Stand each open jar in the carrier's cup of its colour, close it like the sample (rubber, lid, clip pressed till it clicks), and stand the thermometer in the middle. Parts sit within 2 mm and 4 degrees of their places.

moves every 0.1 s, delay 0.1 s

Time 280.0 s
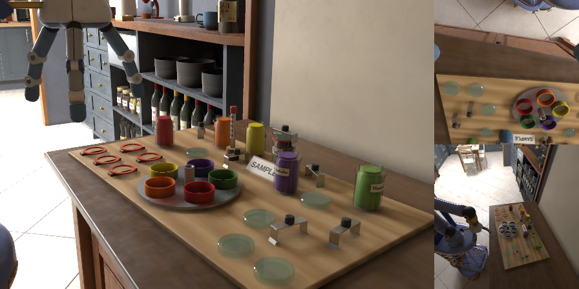C517 R457529393500600500480500598142t500418647i571541647m429541647e378459375

hold
R500498500
R500492500e500492500
R500484500e500483500
R500477500e500477500
R500473500e500477500
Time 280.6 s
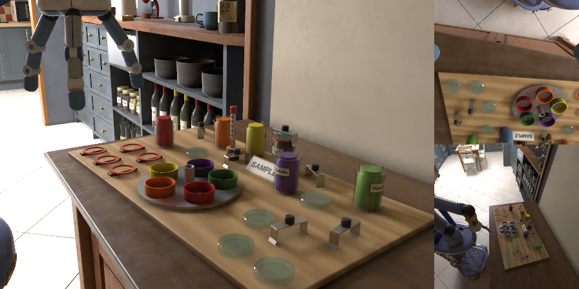C517 R457525393500600500480500598142t500418647i571541647m429541647e378456375

R500473500e500478500
R500476500e500479500
R500479500e500479500
R500479500e500478500
R500479500e500478500
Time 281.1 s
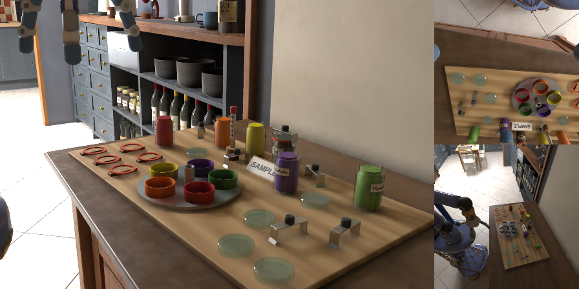C517 R457512393500600500480500598142t500418647i571541647m429541647e378444375

R500479500e500478500
R500479500e500478500
R500482500e500478500
R500489500e501483500
hold
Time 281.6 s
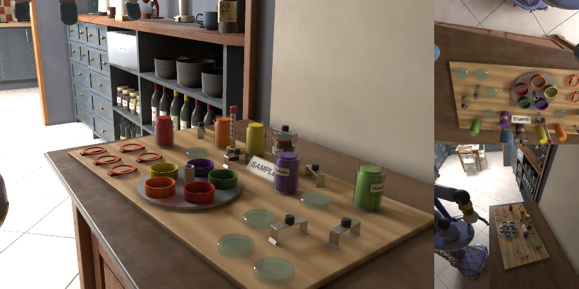C517 R457502393500600500480500598142t500418647i571541647m429541647e378433375

hold
hold
hold
hold
B502501502
B508503509
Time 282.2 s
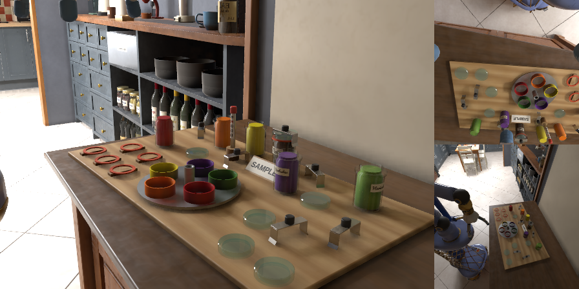C517 R457501393500600500480500598142t500418647i571541647m429541647e378431375

B517507520
B526512531
B533516541
B539518547
R500499500 B543519552
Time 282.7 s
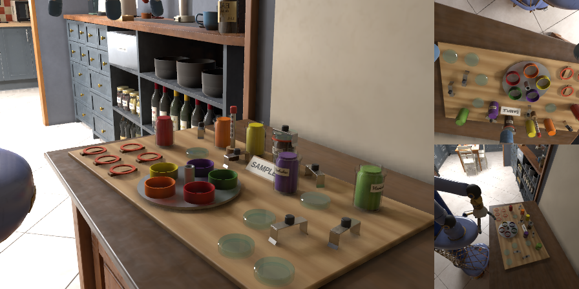C517 R465501407500600500472500596142t500418647i571541647m429541647e387431383

B544520553
B543520552
B539519548
B533516541
B526512531
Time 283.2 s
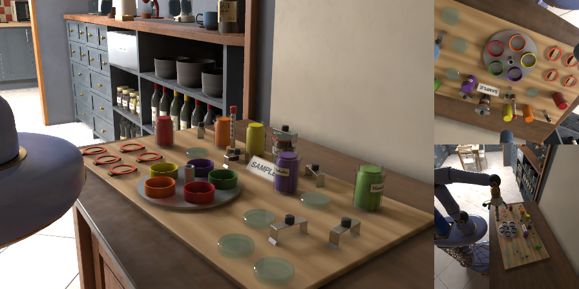C517 R477501442500600500453500588142t500418647i571541647m429541647e404431401

B518507521
hold
hold
hold
hold
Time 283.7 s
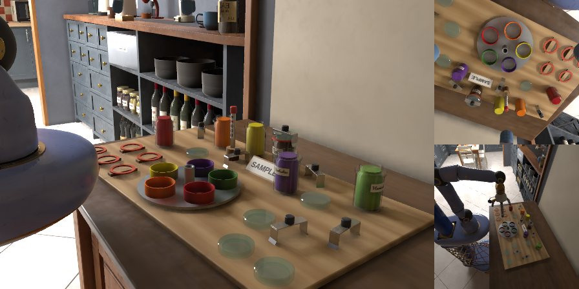C517 R478501451500600500449500586142t500418647i571541647m429541647e409431408

hold
R505505500t500505500i495497500m505497500
R511511502t500511500i491495500m509495500
R522522504t500511500i490494500m510494500
R531531505t500509499i491495499m509495499
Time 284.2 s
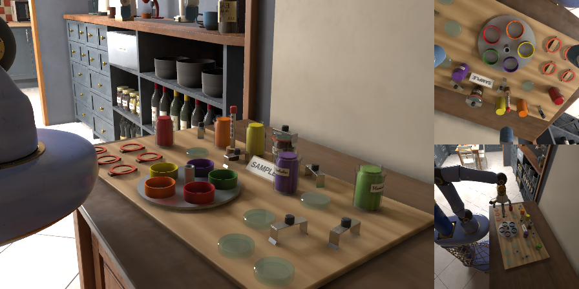C517 R482504451500600500449500586131t500426647i564537647m436537647e411431410

R537538506t500507500i491495500m509495500
R540541507t500505500i490495500m510495500
R540541507t500506500i490494500m510494500
R541541507t500507500i490494500m510494500
R541542507t500508500i490494500m510494500
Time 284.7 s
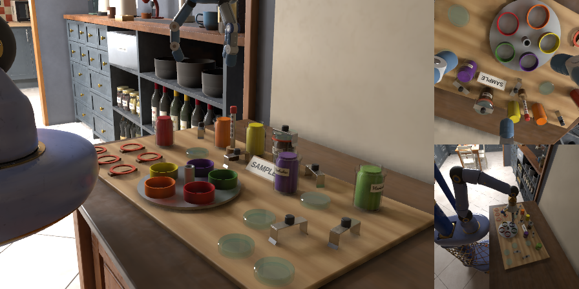C517 R501524455499600499449500586101t500438647i549528647m451528647e428433425

R541542507t500508500i491495500m509495500
R540542507501500499500t500508500i496498500m504498500
R540542506t500508500i496498500m504498500
R540542507t500508500
R539541507t500501500i494497499m506497499
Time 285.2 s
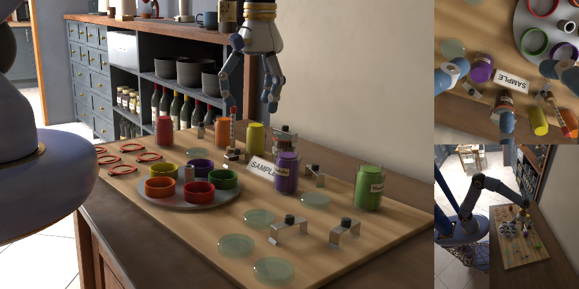C517 R522546458499600499449500586078t500450647i539523647m461523647e451444439

R536538506t500512498i482489495m518489495
R530533505t500504500i501500500m499500500
R521524504t500502500
R513515503
R506506501
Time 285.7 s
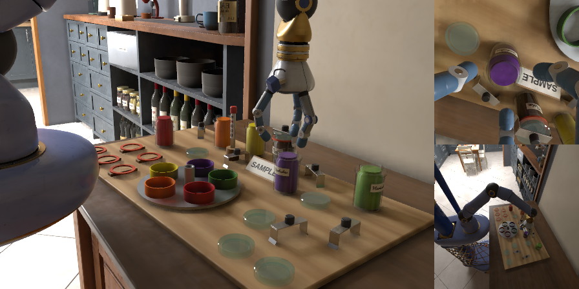C517 R537563461499600499449500586068t500457646i536521646m464521646e468459444

Ri501501500m499501500
hold
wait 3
R500499501
hold
hold
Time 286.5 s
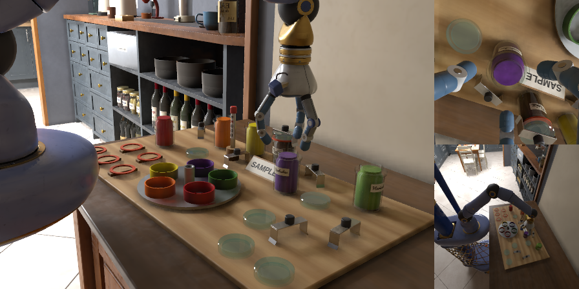C517 R538564461500600500449500586071t500456646i538522647m462522647e469460445

hold
R500507500
R499514500
R499520500
R499521500e505509506
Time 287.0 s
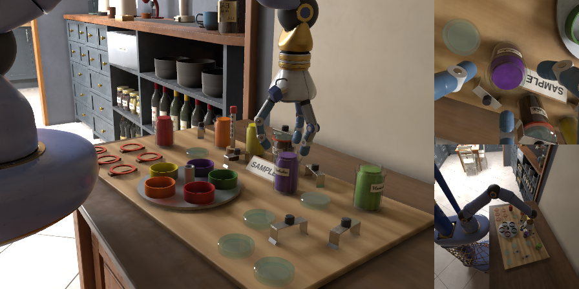C517 R538567461500600500449500586071t500456646i538522647m462522647e470461445

R499521500
R500519500
R500514500
R500510499
hold
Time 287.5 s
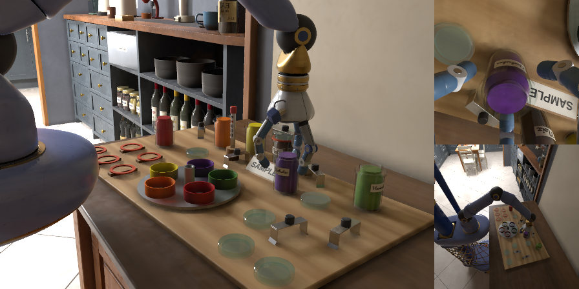C517 R537577461500600500448500586071t500456646i538522647m462522647e473466447

R500501500
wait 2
Rt500503500i498499500m502499500
Rt500508500i493496500m507496500
Rt500512500i490494500m510494500
Rt500512500i490494500m510494500
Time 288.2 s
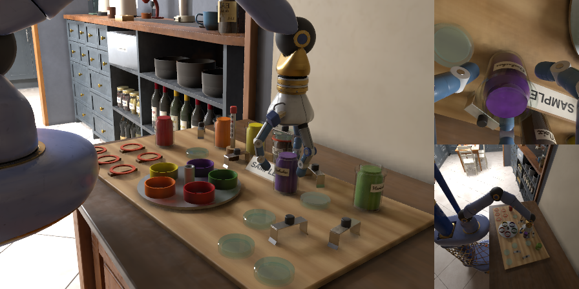C517 R537578461500600500448500586062t500462647i534520647m466520647e473466447

Rt500510500i490494500m510494500
Rt500503499i496498499m504498499
Rt500507497i490494496m510494496
Rt500513494i483490492m517490492
Rt500514495i482490492m517490492
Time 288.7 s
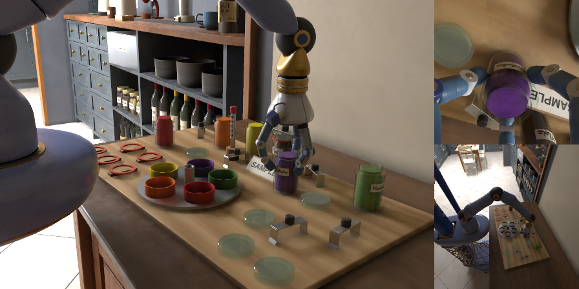C517 R537578461500600500449500586047t500469646i528516647m473516646e473466447

hold
Ri483490493
hold
R500498500
R500493500
R498486501
R489476504
R478470509
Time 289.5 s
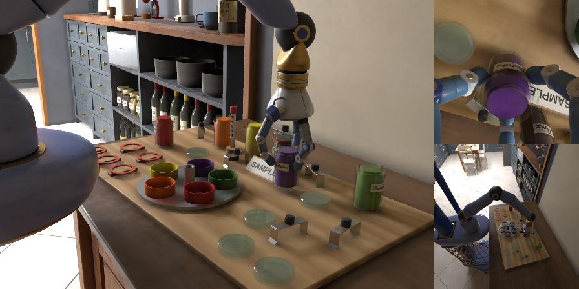C517 R537574461500600500449500586046t500469646i527515646m473515646e472465447

R466471514
R457478518
R452486520
R450492521
R450498521e470485507
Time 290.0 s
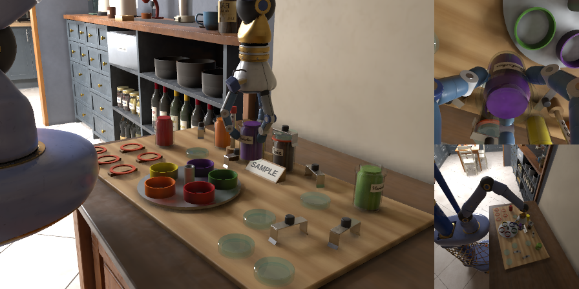C517 R517563470501600500449500586046t500469646i527515646m473515646e458451447

R451502521
R457506519
R465508514
R476508510
R485505506
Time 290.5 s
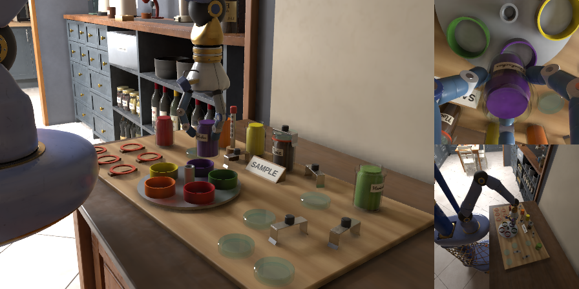C517 R496565478501600500449500586046t500469646i527515646m473515646e445446450

R494502503
hold
hold
hold
R499502499
R499506499
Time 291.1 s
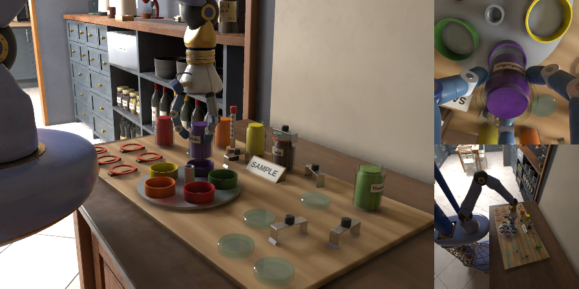C517 R493567480500600500449500586046t500469646i527515646m473515646e444446451

R499510500
R500513500
R500514500
R500512499
R499510499
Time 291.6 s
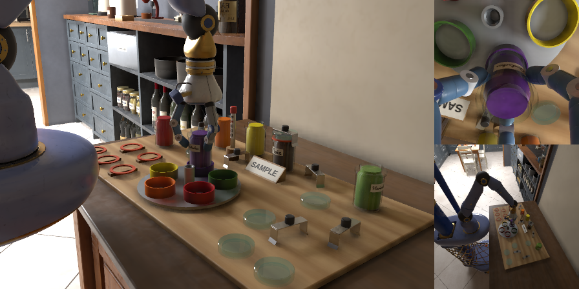C517 R492572480500600500449500586046t500469646i527515646m473515646e447448453

R499507500
hold
R500500500
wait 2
Rt500507498i491495497m508495497
Rt500500499i499500500m501500500
Rt500499500i501500500m499500500
R500498500t500499500i501501500m499501500
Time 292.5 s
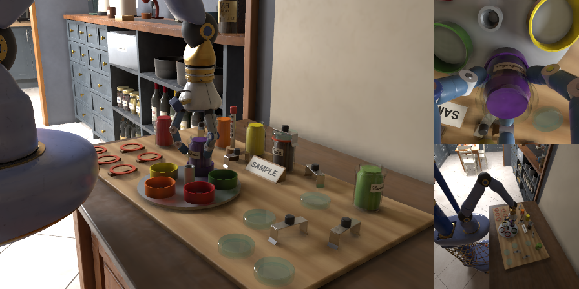C517 R492576480500600500449500586048t500468646i528516646m472516646e448450454

R500492500t500498500i502501500m499501500
R500484500t500498500i502501500m498501500
R499473502t500491500i507504500m493504500
R497466508t500490500i508505500m491505500
R493466523t500492500i507505500m493504500
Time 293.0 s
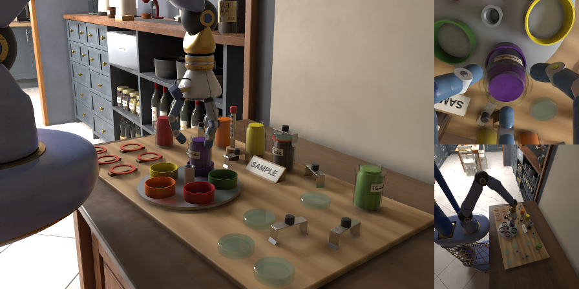C517 R492568481500600500449500586061t500461646i534519647m467519646e445447452

R490473539t500497500i503503500e484499510
R492483551i501501500m499501500
R497491556500501501500
R505498557
R512502556500501500500
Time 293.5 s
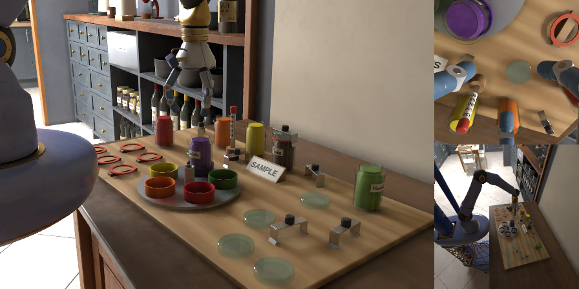C517 R489557503500600500449500586072t500456646i538522647m462522646e439447457

R521506553500501500500
R528510548
R531512540501501500500
R529512532502501499500
R522510521
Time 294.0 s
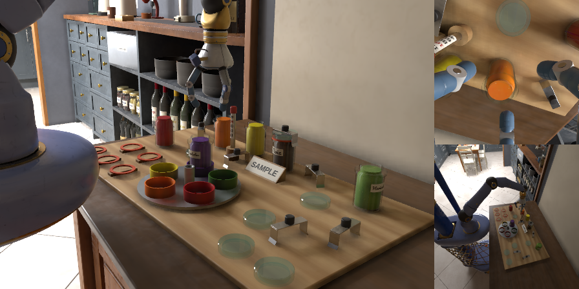C517 R499561526499600498451501587072t500456646i538522647m462522646e448466473

R515507512
R508503505
R504501501
hold
hold
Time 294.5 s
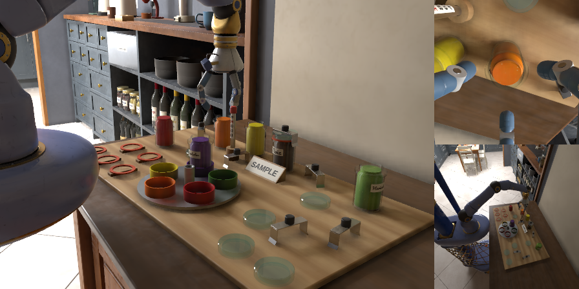C517 R506564533500600500451500587072t500456646i538522647m462522646e453475477

R500507500
R500514499
R500519499
R500521499
R499522500
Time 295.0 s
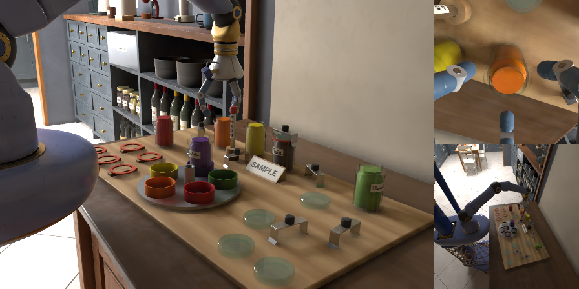C517 R506569533500600500451500587072t500456646i538522647m462522646e454477477

R500519500
R500514500
R500510500e498505504
R500505500
hold
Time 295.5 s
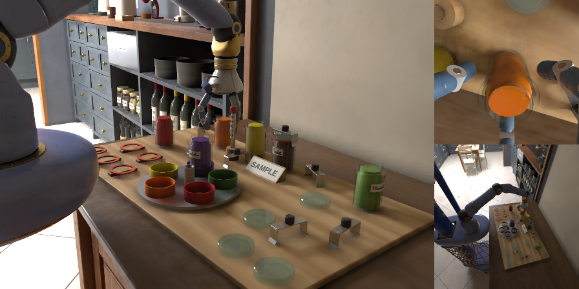C517 R506578533500600500451500587072t500456646i538522647m462522646e455481479

hold
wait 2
Rt500505500i495497500m505497500
Rt500511500i490494500m509494500
Rt500511500i490494500m510494500
Rt500511500i490494500m510494500
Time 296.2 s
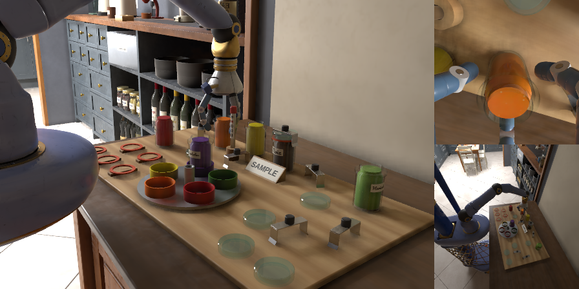C517 R506578533500600500451500587067t500459646i536521647m464521646e455481479

Rt500501500i498499500m502499500
Rt500504499i492495497m506496498
Rt500510496i485491493m514492494
Rt500514495i481489492m518490492
hold
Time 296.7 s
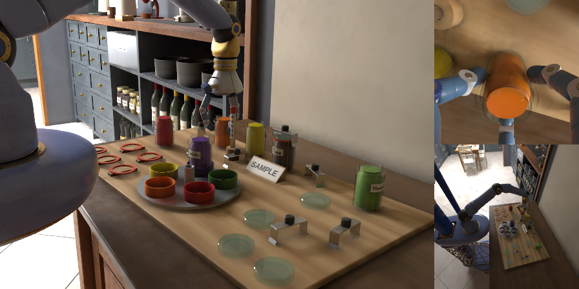C517 R506578533500600500451500587047t500468646i528516646m473515646e455481479

hold
R499493500
R497485499i483490493
R488476494
R477471487
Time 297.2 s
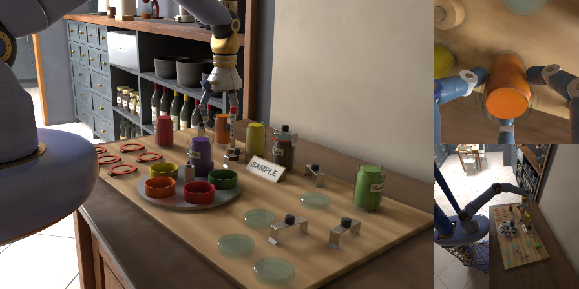C517 R505574532500600500451500587046t500469646i527516646m473515646e454479479

R465474480
R458480474
R456486469
R457490465
R460494461
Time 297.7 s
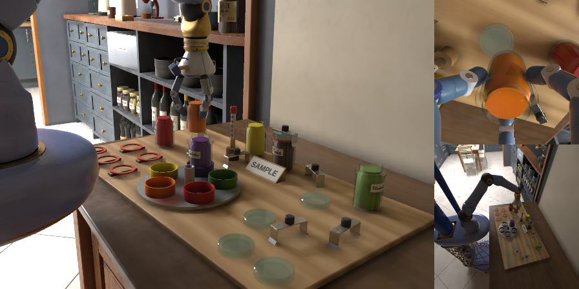C517 R486564520501600501451499587046t500469646i527515646m473515646e442458470

R464496458e477472476
R469498454
R474500451
R481501447
R487502446
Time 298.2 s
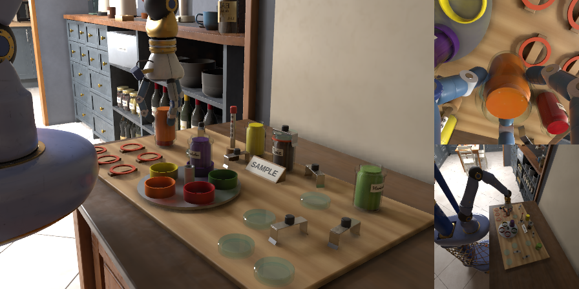C517 R470563497501600501451499587046t500469646i527515646m473515646e431444456

R494503445
R499504445
R505504445
R508504447
R510504453
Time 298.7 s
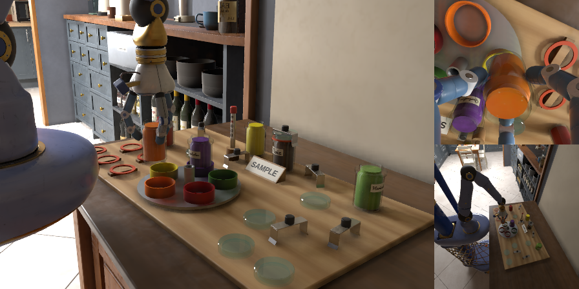C517 R468565471500600501451499587046t500469646i527515646m473515646e431437441

R511503461
R509502472
R506501483
R503500492
hold
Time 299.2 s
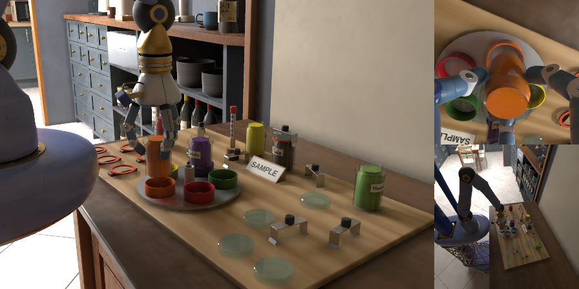C517 R473567453500600501451499587046t500469646i527515646m473515646e434436435

hold
hold
R500502500
R500506500
R500510501
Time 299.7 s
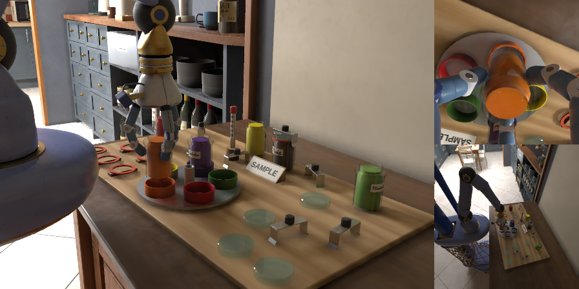C517 R473568453500600500451500587046t500469646i527515646m473515646e434436435

R500513500m515491493
R501514500
R500513499
R500510500
R500507500
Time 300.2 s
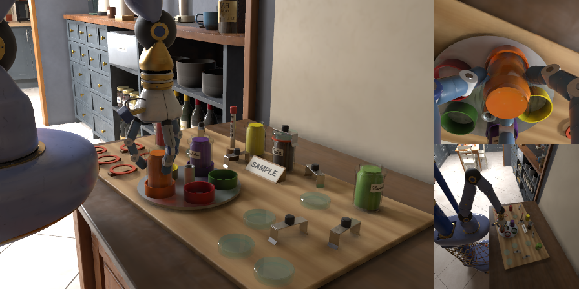C517 R473575453500600500451500587046t500469646i527515646m473515645e440439439

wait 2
Rt500509497i487492496m512493496
Rt500503499i496497499m504497499
Rt500499500i501500500m499500500
R500498500t500499500i501501500m499501500
R500493500t500498500i501501500m499501500
R500485500t500498500i502501500m499501500
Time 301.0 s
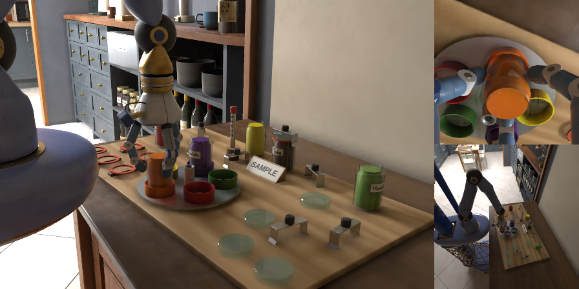C517 R473576453500600500451500587049t500468646i529516646m472516646e441440440

R501474499t500495500i505503500m495503500
R506466499t500491500i508505500m491505500
R519466498t500490501i508504500m491505501e483492487
R535472497t500494501i505502500m495503501
R547481496i502501500
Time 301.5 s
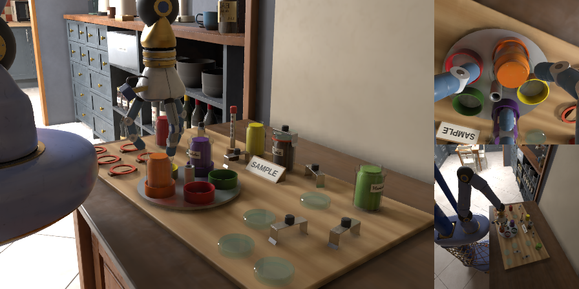C517 R475564453500600501451500587065t500460646i535520646m465520646e432435433

R553488494
R554494494
R555498494
R556501494
R556502494
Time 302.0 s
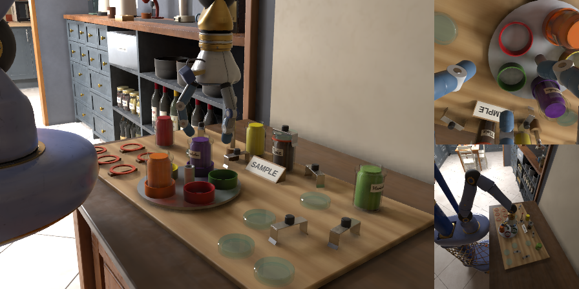C517 R500557450499600500451500587072t500456647i538522646m462522647e444440437

R555503494
R555504494
R555506494
R555507494
R555507494e536536502
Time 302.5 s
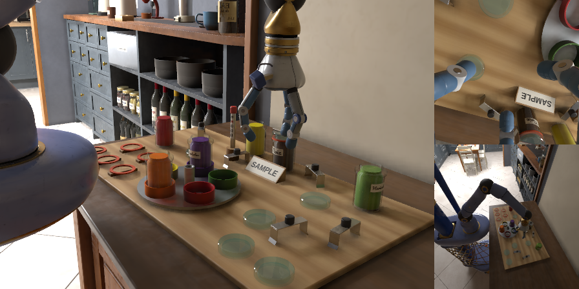C517 R531558447499600500451500587072t500456647i538522646m462522647e463453440

R555507494
R555507495
R555507494
R549507494
R541507496501501498500
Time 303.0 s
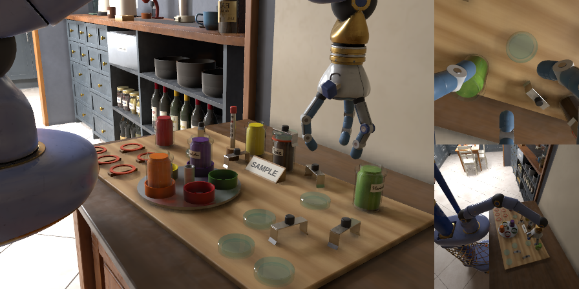C517 R560562444499600499451500587072t500456647i538522646m462522647e483475438

R529505498
R518503499
R508501500
R503500500
hold
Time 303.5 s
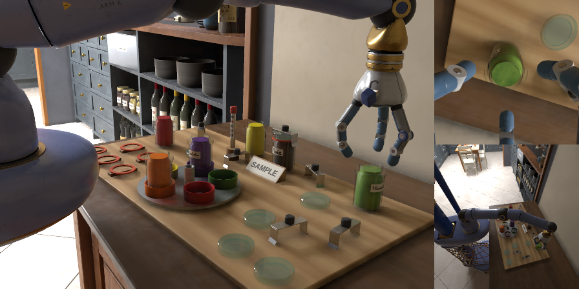C517 R573564442500600500452500588072t500456647i538522646m462522647e492494433

R500500500500500500500
hold
hold
R500506500
R500513500
R500519500
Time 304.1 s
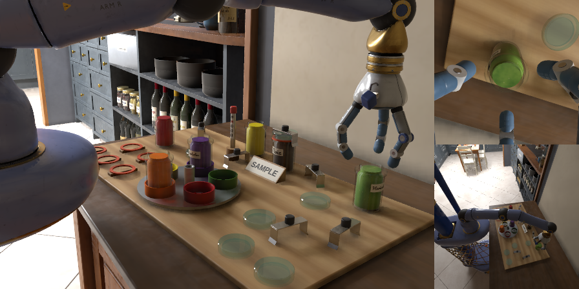C517 R573565442500600500452500588072t500456647i538522646m462522647e493495433

R500521500
R500521500
R500519500
R500515500
R500510500
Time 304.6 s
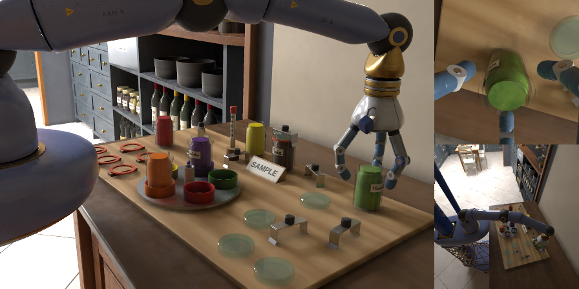C517 R573575442500600500452500588072t500456647i538522646m462522647e493499433

R500505500
hold
hold
hold
R500499500t500506500i495497500m505497500
Rt500511500i490494500m510494500
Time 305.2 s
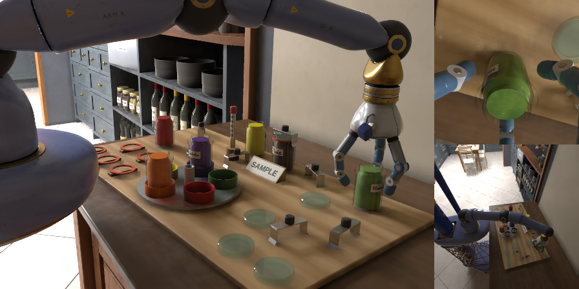C517 R573578442500600500452500588072t500456647i538522646m462522647e494500433

Rt500512500i490494500m511494500
Rt500513500i490494500m511494500
Rt500503499i497498499m503498499
Rt500507497i492495497m509495496
Rt500512495i485491494m516490493
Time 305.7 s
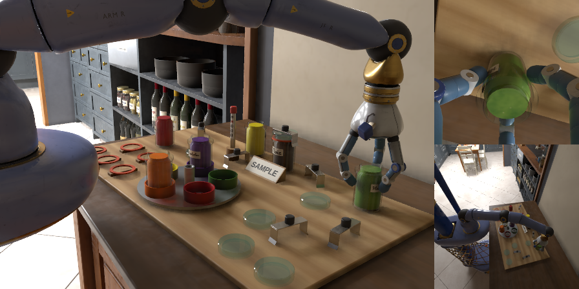C517 R573578442500600500452500588049t500468647i528516647m472517647e494500433

Rt500516494i481490492m520489491
Rt500515495m519489492
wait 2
R500493500
R498486501
R490476504
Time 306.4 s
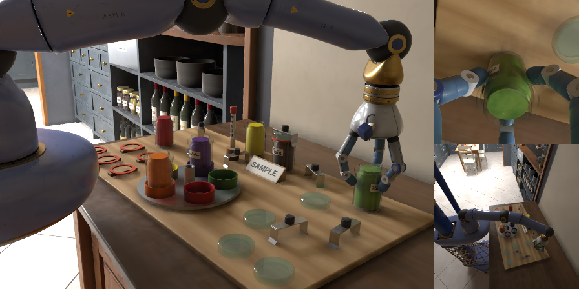C517 R573578442500600500452500588046t500470646i527516646m473516646e493500433

R478471507
R465472511
R454479514e467441520
R449487516
R447492517
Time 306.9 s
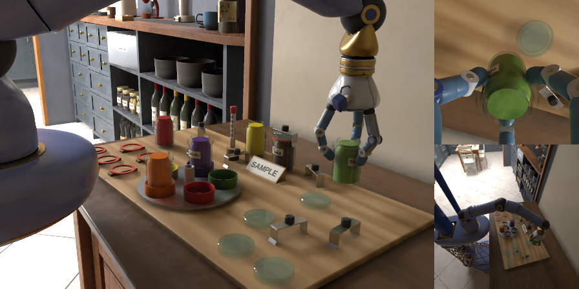C517 R560566446501600500452500587046t500470646i527516646m473516646e483476439

R447496516
R448498516
R448500516
R448501517
R448503516
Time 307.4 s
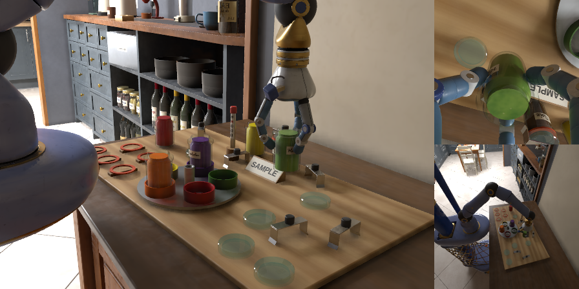C517 R533564455501600501452500588046t500470646i527516646m473516646e465456445

R450504516e472483508
R456505514
R463504512
R474503508
R484501505
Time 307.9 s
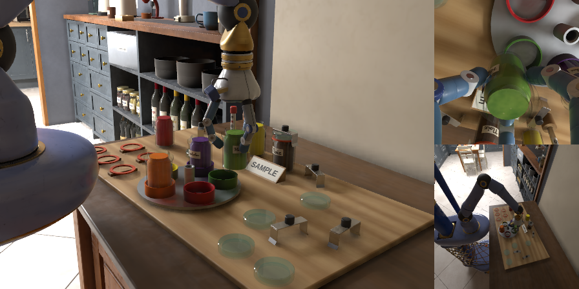C517 R511566462501600500452500588046t500470646i527516646m473516646e452448447

R493500502
hold
hold
hold
R500503500
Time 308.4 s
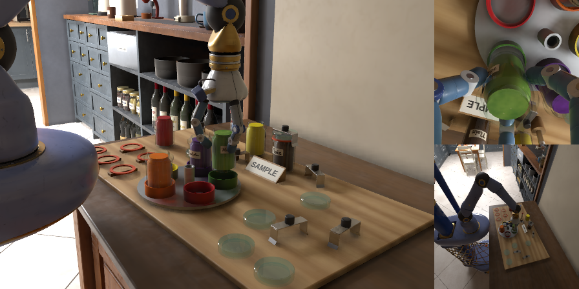C517 R505567464500600500452500588046t500470646i527516646m473516646e450446447

R499506499
R499510499
R500512499
R500514500
R500513500
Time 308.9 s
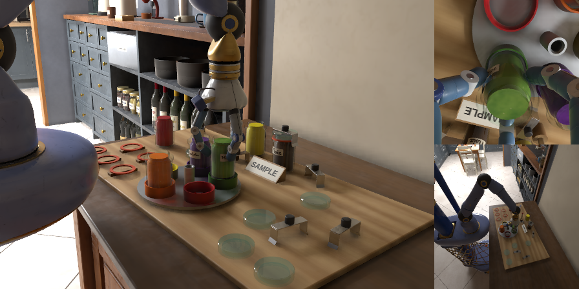C517 R505572463500600500452500588046t500470646i527516646m473516646e452448448

R500510500
R500507500
R500503500
hold
hold
Rt500507498i491494497m510495497
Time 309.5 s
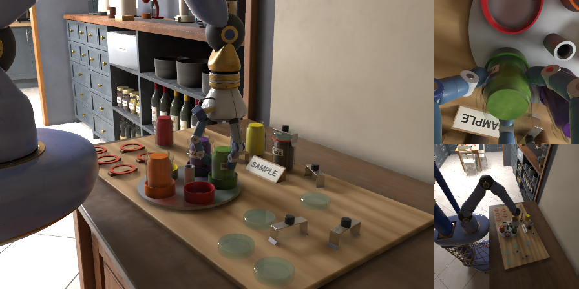C517 R505576464500600500452500588046t500470646i527516646m473516646e455451450

Rt500499500i499500500m501500500
Ri501500500m499500500
R500499500t500499500i501501500m499501500
R500492500t500498500i501501500m499501500
R500484500t500497500i502501500m498501500
R501472502t500491500i508505500m493504500
R503463508t500490500i509505500m492505500
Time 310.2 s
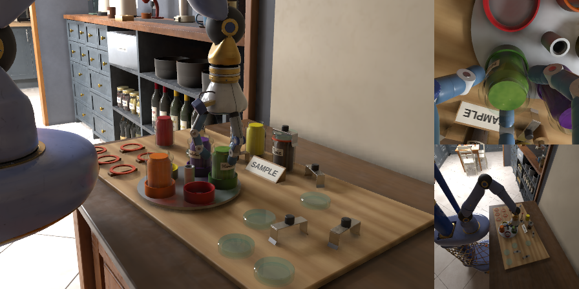C517 R505573464500600500452500588052t500466646i529517646m470517646e453449449

R508459521499499500500t500492500i508504500m493504500
R513463534499498500500t500497500i503502500m496502500e491500509
R518469544500497500500m499501500e498508516
R519475549500497501500
R520481552500497501500
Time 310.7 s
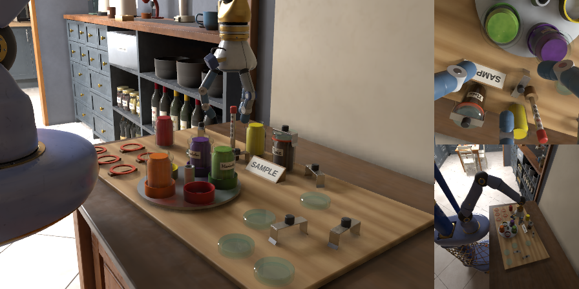C517 R510554476501600500450500586072t500456646i538522646m462522647e447446450

R521486554500497500500
R521492555501496500500
R521498554501496500500
R520509551501497500500
R518521546501498499500
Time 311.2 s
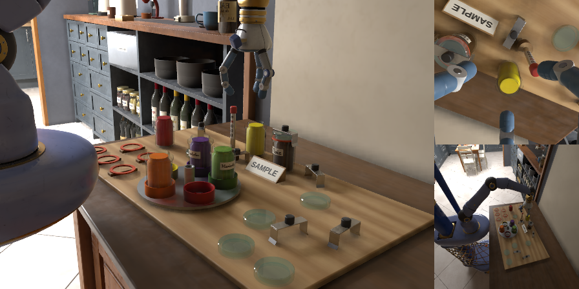C517 R521548506499600499444501583072t500456646i538522646m462522647e455460462

R513531533501498499500
R508535519
R503530508
R501520503
R500509500
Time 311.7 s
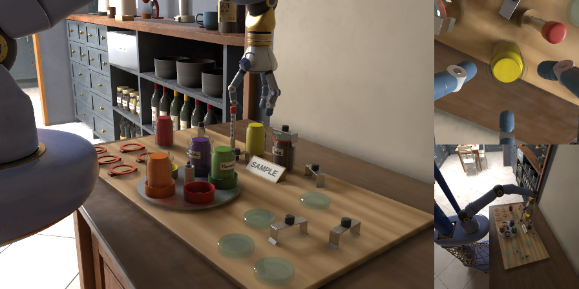C517 R526562518500600499442501582072t500456646i538522646m462522647e463478471

R500503500
hold
hold
R500507499
R500514499
R500520500
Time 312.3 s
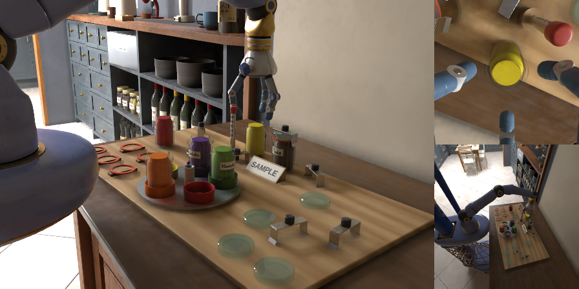C517 R526565518500600500442500582072t500456646i538522646m462522647e463479471

R500521500
R500521500e501510505
R500519500e501509505
R500514500e501507503
R500510500e501505502
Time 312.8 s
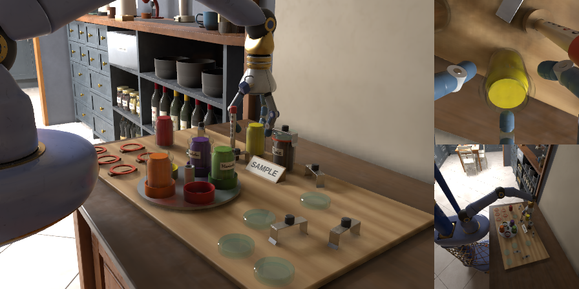C517 R526574518500600500442500582072t500456646i538522646m462522647e464484473

R500505499
R500501500
hold
hold
Rt500505500i496497500m505497500
Rt500511500i491494500m509494500
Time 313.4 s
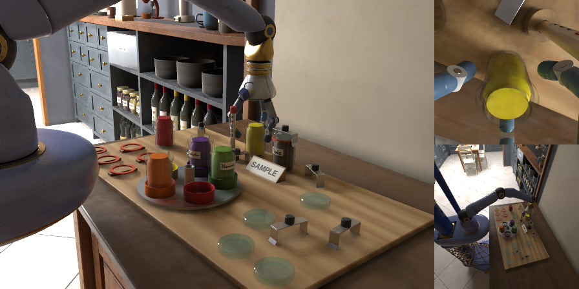C517 R526578518500600500442500582072t500456646i538522646m462522647e465485474

Rt500512500i490494500m510494500
Rt500512500i490494500m510494500
Rt500501500i499500500m501499500
Rt500504498i494497498m506497498
Rt500510496i487492495m513492495
Rt500515495i481489492m519489492
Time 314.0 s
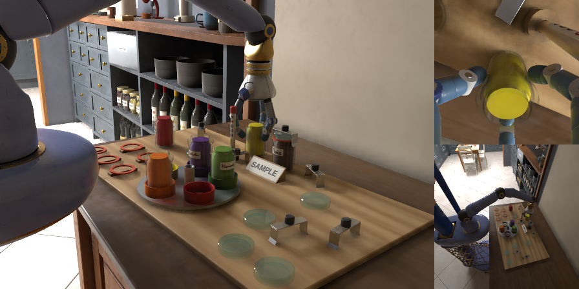C517 R526578518500600500442500582048t500468646i528516646m473516646e465485474

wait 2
R500492500i483490493
R500483500
R500468500
R499455500
R500446500
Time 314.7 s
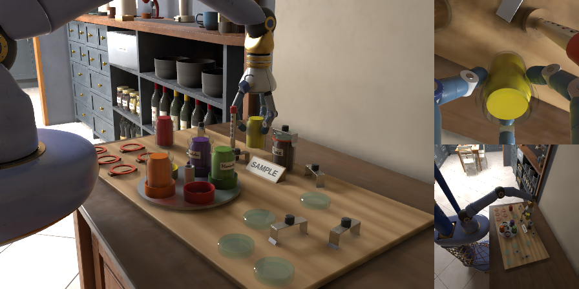C517 R526572518500600500442500582046t500469646i528516646m473515646e464482473

R499444499
R497450497500500501500
R492458493
R480469483500499501500
R467478473500498500500e467454483
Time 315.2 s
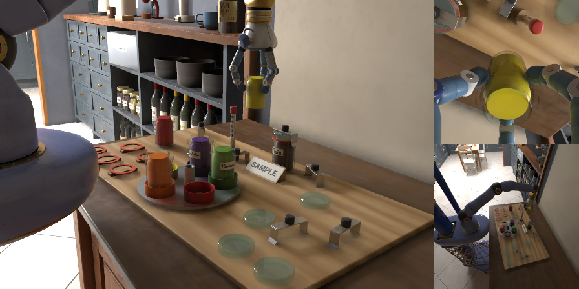C517 R524546517500600500442500582046t500469646i528516646m473515646e460470468

R458487466499497500500
R456495463
R456501462499498501500
R455505462499497501500
R455509463499497501500
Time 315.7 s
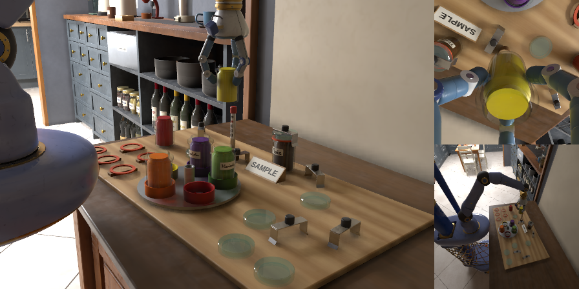C517 R505541500500600501440500580046t500469646i528515646m473516646e443448456

R456512463499497501500
R457516464499497500500
R458520465
R462526468499498501500
R468532473499498501500
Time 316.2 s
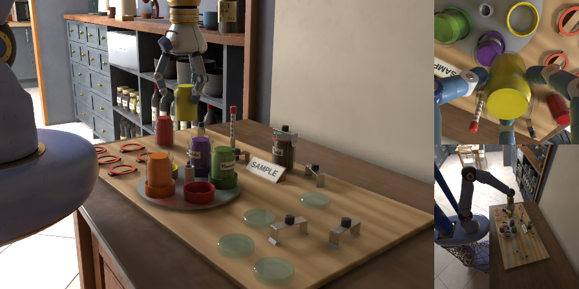C517 R485547483501600501436500577046t500469646i528515646m473516646e431437441

R480535482e502503509
R490535492m516489492
R497527498
R499518499
R500507499
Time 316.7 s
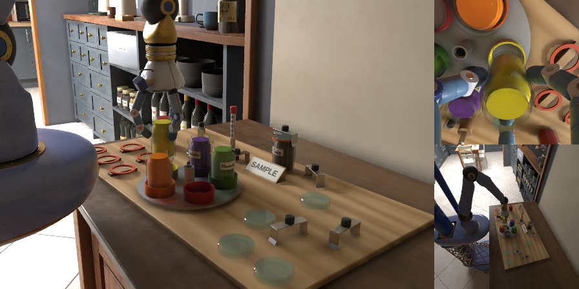C517 R473565474500600500434500575046t500469646i528515646m473515646e432438445

hold
R500499500
hold
R500500500
R500502500
R499505500
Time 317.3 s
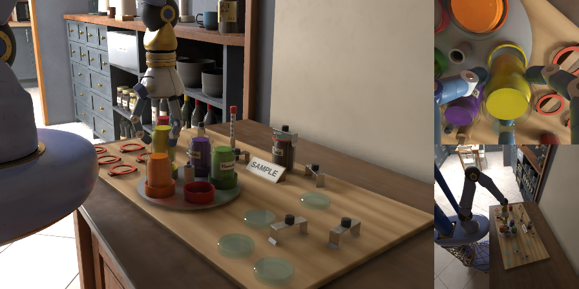C517 R473568473500600500434500575046t500469646i528515646m473515646e434439446

R499509500
R500512500
R500514499
R500513499
R500510500
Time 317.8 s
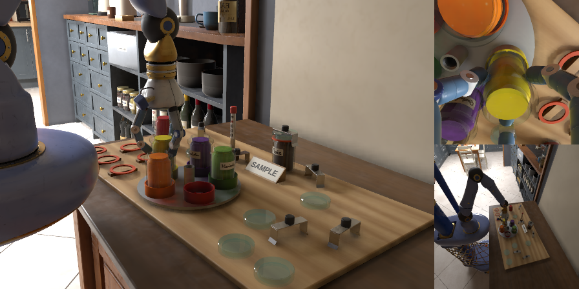C517 R473574473500600500434500575046t500469646i528515646m473515646e437442449

R500506500
R500503500
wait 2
Rt500507498i491495497m509494497
Rt500501500i499500500m500500501
R500500500t500499500i501500500m499500500
R500498500t500498500i501501500m499501500
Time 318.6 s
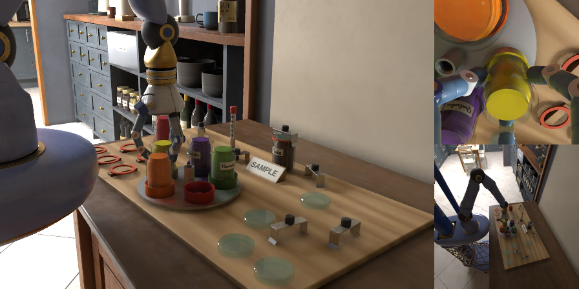C517 R473576473500600500434500575048t500468646i528516646m472516646e438443451

R500493500t500498500i502501500m499501500
R500487500t500498500i502501500m498501500
R499476501t500492500i507504500m493504500
R499468504t500490500i508505500m492505500
R498467516t500491500m493504500
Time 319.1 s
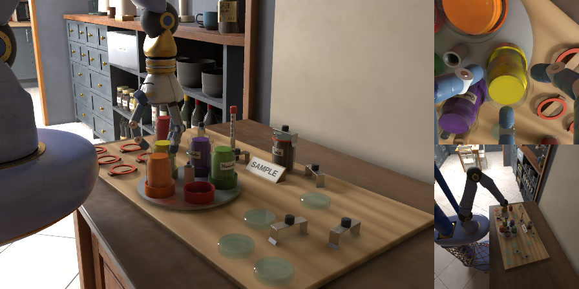C517 R473569474500600500434500575061t500462646i534519646m467519646e435441448

R497473530t500496500m496502500
R496483543
R495491550e495509523
R494497553
R494501553
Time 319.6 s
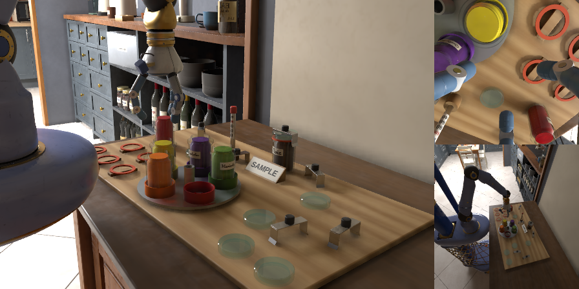C517 R471559493500600499434501575072t500456646i538522646m462522646e429440449

R495504552
R494505553
R494507553
R494508551
R496508544
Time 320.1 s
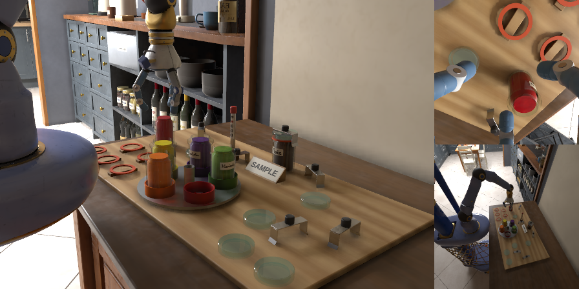C517 R468561520500600499434501575072t500456646i538522646m462522646e430449465

R496507536e499520522
R497505525e498515515
R499503516e499509509
R500501508
hold
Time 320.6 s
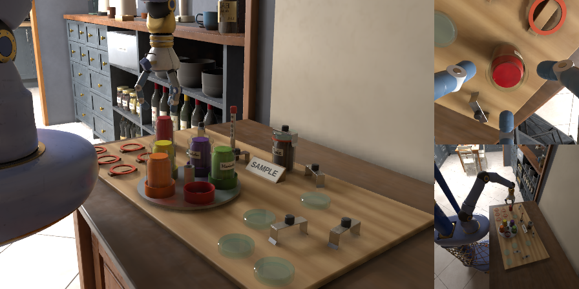C517 R466564535500600499434501575072t500456646i538522646m462522646e430459475

hold
hold
R501506500
R501514500
R500519500
R499521500
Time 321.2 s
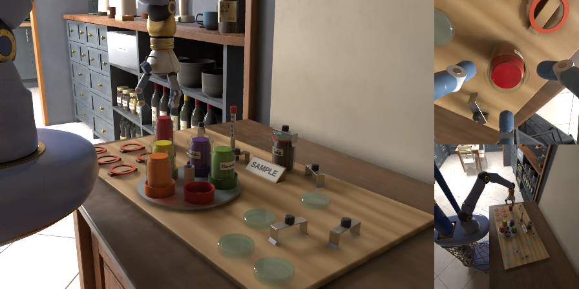C517 R466567535500600500434500575072t500456646i538522646m462522646e430460477

R499521500
R500519499
R500515499
R500510500501500500500
R501505500
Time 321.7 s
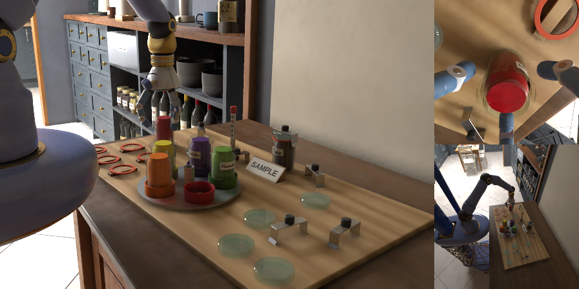C517 R466577535500600500434500575072t500456646i538522646m462522646e432465480

hold
hold
hold
Rt500503500i498499500m502499500
Rt500508500i493496500m507496500
Rt500512500i490494500m510494500
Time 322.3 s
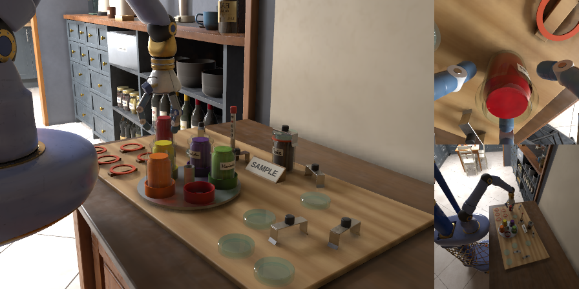C517 R466578535500600500434500575070t500457646i537521646m463521646e432465480

Rt500512500i490494500m510494500
Rt500511500i490495500m510494500
Rt500501499i498499499m502499499
Rt500506497i492495497m508496497
Rt500512495i485490493m515492493
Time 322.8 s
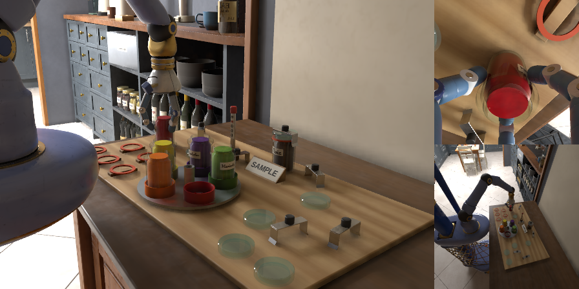C517 R466578535500600500434500575049t500468647i529517646m472516647e432465480

Rt500515495i483490493m517491493
Rt500514495i483490493
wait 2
R500492500
R500485498
R503474489500499500500
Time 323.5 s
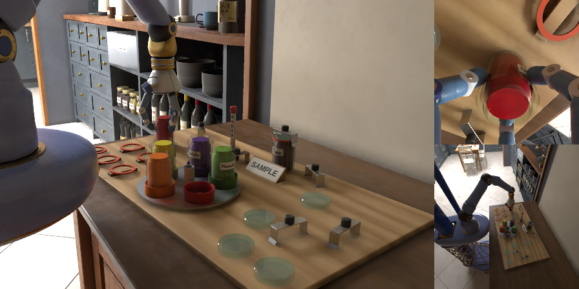C517 R466577535500600500434500575046t500469646i528516646m474515646e432465480

R506466478500498500500
R510464466500496500500
R512467459499495500500e498471469
R514471454499494501500e498473468
R514474452499494501500
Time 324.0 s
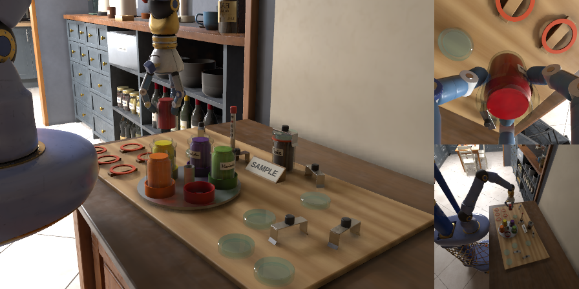C517 R470562523500600501431500572046t500469646i528516646m474515646e432452468

R515477450499493500500
R515480449499493500500
R516483448499493500500
R516485448499494500500
R516488447499493500500m515490493
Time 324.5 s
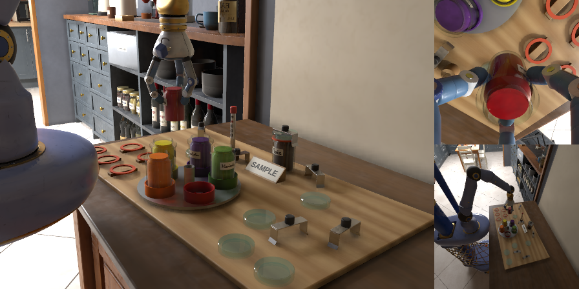C517 R478551497500600501423500564046t500469646i528516646m474516646e432441450

R516490447499493500500
R516494447500493500500
R516498447499493500500
R516503447499493500500
R515510449499494500500
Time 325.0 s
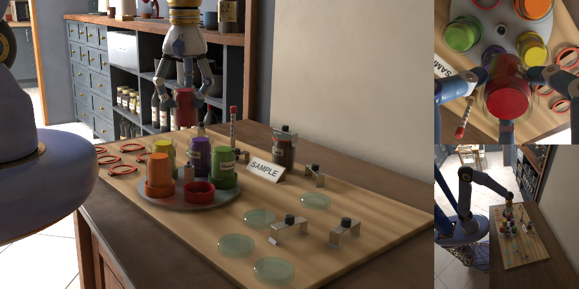C517 R486547470500600501416500554046t500469646i528516646m474515646e431435435

R514520453499494500500
R512529460499495500500
R508535474e523510511
R504535487e522511515
R501526496
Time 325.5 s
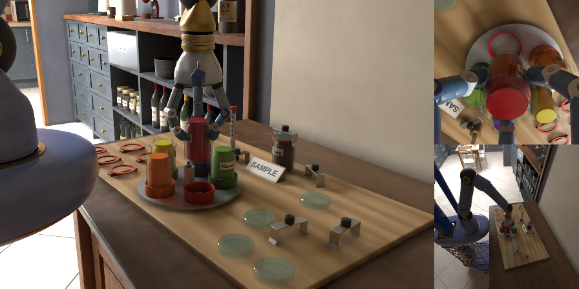C517 R492557449499600500411499546046t500469646i528516646m474515646e439437433

R500516498
R500507499
hold
hold
hold
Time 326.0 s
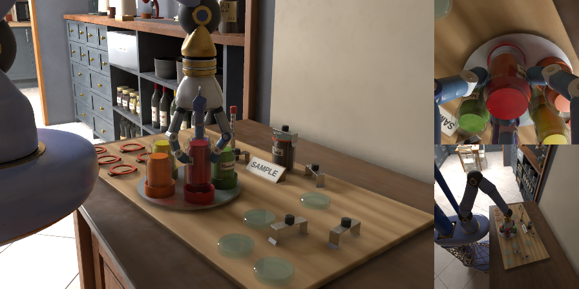C517 R493567447500600500411500546046t500469646i527516646m474515646e445440437

R499502500
R499506500
R500510500
R500512500
R500513500
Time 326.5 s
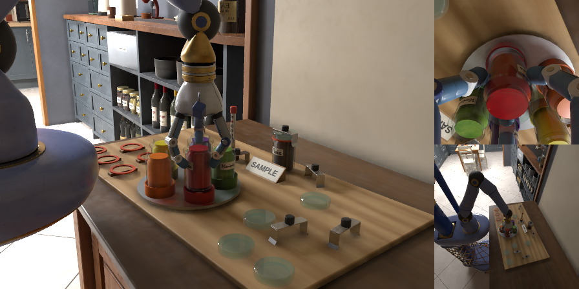C517 R493570447500600500411500546046t500469646i527516646m474515646e446441438

R499513500
R500510500
R500507500
R500503500
hold
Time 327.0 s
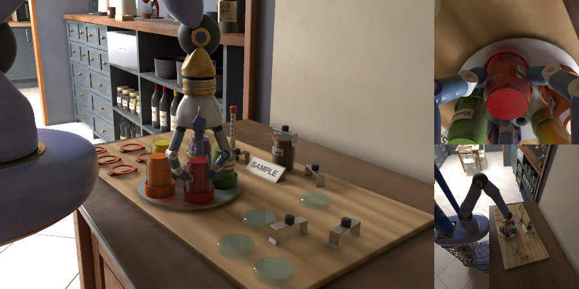C517 R493576447500600500411500546046t500469646i527516645m474515645e451444440

hold
Rt500509497i487492495m511492496
Rt500503499i496497499m504497499
Rt500499500i501500500m500501500
R500498500t500499500i501501500m499501500
R500492500t500499500i501501500m499501500
R500484500t500498500i502501500m498501500
R498474502t500494500i505503500m495503500
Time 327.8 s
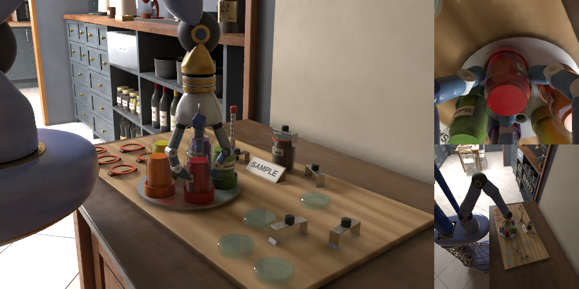C517 R493575447500600500411500546050t500467646i529517646m472516646e450443439

R494466505t500490500i509505500m491505500
R481466515500504500500t500490500i509506500m492505500
R469471524500509500500t500495501i504503501m495503501
R461480532500512501500
R457489535500513501500t500501500
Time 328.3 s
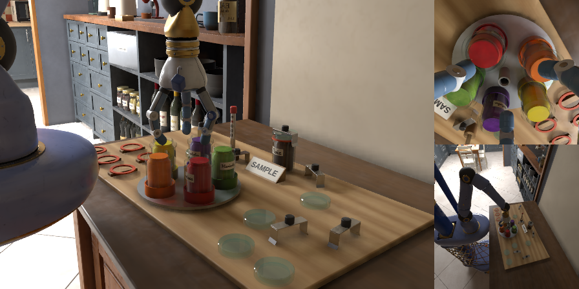C517 R484559454501600500415501553073t500455647i539523646m462522646e435436434

R456497537500513501500
R455502537500514501500
R456508537500514501500
R457515536500513501500e490504521
R460524533500512501500e493508530
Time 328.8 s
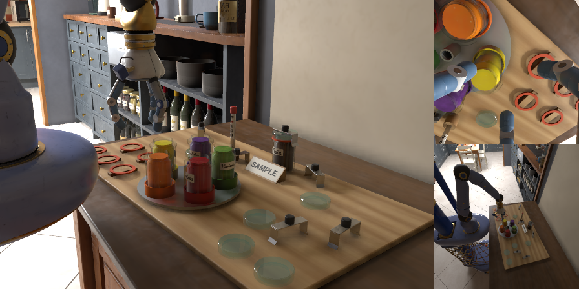C517 R461559473501600500430501572072t500456646i538522647m462522647e425434435

R465532529501511501500e497512537
R475537520501507501500
R486538511
R495530504
R499520501501500500500
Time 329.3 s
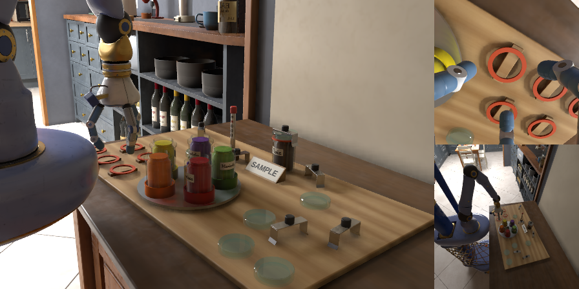C517 R448576484500600499440501580072t500456646i538522647m462522647e424440453

R500509499
R500503500
R500500500
hold
R500501500
R500506500
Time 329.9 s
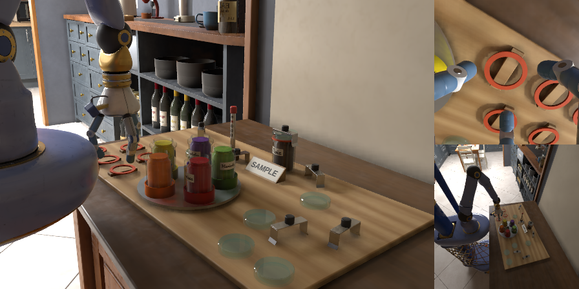C517 R448580484500600500440500580072t500456646i538522647m462522647e427443457

R500512501
R500516501
R500517500
R500514500
R500510500
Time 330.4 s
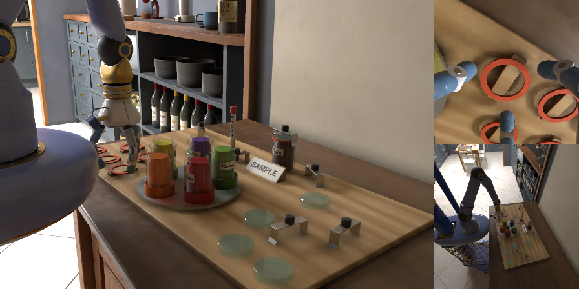C517 R448587484500600500440500580072t500456646i538522647m462522647e430447462

hold
hold
R500500500
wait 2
R500501500
R500502500
R500500500
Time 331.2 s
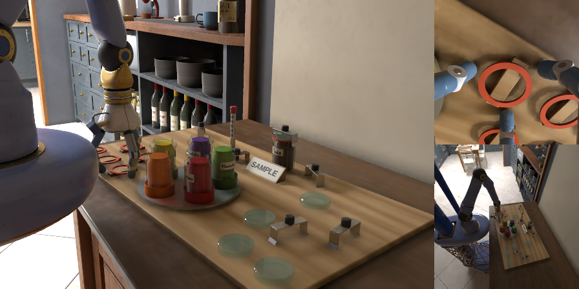C517 R448589485500600500440500580072t500456646i538522647m462522647e432449464

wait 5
Rt500502500i498499500m502499500
R500499500t500508500i493496500m507496500
Rt500512500i489494500m511494500
Rt500511500i490494500m510494500
Rt500503500i495497499m505497499
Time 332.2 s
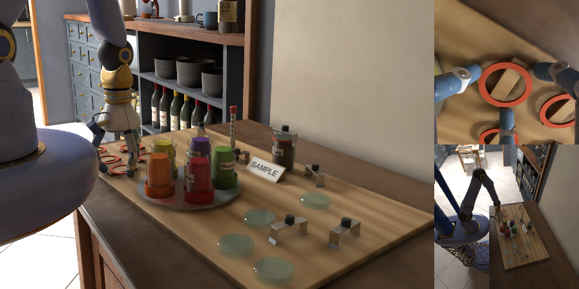C517 R448588485500600500440500580059t500463646i533519647m467519647e432449463

Rt500505498i492495497m508495497
Rt500508497i489493495m511493495
Ri489494496m511494496
Ri490495497m510495497
hold
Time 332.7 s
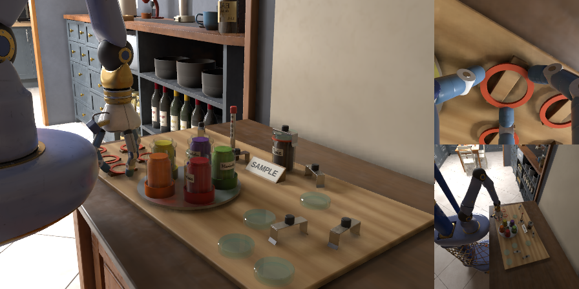C517 R448588485500600500440500580052t500466646i529517646m471517646e432449464

R500500499
hold
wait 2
R500493500
R500484500
R500470499
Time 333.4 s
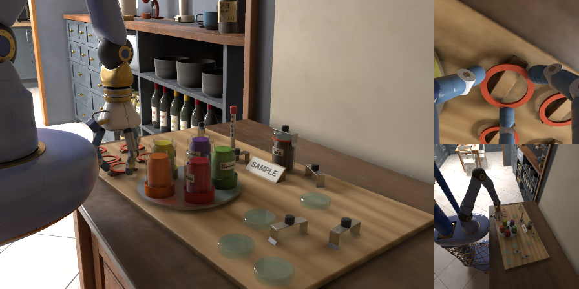C517 R448587484500600500440500580052t500466646i529517646m471517646e431448463

R501458499i491494497m509493497
R508451497
R518452493
R533460488
R544469485
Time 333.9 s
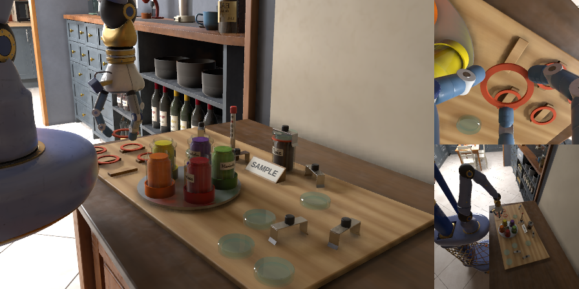C517 R453565482500600501440499580052t500466646i529517646m470516646e424437446

R550480483
R552487481
R553494480
R554499480
R554505481e526512513
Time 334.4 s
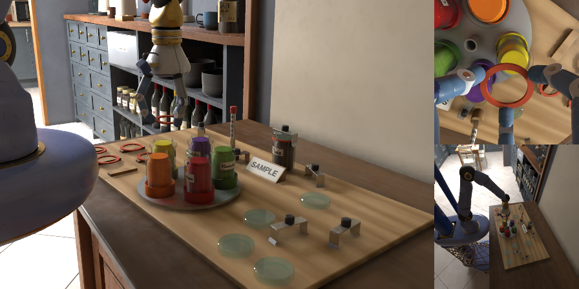C517 R476557474499600500440499580052t500466646i529517646m470516646e430436440

R552509482
R546513484
R537515486
R525514491
R514511495
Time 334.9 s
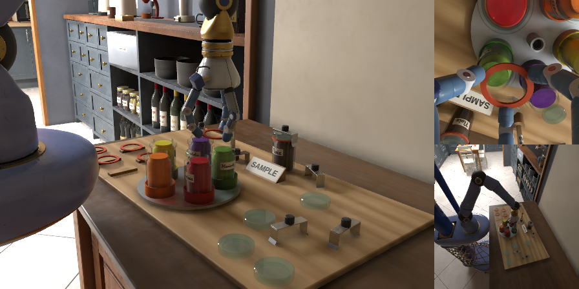C517 R501562465499600500440500580052t500466646i529517646m470516646e445443445

hold
R502502499
R500500500
hold
hold
R500502499
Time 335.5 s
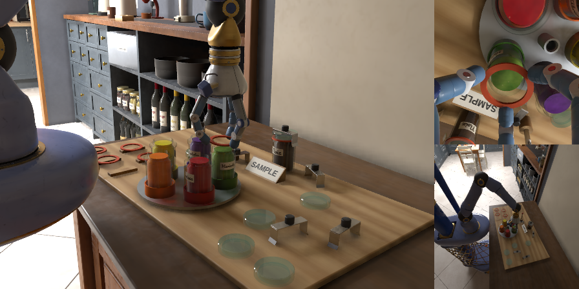C517 R505565464500600500440500580051t500466646i529516646m470516646e449446446

R500504499
R500505500t500509497i492494497m510495497
R500505500
R500506500
R500506500
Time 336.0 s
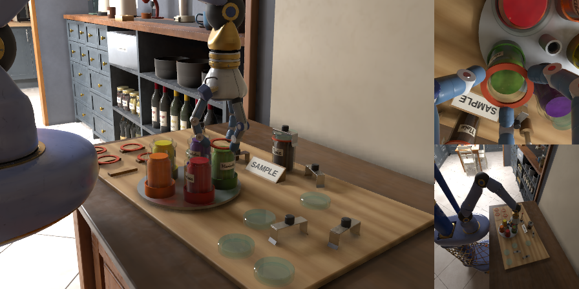C517 R505567464500600500440500580051t500466646i530516646m471517646e450446447

R500505500t500505500i491496498m509495498
R500505499t500504500i492498499
R500499500i493498499
R500499500
hold
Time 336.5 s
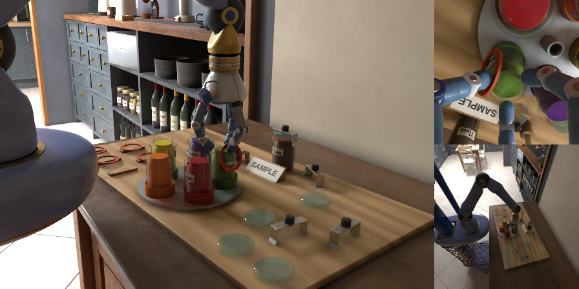C517 R505568464500600500440500580036t500474645i523512644m477513645e450447447

Rt500501500i496498499m504498499
hold
hold
R500498500i496499499
R500494500t500499500i498500500m502499500
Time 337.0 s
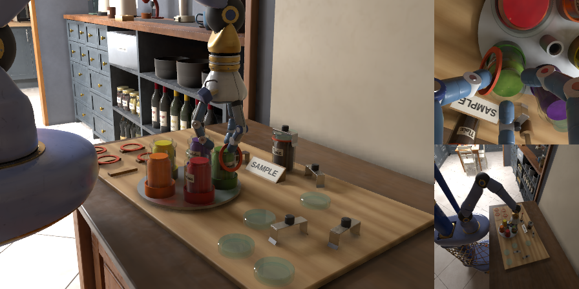C517 R505568464500600500440500580036t500474645i523512645m477513645e450447447

R500492500i500501500m500501500
R500493499t500499501i500501501m500500501
Rt500497502i504503502m495503502
R500500500
hold
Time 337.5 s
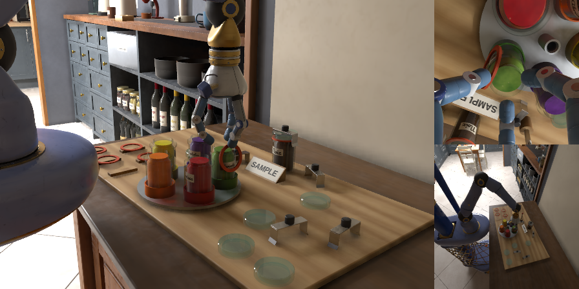C517 R505565464500600500440500580037t500473646i522513645m478513646e449445446

Rt500499500
hold
hold
hold
hold
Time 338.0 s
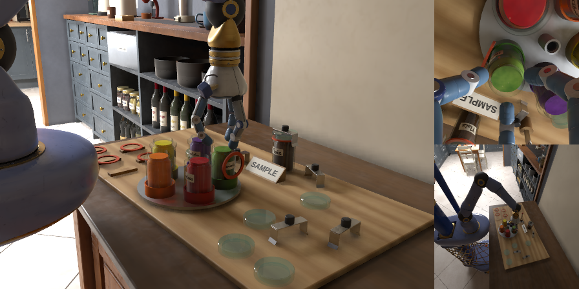C517 R505565464500600500440500580044t500470647i525515646m474515647e449446446

hold
hold
hold
hold
hold
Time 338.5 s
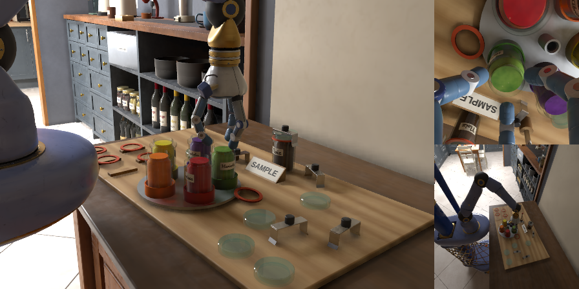C517 R505565464500600500440500580044t500470647i525515646m474515647e449446446

R500494500t500495500i505503500m496502500
R501487499t500490500i510505500m491505500
R504482497500499500500t500488500i511506500m489506500
R507482494500497500500i508505500
R510486492500492500500
R511493490500487500500
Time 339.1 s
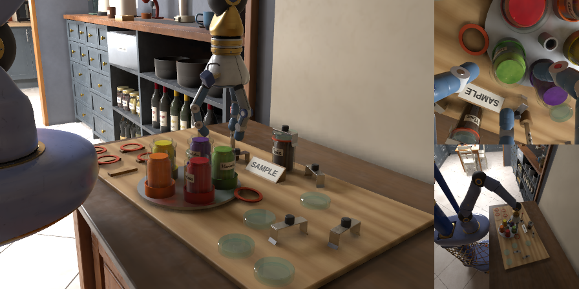C517 R506559463500600500438500579067t500458647i536520647m464521647e447443444

R512500489500483500500
R513503489500482500500
R514507488500481500500
R513510488500481500500
R513513489500483500500
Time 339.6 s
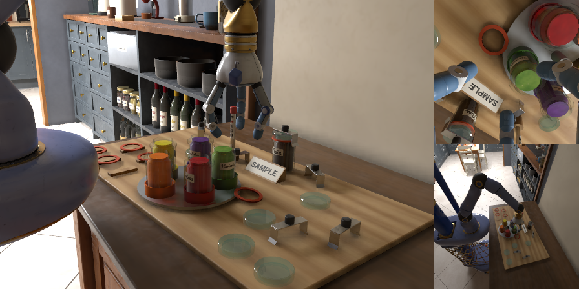C517 R512558458500600500420500561070t500457647i537522647m463522647e452445440

R512516490501484500500
R510522491501489499500
R509527492500493499500
R505532495e518516507
R503533498
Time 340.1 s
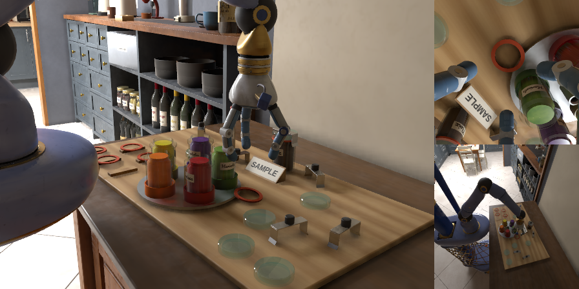C517 R518569452500600500407500536070t500457647i537522647m463522647e461450439

R500526499
R500516499
R499507499
R500502500
hold
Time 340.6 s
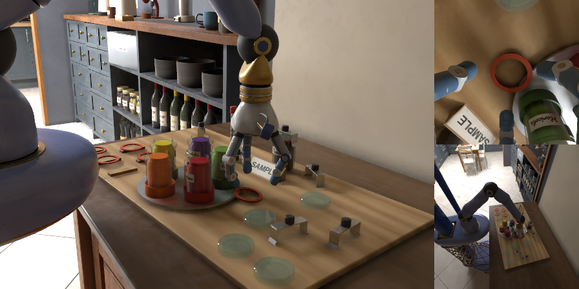C517 R519580451500600500407500536070t500457647i537522647m463522647e467456441

hold
R500505500
R500511500
R500515500
R500515500
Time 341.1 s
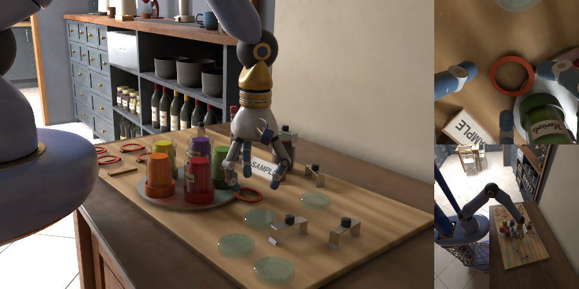C517 R519582451500600500407500536070t500457647i537522647m463522647e468457442

R500512500
R499509500
hold
hold
hold
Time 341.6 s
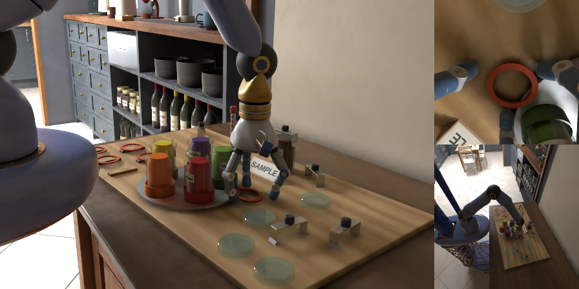C517 R519588451500600500407500536070t500457647i537522647m463522647e471460442

R500500499
R500502500
R500503500
R500503500
R500502500
R500500500
hold
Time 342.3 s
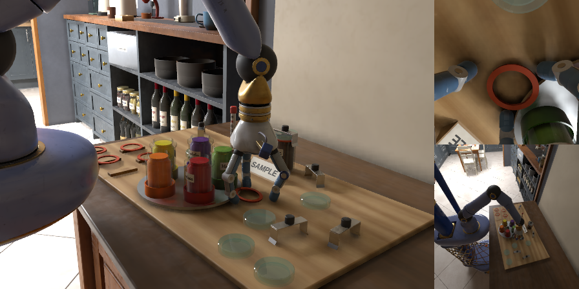C517 R519589451500600500407500536070t500457647i537522647m463522647e471461442

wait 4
Rt500504500i497498500m504498500
Rt500510500i492495500m508495500
Rt500512500i490494500m511494500
Rt500512500i490494500m511494500
Rt500506500i499500500m501500500
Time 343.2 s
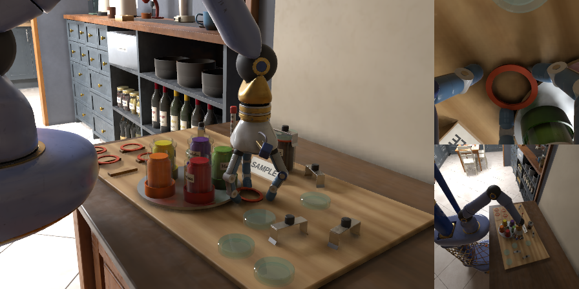C517 R519589451500600500407500536059t500464647i533519647m467519647e471461442

Ri498500499m503499499
Rt500502499i493498498m507497498
Rt500505498i489495497m512494497
hold
Rm511495497
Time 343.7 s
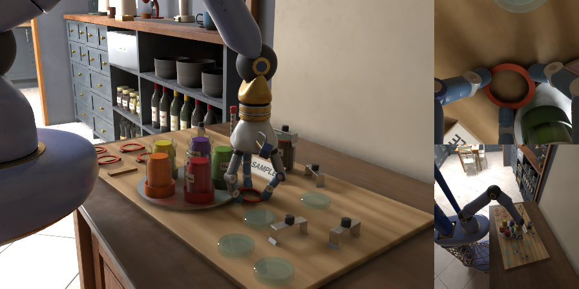C517 R519589451500600500407500536049t500473646i531517647m469517647e471461442

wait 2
R499500500
R498500500
R497500501
R497499501
hold
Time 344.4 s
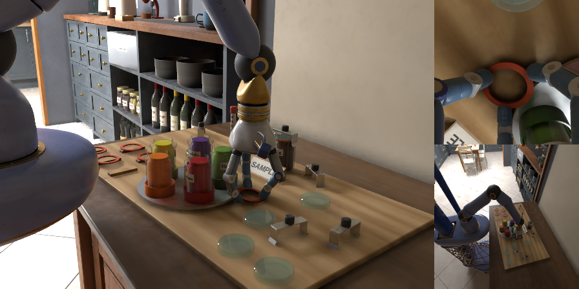C517 R518589452500600500407500536046t500474645i530515646m470515647e471460442

Rm511497497
R500500500
hold
Ri493498498m508498498
Rt500501500i497499500m503499500
Rt500499500i501500500m499500500
Rt500498500i501501500m499501500
Rt500497500i501501500m499501500
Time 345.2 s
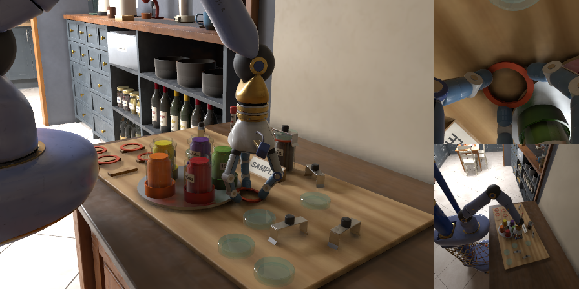C517 R518588452500600500407500536047t500474646i531515647m469515647e471460442

Rt500497500i502502500m498502500
Rt500493501i504503500m496503500
Rt500492501i503504500m497504500
Rt500493501i501503500m500502500
Rt500495500i499501500
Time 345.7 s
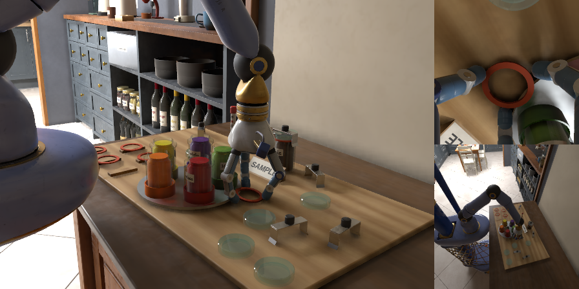C517 R518588452500600500407500536060t500465646i535519647m465518647e471460442

Rt500492500i504503500m497503500
R501500500t500491500i505504500m494504500
R503500499
R505500498
R507500497
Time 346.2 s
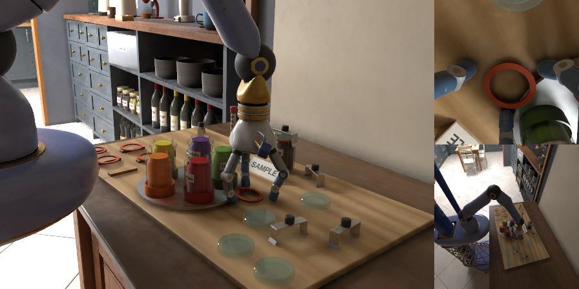C517 R518589452500600500407500536073t500455647i539522647m461522647e471460442

R508500497
R508500497
R506500498m500500499
R503500498
hold
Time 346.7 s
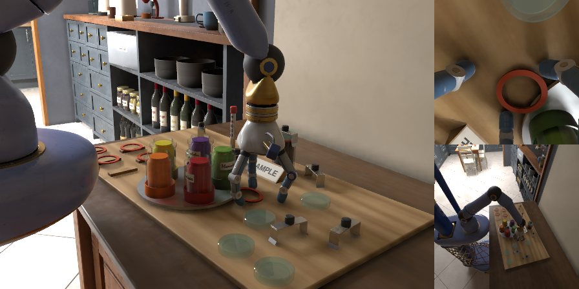C517 R522589450500600500407500536076t500454647i540523647m460523647e473462441

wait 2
Rt500506500i495497500m505498500
Rt500511500i491494500m509495500
Rt500503500i496497500m504498500
Rt500506499i491495498m509495499
Rt500507498i488494497m511494497
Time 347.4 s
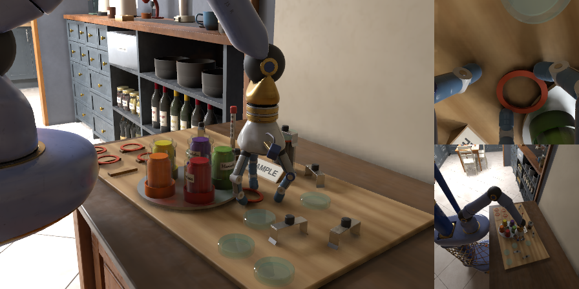C517 R522589450500600500407500536063t500462647i535520647m465520646e473462441

Rm511494497
Rt500506498i488495497m512494497
Rt500505499i487495497m512496498
R501500501m512496498
hold
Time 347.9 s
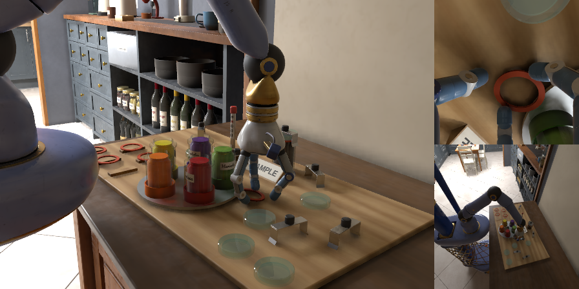C517 R522588450500600500407500536051t500471644i532515646m468515645e473462441

Rt500493503i498503501m502503501
hold
Rt500492502i500506501m501505501
Rt500490500i504509500m496508500
R499500500i505508500m495509500
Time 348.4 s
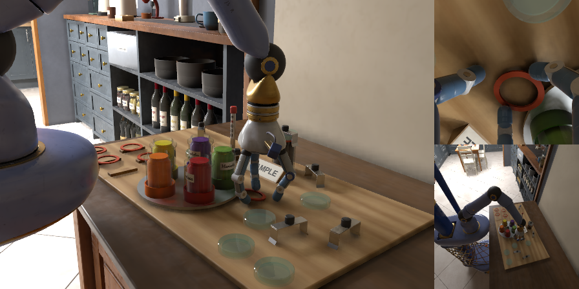C517 R523588450500600500407500536055t500466647i533516647m468516647e473462441

Ri505504500m494506500
Ri502499500m497500500
Rm499498500
Ri500498500
hold
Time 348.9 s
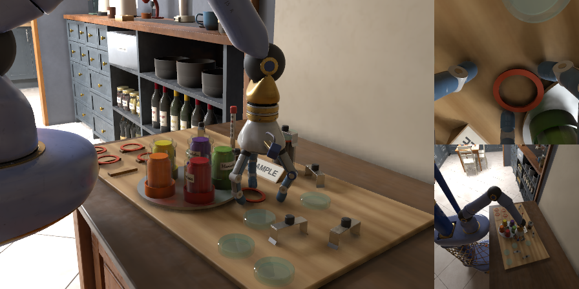C517 R522588450500600500407500536071t500457646i537523647m462523647e473462441

R499499500
R497499501
R495500502
R494500503
R494500503
hold
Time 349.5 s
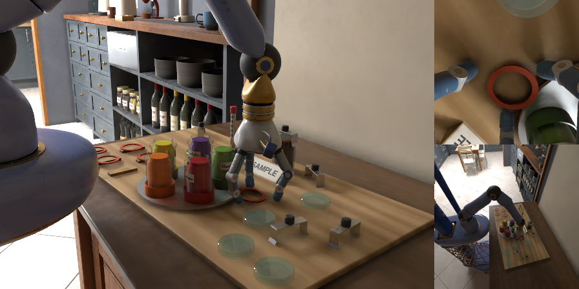C517 R520588451500600500407500536071t500457646i538522647m462522647e472461442

hold
R500500500
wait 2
R499500500t500504500i495497499m505497499
R497500501501500501500t500501500i499499500m501499500
R497500501501500502500
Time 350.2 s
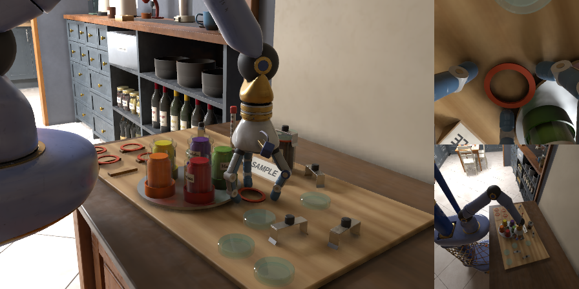C517 R519588451500600500407500536066t500459647i535520646m464521646e471461442

R498501501m499500500
hold
R499501501
R499501500
hold
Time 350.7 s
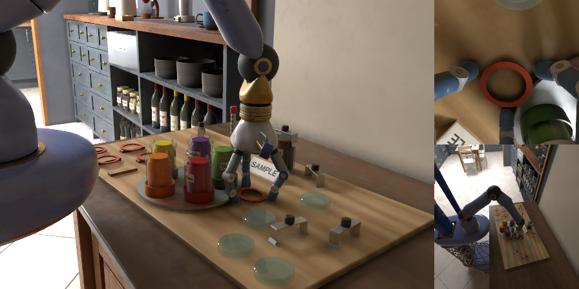C517 R519589452498600501407498536067t500458647i536521647m464521647e472461441

hold
Rt500505500i495497500m505497500
Rt500511500i490494500m510494500
Rt500512500i489494500m510494500
Rt500512500i489494500m510494500
Rt500500499i498499499m502499499
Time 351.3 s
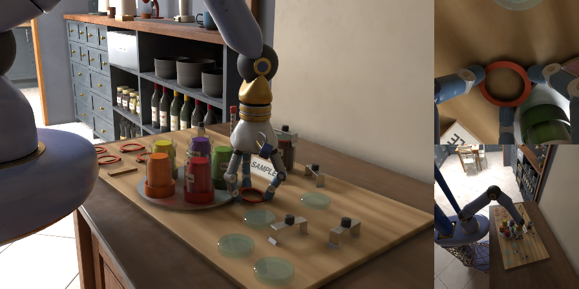C517 R519589452499600501407499536051t500466647i529516647m471517647e472461442

Rt500502498i494497497m506497497
Rt500503498i493496497m507496497
hold
Rm506497498
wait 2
R501500500
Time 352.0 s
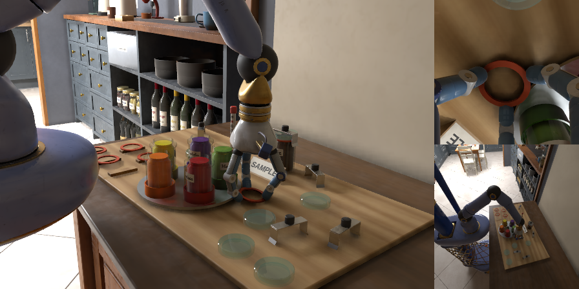C517 R518589452499600501407498536047t500468645i528515646m472516646e472461442

R501498500
R500496499
R500494499
R500495500i494498498
hold
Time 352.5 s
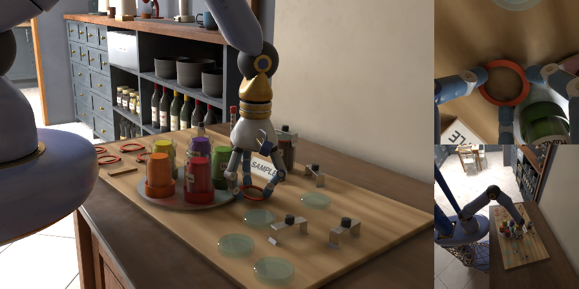C517 R518587452498600501407498536047t500469646i528515646m472515646e471460441

hold
hold
R499493500499499498500
R499484500498499495500
R499471500498500494500
R499459501498500494500
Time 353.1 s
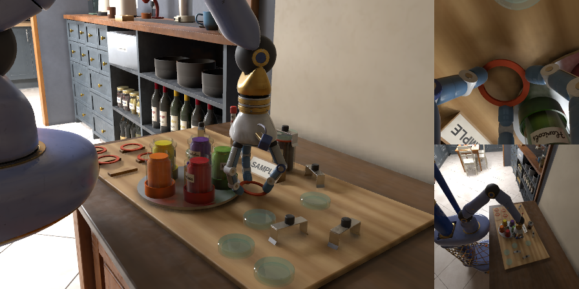C517 R518584452501600500406502535046t500469646i528515646m472515646e468457442

R496451504497500494500
R489451508497501494500e458473503
R479462517497502494500
R470476525497503494500
R469495526
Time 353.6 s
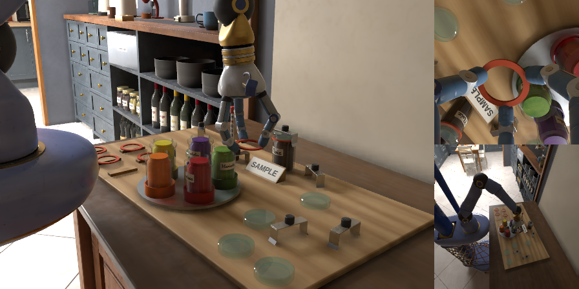C517 R514562455513599496408514536046t500469646i527515646m472515646e449444442

R474509523498502498500
R485515514i495498499
R492514507
hold
R500503500m505498499
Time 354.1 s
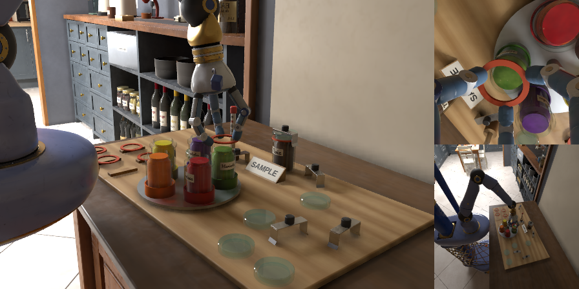C517 R503564465517598493410519538046t500469646i527515646m473515646e442443447

hold
R500500500
hold
R499501500
R500503500
R500504500
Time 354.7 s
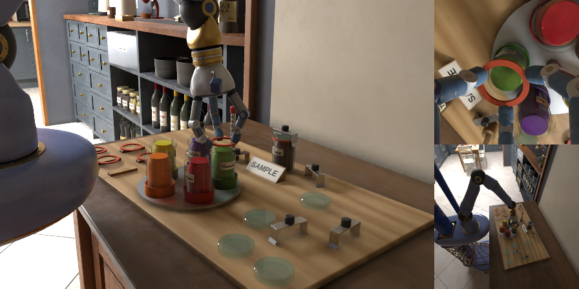C517 R503565465517598493409518538047t500469646i527515646m472515646e442443448

R500504500
hold
hold
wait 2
R500501499
R500503499
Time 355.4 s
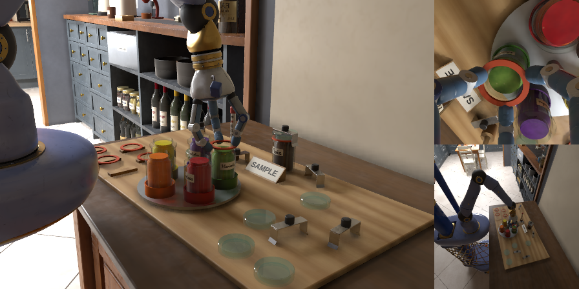C517 R503567465517598493409518538047t500469646i527515646m472515646e443444448

R500503500
R500503500
R500503500
Ri495497499
hold
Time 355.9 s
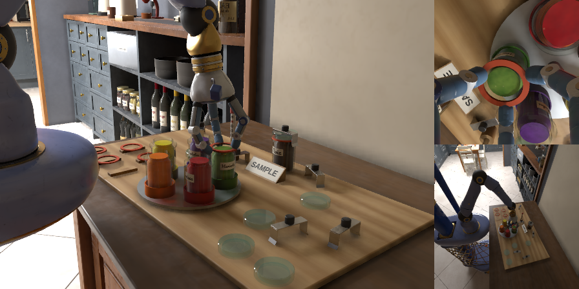C517 R503568465517598493409518538047t500469646i527515646m472515646e444444449

Rt500503499
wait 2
Rt500502499i498499499m502499499
Rt500500501i499500500m501500500
Rt500499500i501501500m499501500
Rt500498500i501501500m498501500
Rt500497500i502501500
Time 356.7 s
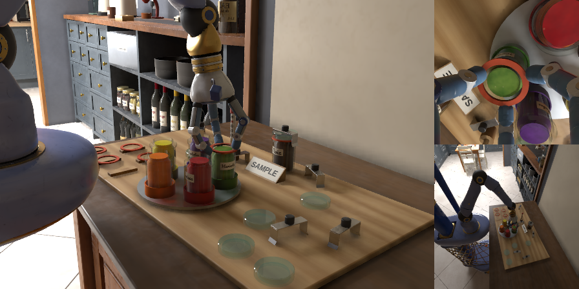C517 R503568465517598493409518538048t500467646i528515646m472515646e444444449

Rt500497500i503502500m497502500
Rt500494500i507504500m494504500
Ri506504500
Rt500496500
Rt500498501i501502500
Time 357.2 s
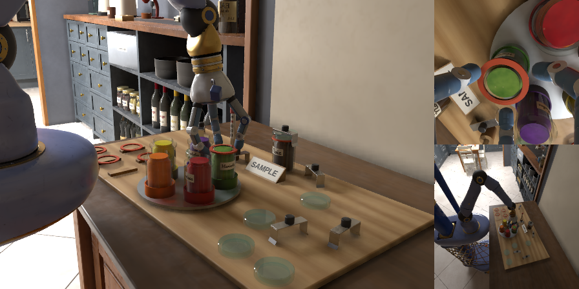C517 R503568465517598493409518538063t500461646i535519647m466519646e444445449

R500499500
hold
R500499500
Rm499501501
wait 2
R500493500501500502500t500498500i502501500m499501500
R500486500502500503500
R497478503502500504500
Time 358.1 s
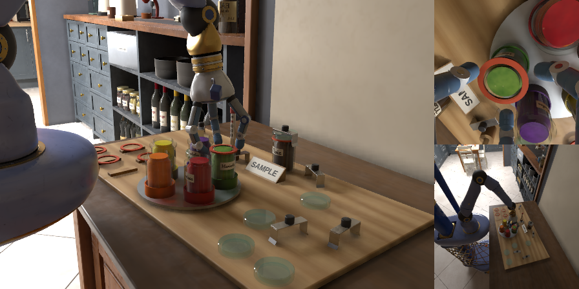C517 R503567465516598493409517538066t500459647i535520646m464521647e444444448

R492475508502502504500
R481478519502506504500
R470486529501511504500
R464496535501513504500e483499512
R462503537502514504500
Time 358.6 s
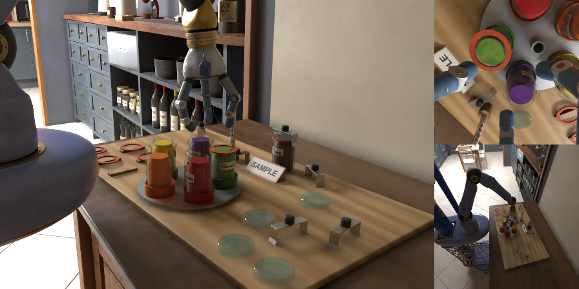C517 R496557472509599496412510546069t500458647i537521646m463521647e438440444

R461509537502514504500
R462512536503514504500
R463516535503514504500
R464520534503514503500
R466524533502513502500
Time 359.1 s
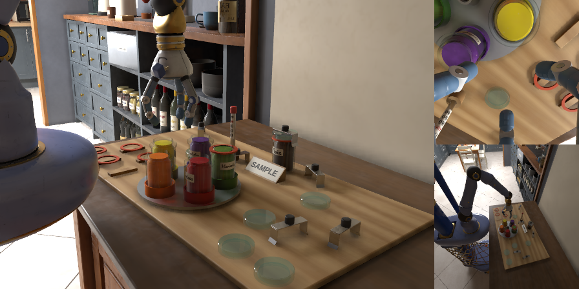C517 R476562491502600498426503567069t500458647i537521646m463521647e432442453

R468527531502512501500
R475529524502508501500e493516526
R482528517501505501500e496516523
R490522509
R496515504
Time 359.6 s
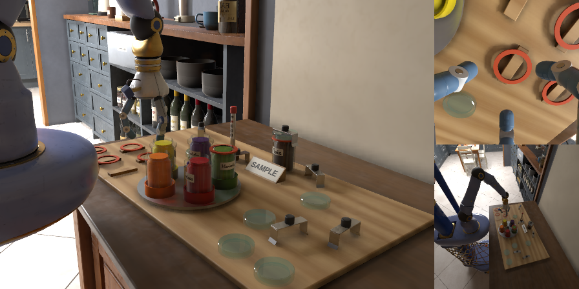C517 R461576505500600500439500579069t500458647i537521646m463521647e428450466

R499507500
hold
hold
hold
R500506500
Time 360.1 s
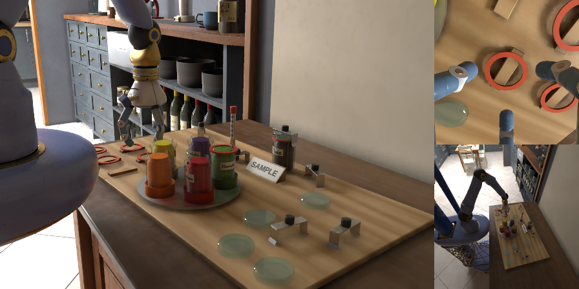C517 R460580506500600500440500580069t500458647i537521646m463521647e429452468

R500513500
R500517501
R500518500
R499515500
R500510499
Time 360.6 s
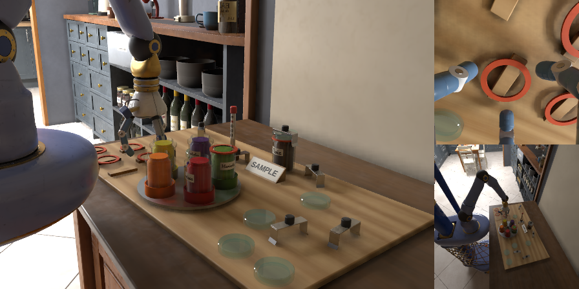C517 R460587506500600500440500580069t500458647i537521646m463521647e431455471

R500505500
hold
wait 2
R500500499t500506500i495498500m505497500
Rt500511500i490495500m510495500
Rt500511500i490494500m510494500
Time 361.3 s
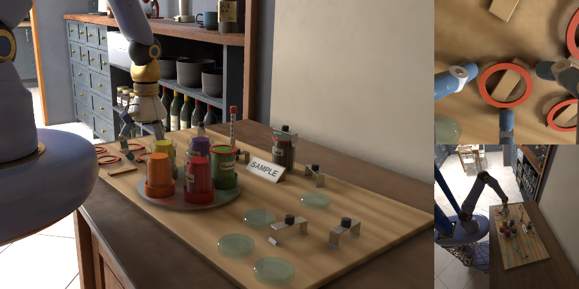C517 R460589506500600500440500580067t500459647i536521646m464521647e432457473

Rt500504499i495497499m505497499
Rt500506498i492495498m508495498
Rt500507498i491495497m509494497
Rt500507498m509495497
hold
Ri493495498
hold
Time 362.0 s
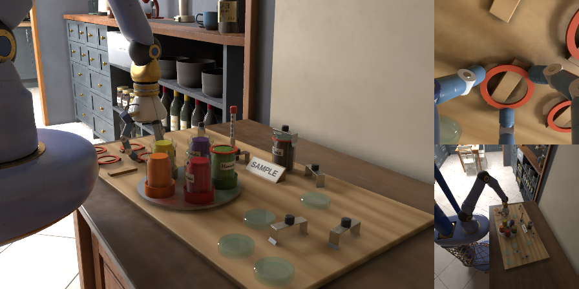C517 R460589506500600500440500580052t500466646i529517646m470517646e432457473

R500499500
R500494500
R500486500
R501473498
R502462495
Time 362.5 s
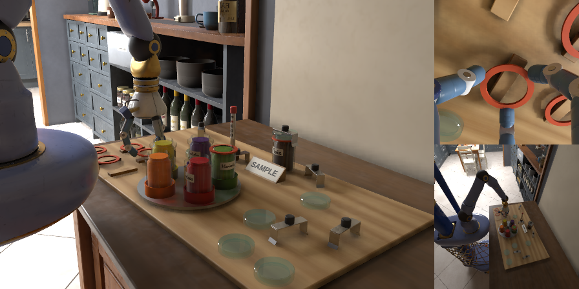C517 R460585506500600500439500580052t500466646i529516646m470518646e431455471

R505456487i492497498m507494498
R508456479
R513462469e492476465
R516469461e495480466
R517481455
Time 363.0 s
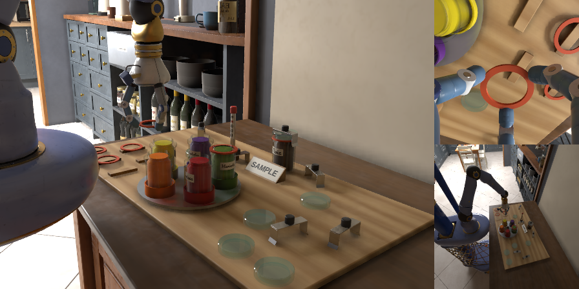C517 R464564495500600501440499580052t500466646i529517646m470517646e427443456

R518492453
R517504459
R513511468
R508513479
R504510488
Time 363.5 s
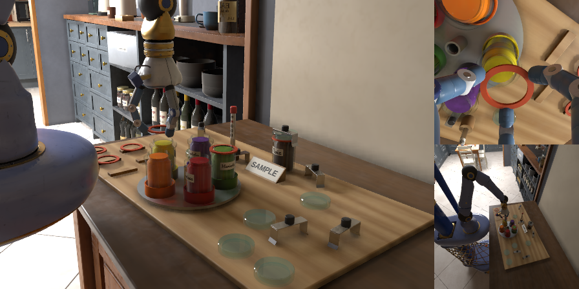C517 R472563476500600501439499580052t500466646i529517646m470517646e430438444

R502506495i493495497
hold
hold
hold
R500501500
R500503501
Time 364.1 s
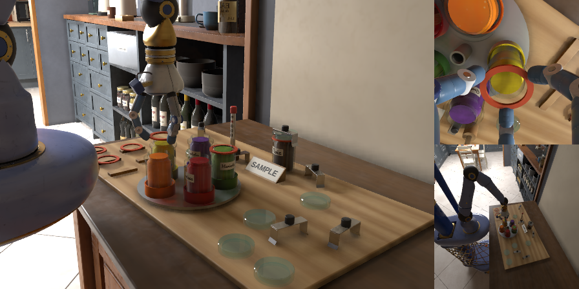C517 R473566473500600500440500580052t500466646i529517646m470517646e432439445

R500505501
R501506500
R500506500
R500506500
R500504500
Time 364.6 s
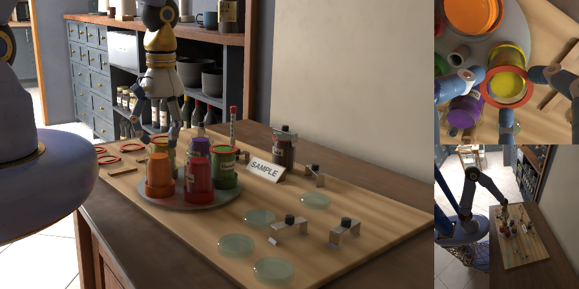C517 R473568474500600500440500580052t500466646i529517646m470517646e433440447

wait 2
Rt500505499i495497499m506496498
R500500500t500502500i498499500m502498500
R500499500t500499500i501500500m499500500
R500497500t500499500i501501500m499501500
R500492500t500498500i502501500m499501500
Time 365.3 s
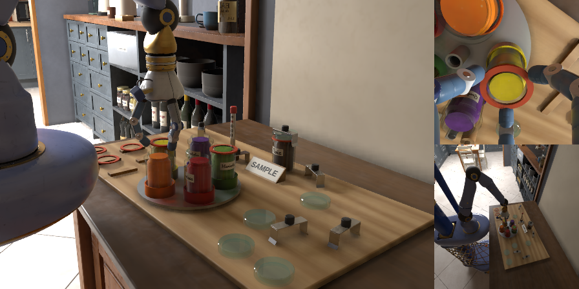C517 R473569474500600500440500580053t500465647i529517646m469517647e434440448

R499486501t500498500i502501500m498501500
R492481505t500494500i505503500m495503500
R483480512t500494500i505503500
R470488521i505503501
R460499529
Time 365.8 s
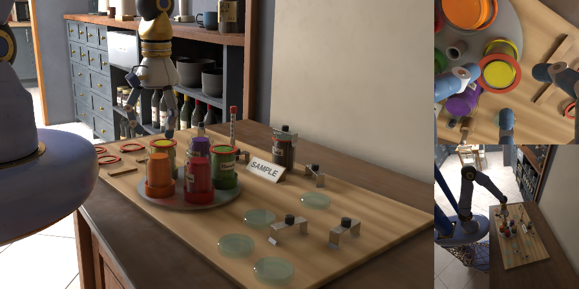C517 R469562476500600500440500580064t500459647i534520646m465520647e428437443

R455510533t500499500m499501500e483503517
R455516532500500500500
R456522531
R459525529
R466528525
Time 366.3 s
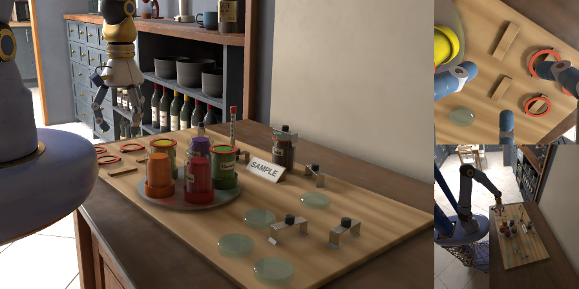C517 R447567492501600499440501580069t500457647i537521647m463521646e420439451

R473528519
R484523511
R493515505
R498508501
hold
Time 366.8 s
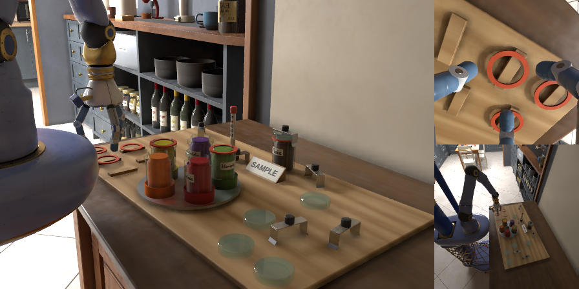C517 R436579500501600500440501580069t500457647i537521647m463521646e417446464

hold
hold
R500506500
R500512500
R500517501
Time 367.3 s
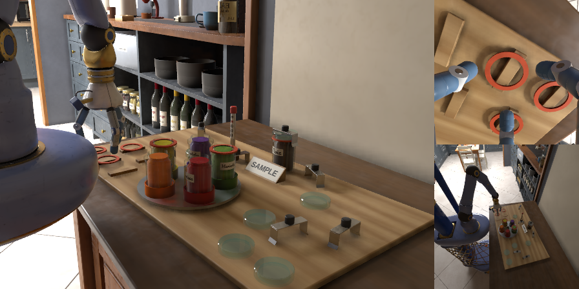C517 R435581500500600500440500580069t500457647i537521647m463521646e418447465

R500517500
R500514500
R500510500
R500505500
R500502500
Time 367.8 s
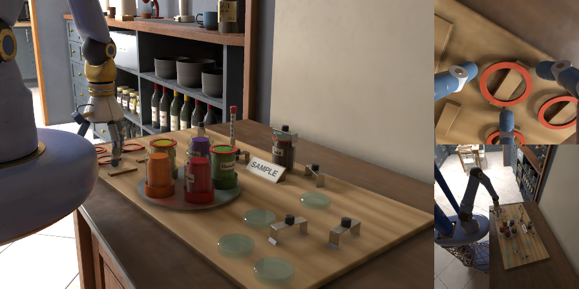C517 R435588500500600500440500580069t500457647i537521647m463521646e420452470

hold
hold
R500500500t500506500i495497500m505497500
Rt500511500i490494500m510495500
Rt500511500i489494500m510494500
Rt500503499i495497499m504498499
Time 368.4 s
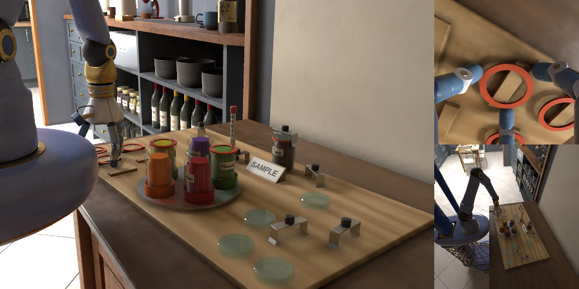C517 R435589500500600500440500580056t500465647i532518647m469518647e420452470

Rt500505498i492496498m507495498
Rt500507498i491495497m509495497
Rt500508498i491494497m509494497
hold
hold
R501492499
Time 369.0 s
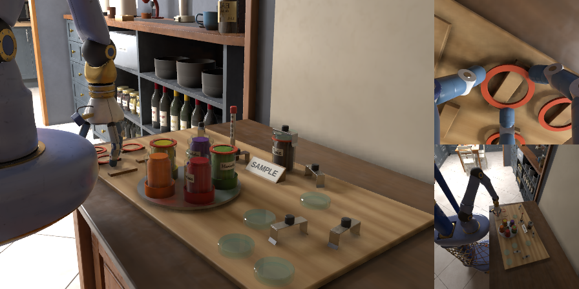C517 R435589500500600500440500580052t500467646i530517646m471518646e420452470

R502483497
R507471491500501500500
R513463483500502500500
R521462474500503500500e499475461
R527465465499504500500e502478460
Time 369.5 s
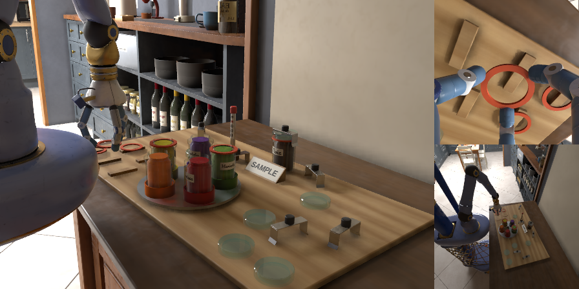C517 R438578497500600501441500581052t500467646i530517646m471517646e419445461

R531471460499505500500e505481462
R534477458499506500500e507485464
R535482456499506500500e507489468
R536486455499506500500
R537490454499506500500
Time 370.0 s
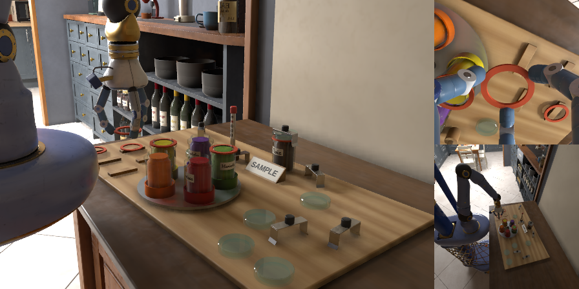C517 R454564477500600501448499586052t500467646i530517646m471517646e422435441

R536495455499507500500
R532502460499506499500
R527507466499504499500
R518511477
R510511488499501499500
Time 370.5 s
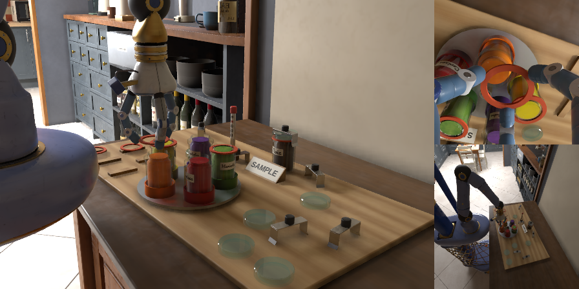C517 R472563455500600501457499590052t500467646i530517646m471517646e428434434

R504508496
R501503498
hold
hold
hold
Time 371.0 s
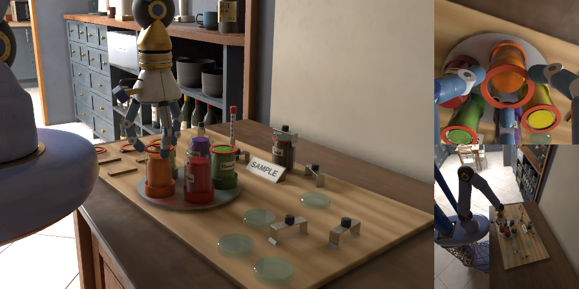C517 R473566453500600500458500591052t500467646i530517646m471517646e431435436

R500502501
R500503501i491496498m508493498
R500504500
R499504500
R499505500
R500505500
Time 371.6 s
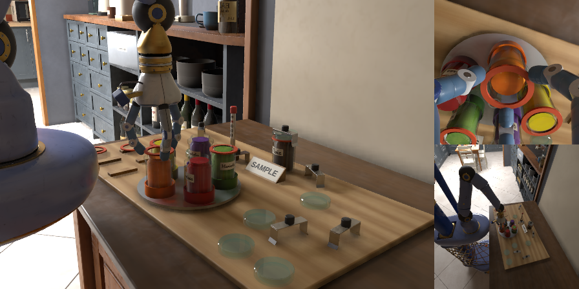C517 R473567453501600500458500591052t500467646i529517646m470517646e432436437

R501504500i493494498
R500504500
hold
hold
hold
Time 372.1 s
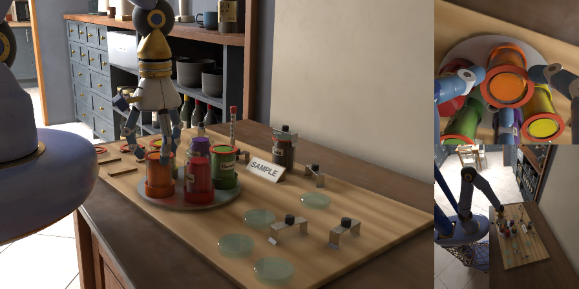C517 R473569453500600500458500591052t500466646i529517646m470517646e434437439

Rt500504499i496497499m505497499
R500499500t500501500i499500500m501500500
Rt500499500i501501500m499500500
R500498500t500498500i501501500m498501500
R500493500t500498500i502501500m498501500
R500486501t500497500i503501500m498501500
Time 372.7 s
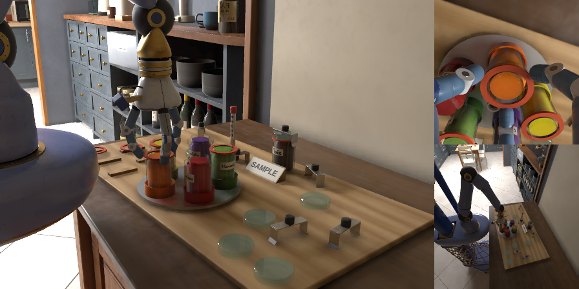C517 R473569453501600500458500591056t500464647i531518647m468518647e433436438

R495479506t500493500i506503500m495503500
R489476514500499501500
R480483526500498501500
R472493537500497500500
R467502543500496500500i501501500m499501500
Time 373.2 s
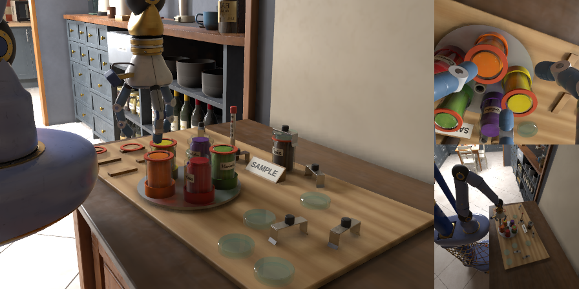C517 R467559460500600500456500590068t500457647i536521647m463521647e425433432

R466508544500495501500
R467512543500495501500e492507528
R467514543501496501500
R467516543501496500500
R467517542501496500500
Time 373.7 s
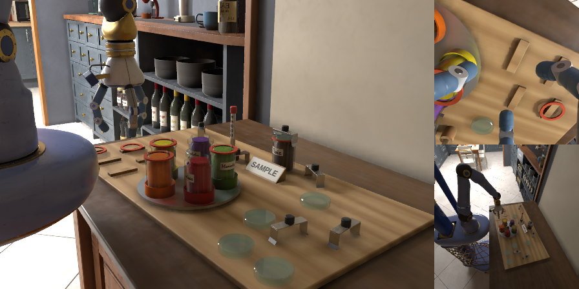C517 R450564483500600499449501586070t500457647i537521647m463521647e421436443

R467518542501496501500
R467519542501496501500
R468519542501496501500
R469519541501496501500e485520531
R472518536501496500500e485519528
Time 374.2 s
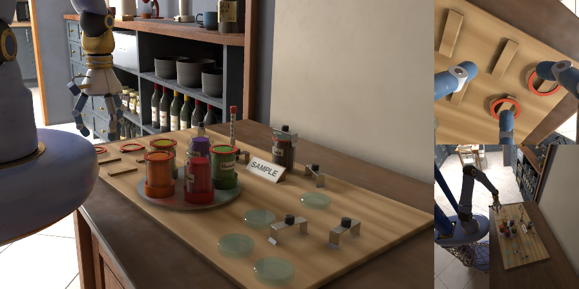C517 R433574505500600499443501582070t500457647i537521647m463521647e415444460

R477515530501497500500e488517522
R484510522
R490507513501499501500
R495503506
hold
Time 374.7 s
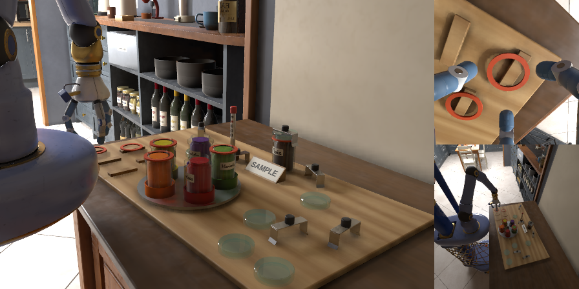C517 R424579516500600499440501580070t500457647i537521647m463521647e409451470

hold
hold
R500506501
R500513501
R500517501
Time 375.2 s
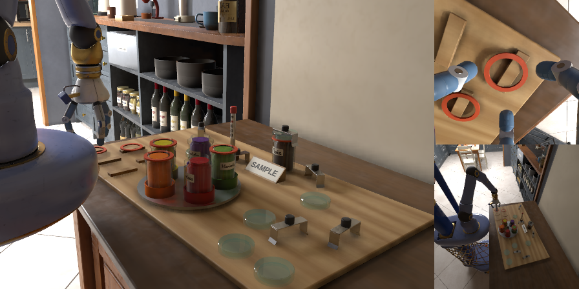C517 R423581517500600500440500580070t500457647i537521647m463521647e410452471

R501518500
R500514499
R500510500
R500505500
hold
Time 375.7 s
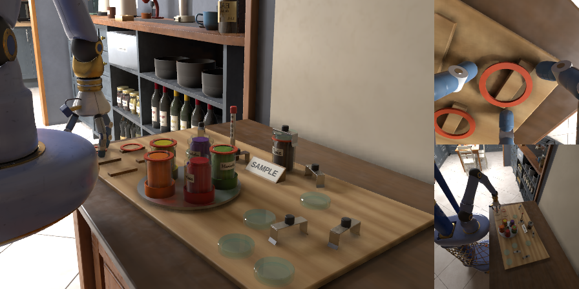C517 R423588517500600500440500580070t500457647i537521647m463521647e411457476

hold
Rt500506500i495497500m505497500
Rt500511500i490494500m510495500
R500500499t500512500i490494500m510494500
Rt500502499i497498499m503498499
Rt500501499i496496498m505496498
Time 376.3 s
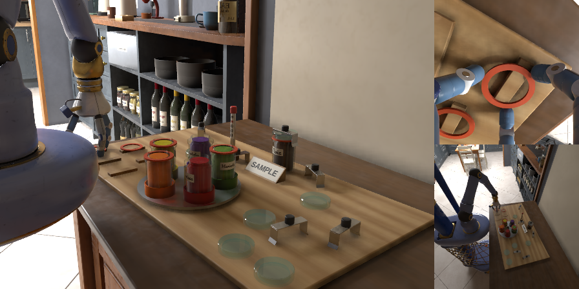C517 R423589518500600501440500580055t500467647i530519647m468519647e411457476

Rt500502498i494495497m508495497
hold
Rt500506499i492494498m509494498
hold
Rm508493498
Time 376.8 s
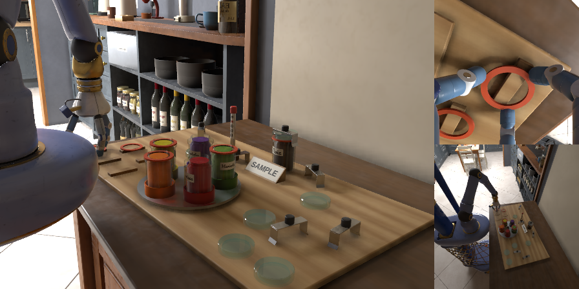C517 R423589517500600500440500580052t500468646i529518646m470519646e411457476

R501499499
R502493498
R504485496
R511474489500499500500
R519467480500497500500
R528467472500496500500
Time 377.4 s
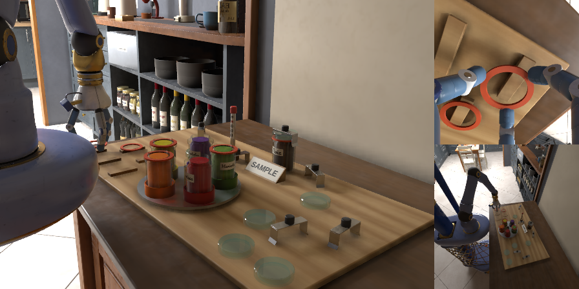C517 R425583515500600500439500580052t500467646i528517646m469518646e412453472

R533470466499495500500
R537474463499494500500e513479467
R538478461499493500500
R539481460499493500500
R540483460500494499500
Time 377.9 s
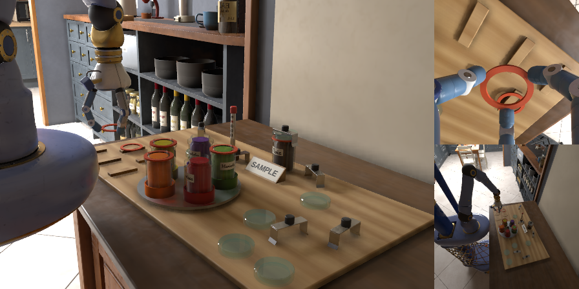C517 R442568498499600501432499573052t500467646i528517646m469518646e419441454

R541485460500494499500
R540487459499493500500
R541490458499493500500
R542492459499493499500
R542494458499494499500
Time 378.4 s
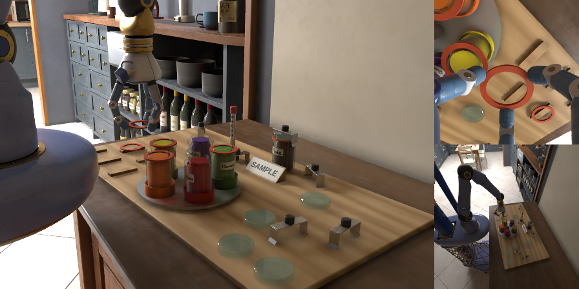C517 R463561477499600501424499565052t500467646i528517646m469518646e426436440

R541496458499493500500
R541500458499493500500i493497498
R541505459499494499500e520505500
R536510464500495499500e523507504
R530514471500495499500e524509504
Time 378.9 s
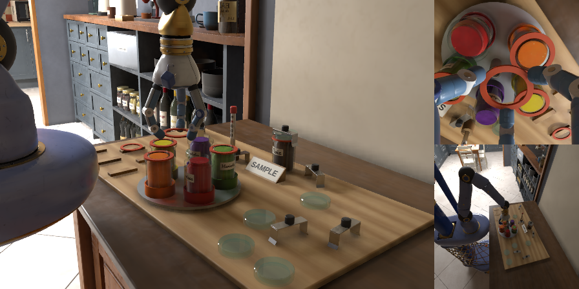C517 R484560456499600500417499556052t500467646i528517646m469518646e435436435

R520514480
R511512489
R504506496
hold
hold
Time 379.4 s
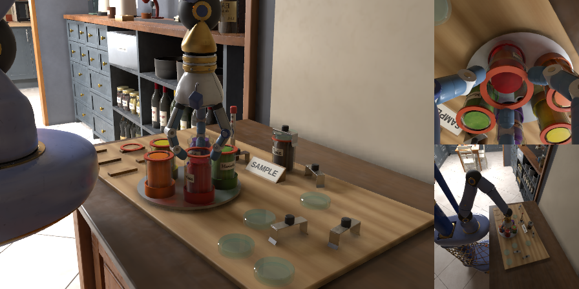C517 R493566446500600501414499552052t500467646i528517646m469518646e444439436

R500500500
hold
R500501500
R499501500
R499502500
hold
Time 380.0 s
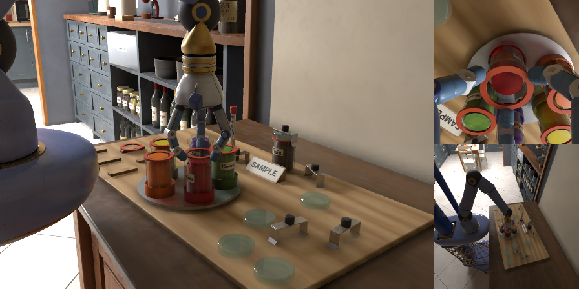C517 R493566446500600500414500552052t500467646i528517646m469518646e444440436

R500501500
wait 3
R500501500
R500503501
R500504501
R500504500
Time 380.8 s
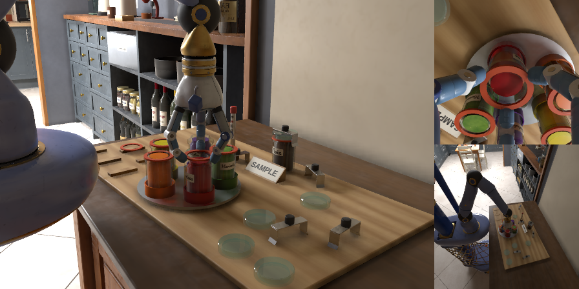C517 R493567447500600500414500552052t500467646i528517646m469518646e444440437

R500504500
R500504500
R500503500
hold
R500500500
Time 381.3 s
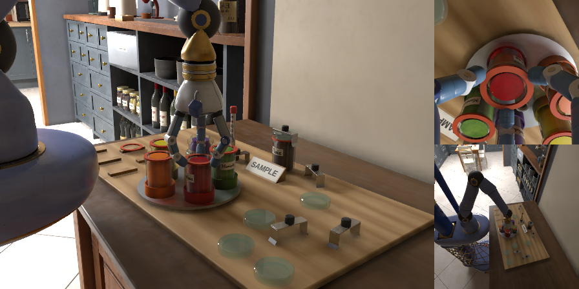C517 R493569447500600500414500552051t500467646i528517646m469518646e446441438

hold
R500500500
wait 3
Ri495498499m506495499
R500499500t500502499i498499499m503498499
Rt500499500i501500500m500500499
R500498500t500499500i501500500m499501500
R500492500t500498500i501501500m499501500
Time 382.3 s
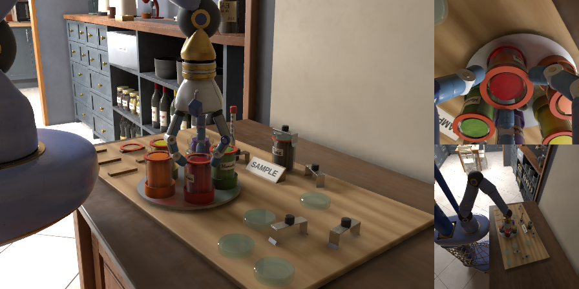C517 R493569447500600500414500552054t500466646i529517646m468518646e446441437

R499485501t500498500i502501500m498501500
R495478508t500495500i504503500m496502500
R490474517499501500500t500493500i507503500m495503500
R482478530499504500500m497502500
R475486540500506500500
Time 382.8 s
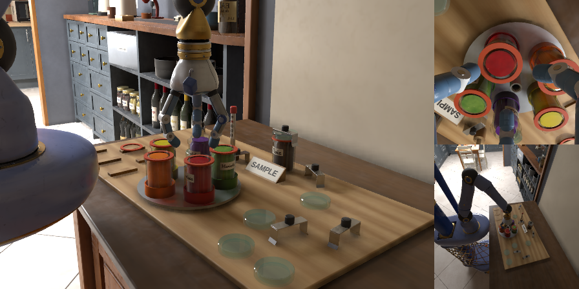C517 R490559451501600500415501553065t500459646i534520646m464521646e439437435

R472494546500507501500
R471499547500507501500
R471503548500507501500i501501501
R471506547501507500500
R472508547501507500500
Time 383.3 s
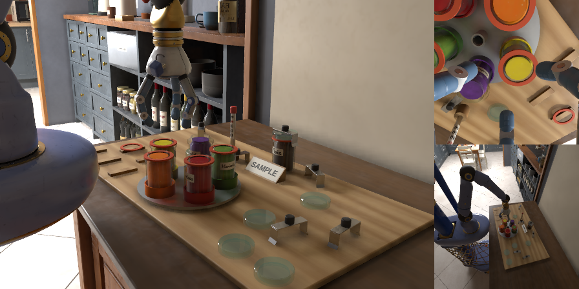C517 R475558475500600499422501563069t500457646i537522646m463521646e431436440

R471510547501507501500e491509527
R472512546501507501500
R472514546501506500500
R472516545501506500500
R472518545500507500500
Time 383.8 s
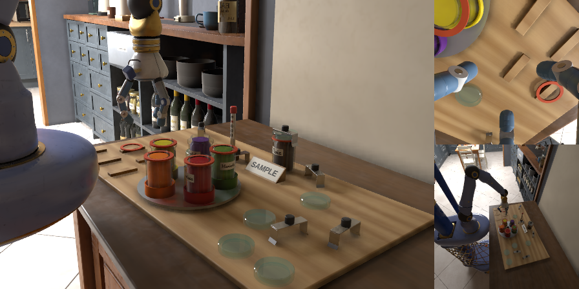C517 R462563497500600500430501571070t500457646i537522647m463521646e426441454

R474521543500507500500
R475523541501506500500
R479524535502505501500
R483523528501504500500
R490519518501502500500
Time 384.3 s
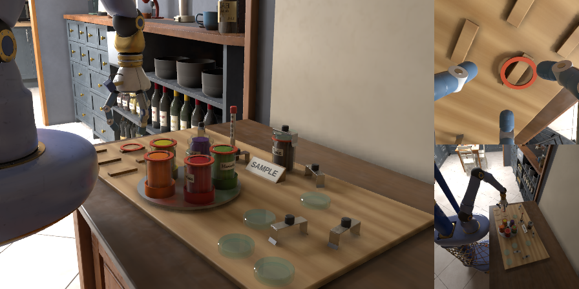C517 R448575520500600499439500579070t500457646i537522647m463521646e422452470

R494513510e496510511
R498506504
hold
hold
hold
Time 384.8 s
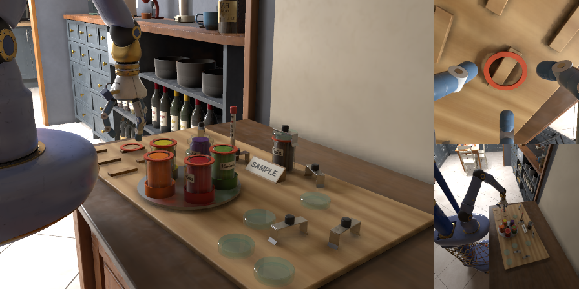C517 R445580524500600500440500580070t500457646i537522647m463521646e420457476

hold
R501506499
R501513499
R500517500
R500517500
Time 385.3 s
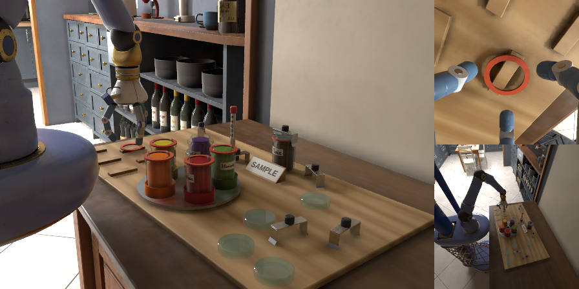C517 R446583524500600500440500580070t500457646i537522647m463521646e421458477

R500514499
R500510499
R500505500
hold
hold
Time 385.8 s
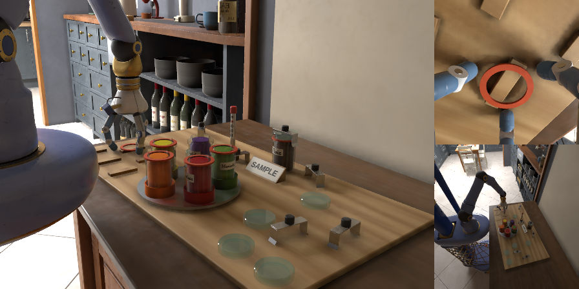C517 R446589524500600500440500580070t500457646i538522647m463521646e422462480

hold
Rt500505500i495497500m504497500
Rt500511500i490494500m509495500
Rt500512500i490494500m510494500
Rt500501500i497498500m502499500
Rt500503499i494497498m505497499
Rt500506498i490495497m508495497
Ri491495497
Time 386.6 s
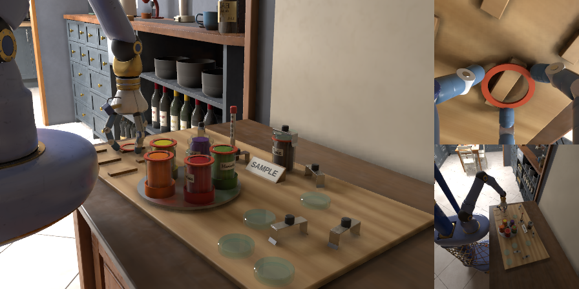C517 R446589524500600500440500580054t500465646i531518647m470517646e422462480

Rt500507498i491495498m509495498
Ri492494498
hold
R500499500
R500494499
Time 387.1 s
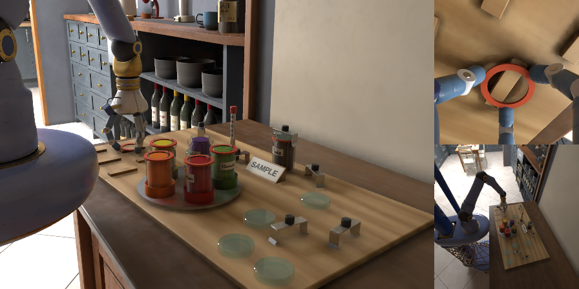C517 R446589524500600500440500580052t500466646i530518646m471516646e422462480

R502487498
R507476493500502500500
R514469487500504500500
R522467479500508500500
R529469473499511500500
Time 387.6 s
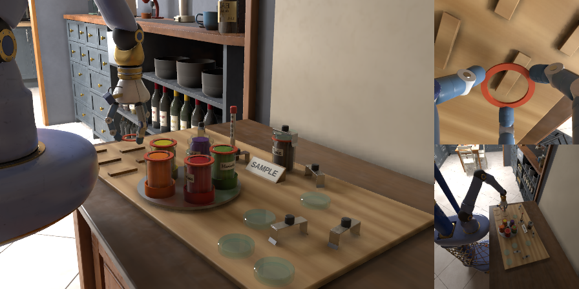C517 R448582522500600500441500581052t500466646i531517646m471516646e422456474

R534473469499513500500
R535477468499514500500e507485480
R536481466499515500500e508488482
R537484466500515500500e510491483
R538487465500515500500e511493485
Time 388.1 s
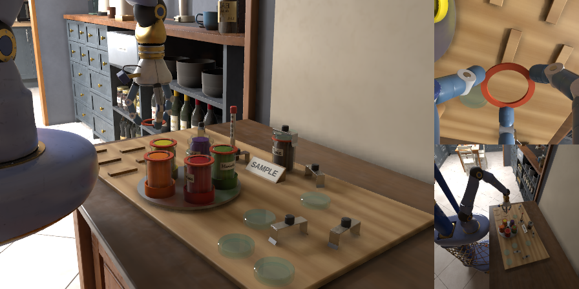C517 R465567506500600500462500593052t500466646i531517646m471516646e427447462

R537490464499515500500
R537493465499516500500
R537497465499515500500
R533502469500513500500
R526507476500510500500
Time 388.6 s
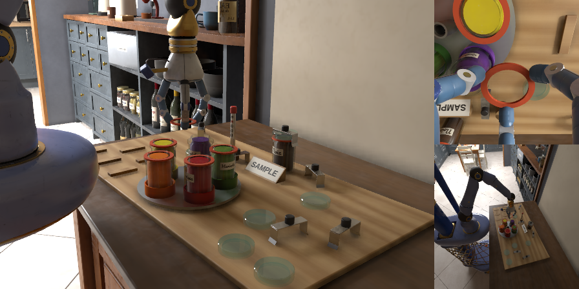C517 R483562489500600500487500599052t500466646i531517646m471516646e434444456

R516509485
R508509493499502499500
R503506497
hold
hold
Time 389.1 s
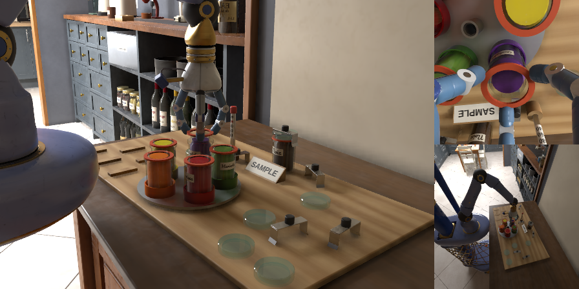C517 R493566480500600500498500600052t500466646i531517646m471516646e440446456

hold
R500500501
R500501501
R500502501
hold
R500501500
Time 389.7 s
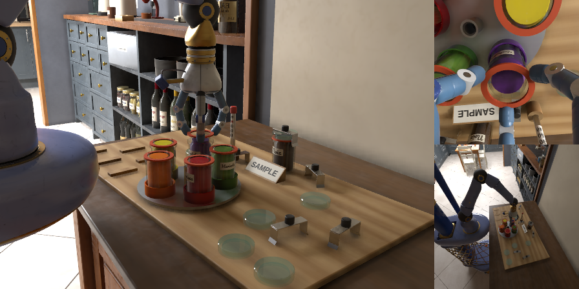C517 R493566480500600500498500600052t500466646i531517646m471516646e440447456

Ri491493498m508497498
hold
hold
R500500500
R500502500
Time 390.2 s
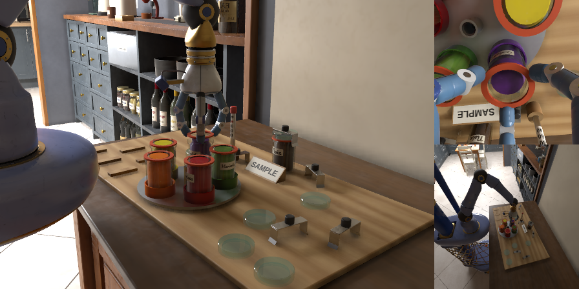C517 R493567480500600500498500600052t500466646i531517647m472517646e440447456

R500504500
R500504500
R500504500
R500504499
R500503499
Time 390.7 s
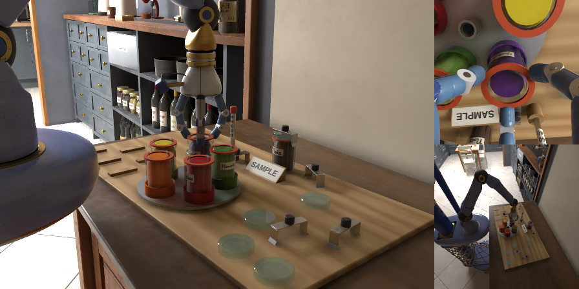C517 R493568480500600500498500600052t500466646i531517647m472517646e441448457

hold
R500501500
Ri490495497m507495498
hold
R500500500t500503499i495497499m504498499
Rt500501500i500499500m500501500
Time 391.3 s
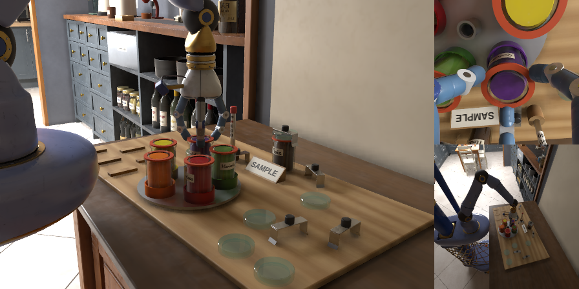C517 R493569480500600500498500600052t500466646i531517647m472517646e441448457

R500499500t500499500i501500500m499501500
Rt500498500i502501500m499501500
R500495500t500498500i502501500m498501500
R500490500t500497500i502501500m498501500
R500483503t500494500i505503500m494504500
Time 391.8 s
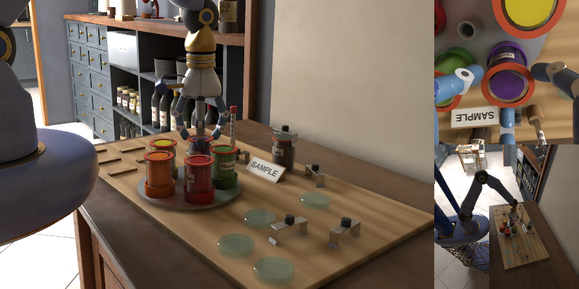C517 R493568480500600500498500600056t500464646i533518647m470518646e441448457

R499478510t500494500m494503500
R498479523
R496487537e492506514
R495498547e495513523
R494510550e499519528
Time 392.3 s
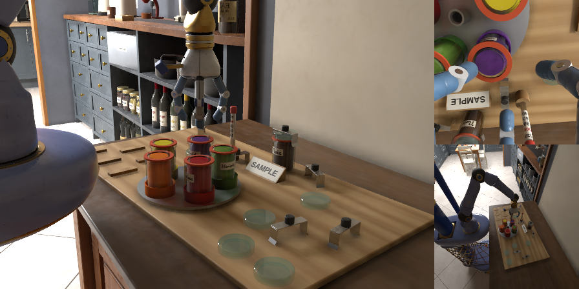C517 R492559489500600500498500600069t500458646i538521647m464521646e436446457

R495520547e503523529
R495529542e505527529
R496533532e507526525
R498534520e507523519
R499528510e507517513
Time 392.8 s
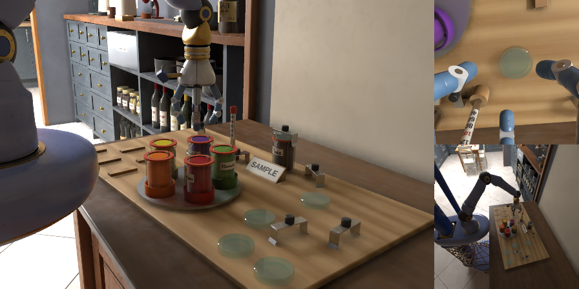C517 R489570512500600499498501600069t500458646i538521647m464521646e438459472

R500520504e505511507
R500511500501500500500e503505503
R500505499
hold
hold
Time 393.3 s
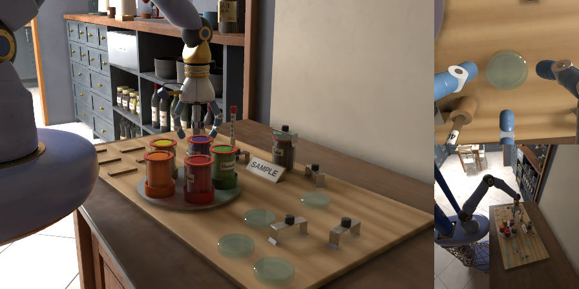C517 R489579514500600500498500600069t500458646i538521647m464521646e440464476

hold
R500506500
R500514500
R501519500
R500519500
R500515500
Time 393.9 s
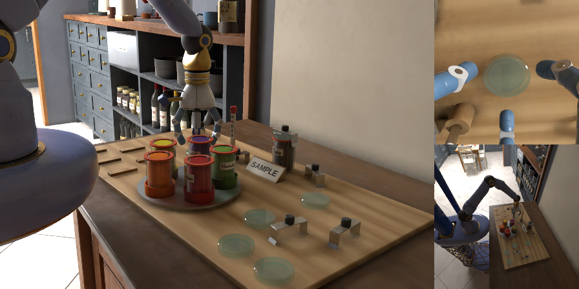C517 R489584514500600500498500600069t500458646i538521647m464521646e441467478

R500511500
hold
Ri499501500
Rm499500501
R500502500500500500500
Rt500502500i497499500m502499500
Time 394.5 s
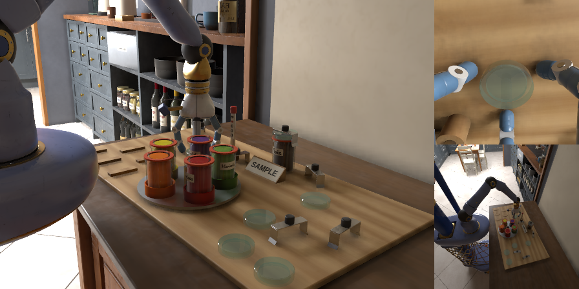C517 R489589514500600500498500600069t500458646i538521647m463521646e443469479

R500501499t500508500i492496500m507496500
R500500499t500511500i489495500m510494500
Rt500501500i498499500m502499500
Rt500504499i494496498m506497499
Rt500508498i489494497m511494497
Rt500511497i486492495m514492495
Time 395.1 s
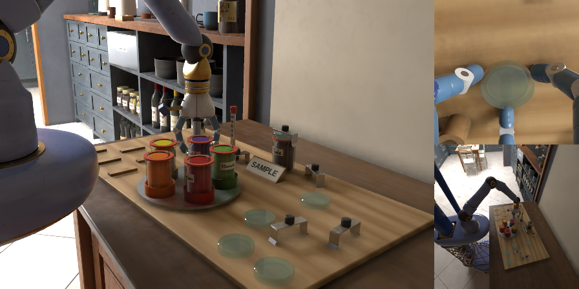C517 R489589514500600500498500600056t500464646i532518646m469518646e443469479

hold
Rm513493496
R500499500i487493496
R500494500
R500487500
R500474498
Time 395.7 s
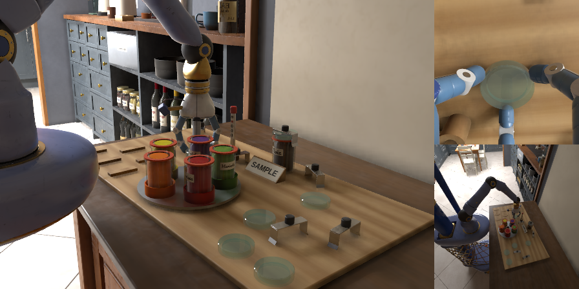C517 R489588514500600500498500600052t500466646i530517646m470517646e443469479

R500463496
R501456489
R502456480e488472479
R503462469e490472475
R504470460e493474473
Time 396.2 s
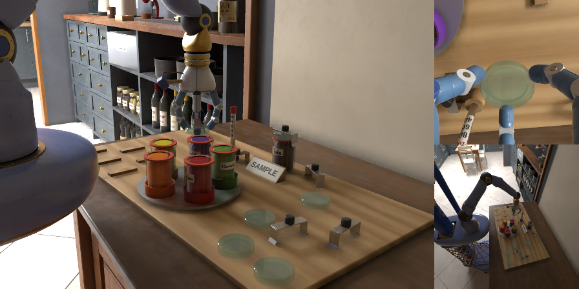C517 R489570510500600501498499600052t500466646i530517646m470517646e438457471

R505481453
R504490452
R504498456
R503502463
R503503475
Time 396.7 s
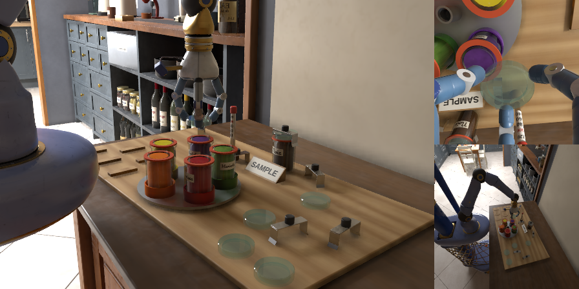C517 R491561488500600501498499600052t500466646i530517646m470517646e437446457

R502503485
R501502493
hold
hold
hold
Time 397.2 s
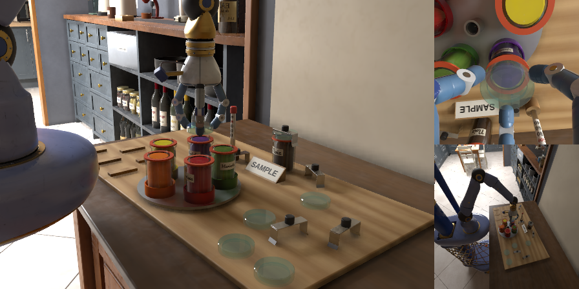C517 R492562480500600500498500600052t500466646i530517646m470517646e438445454

R500501500
R500503500
R500504500
R500505500
R500505500
R500505500
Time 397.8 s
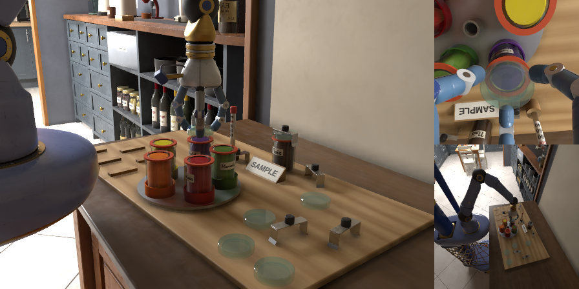C517 R492564480500600500498500600052t500466646i530517646m470517646e439446455

R500505500
R500505500
R500504500m513495496
hold
hold
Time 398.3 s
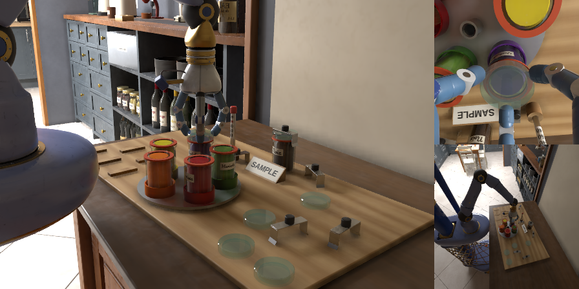C517 R492567480500600500498500600052t500466646i530517646m470517646e440447456

hold
R500499500t500505499i493496499m507497499
Rt500499500i499500500m500499500
R500498500i501500500m499500500
R500497500t500498500i501501500m499501500
R500492500t500498500i501501500m499501500
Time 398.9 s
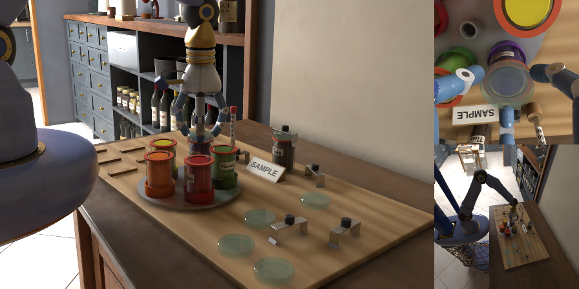C517 R492567480500600500498500600055t500465646i531518647m470517646e440447456

R501486499t500497500i502501500m498502500
R507480495t500494500i504503500m495503500
R516478490i504503500m495503500
R530484482
R541494475i502501500e520508498
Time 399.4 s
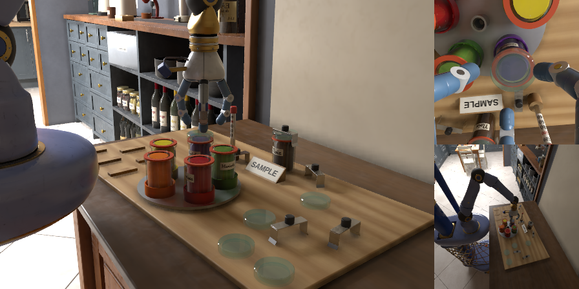C517 R495559478500600500498500600065t500459646i535520647m465521646e439444452

R546503472e527513501
R547507471m499500500e531516500
R546511471e534518498
R546514471e534520496
R545517472t500499500e535523495
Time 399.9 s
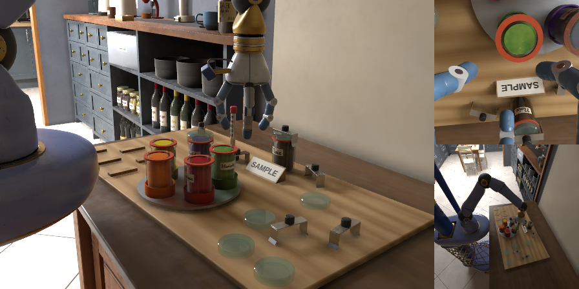C517 R516559466499600500498500600068t500458646i537521646m463521646e453451452

R544519472e535526493
R543522473e535528491
R542524474e534530490
R535525479e530529491
R527524483e523526492
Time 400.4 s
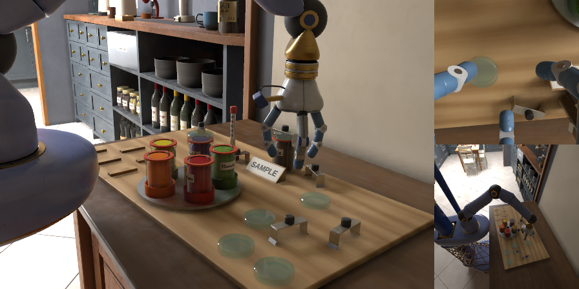C517 R539569451499600500498500600069t500457646i537521646m463521646e472465448

R517520490e515519495
R509514495e508511497
R503507499e502504499
R500502500501500499500
hold
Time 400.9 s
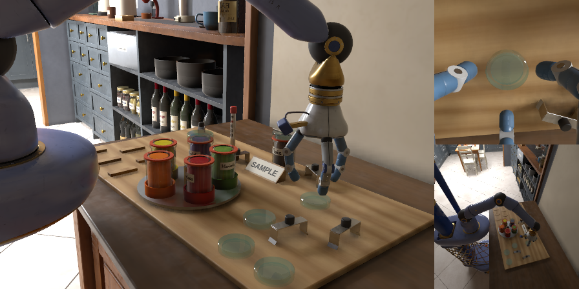C517 R549579445499600500498500600069t500457646i537521646m463521646e480474445

hold
R500507501
R500514501
R500518500
R500518500
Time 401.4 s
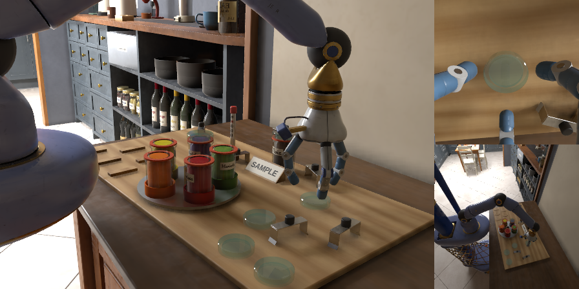C517 R549582445500600500498500600069t500457646i537521646m463521646e481476445

R500515500
R500511500
R500506500
hold
hold
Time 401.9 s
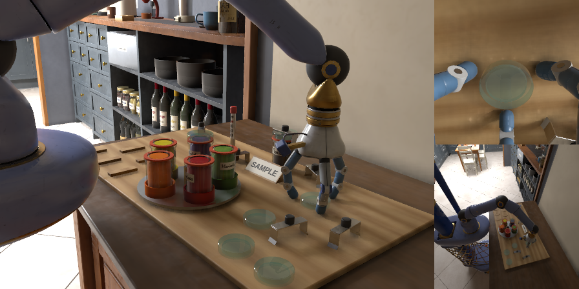C517 R549589445500600500498500600069t500457646i537521646m463521646e483479445

R500500500t500505500i495497500m504498500
Rt500510500i490495500m509495500
Rt500511500i490494500m510494500
Rt500503500i495497499m505497500
Rt500506498i491494497m509495497
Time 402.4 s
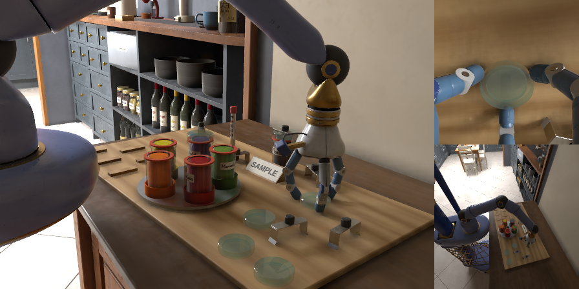C517 R549589445500600501498499600055t500465647i531518647m469518647e483479445

Rt500510497i486492495m513493495
hold
Rm511493497
R500499500i488493496
R500493500
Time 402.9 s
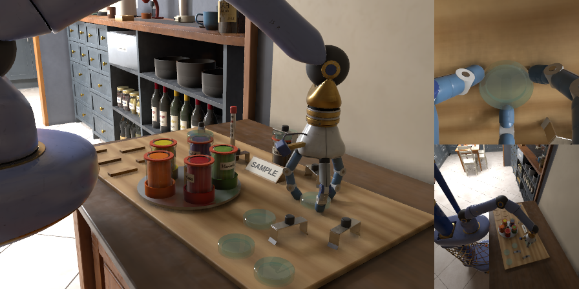C517 R549589445500600500498500600053t500465646i529517646m471517646e483479445

R498486500
R492474501
R484465501e481472504
R474462503
R464464504
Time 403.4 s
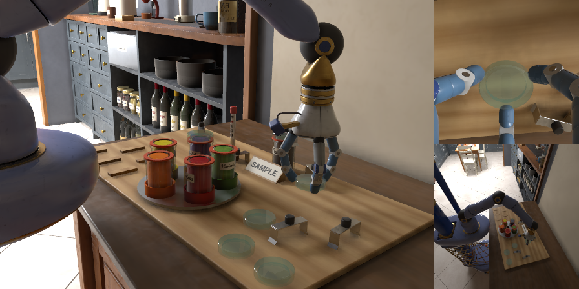C517 R545577446500600501498499600053t500465646i529517646m470517646e478472446

R456469504
R452474505499500501500
R450480506
R448484505
R447487505
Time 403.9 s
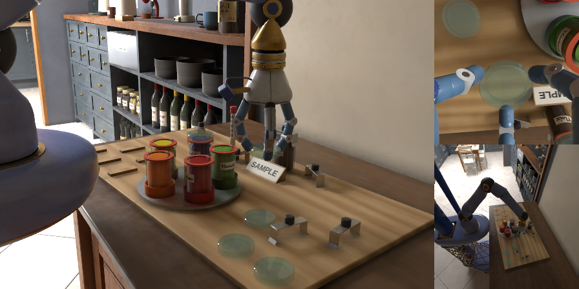C517 R522564448501600500498500600053t500465646i529517646m470517646e459452446

R446490505
R446493506
R446495506e464481491
R446498505
R447501505
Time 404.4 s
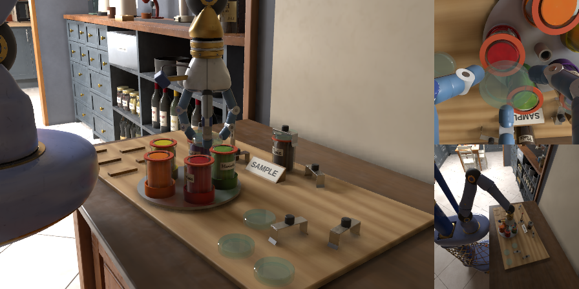C517 R494560451501600501498499600052t500465646i529517646m470517646e440439440

R454504504i489492496
R462506504
R474505503
R484504501
R492502501
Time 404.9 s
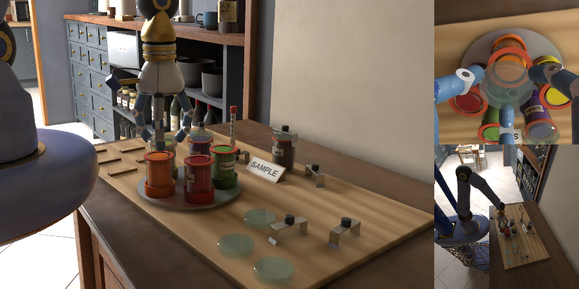C517 R474562453500600500498500600052t500465646i530517646m471517646e429435435

hold
hold
hold
hold
R500502500
R500504499
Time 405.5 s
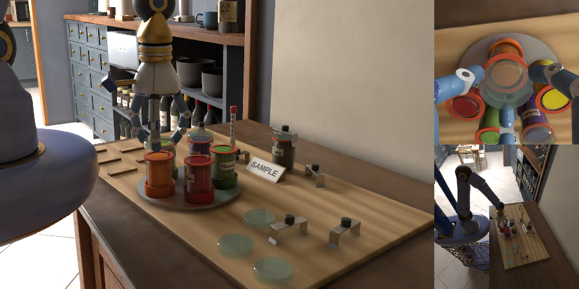C517 R473562453500600500498500600052t500465646i530517646m471517646e428434434

R500506499
R500505500
R500505500
R500505500
R500506500
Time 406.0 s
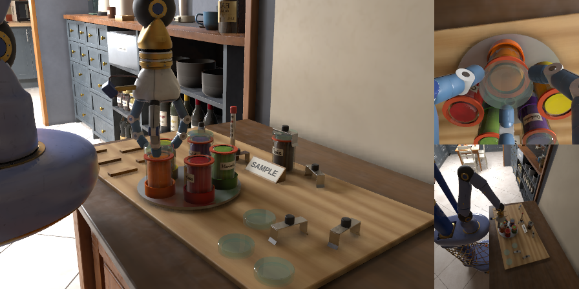C517 R473565453500600500498500600052t500465646i530517646m471517646e430435437

R500505500
R500503500m511492496
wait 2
Rt500508498i492494498m508494497
R500499500t500503499i497498499m503498499
Rt500499500i501500500m500501500
R500497500t500499500i501501500m499501500
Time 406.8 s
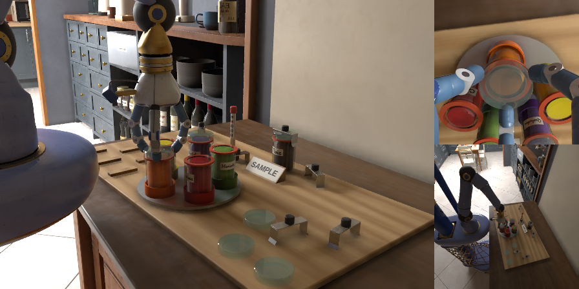C517 R473567453500600500498500600053t500465646i530517646m470517646e431436438

R500491500t500498500i501501500m498501500
R502485499t500498500i502501500m498501500
R510478494500501500500t500495500i505503500m495503500
R520474488499503500500i505503500m495503500
R534479480499505500500t500496500
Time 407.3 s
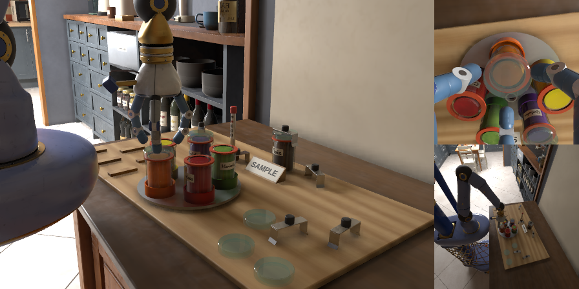C517 R475561452500600500499500600061t500461646i533519646m467519646e428434434

R544489475500508500500
R550499472500509500500i501501500
R551506471500509500500e534514518
R549513471500509499500
R548519472499508499500
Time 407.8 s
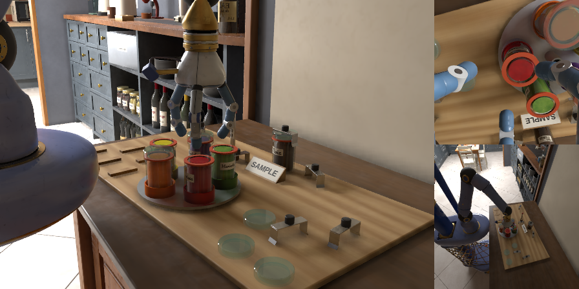C517 R496556440499600500512500599069t500457646i537521646m464521646e438437436

R544526474499508499500
R540533477500507499500
R530537483500505499500
R520537488500503499500
R510528495
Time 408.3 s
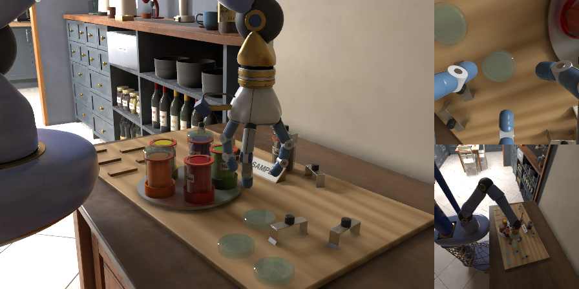C517 R518571427499600500524501597069t500457646i537521646m464521646e461451440

R503519498
R500509500
hold
hold
hold
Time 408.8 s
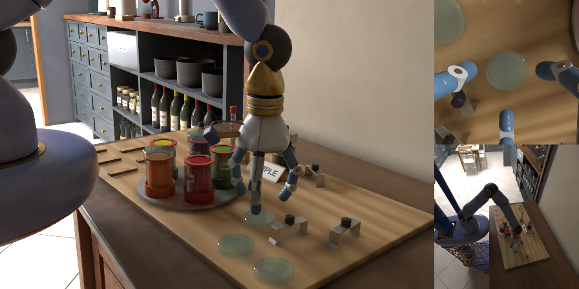C517 R520579426499600500525500597069t500457646i537521646m464521646e468456440

R500507500
R501514500
R501518500e510511503
R500518500e509511503
R499516501
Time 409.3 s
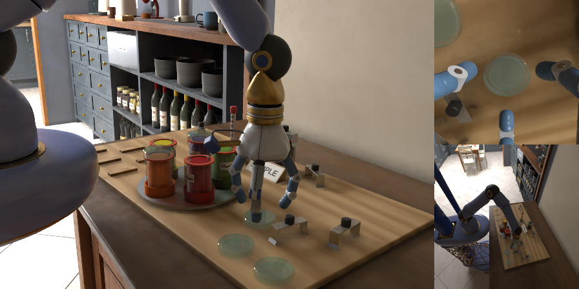C517 R521584426500600500525500597069t500457646i537521646m464521646e470459440

R499512500
hold
Rm499501501
R500501500
R500501500500501500500i501500501
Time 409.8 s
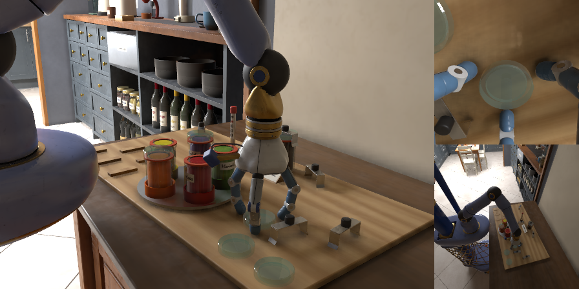C517 R520589426500600500525500597069t500457646i537521646m464521646e473462440

Rm498501501
R500501500500500500500t500502501i498499501m501499501
Rt500508500i493496500m507496500
R500500500t500512500i490495500m510494500
Rt500503499i495498499m505497499
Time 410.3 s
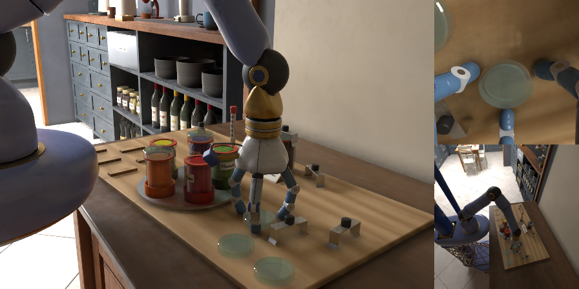C517 R521589426500600500526500597062t500462647i535519647m466519647e473462440

Rt500507498i489494497m510494497
Rt500510497i485492495m514492495
Rt500511497
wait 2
R500494499i487492496
R500486500
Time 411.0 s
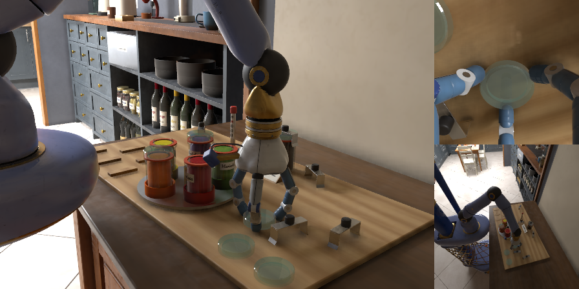C517 R521589426500600500526500597052t500466646i530517646m470516646e473462440

R499474501
R497464503
R491457507
R483456512500501501500
R475462519500503501500e462475507
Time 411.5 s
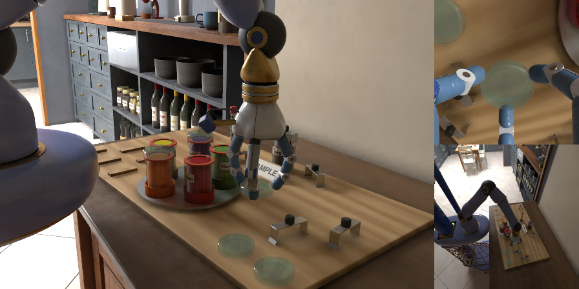C517 R518572428501600500526500597052t500466646i530517646m471516646e464453440

R468471524500504501500
R463482529499505501500
R461490529499505501500
R466497527500504501500
R471502522500503501500
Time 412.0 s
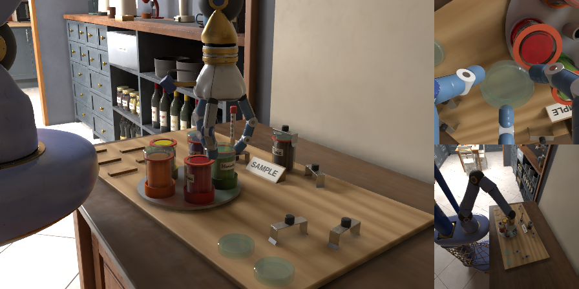C517 R501561441501600500533500594052t500466646i530517646m471516646e444442442

R480504515
R487504509500501500500
R495502504
hold
R500499500500500501500
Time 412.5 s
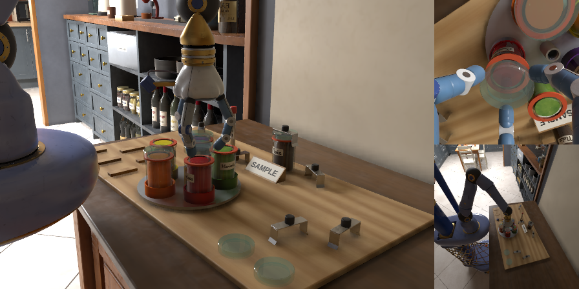C517 R493563447501600500536500593052t500466646i530517646m471516646e438439443

hold
R500500500
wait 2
R500501500
R500503500
R500505500
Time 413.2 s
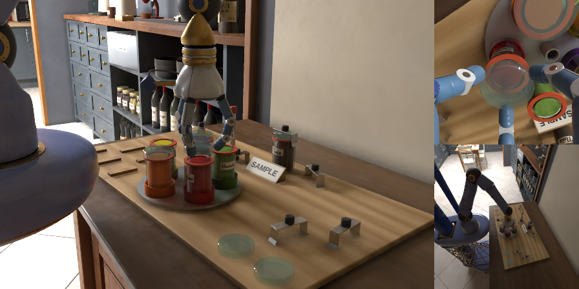C517 R493563447500600500536500593052t500466646i530517646m471516646e439440443

R500505500
R500505500
R500505500
R500505500
R500505500
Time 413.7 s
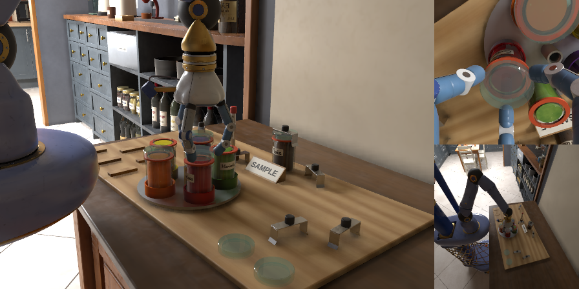C517 R493566447500600500536500593052t500466646i530517646m471516646e441441444

R500504500
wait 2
R500500500
hold
Rt500505499i494495498m507497498
Rt500501500i499500500m501500500
R500499500t500499500i501501500m499500500
Rt500498500i501501500m499501500
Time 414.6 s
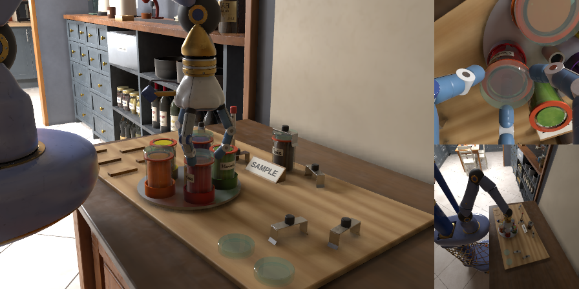C517 R493567447500600500536500593053t500465646i531517646m470517646e442442445

R500496500t500498500i502501500m498501500
R500490500t500497500i502501500m498501500
R501484497t500495500i504503500m495503500
R503479491500501500500t500495500i504503500m495503500
R507480480500504500500
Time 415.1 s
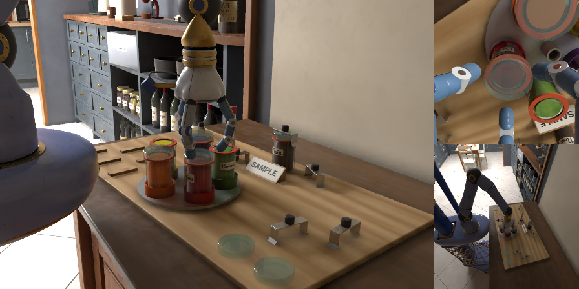C517 R493563446500600500536500593061t500461646i534519646m467519646e439440443

R512487467500509500500e502497491
R516498458500513500500e512503495
R518507454500514500500e521507497
R517514454500514500500t500499500
R517518454500513500500
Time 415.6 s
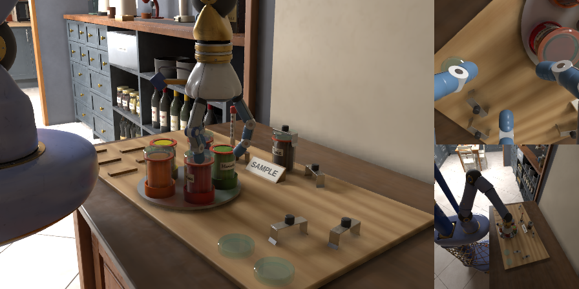C517 R501560427500600501553500585068t500458646i537521646m463521646e442439438

R516523457499513500500
R515527460499512499500
R512529466499510499500
R509528474500507499500
R506524484500504499500
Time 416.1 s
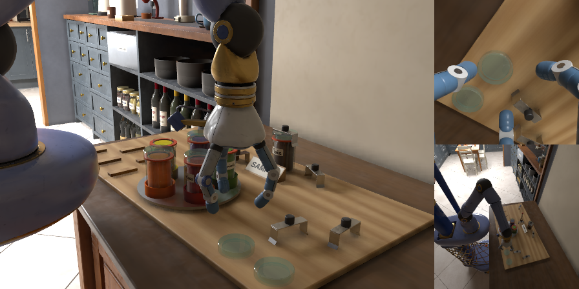C517 R508573407500600500569500572069t500457646i537521646m463521646e460448434

R503517491
R501509496
hold
R500501500500500500500
R500500500
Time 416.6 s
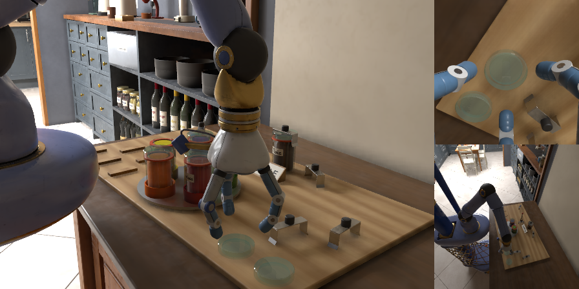C517 R509579403500600500571500571069t500457646i537521646m463521646e467453431

hold
R500503500
R500510500
R501516500e510510501
R500519500
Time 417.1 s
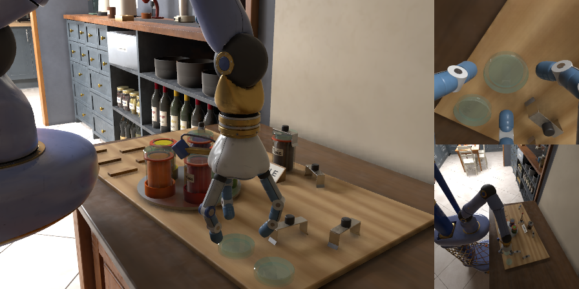C517 R509582403500600500571500571069t500457646i537521646m463521646e468454431

R500517500
R500513499
R500508500
hold
Rm499501501
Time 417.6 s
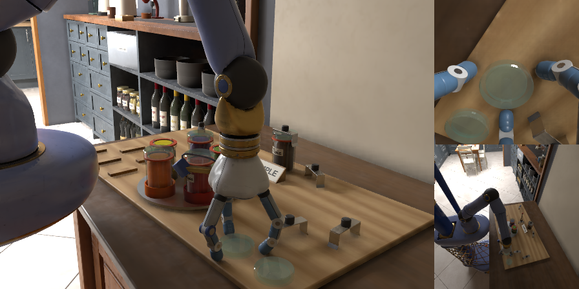C517 R509589403500600500570500571069t500457646i537521646m463520646e473458430

hold
Ri501501501
Rt500505501i496498501m504498501
R500500500t500511500i491495500m509495500
Rt500511500i490494500m510495500
Rt500504499i494496499m507497499
Rt500506498i491495497m509495497
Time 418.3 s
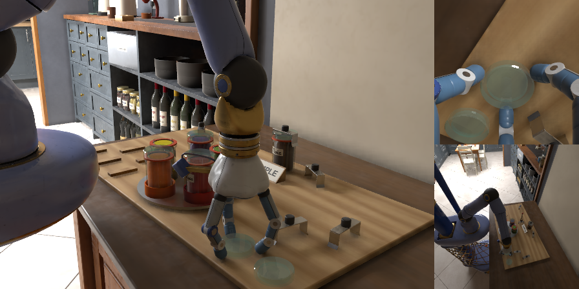C517 R510589403500600500570500571055t500465647i531518647m469517647e473458430

Rt500509496i487492495m513493495
Rt500509497
hold
Rm511494497
R500496500
R500489500
R498478503
R496464508
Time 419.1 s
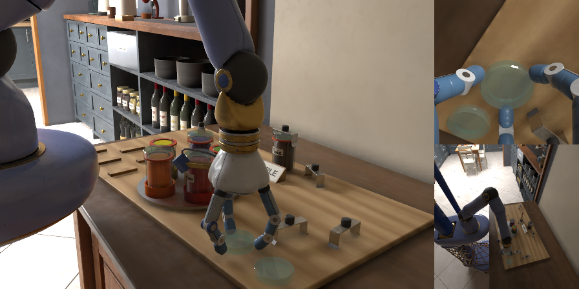C517 R509586403500600500570500571053t500466646i530517646m470516646e472457431

R491456516
R487455525
R482461534e456476517
R479467541
R476474546
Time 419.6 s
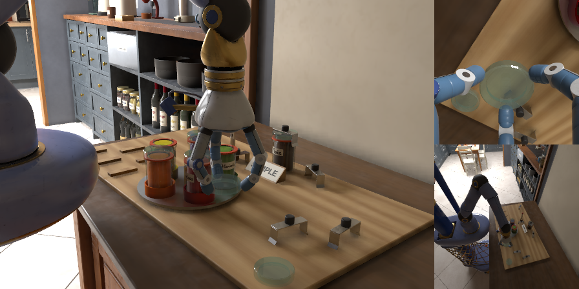C517 R504567413501600500571499571053t500466646i530517646m470516646e453444436

R475479548
R474485549
R474489550
R473493551500500501500e474495506
R473497552
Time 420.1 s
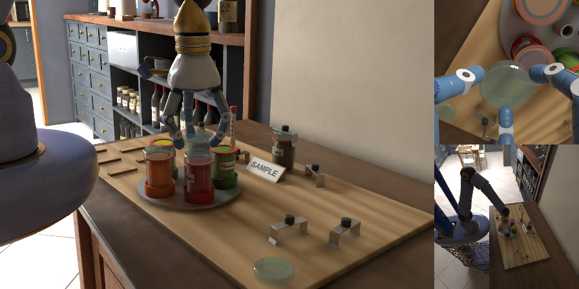C517 R490556440501600500571499571053t500466646i530517646m470516646e433437438

R473502552
R474505550
R476509546
R479512541
R484512531
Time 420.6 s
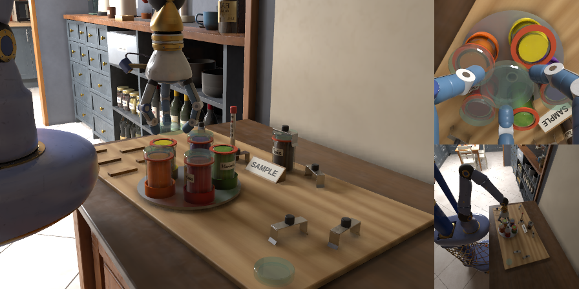C517 R478558463501600499571500571053t500466646i530517646m470516646e424437445

R489510520
R495507510
hold
hold
Ri489492496m511493496
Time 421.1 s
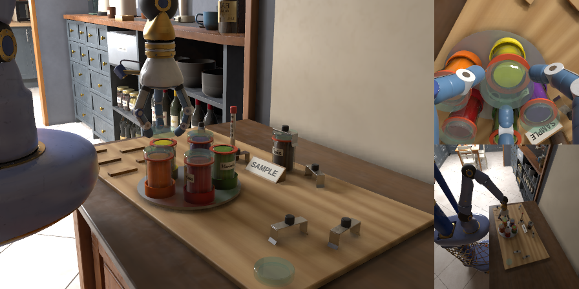C517 R473563473500600500571500571053t500466646i530517646m470516646e423439451

hold
R500501501
R500503502
R500504502
R500505500
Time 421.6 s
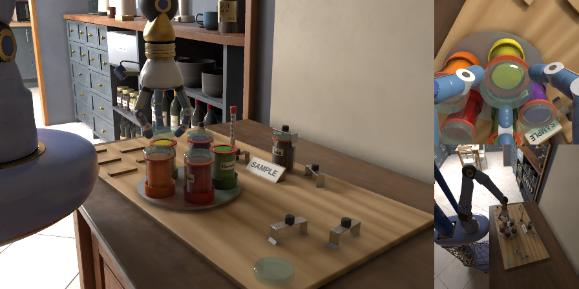C517 R473564474500600500571500571052t500466646i530516646m470516646e424440451

R500505499
R501505500
R500505500
R500505500
R500504500
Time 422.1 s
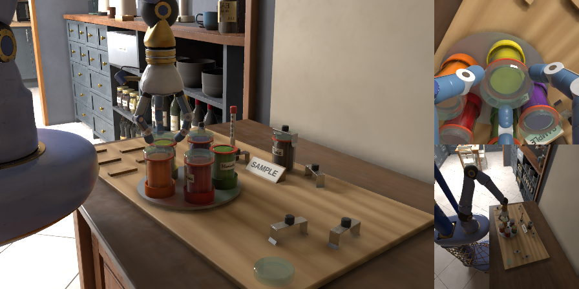C517 R473566474500600500571500571052t500466646i530516646m470516646e425441453

hold
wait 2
Rt500504499i494496498m506497499
R500499500t500499500i499500500m501500500
R500498500i501500500m499500500
R500497500t500499500i501501500m499501500
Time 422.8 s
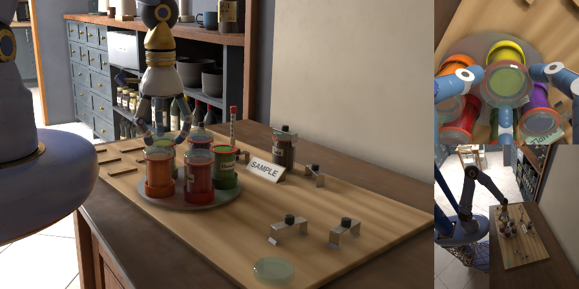C517 R473567474500600500571500571054t500464646i531516646m470516646e425441454

R500492499t500498500i502501500m498501500
R501487498t500497500i502501500m498501500e492495494
R504480492t500495500i504503500m495503500
R509476485500501500500i504503500m496504500
R516480471500504500500t500497500i503503500
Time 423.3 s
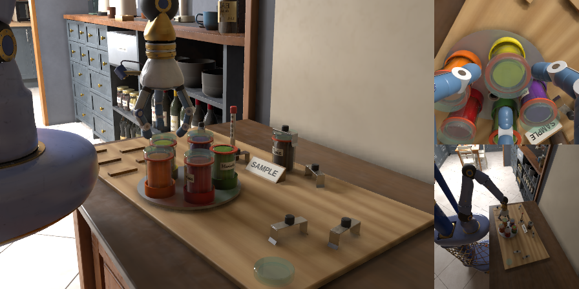C517 R473562472500600500571500571061t500461646i534518646m466518646e423439450

R523487460499506500500m498502500
R526495454499507500500t500499501
R527500452499507500500
R527504452499507500500
R527506452499507500500
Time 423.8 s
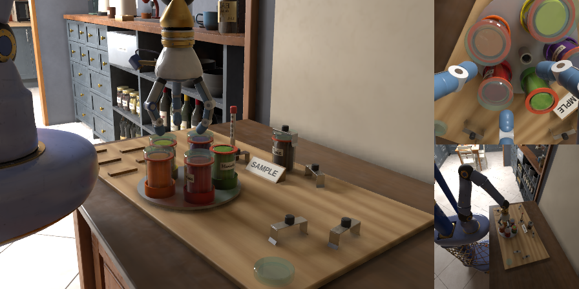C517 R485556453500600501577500564069t500457647i537521646m463521646e428436441

R527508453499507500500e525508503
R526509453500506500500e528510503
R526510454500506499500
R527511453499507499500
R526513453499507499500
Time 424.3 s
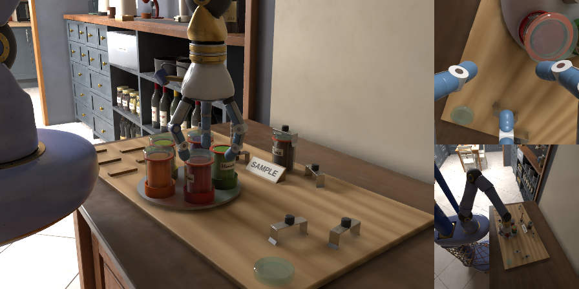C517 R498560428500600501584500554069t500457647i537521646m463521646e442441441

R526514454500507499500
R525515454500507499500
R525517455499506500500
R525519455499506500500e537524486
R524520458500506499500e535525484
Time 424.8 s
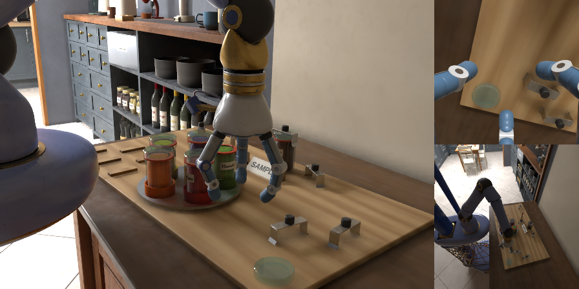C517 R512568404499600500590501544069t500457647i537521646m463521646e462450436

R520520463500505499500
R517519471500504499500
R511516482
R505512491
R501506497
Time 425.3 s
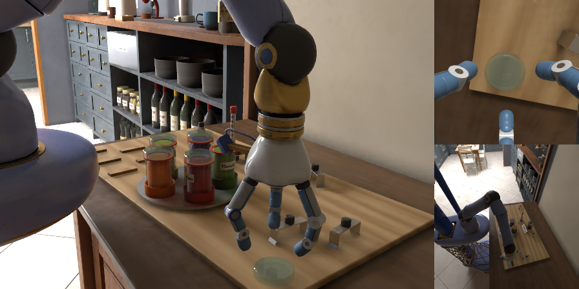C517 R522578387499600501593501536069t500457647i537521646m463521646e476461428

hold
R500500500
hold
R500501500
R500506500
R501513500
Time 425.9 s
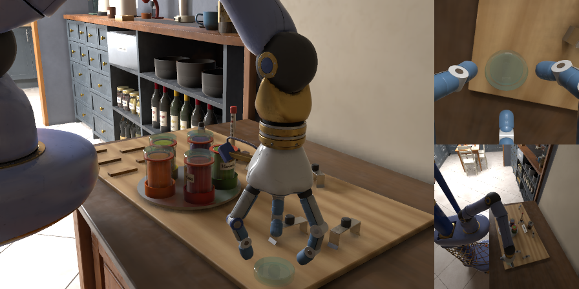C517 R522580386500600500593500536069t500457647i537521646m463521646e477462427

R501517500
R500519500
R500515500499501499500
R499511501
R500505500
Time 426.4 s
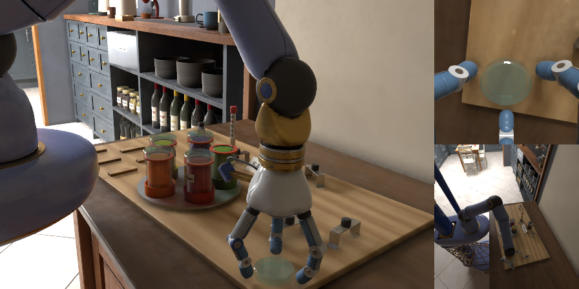C517 R522588386500600500593500536069t500457647i537521646m463521646e481467426

hold
R500501500
Ri500501501
Rt500503500i498499501m502499501
R500500500t500509500i493496501m507496501
Rt500512499i490494500m510494500
Rt500503499i495497499m505498499
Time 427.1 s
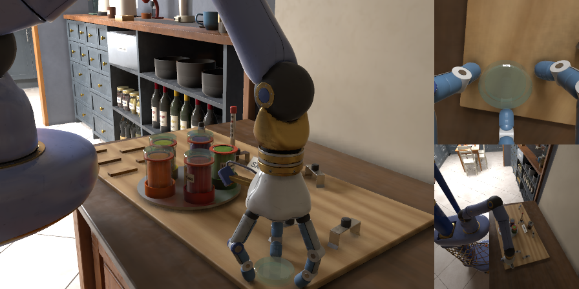C517 R522589386500600500593500536065t500461647i536521647m465520647e481467426

Rt500507498i489494497m510495497
Rt500511497i485492495m514492495
hold
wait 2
R500493500
R499486502
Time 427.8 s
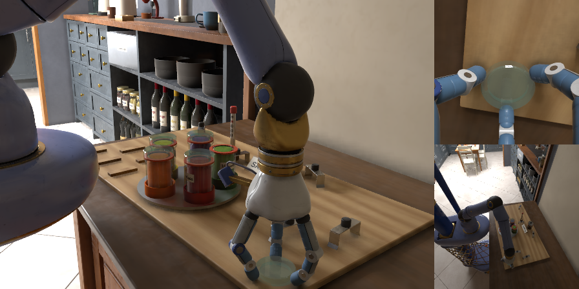C517 R522589386500600500593500536052t500467646i531518646m470517646e481467426

R497476511
R495469522e480480519
R493466533e475478525
R491469541e472479527
R490473546e470481526
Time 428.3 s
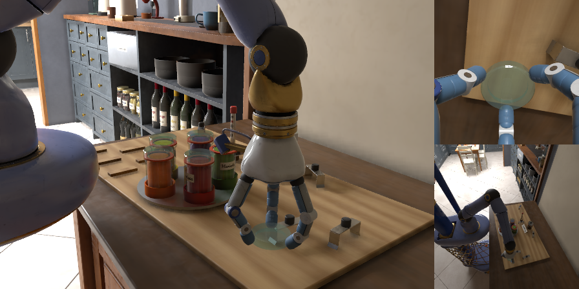C517 R520576394501600499593499536052t500467646i530518646m470517646e473459432

R489477548e470483525
R488480549500499501500e471486523
R489482551e471488521
R488485551e472490519
R488486551i487491496e474492518
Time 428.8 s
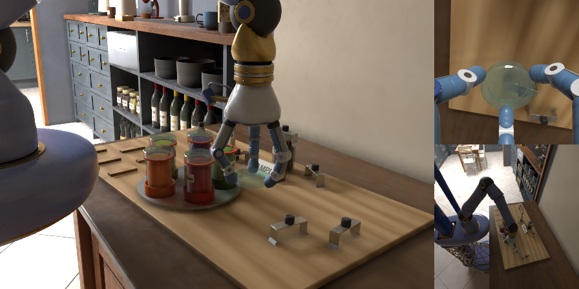C517 R515565416501600499593500536052t500467646i530518646m470517646e457450445

R488489552e476495517
R488492552e478497517
R488495553e480500517
R489498551e483502517
R490503545e488505516
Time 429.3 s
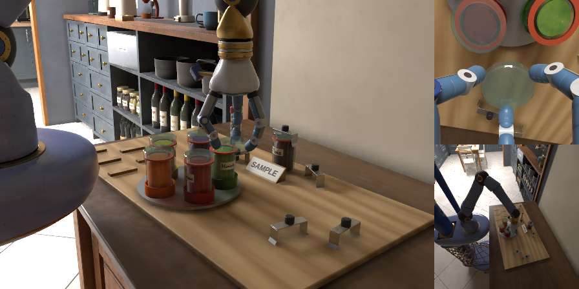C517 R508559446501600499593500536052t500467646i531517646m470517646e444447454

R492506537e492506514
R494508525e496506511
R497507515
R498504506
hold
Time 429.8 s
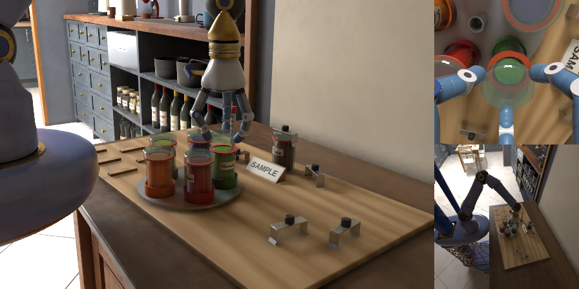C517 R505562463500600499593500536052t500467646i531517646m470517646e440450461

hold
hold
hold
R500502500
R501504500
R501505500
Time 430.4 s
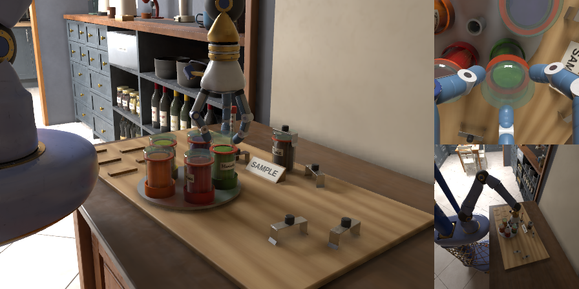C517 R504563464500600500593500536052t500467646i531517646m470517646e440450461

R500505500
R500505499
R500504499
R500504500
R500505500
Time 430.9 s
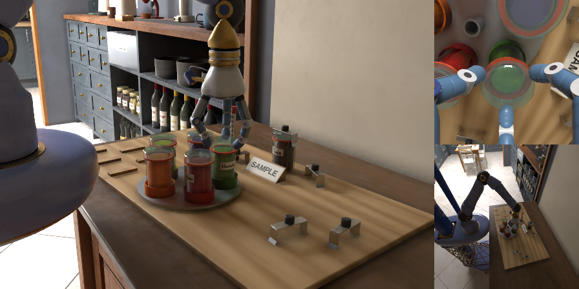C517 R505566464500600500593500536052t500467646i531517646m470517646e441451462

hold
hold
Rt500510497i487493496m512492496
hold
Rt500508497i490495497m509494497
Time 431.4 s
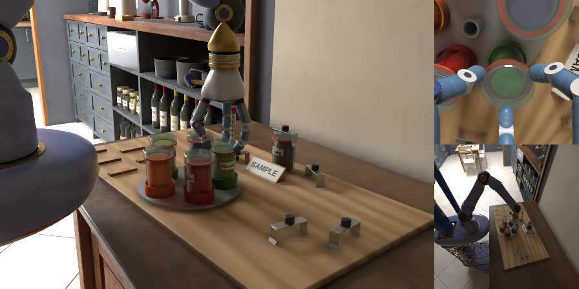C517 R505567464500600500593500536052t500467646i531517646m470517646e442452462

Rt500503499i497498499m503498499
R500499500t500499500i501500500m500501500
R500498500t500499500i501500500m499501500
R500497500t500498500i502501500m499501500
R500492500t500498500i502501500m498501500
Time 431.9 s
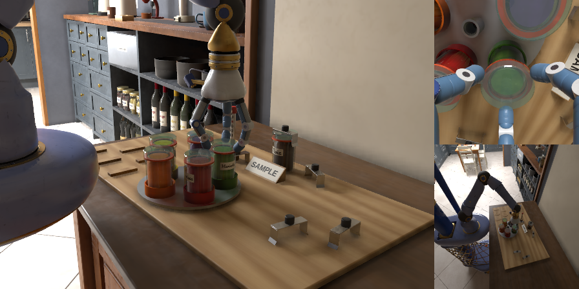C517 R505567464500600500593500536056t500465646i532518646m469517646e442452462

R501486500t500494500i505503500m495503500
R507477501t500493500
R517473503m496503500
R533478506
R546487508
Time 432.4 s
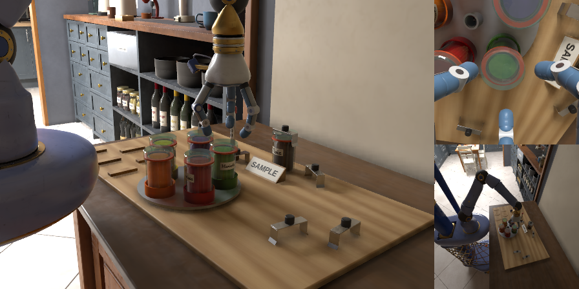C517 R508558464501600500593500536068t500458646i537520646m464520646e440449460

R553497510i500501500e536529511
R554505510501500500500e540534510
R554511510
R553516509
R551522508
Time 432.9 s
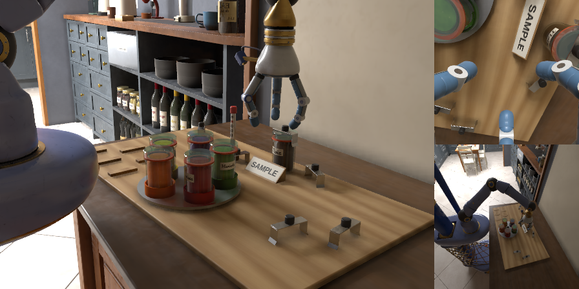C517 R531556469499600499593501536069t500457646i537521646m463521646e458464464

R546526508
R535529506
R523530504
R511524502
R504517501
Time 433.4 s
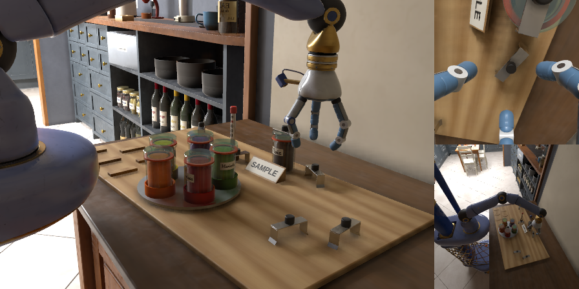C517 R554569473499600499593501536069t500457646i537521646m463521646e476485461

R500508501
hold
hold
hold
R500501500t500505500i496497500m504498500
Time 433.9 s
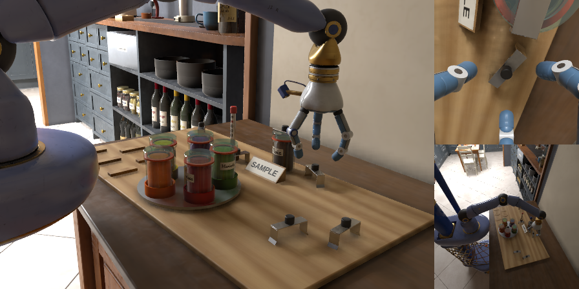C517 R555574473500600500593500536069t500457646i537521646m463521646e477488461

R500502500t500511500i491494500m509495500
R500503500t500512500i490494500m510494500
R500504500t500512500i490494500m510494500
R500506500t500511500i490495500m510495500
R500507500t500501500i498499500m502499500
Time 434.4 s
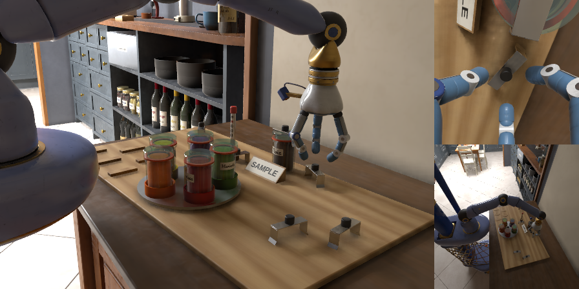C517 R555575473500600500593500536043t500472646i526515646m474515646e478488461

R500508500t500505499i493496498m506496498
R500509500t500503500i497498500m503498500
R500509500
R500508500t500500501i500500501m499501501
R499506500t500504498i494497498m505497498
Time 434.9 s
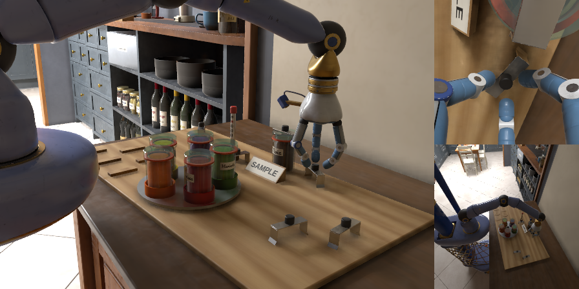C517 R555580473500600500593500536030t500478646i520511646m479512646e478491462

R499504500500501500500t500500501i499500500m501500500
R500502500t500499501m501500501
R501501500500500500500t500498501
R500500499
hold
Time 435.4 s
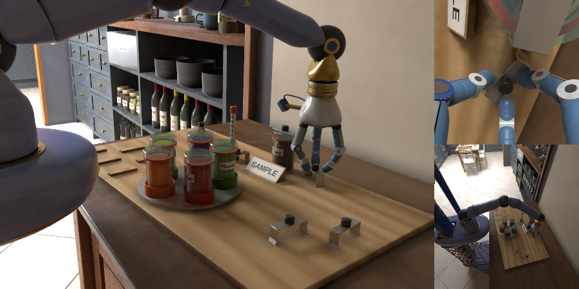C517 R555582473500600500593500536028t500478647i518511646m481512647e479492462

hold
Rt500503500i498499501m503498500
Rt500505500i497498500m505497500
Rt500505500i496497500
R500500500t500505500i495497500m505497500
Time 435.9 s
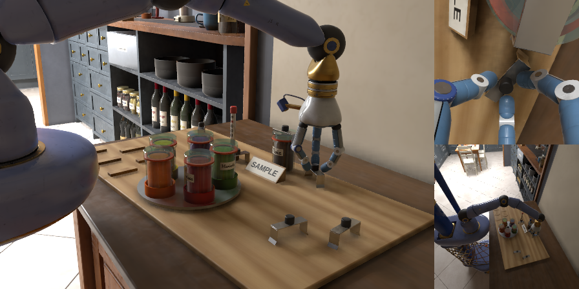C517 R554581473500600500593500536022t500481647i517510647m484510647e479491462

Rt500505500i496497500m505497500
Rt500503500i495497500m501499500
Rt500500499i495497500m500499499
Rt500502499i499499499m503497498
Rt500508497i493496496m510493495
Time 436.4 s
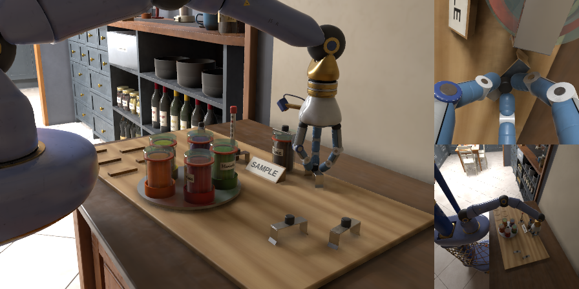C517 R554581473500600500593500536015t500483647i512507647m486509647e479491462

Rt500514494i488493492m516490492
R500499500t500516492i483490489m519488488
R500494500t500511495i489493494m511493494e498499502
R498486498t500510495i489493494e496493502
R492476492m511492494e490479502
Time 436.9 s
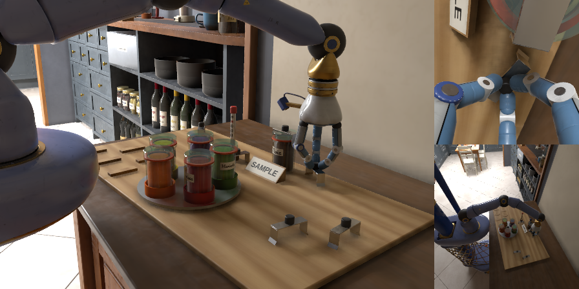C517 R555580473500600500593500536010t500486646i511506646m490507646e478491462

R485468485500501500500
R476465479500503500500t500511495i488492493m512491493
R469466476500504501500t500512494i487491492m514491492
R463468477499504501500t500514493i485490490m515490490
R458471480499505501500i484490490m516489490
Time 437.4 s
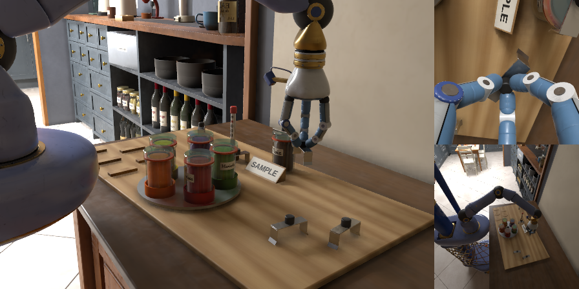C517 R546566465501600501595499533010t500486647i511506646m490507646e469474462

R454475486499505501500e461462499
R451479491499506501500e460466499
R449484500499506501500e458470499
R449489506499505501500e459475498
R455495511499504501500
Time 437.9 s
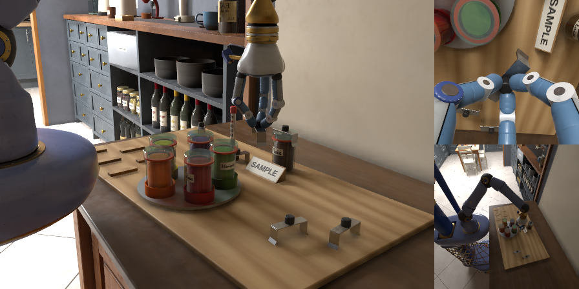C517 R519553459501600501597499523009t500486647i511506646m490507646e449454460

R464500512499504501500
R476503510
R485504507
R493503504500500501500
hold
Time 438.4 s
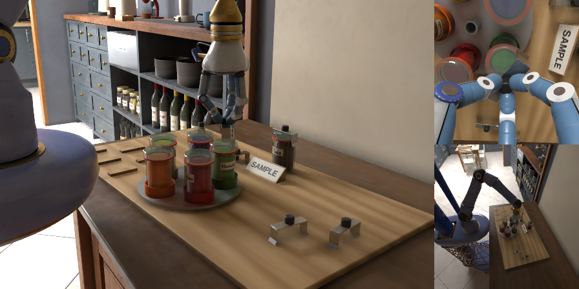C517 R506554464501600500598499519009t500486647i511506646m490507646e436448460

R500500500500500501500
hold
Ri485490490m515488489
hold
R500503499500501500500
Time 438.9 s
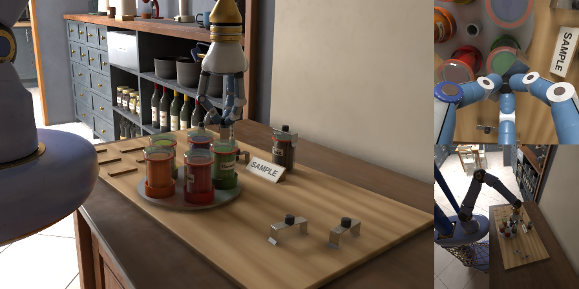C517 R505554464500600500598500519009t500486647i511506646m490507646e436448460

R500506498t500512494i488491492m512490492
R500510499500501500500t500510495i490493494m510492494
R500512499
R500513499t500511495
R500512500m510491493
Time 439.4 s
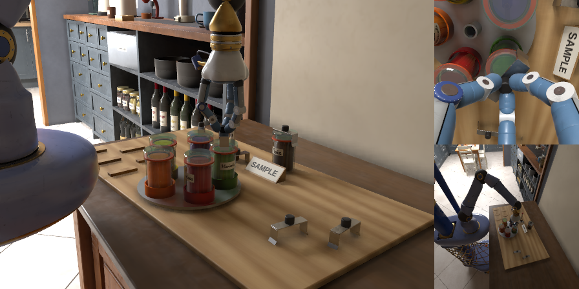C517 R505559464500600500599500517010t500486647i511505646m490507646e438449461

R500510500
R500508500
R500506500
R500504500
Rt501512494i490492493
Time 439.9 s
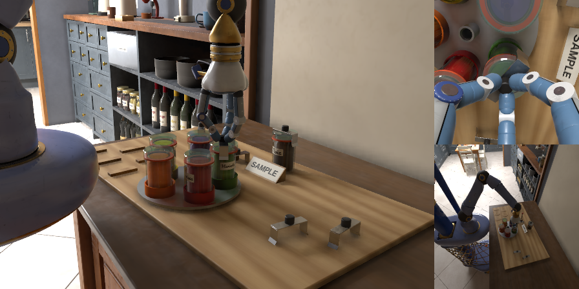C517 R505563464500600500598500517010t500486647i511505646m490506646e440451463

R500502500t501513493i488491492m512490492
Rt501515492i486490491m514489490
hold
Rt500511495i489492493m511491493
Rt500504498i496497498m504497498
R500501500t500499500i501500500m499500500
R500500500t500499500i501501500m499501500
R500499500t500498500i502501500m498501500
R500494499t500498500i502501500m498501500
R501487498t500495500i505503500m494503500
R504481491500499500500t500495499i506504500m493504500
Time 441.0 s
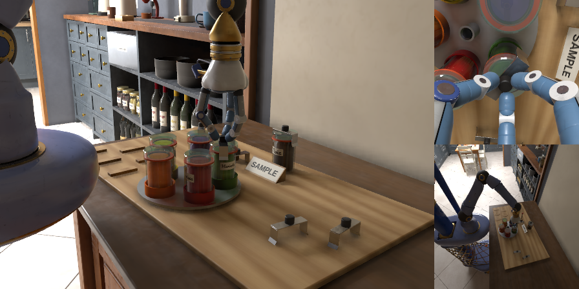C517 R505562464500600500598500517016t500482647i514507646m487508646e440451462

R509481482500497500500t500496500e501493490
R517490469500494500500i503503501e512497489
R522500459500491500500e522501487
R524509453500490500500e529506486
R524515452500490500500e532509486
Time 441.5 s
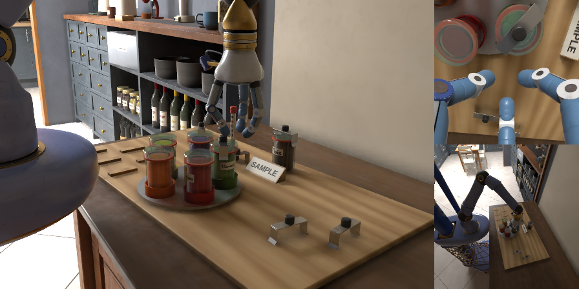C517 R512557450500600500596500527029t500477647i519511647m481511646e444449457

R524518453500490500500e534512485
R524520454500490499500e535513483
R523521455500490499500e534515482
R522521456500490499500
R520520461500492499500
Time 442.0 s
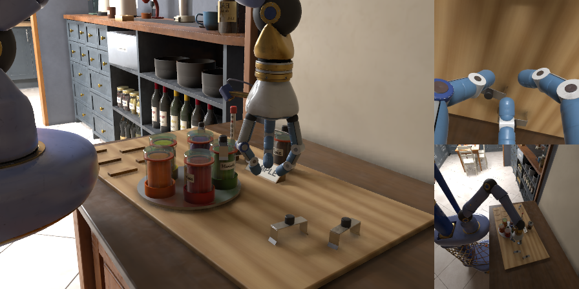C517 R525567426500600500590500544029t500477647i520511647m481511646e461455448

R517517468500493499500
R511512478
R506508486
R503503493
hold
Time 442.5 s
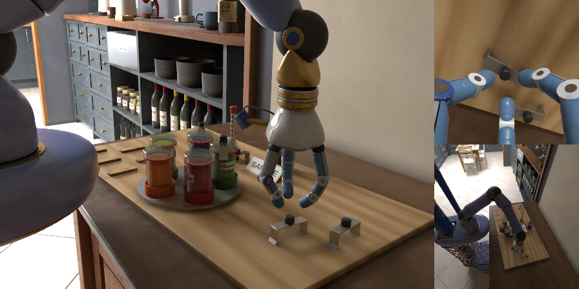C517 R531574413500600500586500551029t500477647i520511647m481511646e473461440

hold
hold
R500505500500499500500
R500511500
R500515500
R500515501
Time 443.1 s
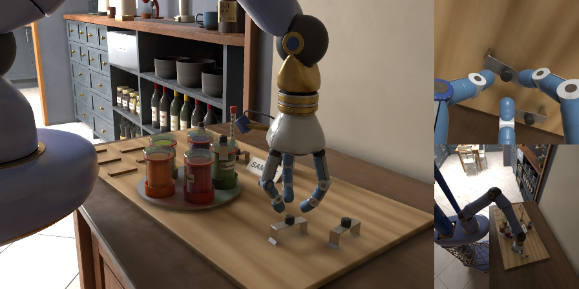C517 R531576412500600500585500552029t500477647i520511647m481511646e474463440

R500512500
R500508500
R500504500
hold
hold
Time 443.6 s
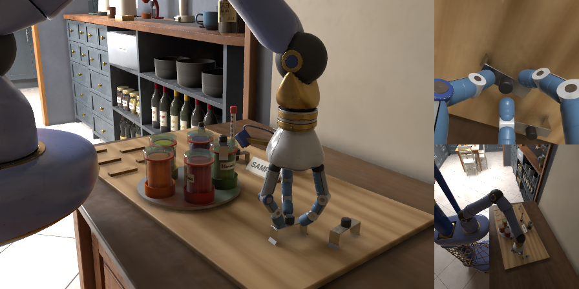C517 R532581413500600500585500552029t500477647i520511647m481511646e476465440

R500499500t500503500i497498500m501499501
R500498500t500506500i495497500m503498501
hold
Rt500506500i495497500m505497500
Rt500506500i495497500m505497500
Rt500506500i495497500m505497500
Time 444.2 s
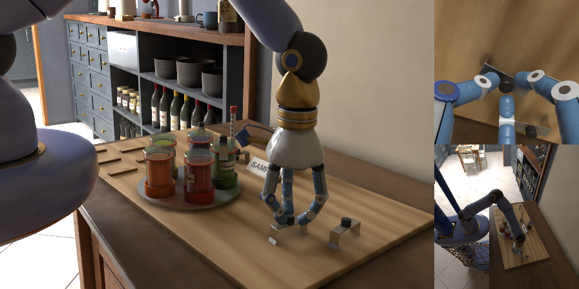C517 R532581413500600500585500552019t500484647i515508647m484510647e476465440

Rt500505500i495497500m505497500
Rt500502499i497498499m503498499
Rt500507496i491495494m509495495
Rt500512493i485491490m515491490
R500499500t500515492i481489488m518490488
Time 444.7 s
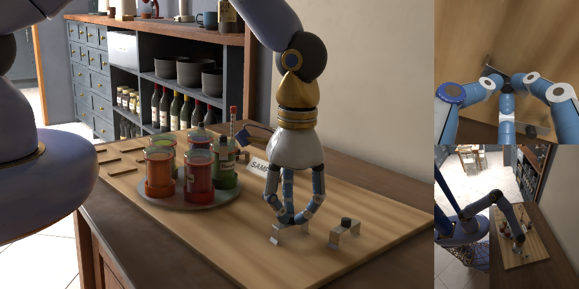C517 R532581413500600500585500552011t500488647i512506647m488507647e476465440

R500494500m518490488
R498487501
R493477506500501500500e486486507
R487469512m517489489e477480511
R480465519499502500500
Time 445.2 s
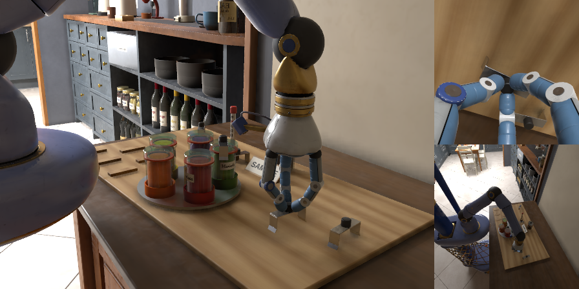C517 R530574414501600500586499551009t500488647i511506647m489507646e473462441

R473465523499504501500
R469468527500505501500
R467472529500505501500
R465477531500505501500
R464480532500505501500
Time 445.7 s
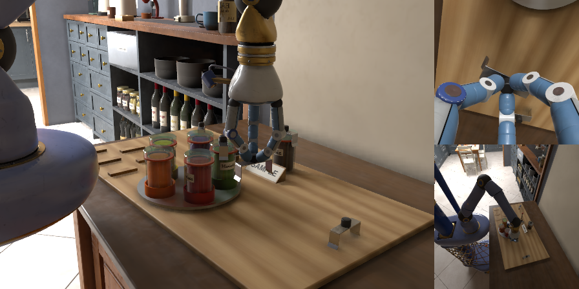C517 R517559426501600500589499546009t500488647i511506647m488507646e454448445

R463485533500505501500e460483503
R463489533500505501500
R467495530499505501500
R473500524499504501500i481491488m516489489
R481504516
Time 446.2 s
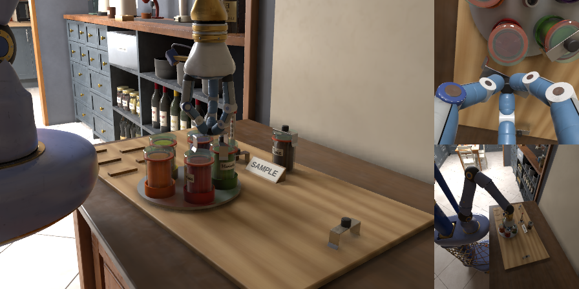C517 R498552442501600500593499538009t500488647i511506647m488507646e434439445

R489504510501501501500
R495502504
hold
R500500500
hold
hold
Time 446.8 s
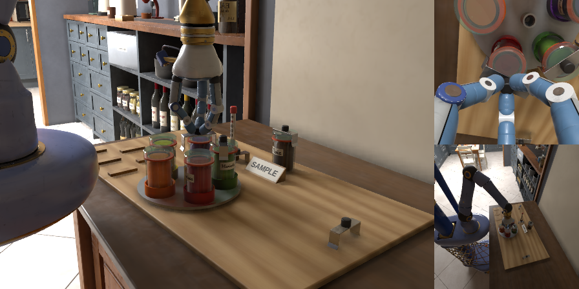C517 R493554447500600500594500535009t500488647i511506647m488507646e431438445

R501503500500501500500
R501506501500502500500
R501510501
R500512500
R499513499
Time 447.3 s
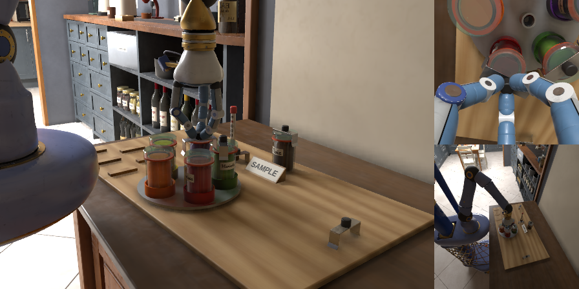C517 R493557447500600500594500534009t500488647i511506647m488507646e432439447

R500512500
R500511500
R500509500
R500506500
R500504500
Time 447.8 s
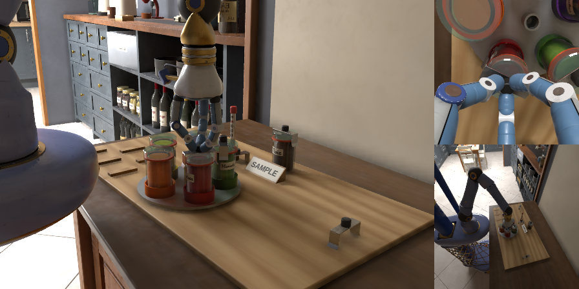C517 R493562447500600500594500534009t500488647i511506647m488507646e436442450

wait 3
Rt500507496i491496495m509495495
Rt500499500i499500500m501500500
R500501501i501500500m499500500
R500499501t500499500i501501500m499501500
R500493500t500498500i502501500m498501500
R502487499t500498500i502501500m498501500
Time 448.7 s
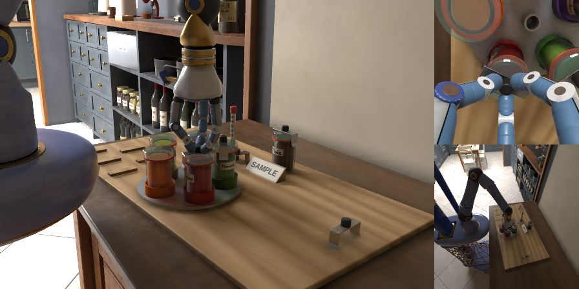C517 R493563447500600500594500534013t500486647i512506647m486507647e436442450

R509481494500499500500t500491500i507504500m494504500e495496496
R519479489500497500500t500493500i506504500m495503500
R532487481500494500500m497502500
R542497474499491500500m499501500
R547506472500490500500
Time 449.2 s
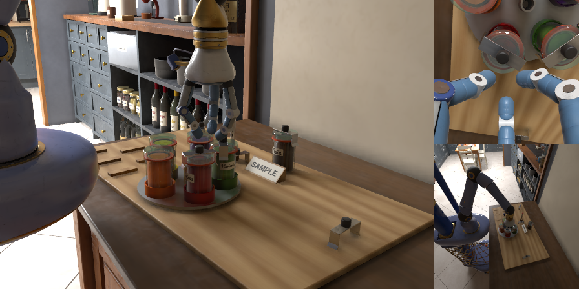C517 R500555443500600500593500538028t500478647i519510647m481511647e437441448

R547511472500490499500
R547515471500490499500
R546517472500490499500
R546518473501490499500e542529491
R546519473500490499500
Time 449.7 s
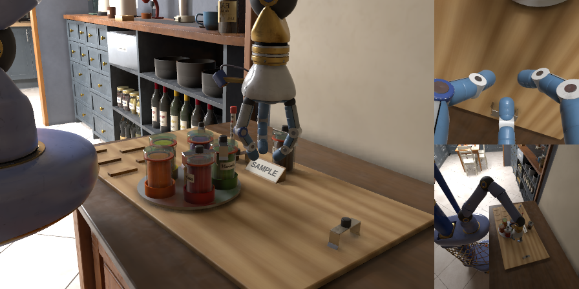C517 R524561428499600500584501554028t500478647i519511647m480511647e460452446

R545520473500490499500
R544520473500490498500
R539518476501491498500
R533515481501493498500
R523511487500496499500
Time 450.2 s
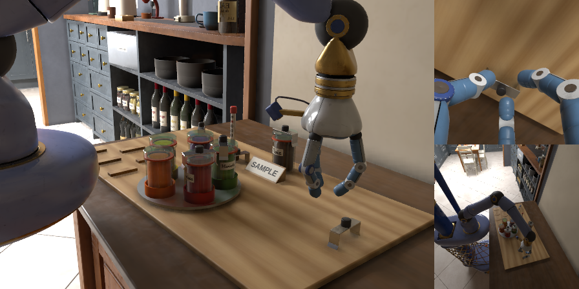C517 R547570415499600500573501568028t500478647i519511647m480511647e480469438

R515507492
R507503496500499499500
hold
R500500500500500499500
hold
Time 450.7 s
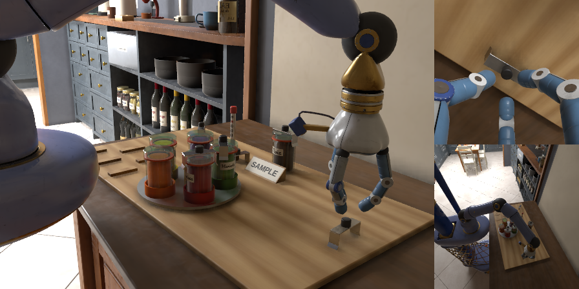C517 R554574410499600500570501571028t500478647i519511647m480511647e485476433

hold
R500505500
R500510500
R500514500
R500515500
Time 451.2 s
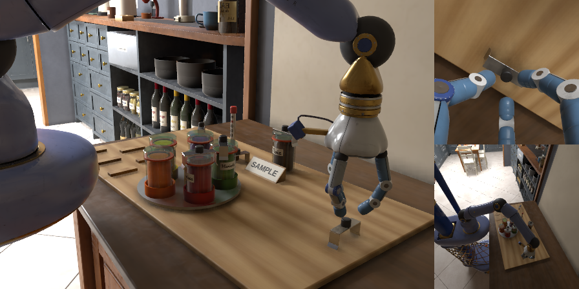C517 R554576411500600500571500571028t500478647i519511647m480511647e485477434

R500513500
R500509500
R500504501
hold
hold
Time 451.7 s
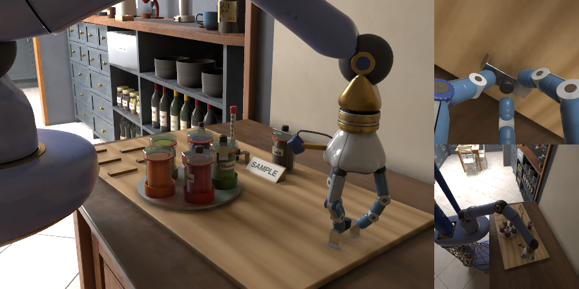C517 R554581410500600500571500571028t500478647i519511647m480511647e487479433

hold
R500500500t500505500i495498500m505497500
R500499500
Rt500506500i495497500m505497500
R500499500t500506500i495497500m505497500
Rt500506500i495497500m505497500
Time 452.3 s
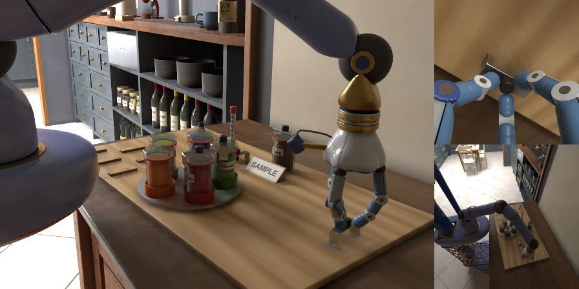C517 R554581411500600500571500571017t500484647i514508647m485508647e487479434

Rt500506500i495497500m505497500
Rt500503498i496498498m504498498
Rt500508495i489494493m510494493
Rt500513492i483490489m516491489
Rt500514492i482489488m518490488
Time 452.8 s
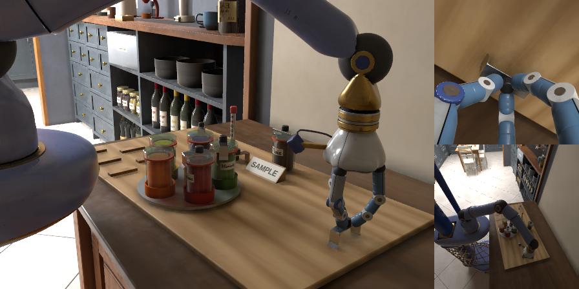C517 R554581411500600500571500571010t500487646i512507647m488506646e487479434

R500498500m517491490
R500493500t500513493
R498486502e495492505
R490476507e488482510
R481468514500499500500
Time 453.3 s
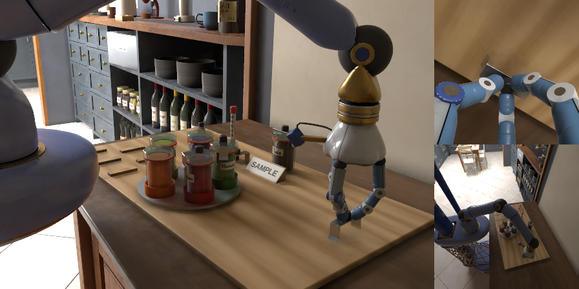C517 R553577411500600500571500571009t500488646i511507646m489506646e486478434

R472466522500498500500
R466469527500497500500
R462473530500497501500
R460475531500497501500
R459478531499497501500
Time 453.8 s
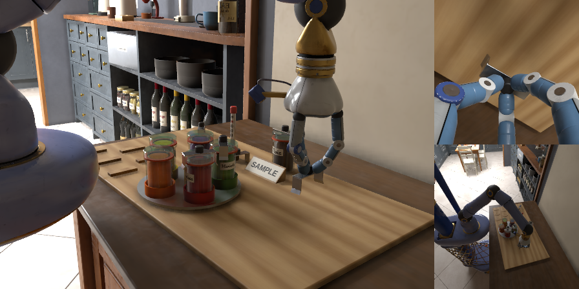C517 R539563422501600500568499573009t500488646i511507646m489506646e471460441

R458480532499496501500e461474512
R458482533500496501500e460477510
R458484533500497501500
R457486533500497501500
R457487533500496502500
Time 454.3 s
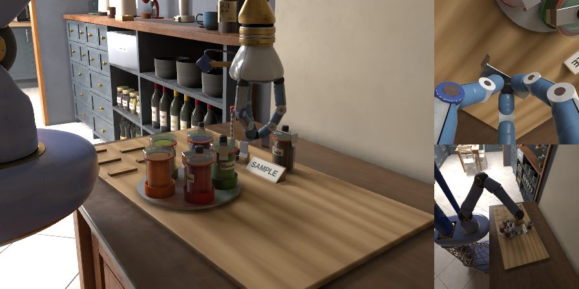C517 R516552440502600500563499577009t500488646i511507646m489506646e450446446

R456489533500496502500
R456491534499497501500
R456493534499497501500
R456495534500496501500
R457499533500496501500
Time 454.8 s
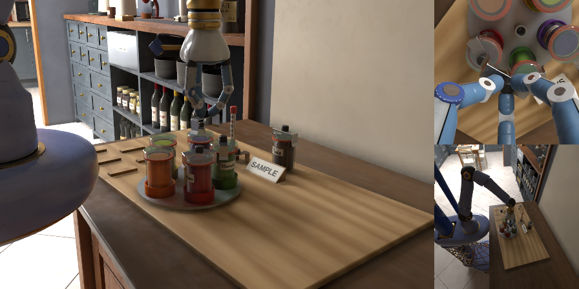C517 R493548458501600500558500581009t500488646i511507646m489506646e431437442

R458503532500497501500e480495497
R463509529500497501500
R470512524
R481512515
R489510508
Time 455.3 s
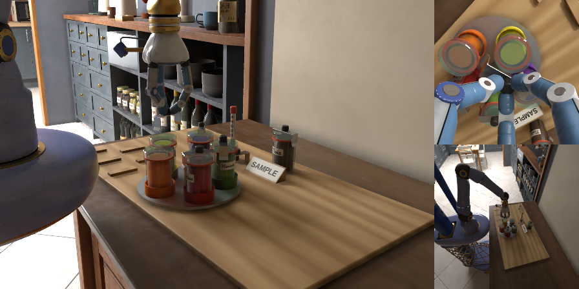C517 R475551472501600499554500584009t500488646i511507646m489506646e422435441

hold
R499502500
hold
hold
R499503501
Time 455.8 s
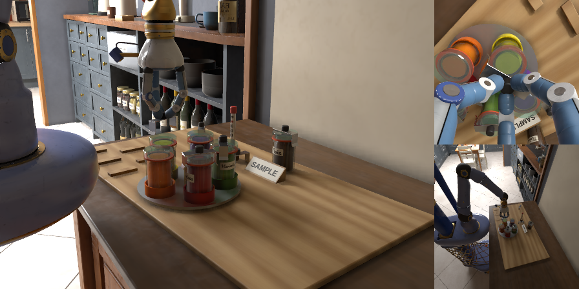C517 R473554473500600500554500584009t500488646i511507646m489506646e422436442

R499506502
R499510501t500512494i483489488m517492490
R500512500
R500513499
R500513500
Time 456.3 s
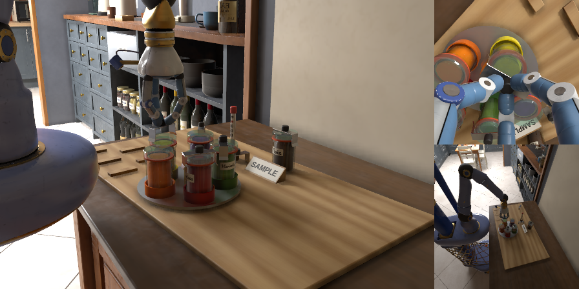C517 R473557474500600500554500584009t500488646i511507646m489506646e423437445

R500511500
R500508500
R500506500
R500505500
hold
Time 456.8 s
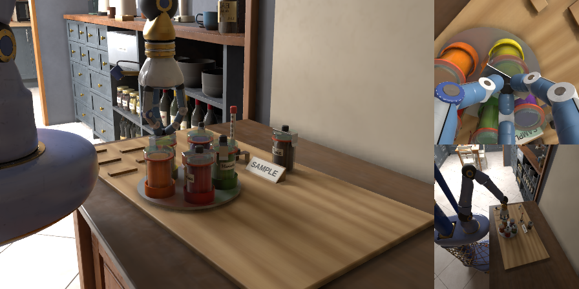C517 R473563474500600500554500584009t500488646i511506646m489506646e425439449

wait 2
Rt500506497i491494495m509496495
R500500500t500499500i499500500m501500500
Ri501500500m499500500
R500498500t500499500i501501500m499501500
R500492500t500498500i502501500m499501500
R500486503t500498500m498502500
R502480512500498500500t500493500i506503500m494504500
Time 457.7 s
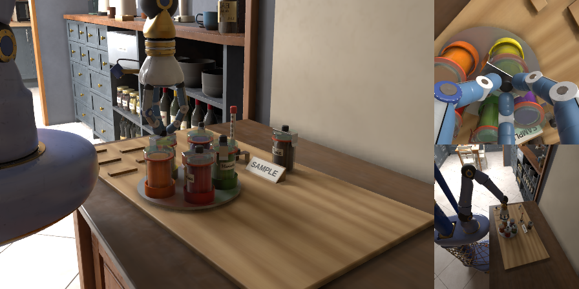C517 R473561474500600500554500584015t500485647i513508646m486507646e425439449

R505478524500496500500
R509485539500493500500i504503500
R511495550500490500500i502502500
R511504556500488500500e506521537
R511508556501488500500e508524538
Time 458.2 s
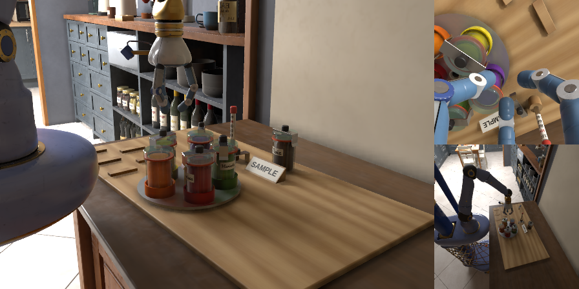C517 R476554492500600499544501590028t500478647i519511646m481511647e424440453

R511512555501489500500e510527537
R512514554501489500500e513529534
R512516554501488500500e514532532
R512516554502488500500e515534530
R512517554502489500500
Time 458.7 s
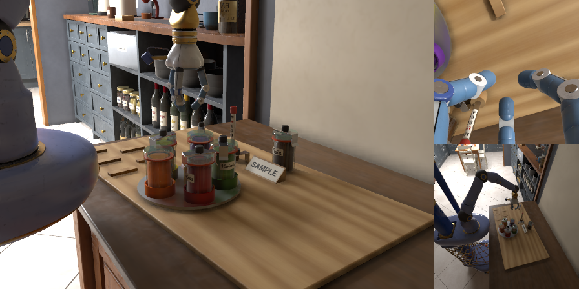C517 R482561520500600499524502597028t500478647i519511646m480511647e429455472

R511518554502489500500
R512519553502489500500
R512519552502489499500
R511517548501490499500
R509515540501491500500
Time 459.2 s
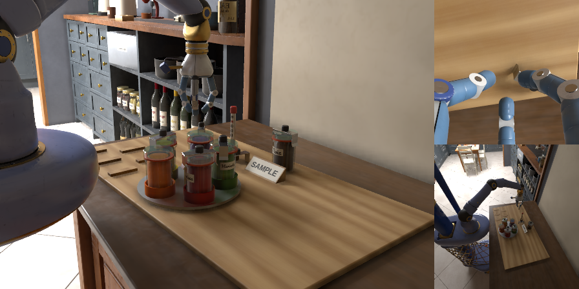C517 R488570547500600499505501600028t500478647i519511646m480511647e439479486

R507511529502494500500
R505507518
R503503509
R501501503
hold
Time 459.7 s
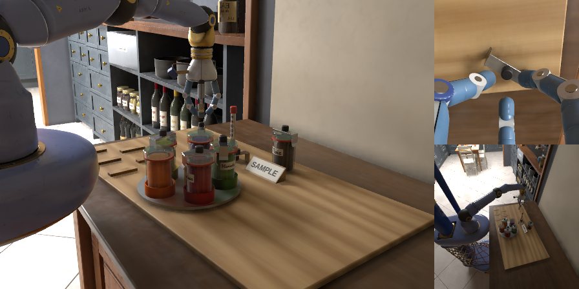C517 R490574558500600500498500600028t500478647i519511646m480511647e447500490

hold
R500505500
R500511500
R500515500
R500515500
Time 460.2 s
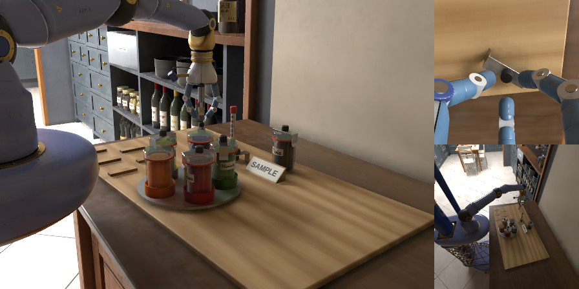C517 R490577558500600500498500600028t500478647i519511646m480511647e447500490

R500512500
R500508500
R500504500
hold
hold
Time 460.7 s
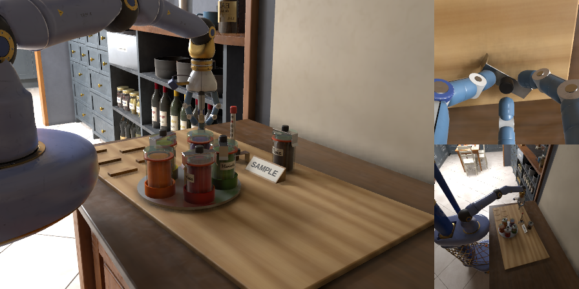C517 R490582558500600500498500600028t500478647i519511646m480511647e447503491

R500500499
hold
Rt500499500
Rt500502500i498499500m503499500
R500499500t500504500i496497500m504498500
R500498500m504498500
Rt500505500i496497500m504497500
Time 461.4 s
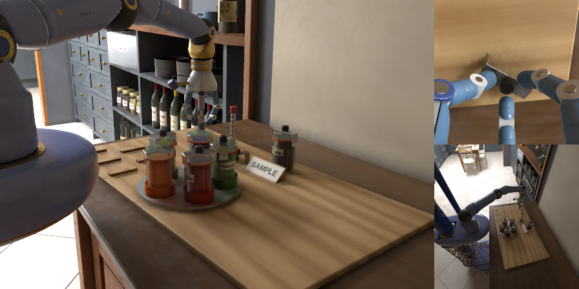C517 R490582558500600500498500600025t500480646i518510646m482510647e447503491

Rt500504500i496498500m504497500
Rt500504500i496498500m505497500
Rt500505500i496498500m505498500
Rt500501500i498499500m505498500
Rt500504497i493496496m507496496
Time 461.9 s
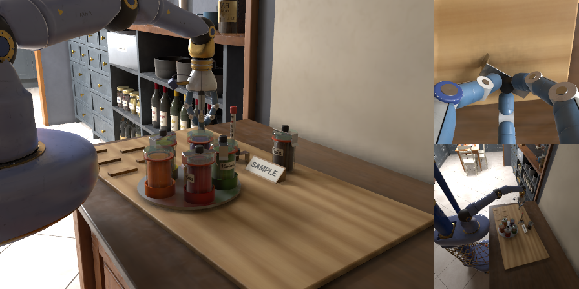C517 R490581558500600500498500600013t500485647i513508647m487507647e447503491

Rt500509494i487492491m513492491
Rt500514493i482490488m517490488
R500499500
R500493499i484491490m516492490
R500485497
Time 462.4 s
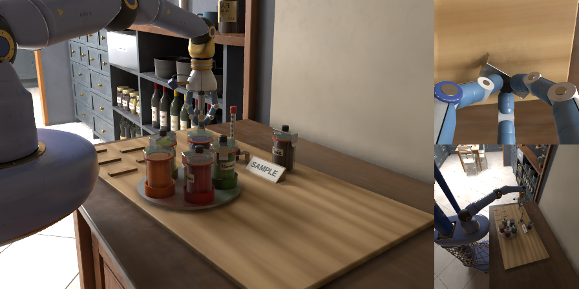C517 R490581558500600500498500600010t500487646i511506646m489505646e447503491

R498474487500498500500
R496467475500496500500
R493465463500494500500
R492468455499492500500e479439480
R491472451499491500500
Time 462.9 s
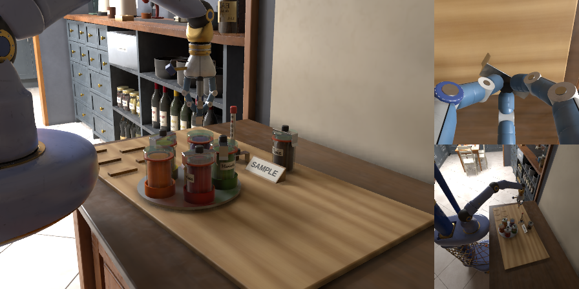C517 R489569549500600501493499600009t500487646i511507646m489506646e442482486

R491475449499490500500
R491478447499490500500
R491480445498490500500
R491482445498490500500
R491484445498490501500
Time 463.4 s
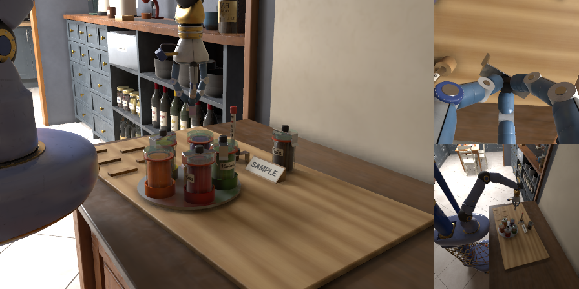C517 R485557526500600502478498598009t500487646i512506646m489506646e434455471

R492486445499490501500
R492487444499490500500
R491489444499490500500
R491491444498490500500
R491493444498490500500
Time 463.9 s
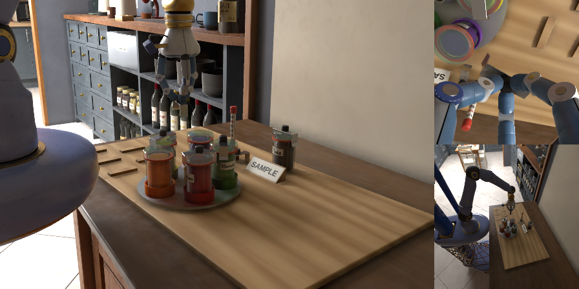C517 R480549495501600502460499591009t500487646i512506646m489506646e429440450

R492495443499489500500
R491499443499489501500
R491503445499490501500
R493509452499492500500
R494512460498493500500
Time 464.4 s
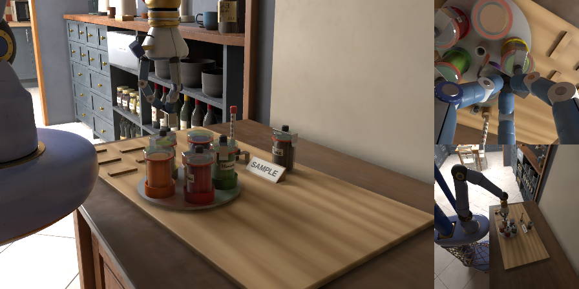C517 R475548466500600502443499582009t500487646i512506646m489506646e424432430

R496512473
R498510485499498500500
R499506493
hold
hold
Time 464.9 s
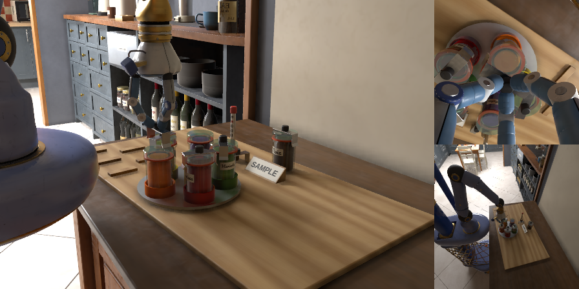C517 R473554453500600501438500578009t500487646i512506646m489506646e424432426

hold
R500503499500499500500
R500507499500498500500
R500510499500498500500
R500512499
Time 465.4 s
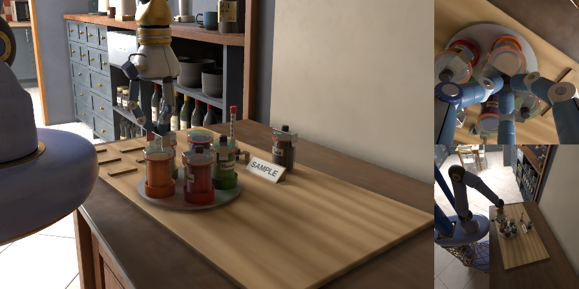C517 R473555453500600500436500577009t500487646i512506646m489506646e425432427

R500513499
R500513500e506504514
R500511500
R500508500
R500505500500500500500
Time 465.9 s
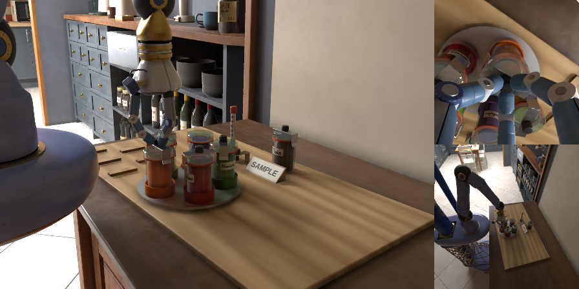C517 R473561453500600500436500577009t500487646i512506646m489506646e428434433

R500504500
R500503500
hold
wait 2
R500500500501500501500t500506497i492495496m508495495
R500500500503500502500t500501500i499500500m501500500
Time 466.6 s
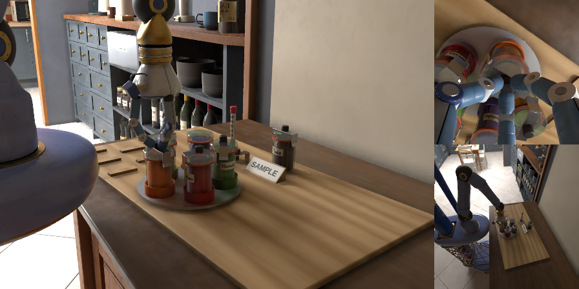C517 R473563453500600500436500577009t500487646i511507646m489506646e429434435

R500499500504500502500t500499500i501500500m499500500
R500498500503500502500t500498500i501501500m499501500
R500492500503500503500t500498499i501501499m499501499
R502485501503500503500t500498499i502501499m498501499
R510479510504502502500t500493500i505503500m493504500
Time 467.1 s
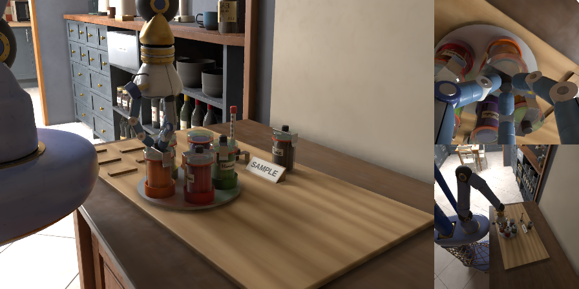C517 R473562453496600505436494577014t500484646i513508646m487507646e430434432

R520478521503505502500t500494501i505503501
R530484533503508502500
R536493540503510502500
R539502543504511502500t500499500i501501500
R539508543504512502500e528521535
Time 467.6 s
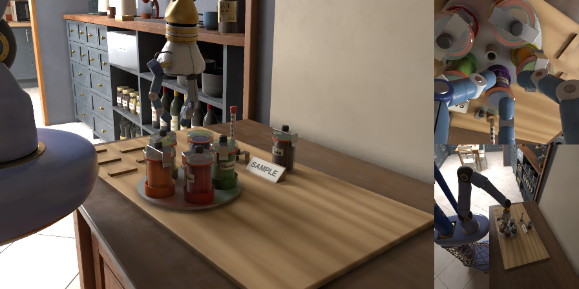C517 R484553465494599511445487582027t500478647i518511646m481511646e433436436

R539513542505512501500e528524534
R538516542505512501500i501500500
R537521540503511500500
R535526538502510499500
R528530532501508499500
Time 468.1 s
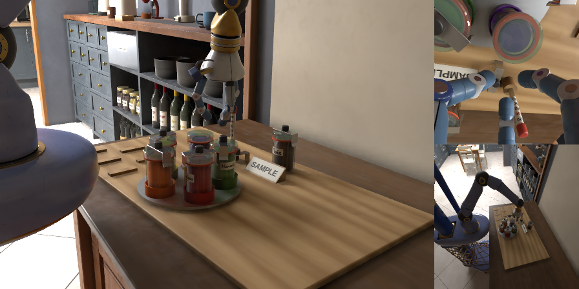C517 R504560487493598518463481591029t500477646i519511646m481511646e448449454

R521531523501506499500
R512526513501504499500
R506518506
R502509501
hold
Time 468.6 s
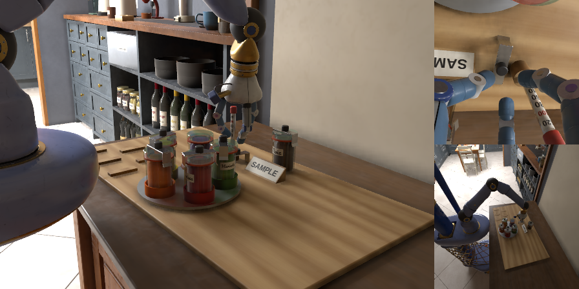C517 R513573498495598519471481594029t500477646i520511646m481511646e457462462

hold
hold
R499505500
R499511500
R500515499
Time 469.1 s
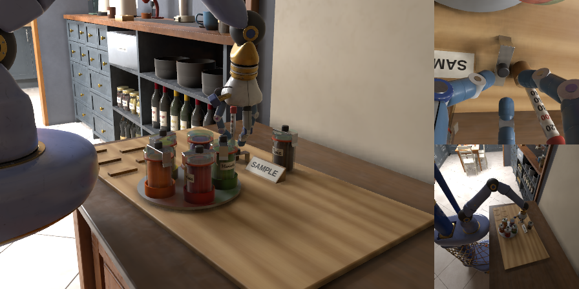C517 R514574498496598519471481594029t500477646i520511646m481511646e458462463

R500515499e504509505
R500512500
R499509500
R500505500
hold
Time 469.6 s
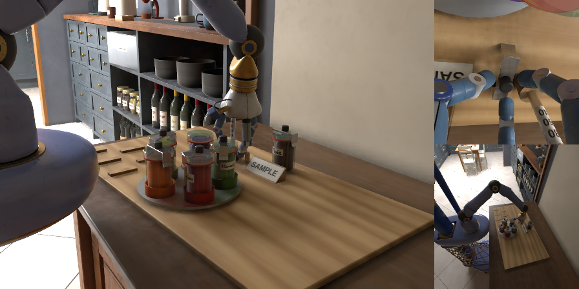C517 R513582498496598519471481594029t500477646i520511646m481511646e460466464

hold
hold
Rt500505500i496498500m504498500
hold
Rt500505500i496498500m504498500
Rt500505500i496498500m504498500
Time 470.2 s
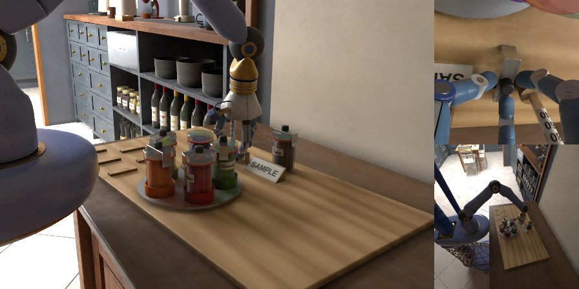C517 R513582498496598519471481594023t500481647i517510647m483510646e460466464

Rt500505500i496498500m504498500
Rt500505500i496497500m504498500
Rt500499500i500499500m504497500
Rm504497500
Rt500504499i496497498m503498499
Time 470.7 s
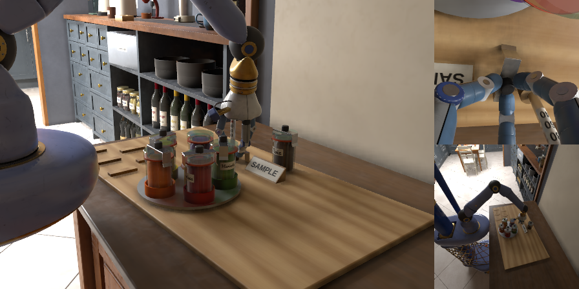C517 R514582498496598519471481594014t500485647i514508647m487507647e460466464

Rt500510496i489494494m509495494
hold
R500500500t500501499i497497499m503498499
Rt500497500i502500501m499500501
R500499500t500496500i503501501m498501501
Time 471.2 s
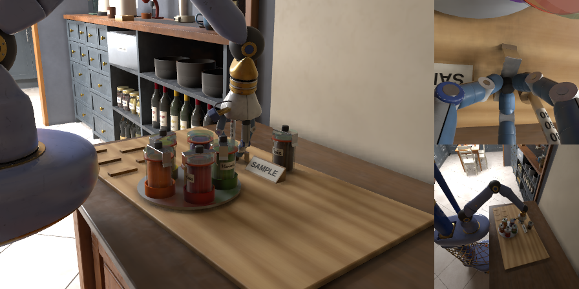C517 R513582498496598519471481594011t500486647i513508646m489506646e460466464

Rt500496500i504501500m498501500
Rt500496500i504502500m497502500
R500499500t500494500i505503500m493504500
Rt500496500m493504500
Rm495503500
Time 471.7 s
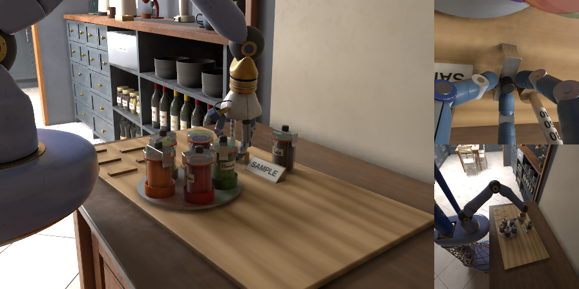C517 R513582498496598519471481594022t500480647i518510647m485508647e460466464

hold
hold
R500496500i499500500
R500492500
R500487499
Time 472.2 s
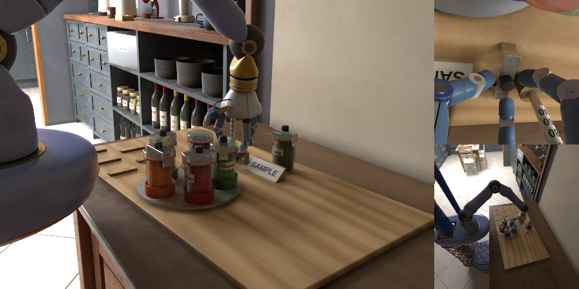C517 R514581498496598519471481594030t500477647i520512647m480511647e459465464

R500484499
R500486500
R500491500
hold
hold
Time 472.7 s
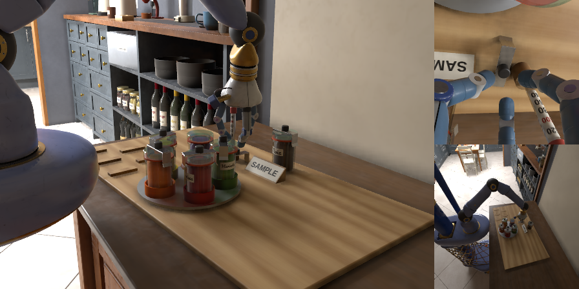C517 R514575498496598519471481594029t500477647i519511647m480511647e457462463

hold
R499505500
R499511500
R499515500
R500515500
R500512500
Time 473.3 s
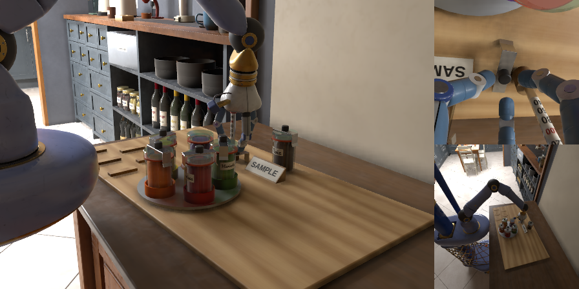C517 R513578498495598519471481594029t500477647i519511647m480511647e459464463

R500509500
R500505500
R500502500501500499500
hold
R499501500500500500500
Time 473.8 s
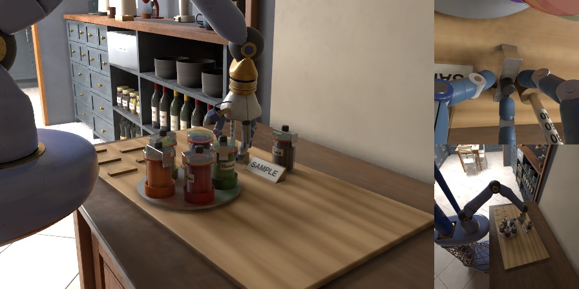C517 R513582498496598520471480594029t500477647i519511647m481512646e460466464

R500500500t500503500i497498499m502498500
R500499500t500505500i495497499m504497500
R500498500t500505500
Rt500505500i496497500m504497500
Rt500505500i496498500m504498500
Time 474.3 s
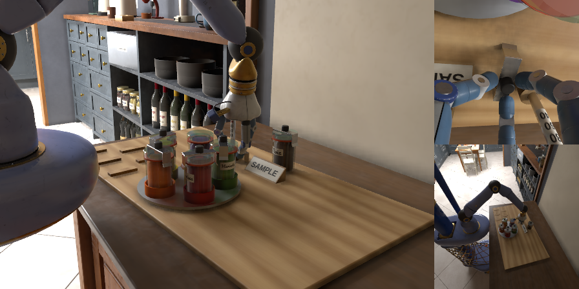C517 R513582498496598520471480594021t500482647i515509646m483510647e460465464

Rt500505500i496498500m504498500
Rt500501500i500499500m504498500
Rm504498500
Rt500502499i498498499m501500499
Rt500508497i491495496m506496496
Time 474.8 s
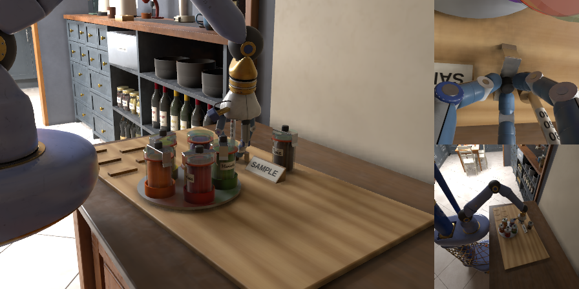C517 R513582498496598520471480594014t500485647i514508647m488507647e460465464

Rt500512494i486492492m511494493
R500499500m512493493
R500493500499500500500
R500485500498500500500
R498473499e485487501
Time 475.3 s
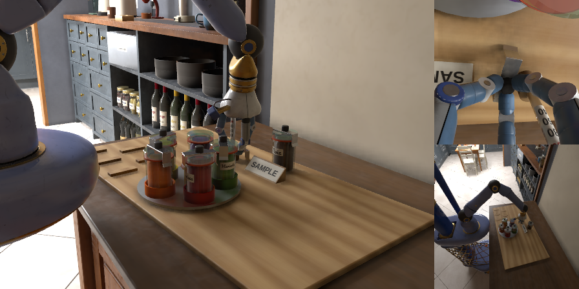C517 R513580498496598519471481594010t500487646i512508646m489506646e460465464

R497462497498500500500m511494494e481481497
R493454495498504500500t500511495i487491492m512493493e477476492
R491454492497509500500t500512494i485490491m514492492
R487462490497514500500t500513493i484489490m515492491
R486472489498517500500t500514493i483489489m516491490
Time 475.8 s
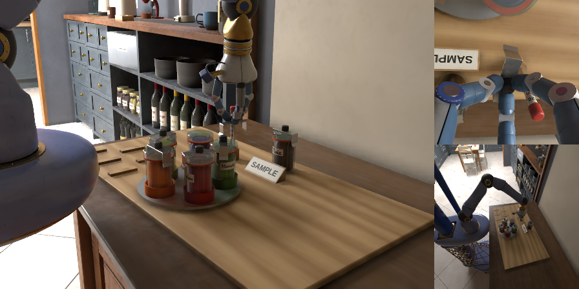C517 R510560495498599516479484597010t500487646i512508646m489506646e449455461

R486481488498519500500
R486488488497519501500
R486493488497519501500
R486495488497519501500
R486497488498519501500
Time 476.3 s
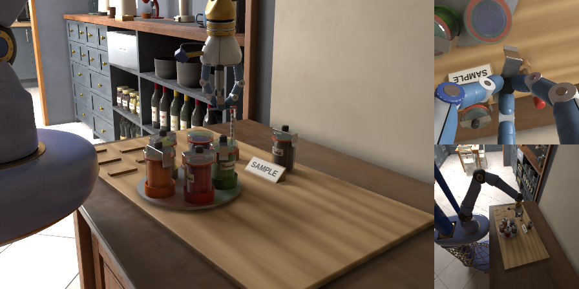C517 R504552490502599512509487599010t500488646i512508646m489506646e438446457

R486500488498519501500
R486502488498518501500e485495500
R486503489499518500500
R488503490499516500500
R490504491500513500500t500512494i485489491m514493492
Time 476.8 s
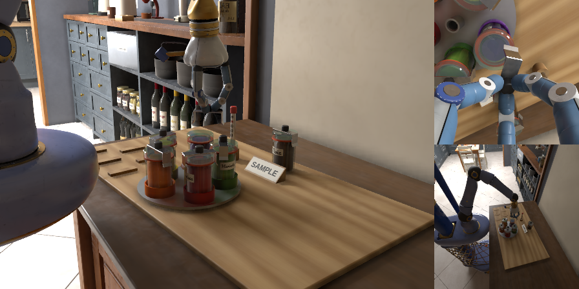C517 R497552484505599509541490590010t500488646i512508646m489506646e431443455

R491504493500509500500t500511495i486490492m513494493
R492504494t500510495i488491493m511495494
R495502496
R499501498499500501500
hold
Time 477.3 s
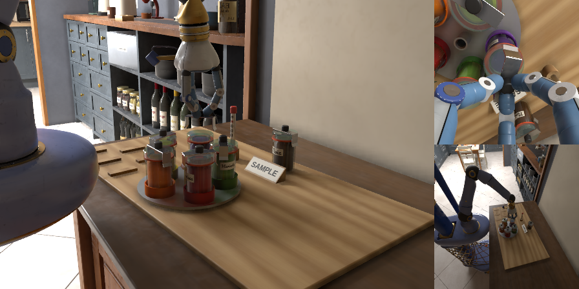C517 R492554480506599508553490584010t500487647i512507646m489506646e428442453

R500500500500500500500
R500499500
hold
R500500500
R500503501
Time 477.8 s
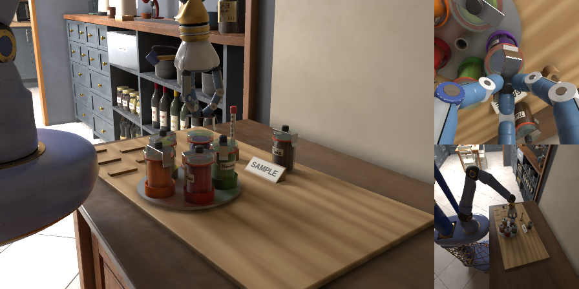C517 R492554480506600508553490584010t500487647i512507646m489506646e428442454

R501506502500499500500
R501510501
R500512500
R500513500
R500512500
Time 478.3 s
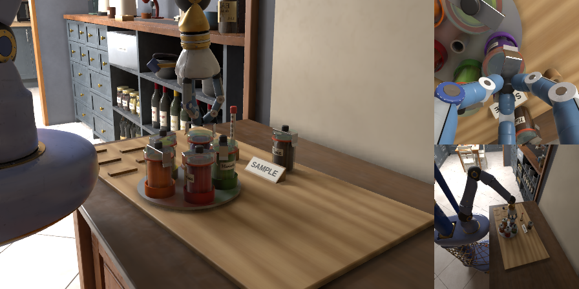C517 R492559480506600508553490584010t500487647i512507646m489506646e430443456

R500510500
R500507500
R500505500
R500504500
R500503500
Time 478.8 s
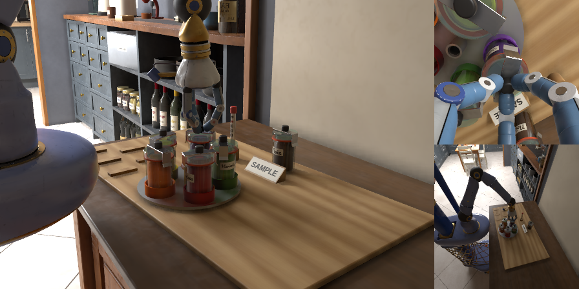C517 R492563480506600508553490584010t500487647i512507646m489506646e432445458

Rt500512494i486491491m512494493
Rt500513493i484490490m514493492
Rt500515492i483489489m516492491
Rt500511495i487492493m512494494
R500501500499500500500t500504498i495497498m504498498
R501501501498500501500t500499500i501500500m499500500
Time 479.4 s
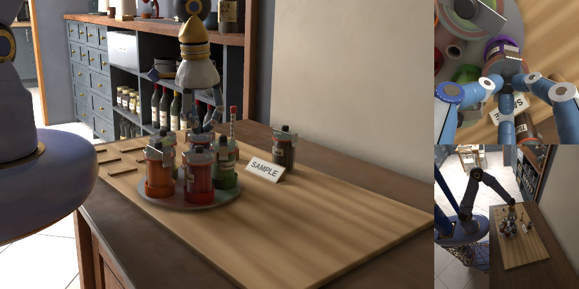C517 R492563480506600508553490584010t500487647i512507646m489506646e432445458

R501500501498500502500t500499500i501501500m499501500
R500499501498500502500t500498500i502501500m499501500
R500494501498500501500t500498500i502502500m498502500
R501488502498500501500t500494499i505503500m495503500
R505479506498500501500t500492499i506503500m494504500e494499502
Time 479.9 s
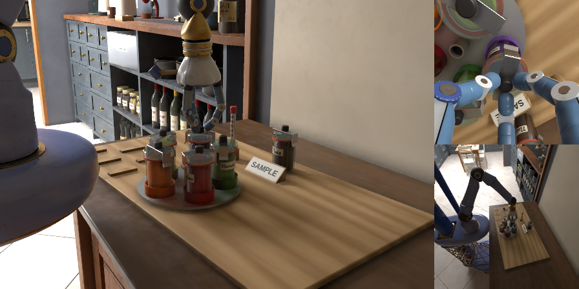C517 R492562481504600504553495585016t500483647i514508646m487507646e432446459

R510473514498500502500t500494500e495501505
R517475526498500502500t500498500e502509512
R524481535498501502500e510517519
R528489540m499501501e517524524
R528495541499501501500e520527525
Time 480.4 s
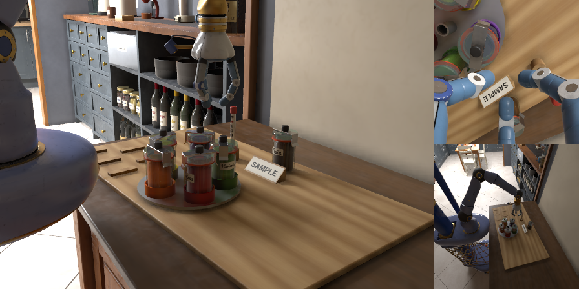C517 R500550492501600501554499584029t500477646i520511646m481511646e432449463

R524501536e520527521
R520504529
R514505520
R509504512
R504502505
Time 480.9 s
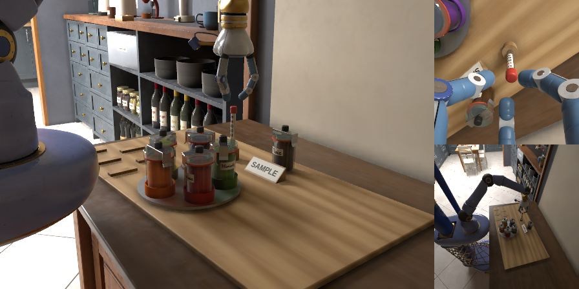C517 R510551507500600499554501584030t500477646i520511646m480511647e441461473

hold
R500500501
hold
hold
R500505500
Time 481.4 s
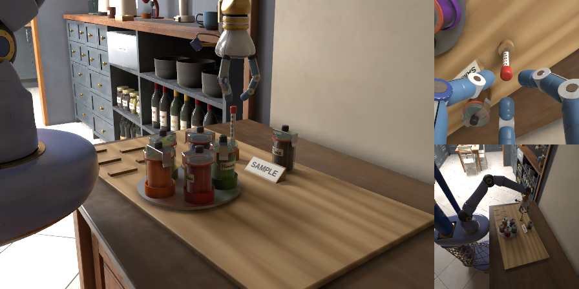C517 R511551508500600500554500584030t500477646i520511646m480511647e442463474

R500511500
R500515500
R500516500
R500513500
R500509500
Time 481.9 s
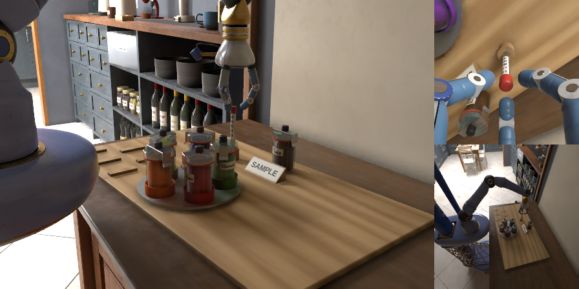C517 R511557509500600500554500584030t500477646i520511646m480511647e443465475

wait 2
R500500500
hold
Rt500502500i498499500m503498499
Rt500505500i496498500m505497499
hold
Rt500505500i496498500m504498500
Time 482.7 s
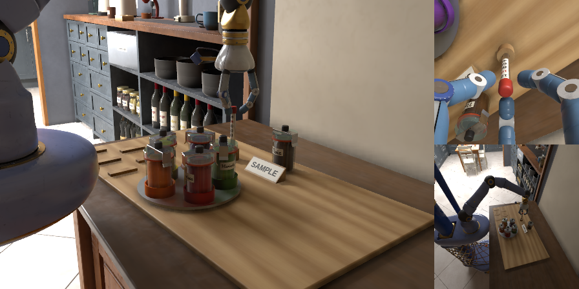C517 R511559509500600500554500584025t500479646i518510646m482510646e443466476

Rt500505500i496498500m503498500
Rt500505500m503498500
Rt500505500i496498500m504498500
Rt500504500i496498500m504498500
Rt500502499i498499499m502499499
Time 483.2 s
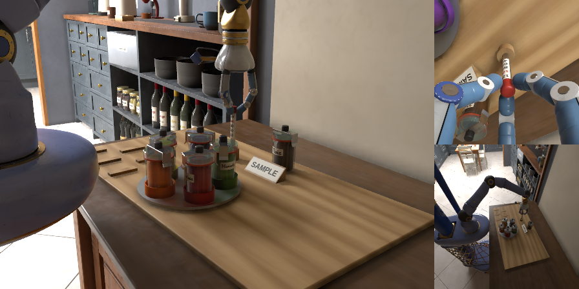C517 R511559509500600500554500584014t500486647i514508646m487508646e443466476

Rt500506496i492495495m508495495
Rt500511494i486492491m514492491
R500499500t500512493i484491490m515491490
R500493500i485491491
R500485499t500511494
R500471498
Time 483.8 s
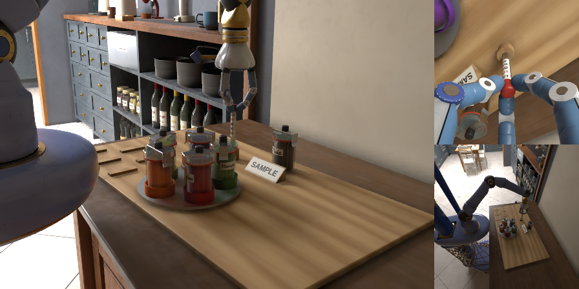C517 R511558509500600500554500584010t500488646i512507646m489506645e443465475

R498460495e491485491
R492455486
R486456476
R482460466
R479466460
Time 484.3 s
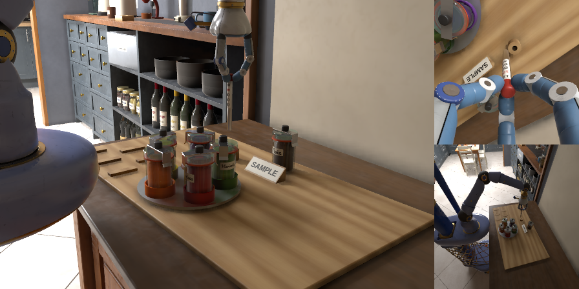C517 R507537501501600501554499584010t500488646i512507646m489506645e438455468

R476474456
R475480454
R475488452e478475460
R474498451e481478459
R476513455e487484464
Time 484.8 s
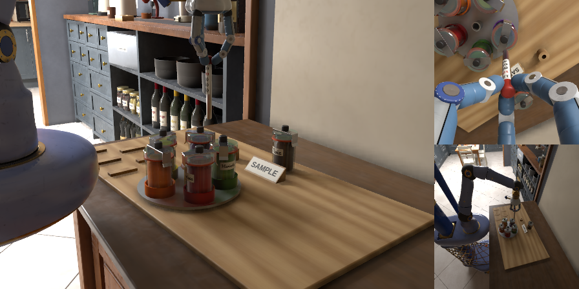C517 R495527478501600501554499584010t500488646i512507646m489506645e426439448

R479526461e493490474
R486534473
R492535485
R497527493
R498518497
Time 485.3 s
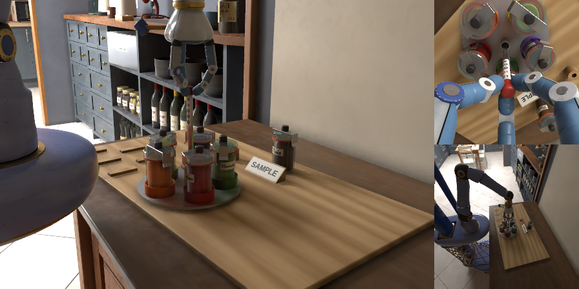C517 R488541464500600500554500584010t500488646i512507646m489506645e423434439

R499508499m514493492
hold
hold
hold
R500501500
R501503501
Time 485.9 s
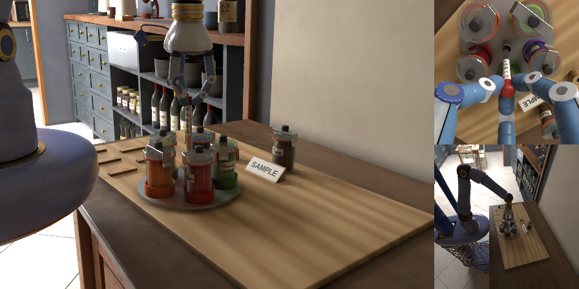C517 R487545463500600500554500584010t500488646i512507646m489506645e424435441

R501505501
R500505500
R500505499
R500505500
R500506500
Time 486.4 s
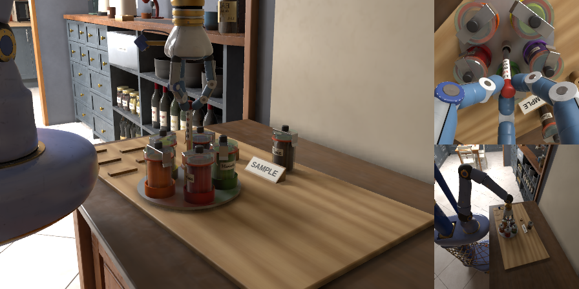C517 R487547463500600500554500584010t500488646i512507646m489506645e425436443

R500506500
R500505500
R500505500
R500505500
R500505500
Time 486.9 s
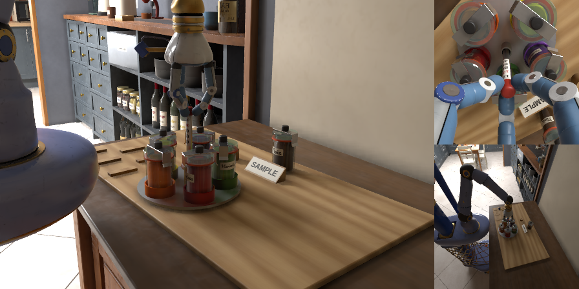C517 R487550463500600500554500584010t500488646i512507646m489506645e426437445

R500506500
R500506500
R500505500
R500505499
R500505499
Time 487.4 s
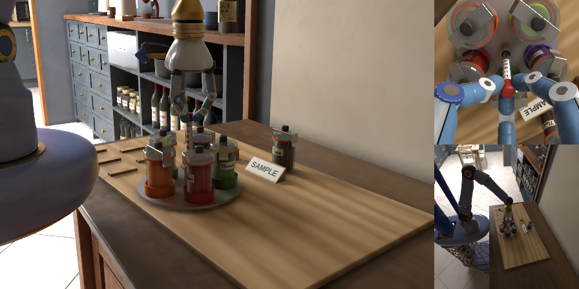C517 R487553464500600500554500584010t500488646i512507646m489506645e427438447

R500506500
R500506500
R500505500
R500505500
R500505500
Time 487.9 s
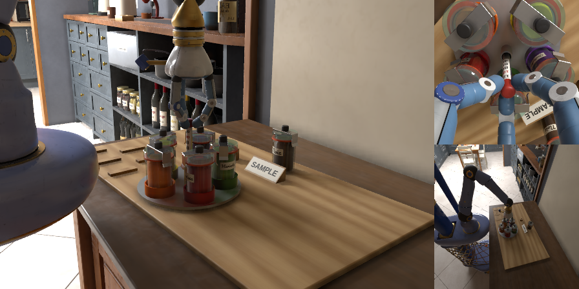C517 R487556463500600500554500584010t500488646i512507646m489506645e429439449

R500504500
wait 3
Rt500505498i492495496m508497497
R500499500t500499500i499500500m501500500
Ri501500500m499500500
R500497500t500499500i501501500m499501500
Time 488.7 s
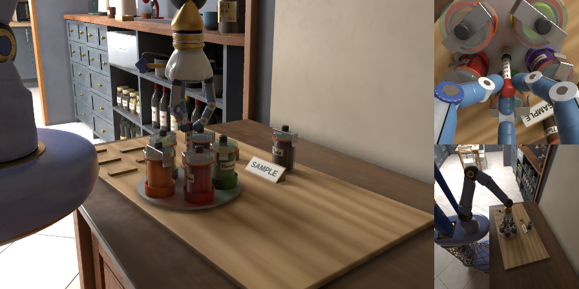C517 R487558463500600500554500584012t500487646i513508646m488507646e429440449

R500492500t500499499i501501499m498501499
R499485499t500498499i502501499m498501499
R494472496t500490500i507504500m493504500
R487462492t500485501i512507501m488507501
R477458485t500482501i516509501m484509501
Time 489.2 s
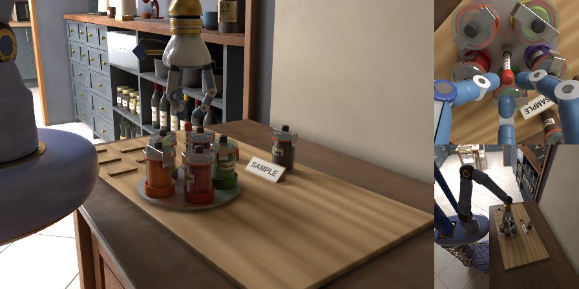C517 R486549463500600500554500584024t500480646i518510646m483510646e426437444

R469462480t500482501i517510501m483510501
R467472478t500486500i512507500m487508500
R470482479e500502424
R477492485e501505449
R485499490499500500500
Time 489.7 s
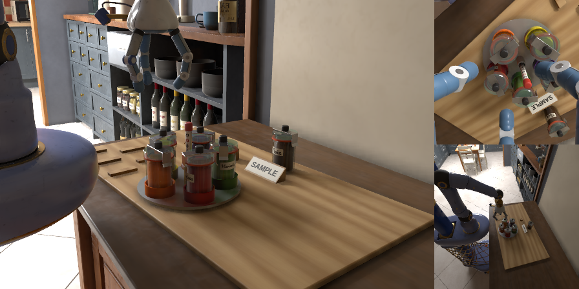C517 R471534453500600501554499584068t500458646i536521647m464521647e420431406

hold
R498500499
R499500500
hold
hold
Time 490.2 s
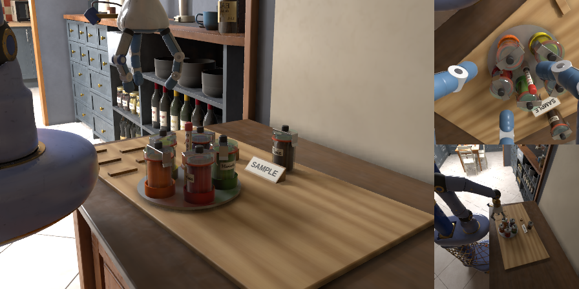C517 R469534451501600500554499584069t500457646i537521647m463521646e420432399

hold
hold
hold
hold
hold
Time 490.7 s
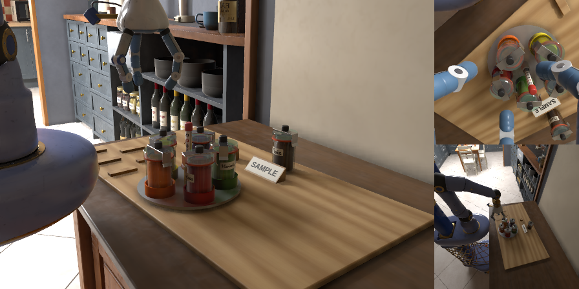C517 R468534451500600500554499584069t500457646i537521647m463521646e420432399

done
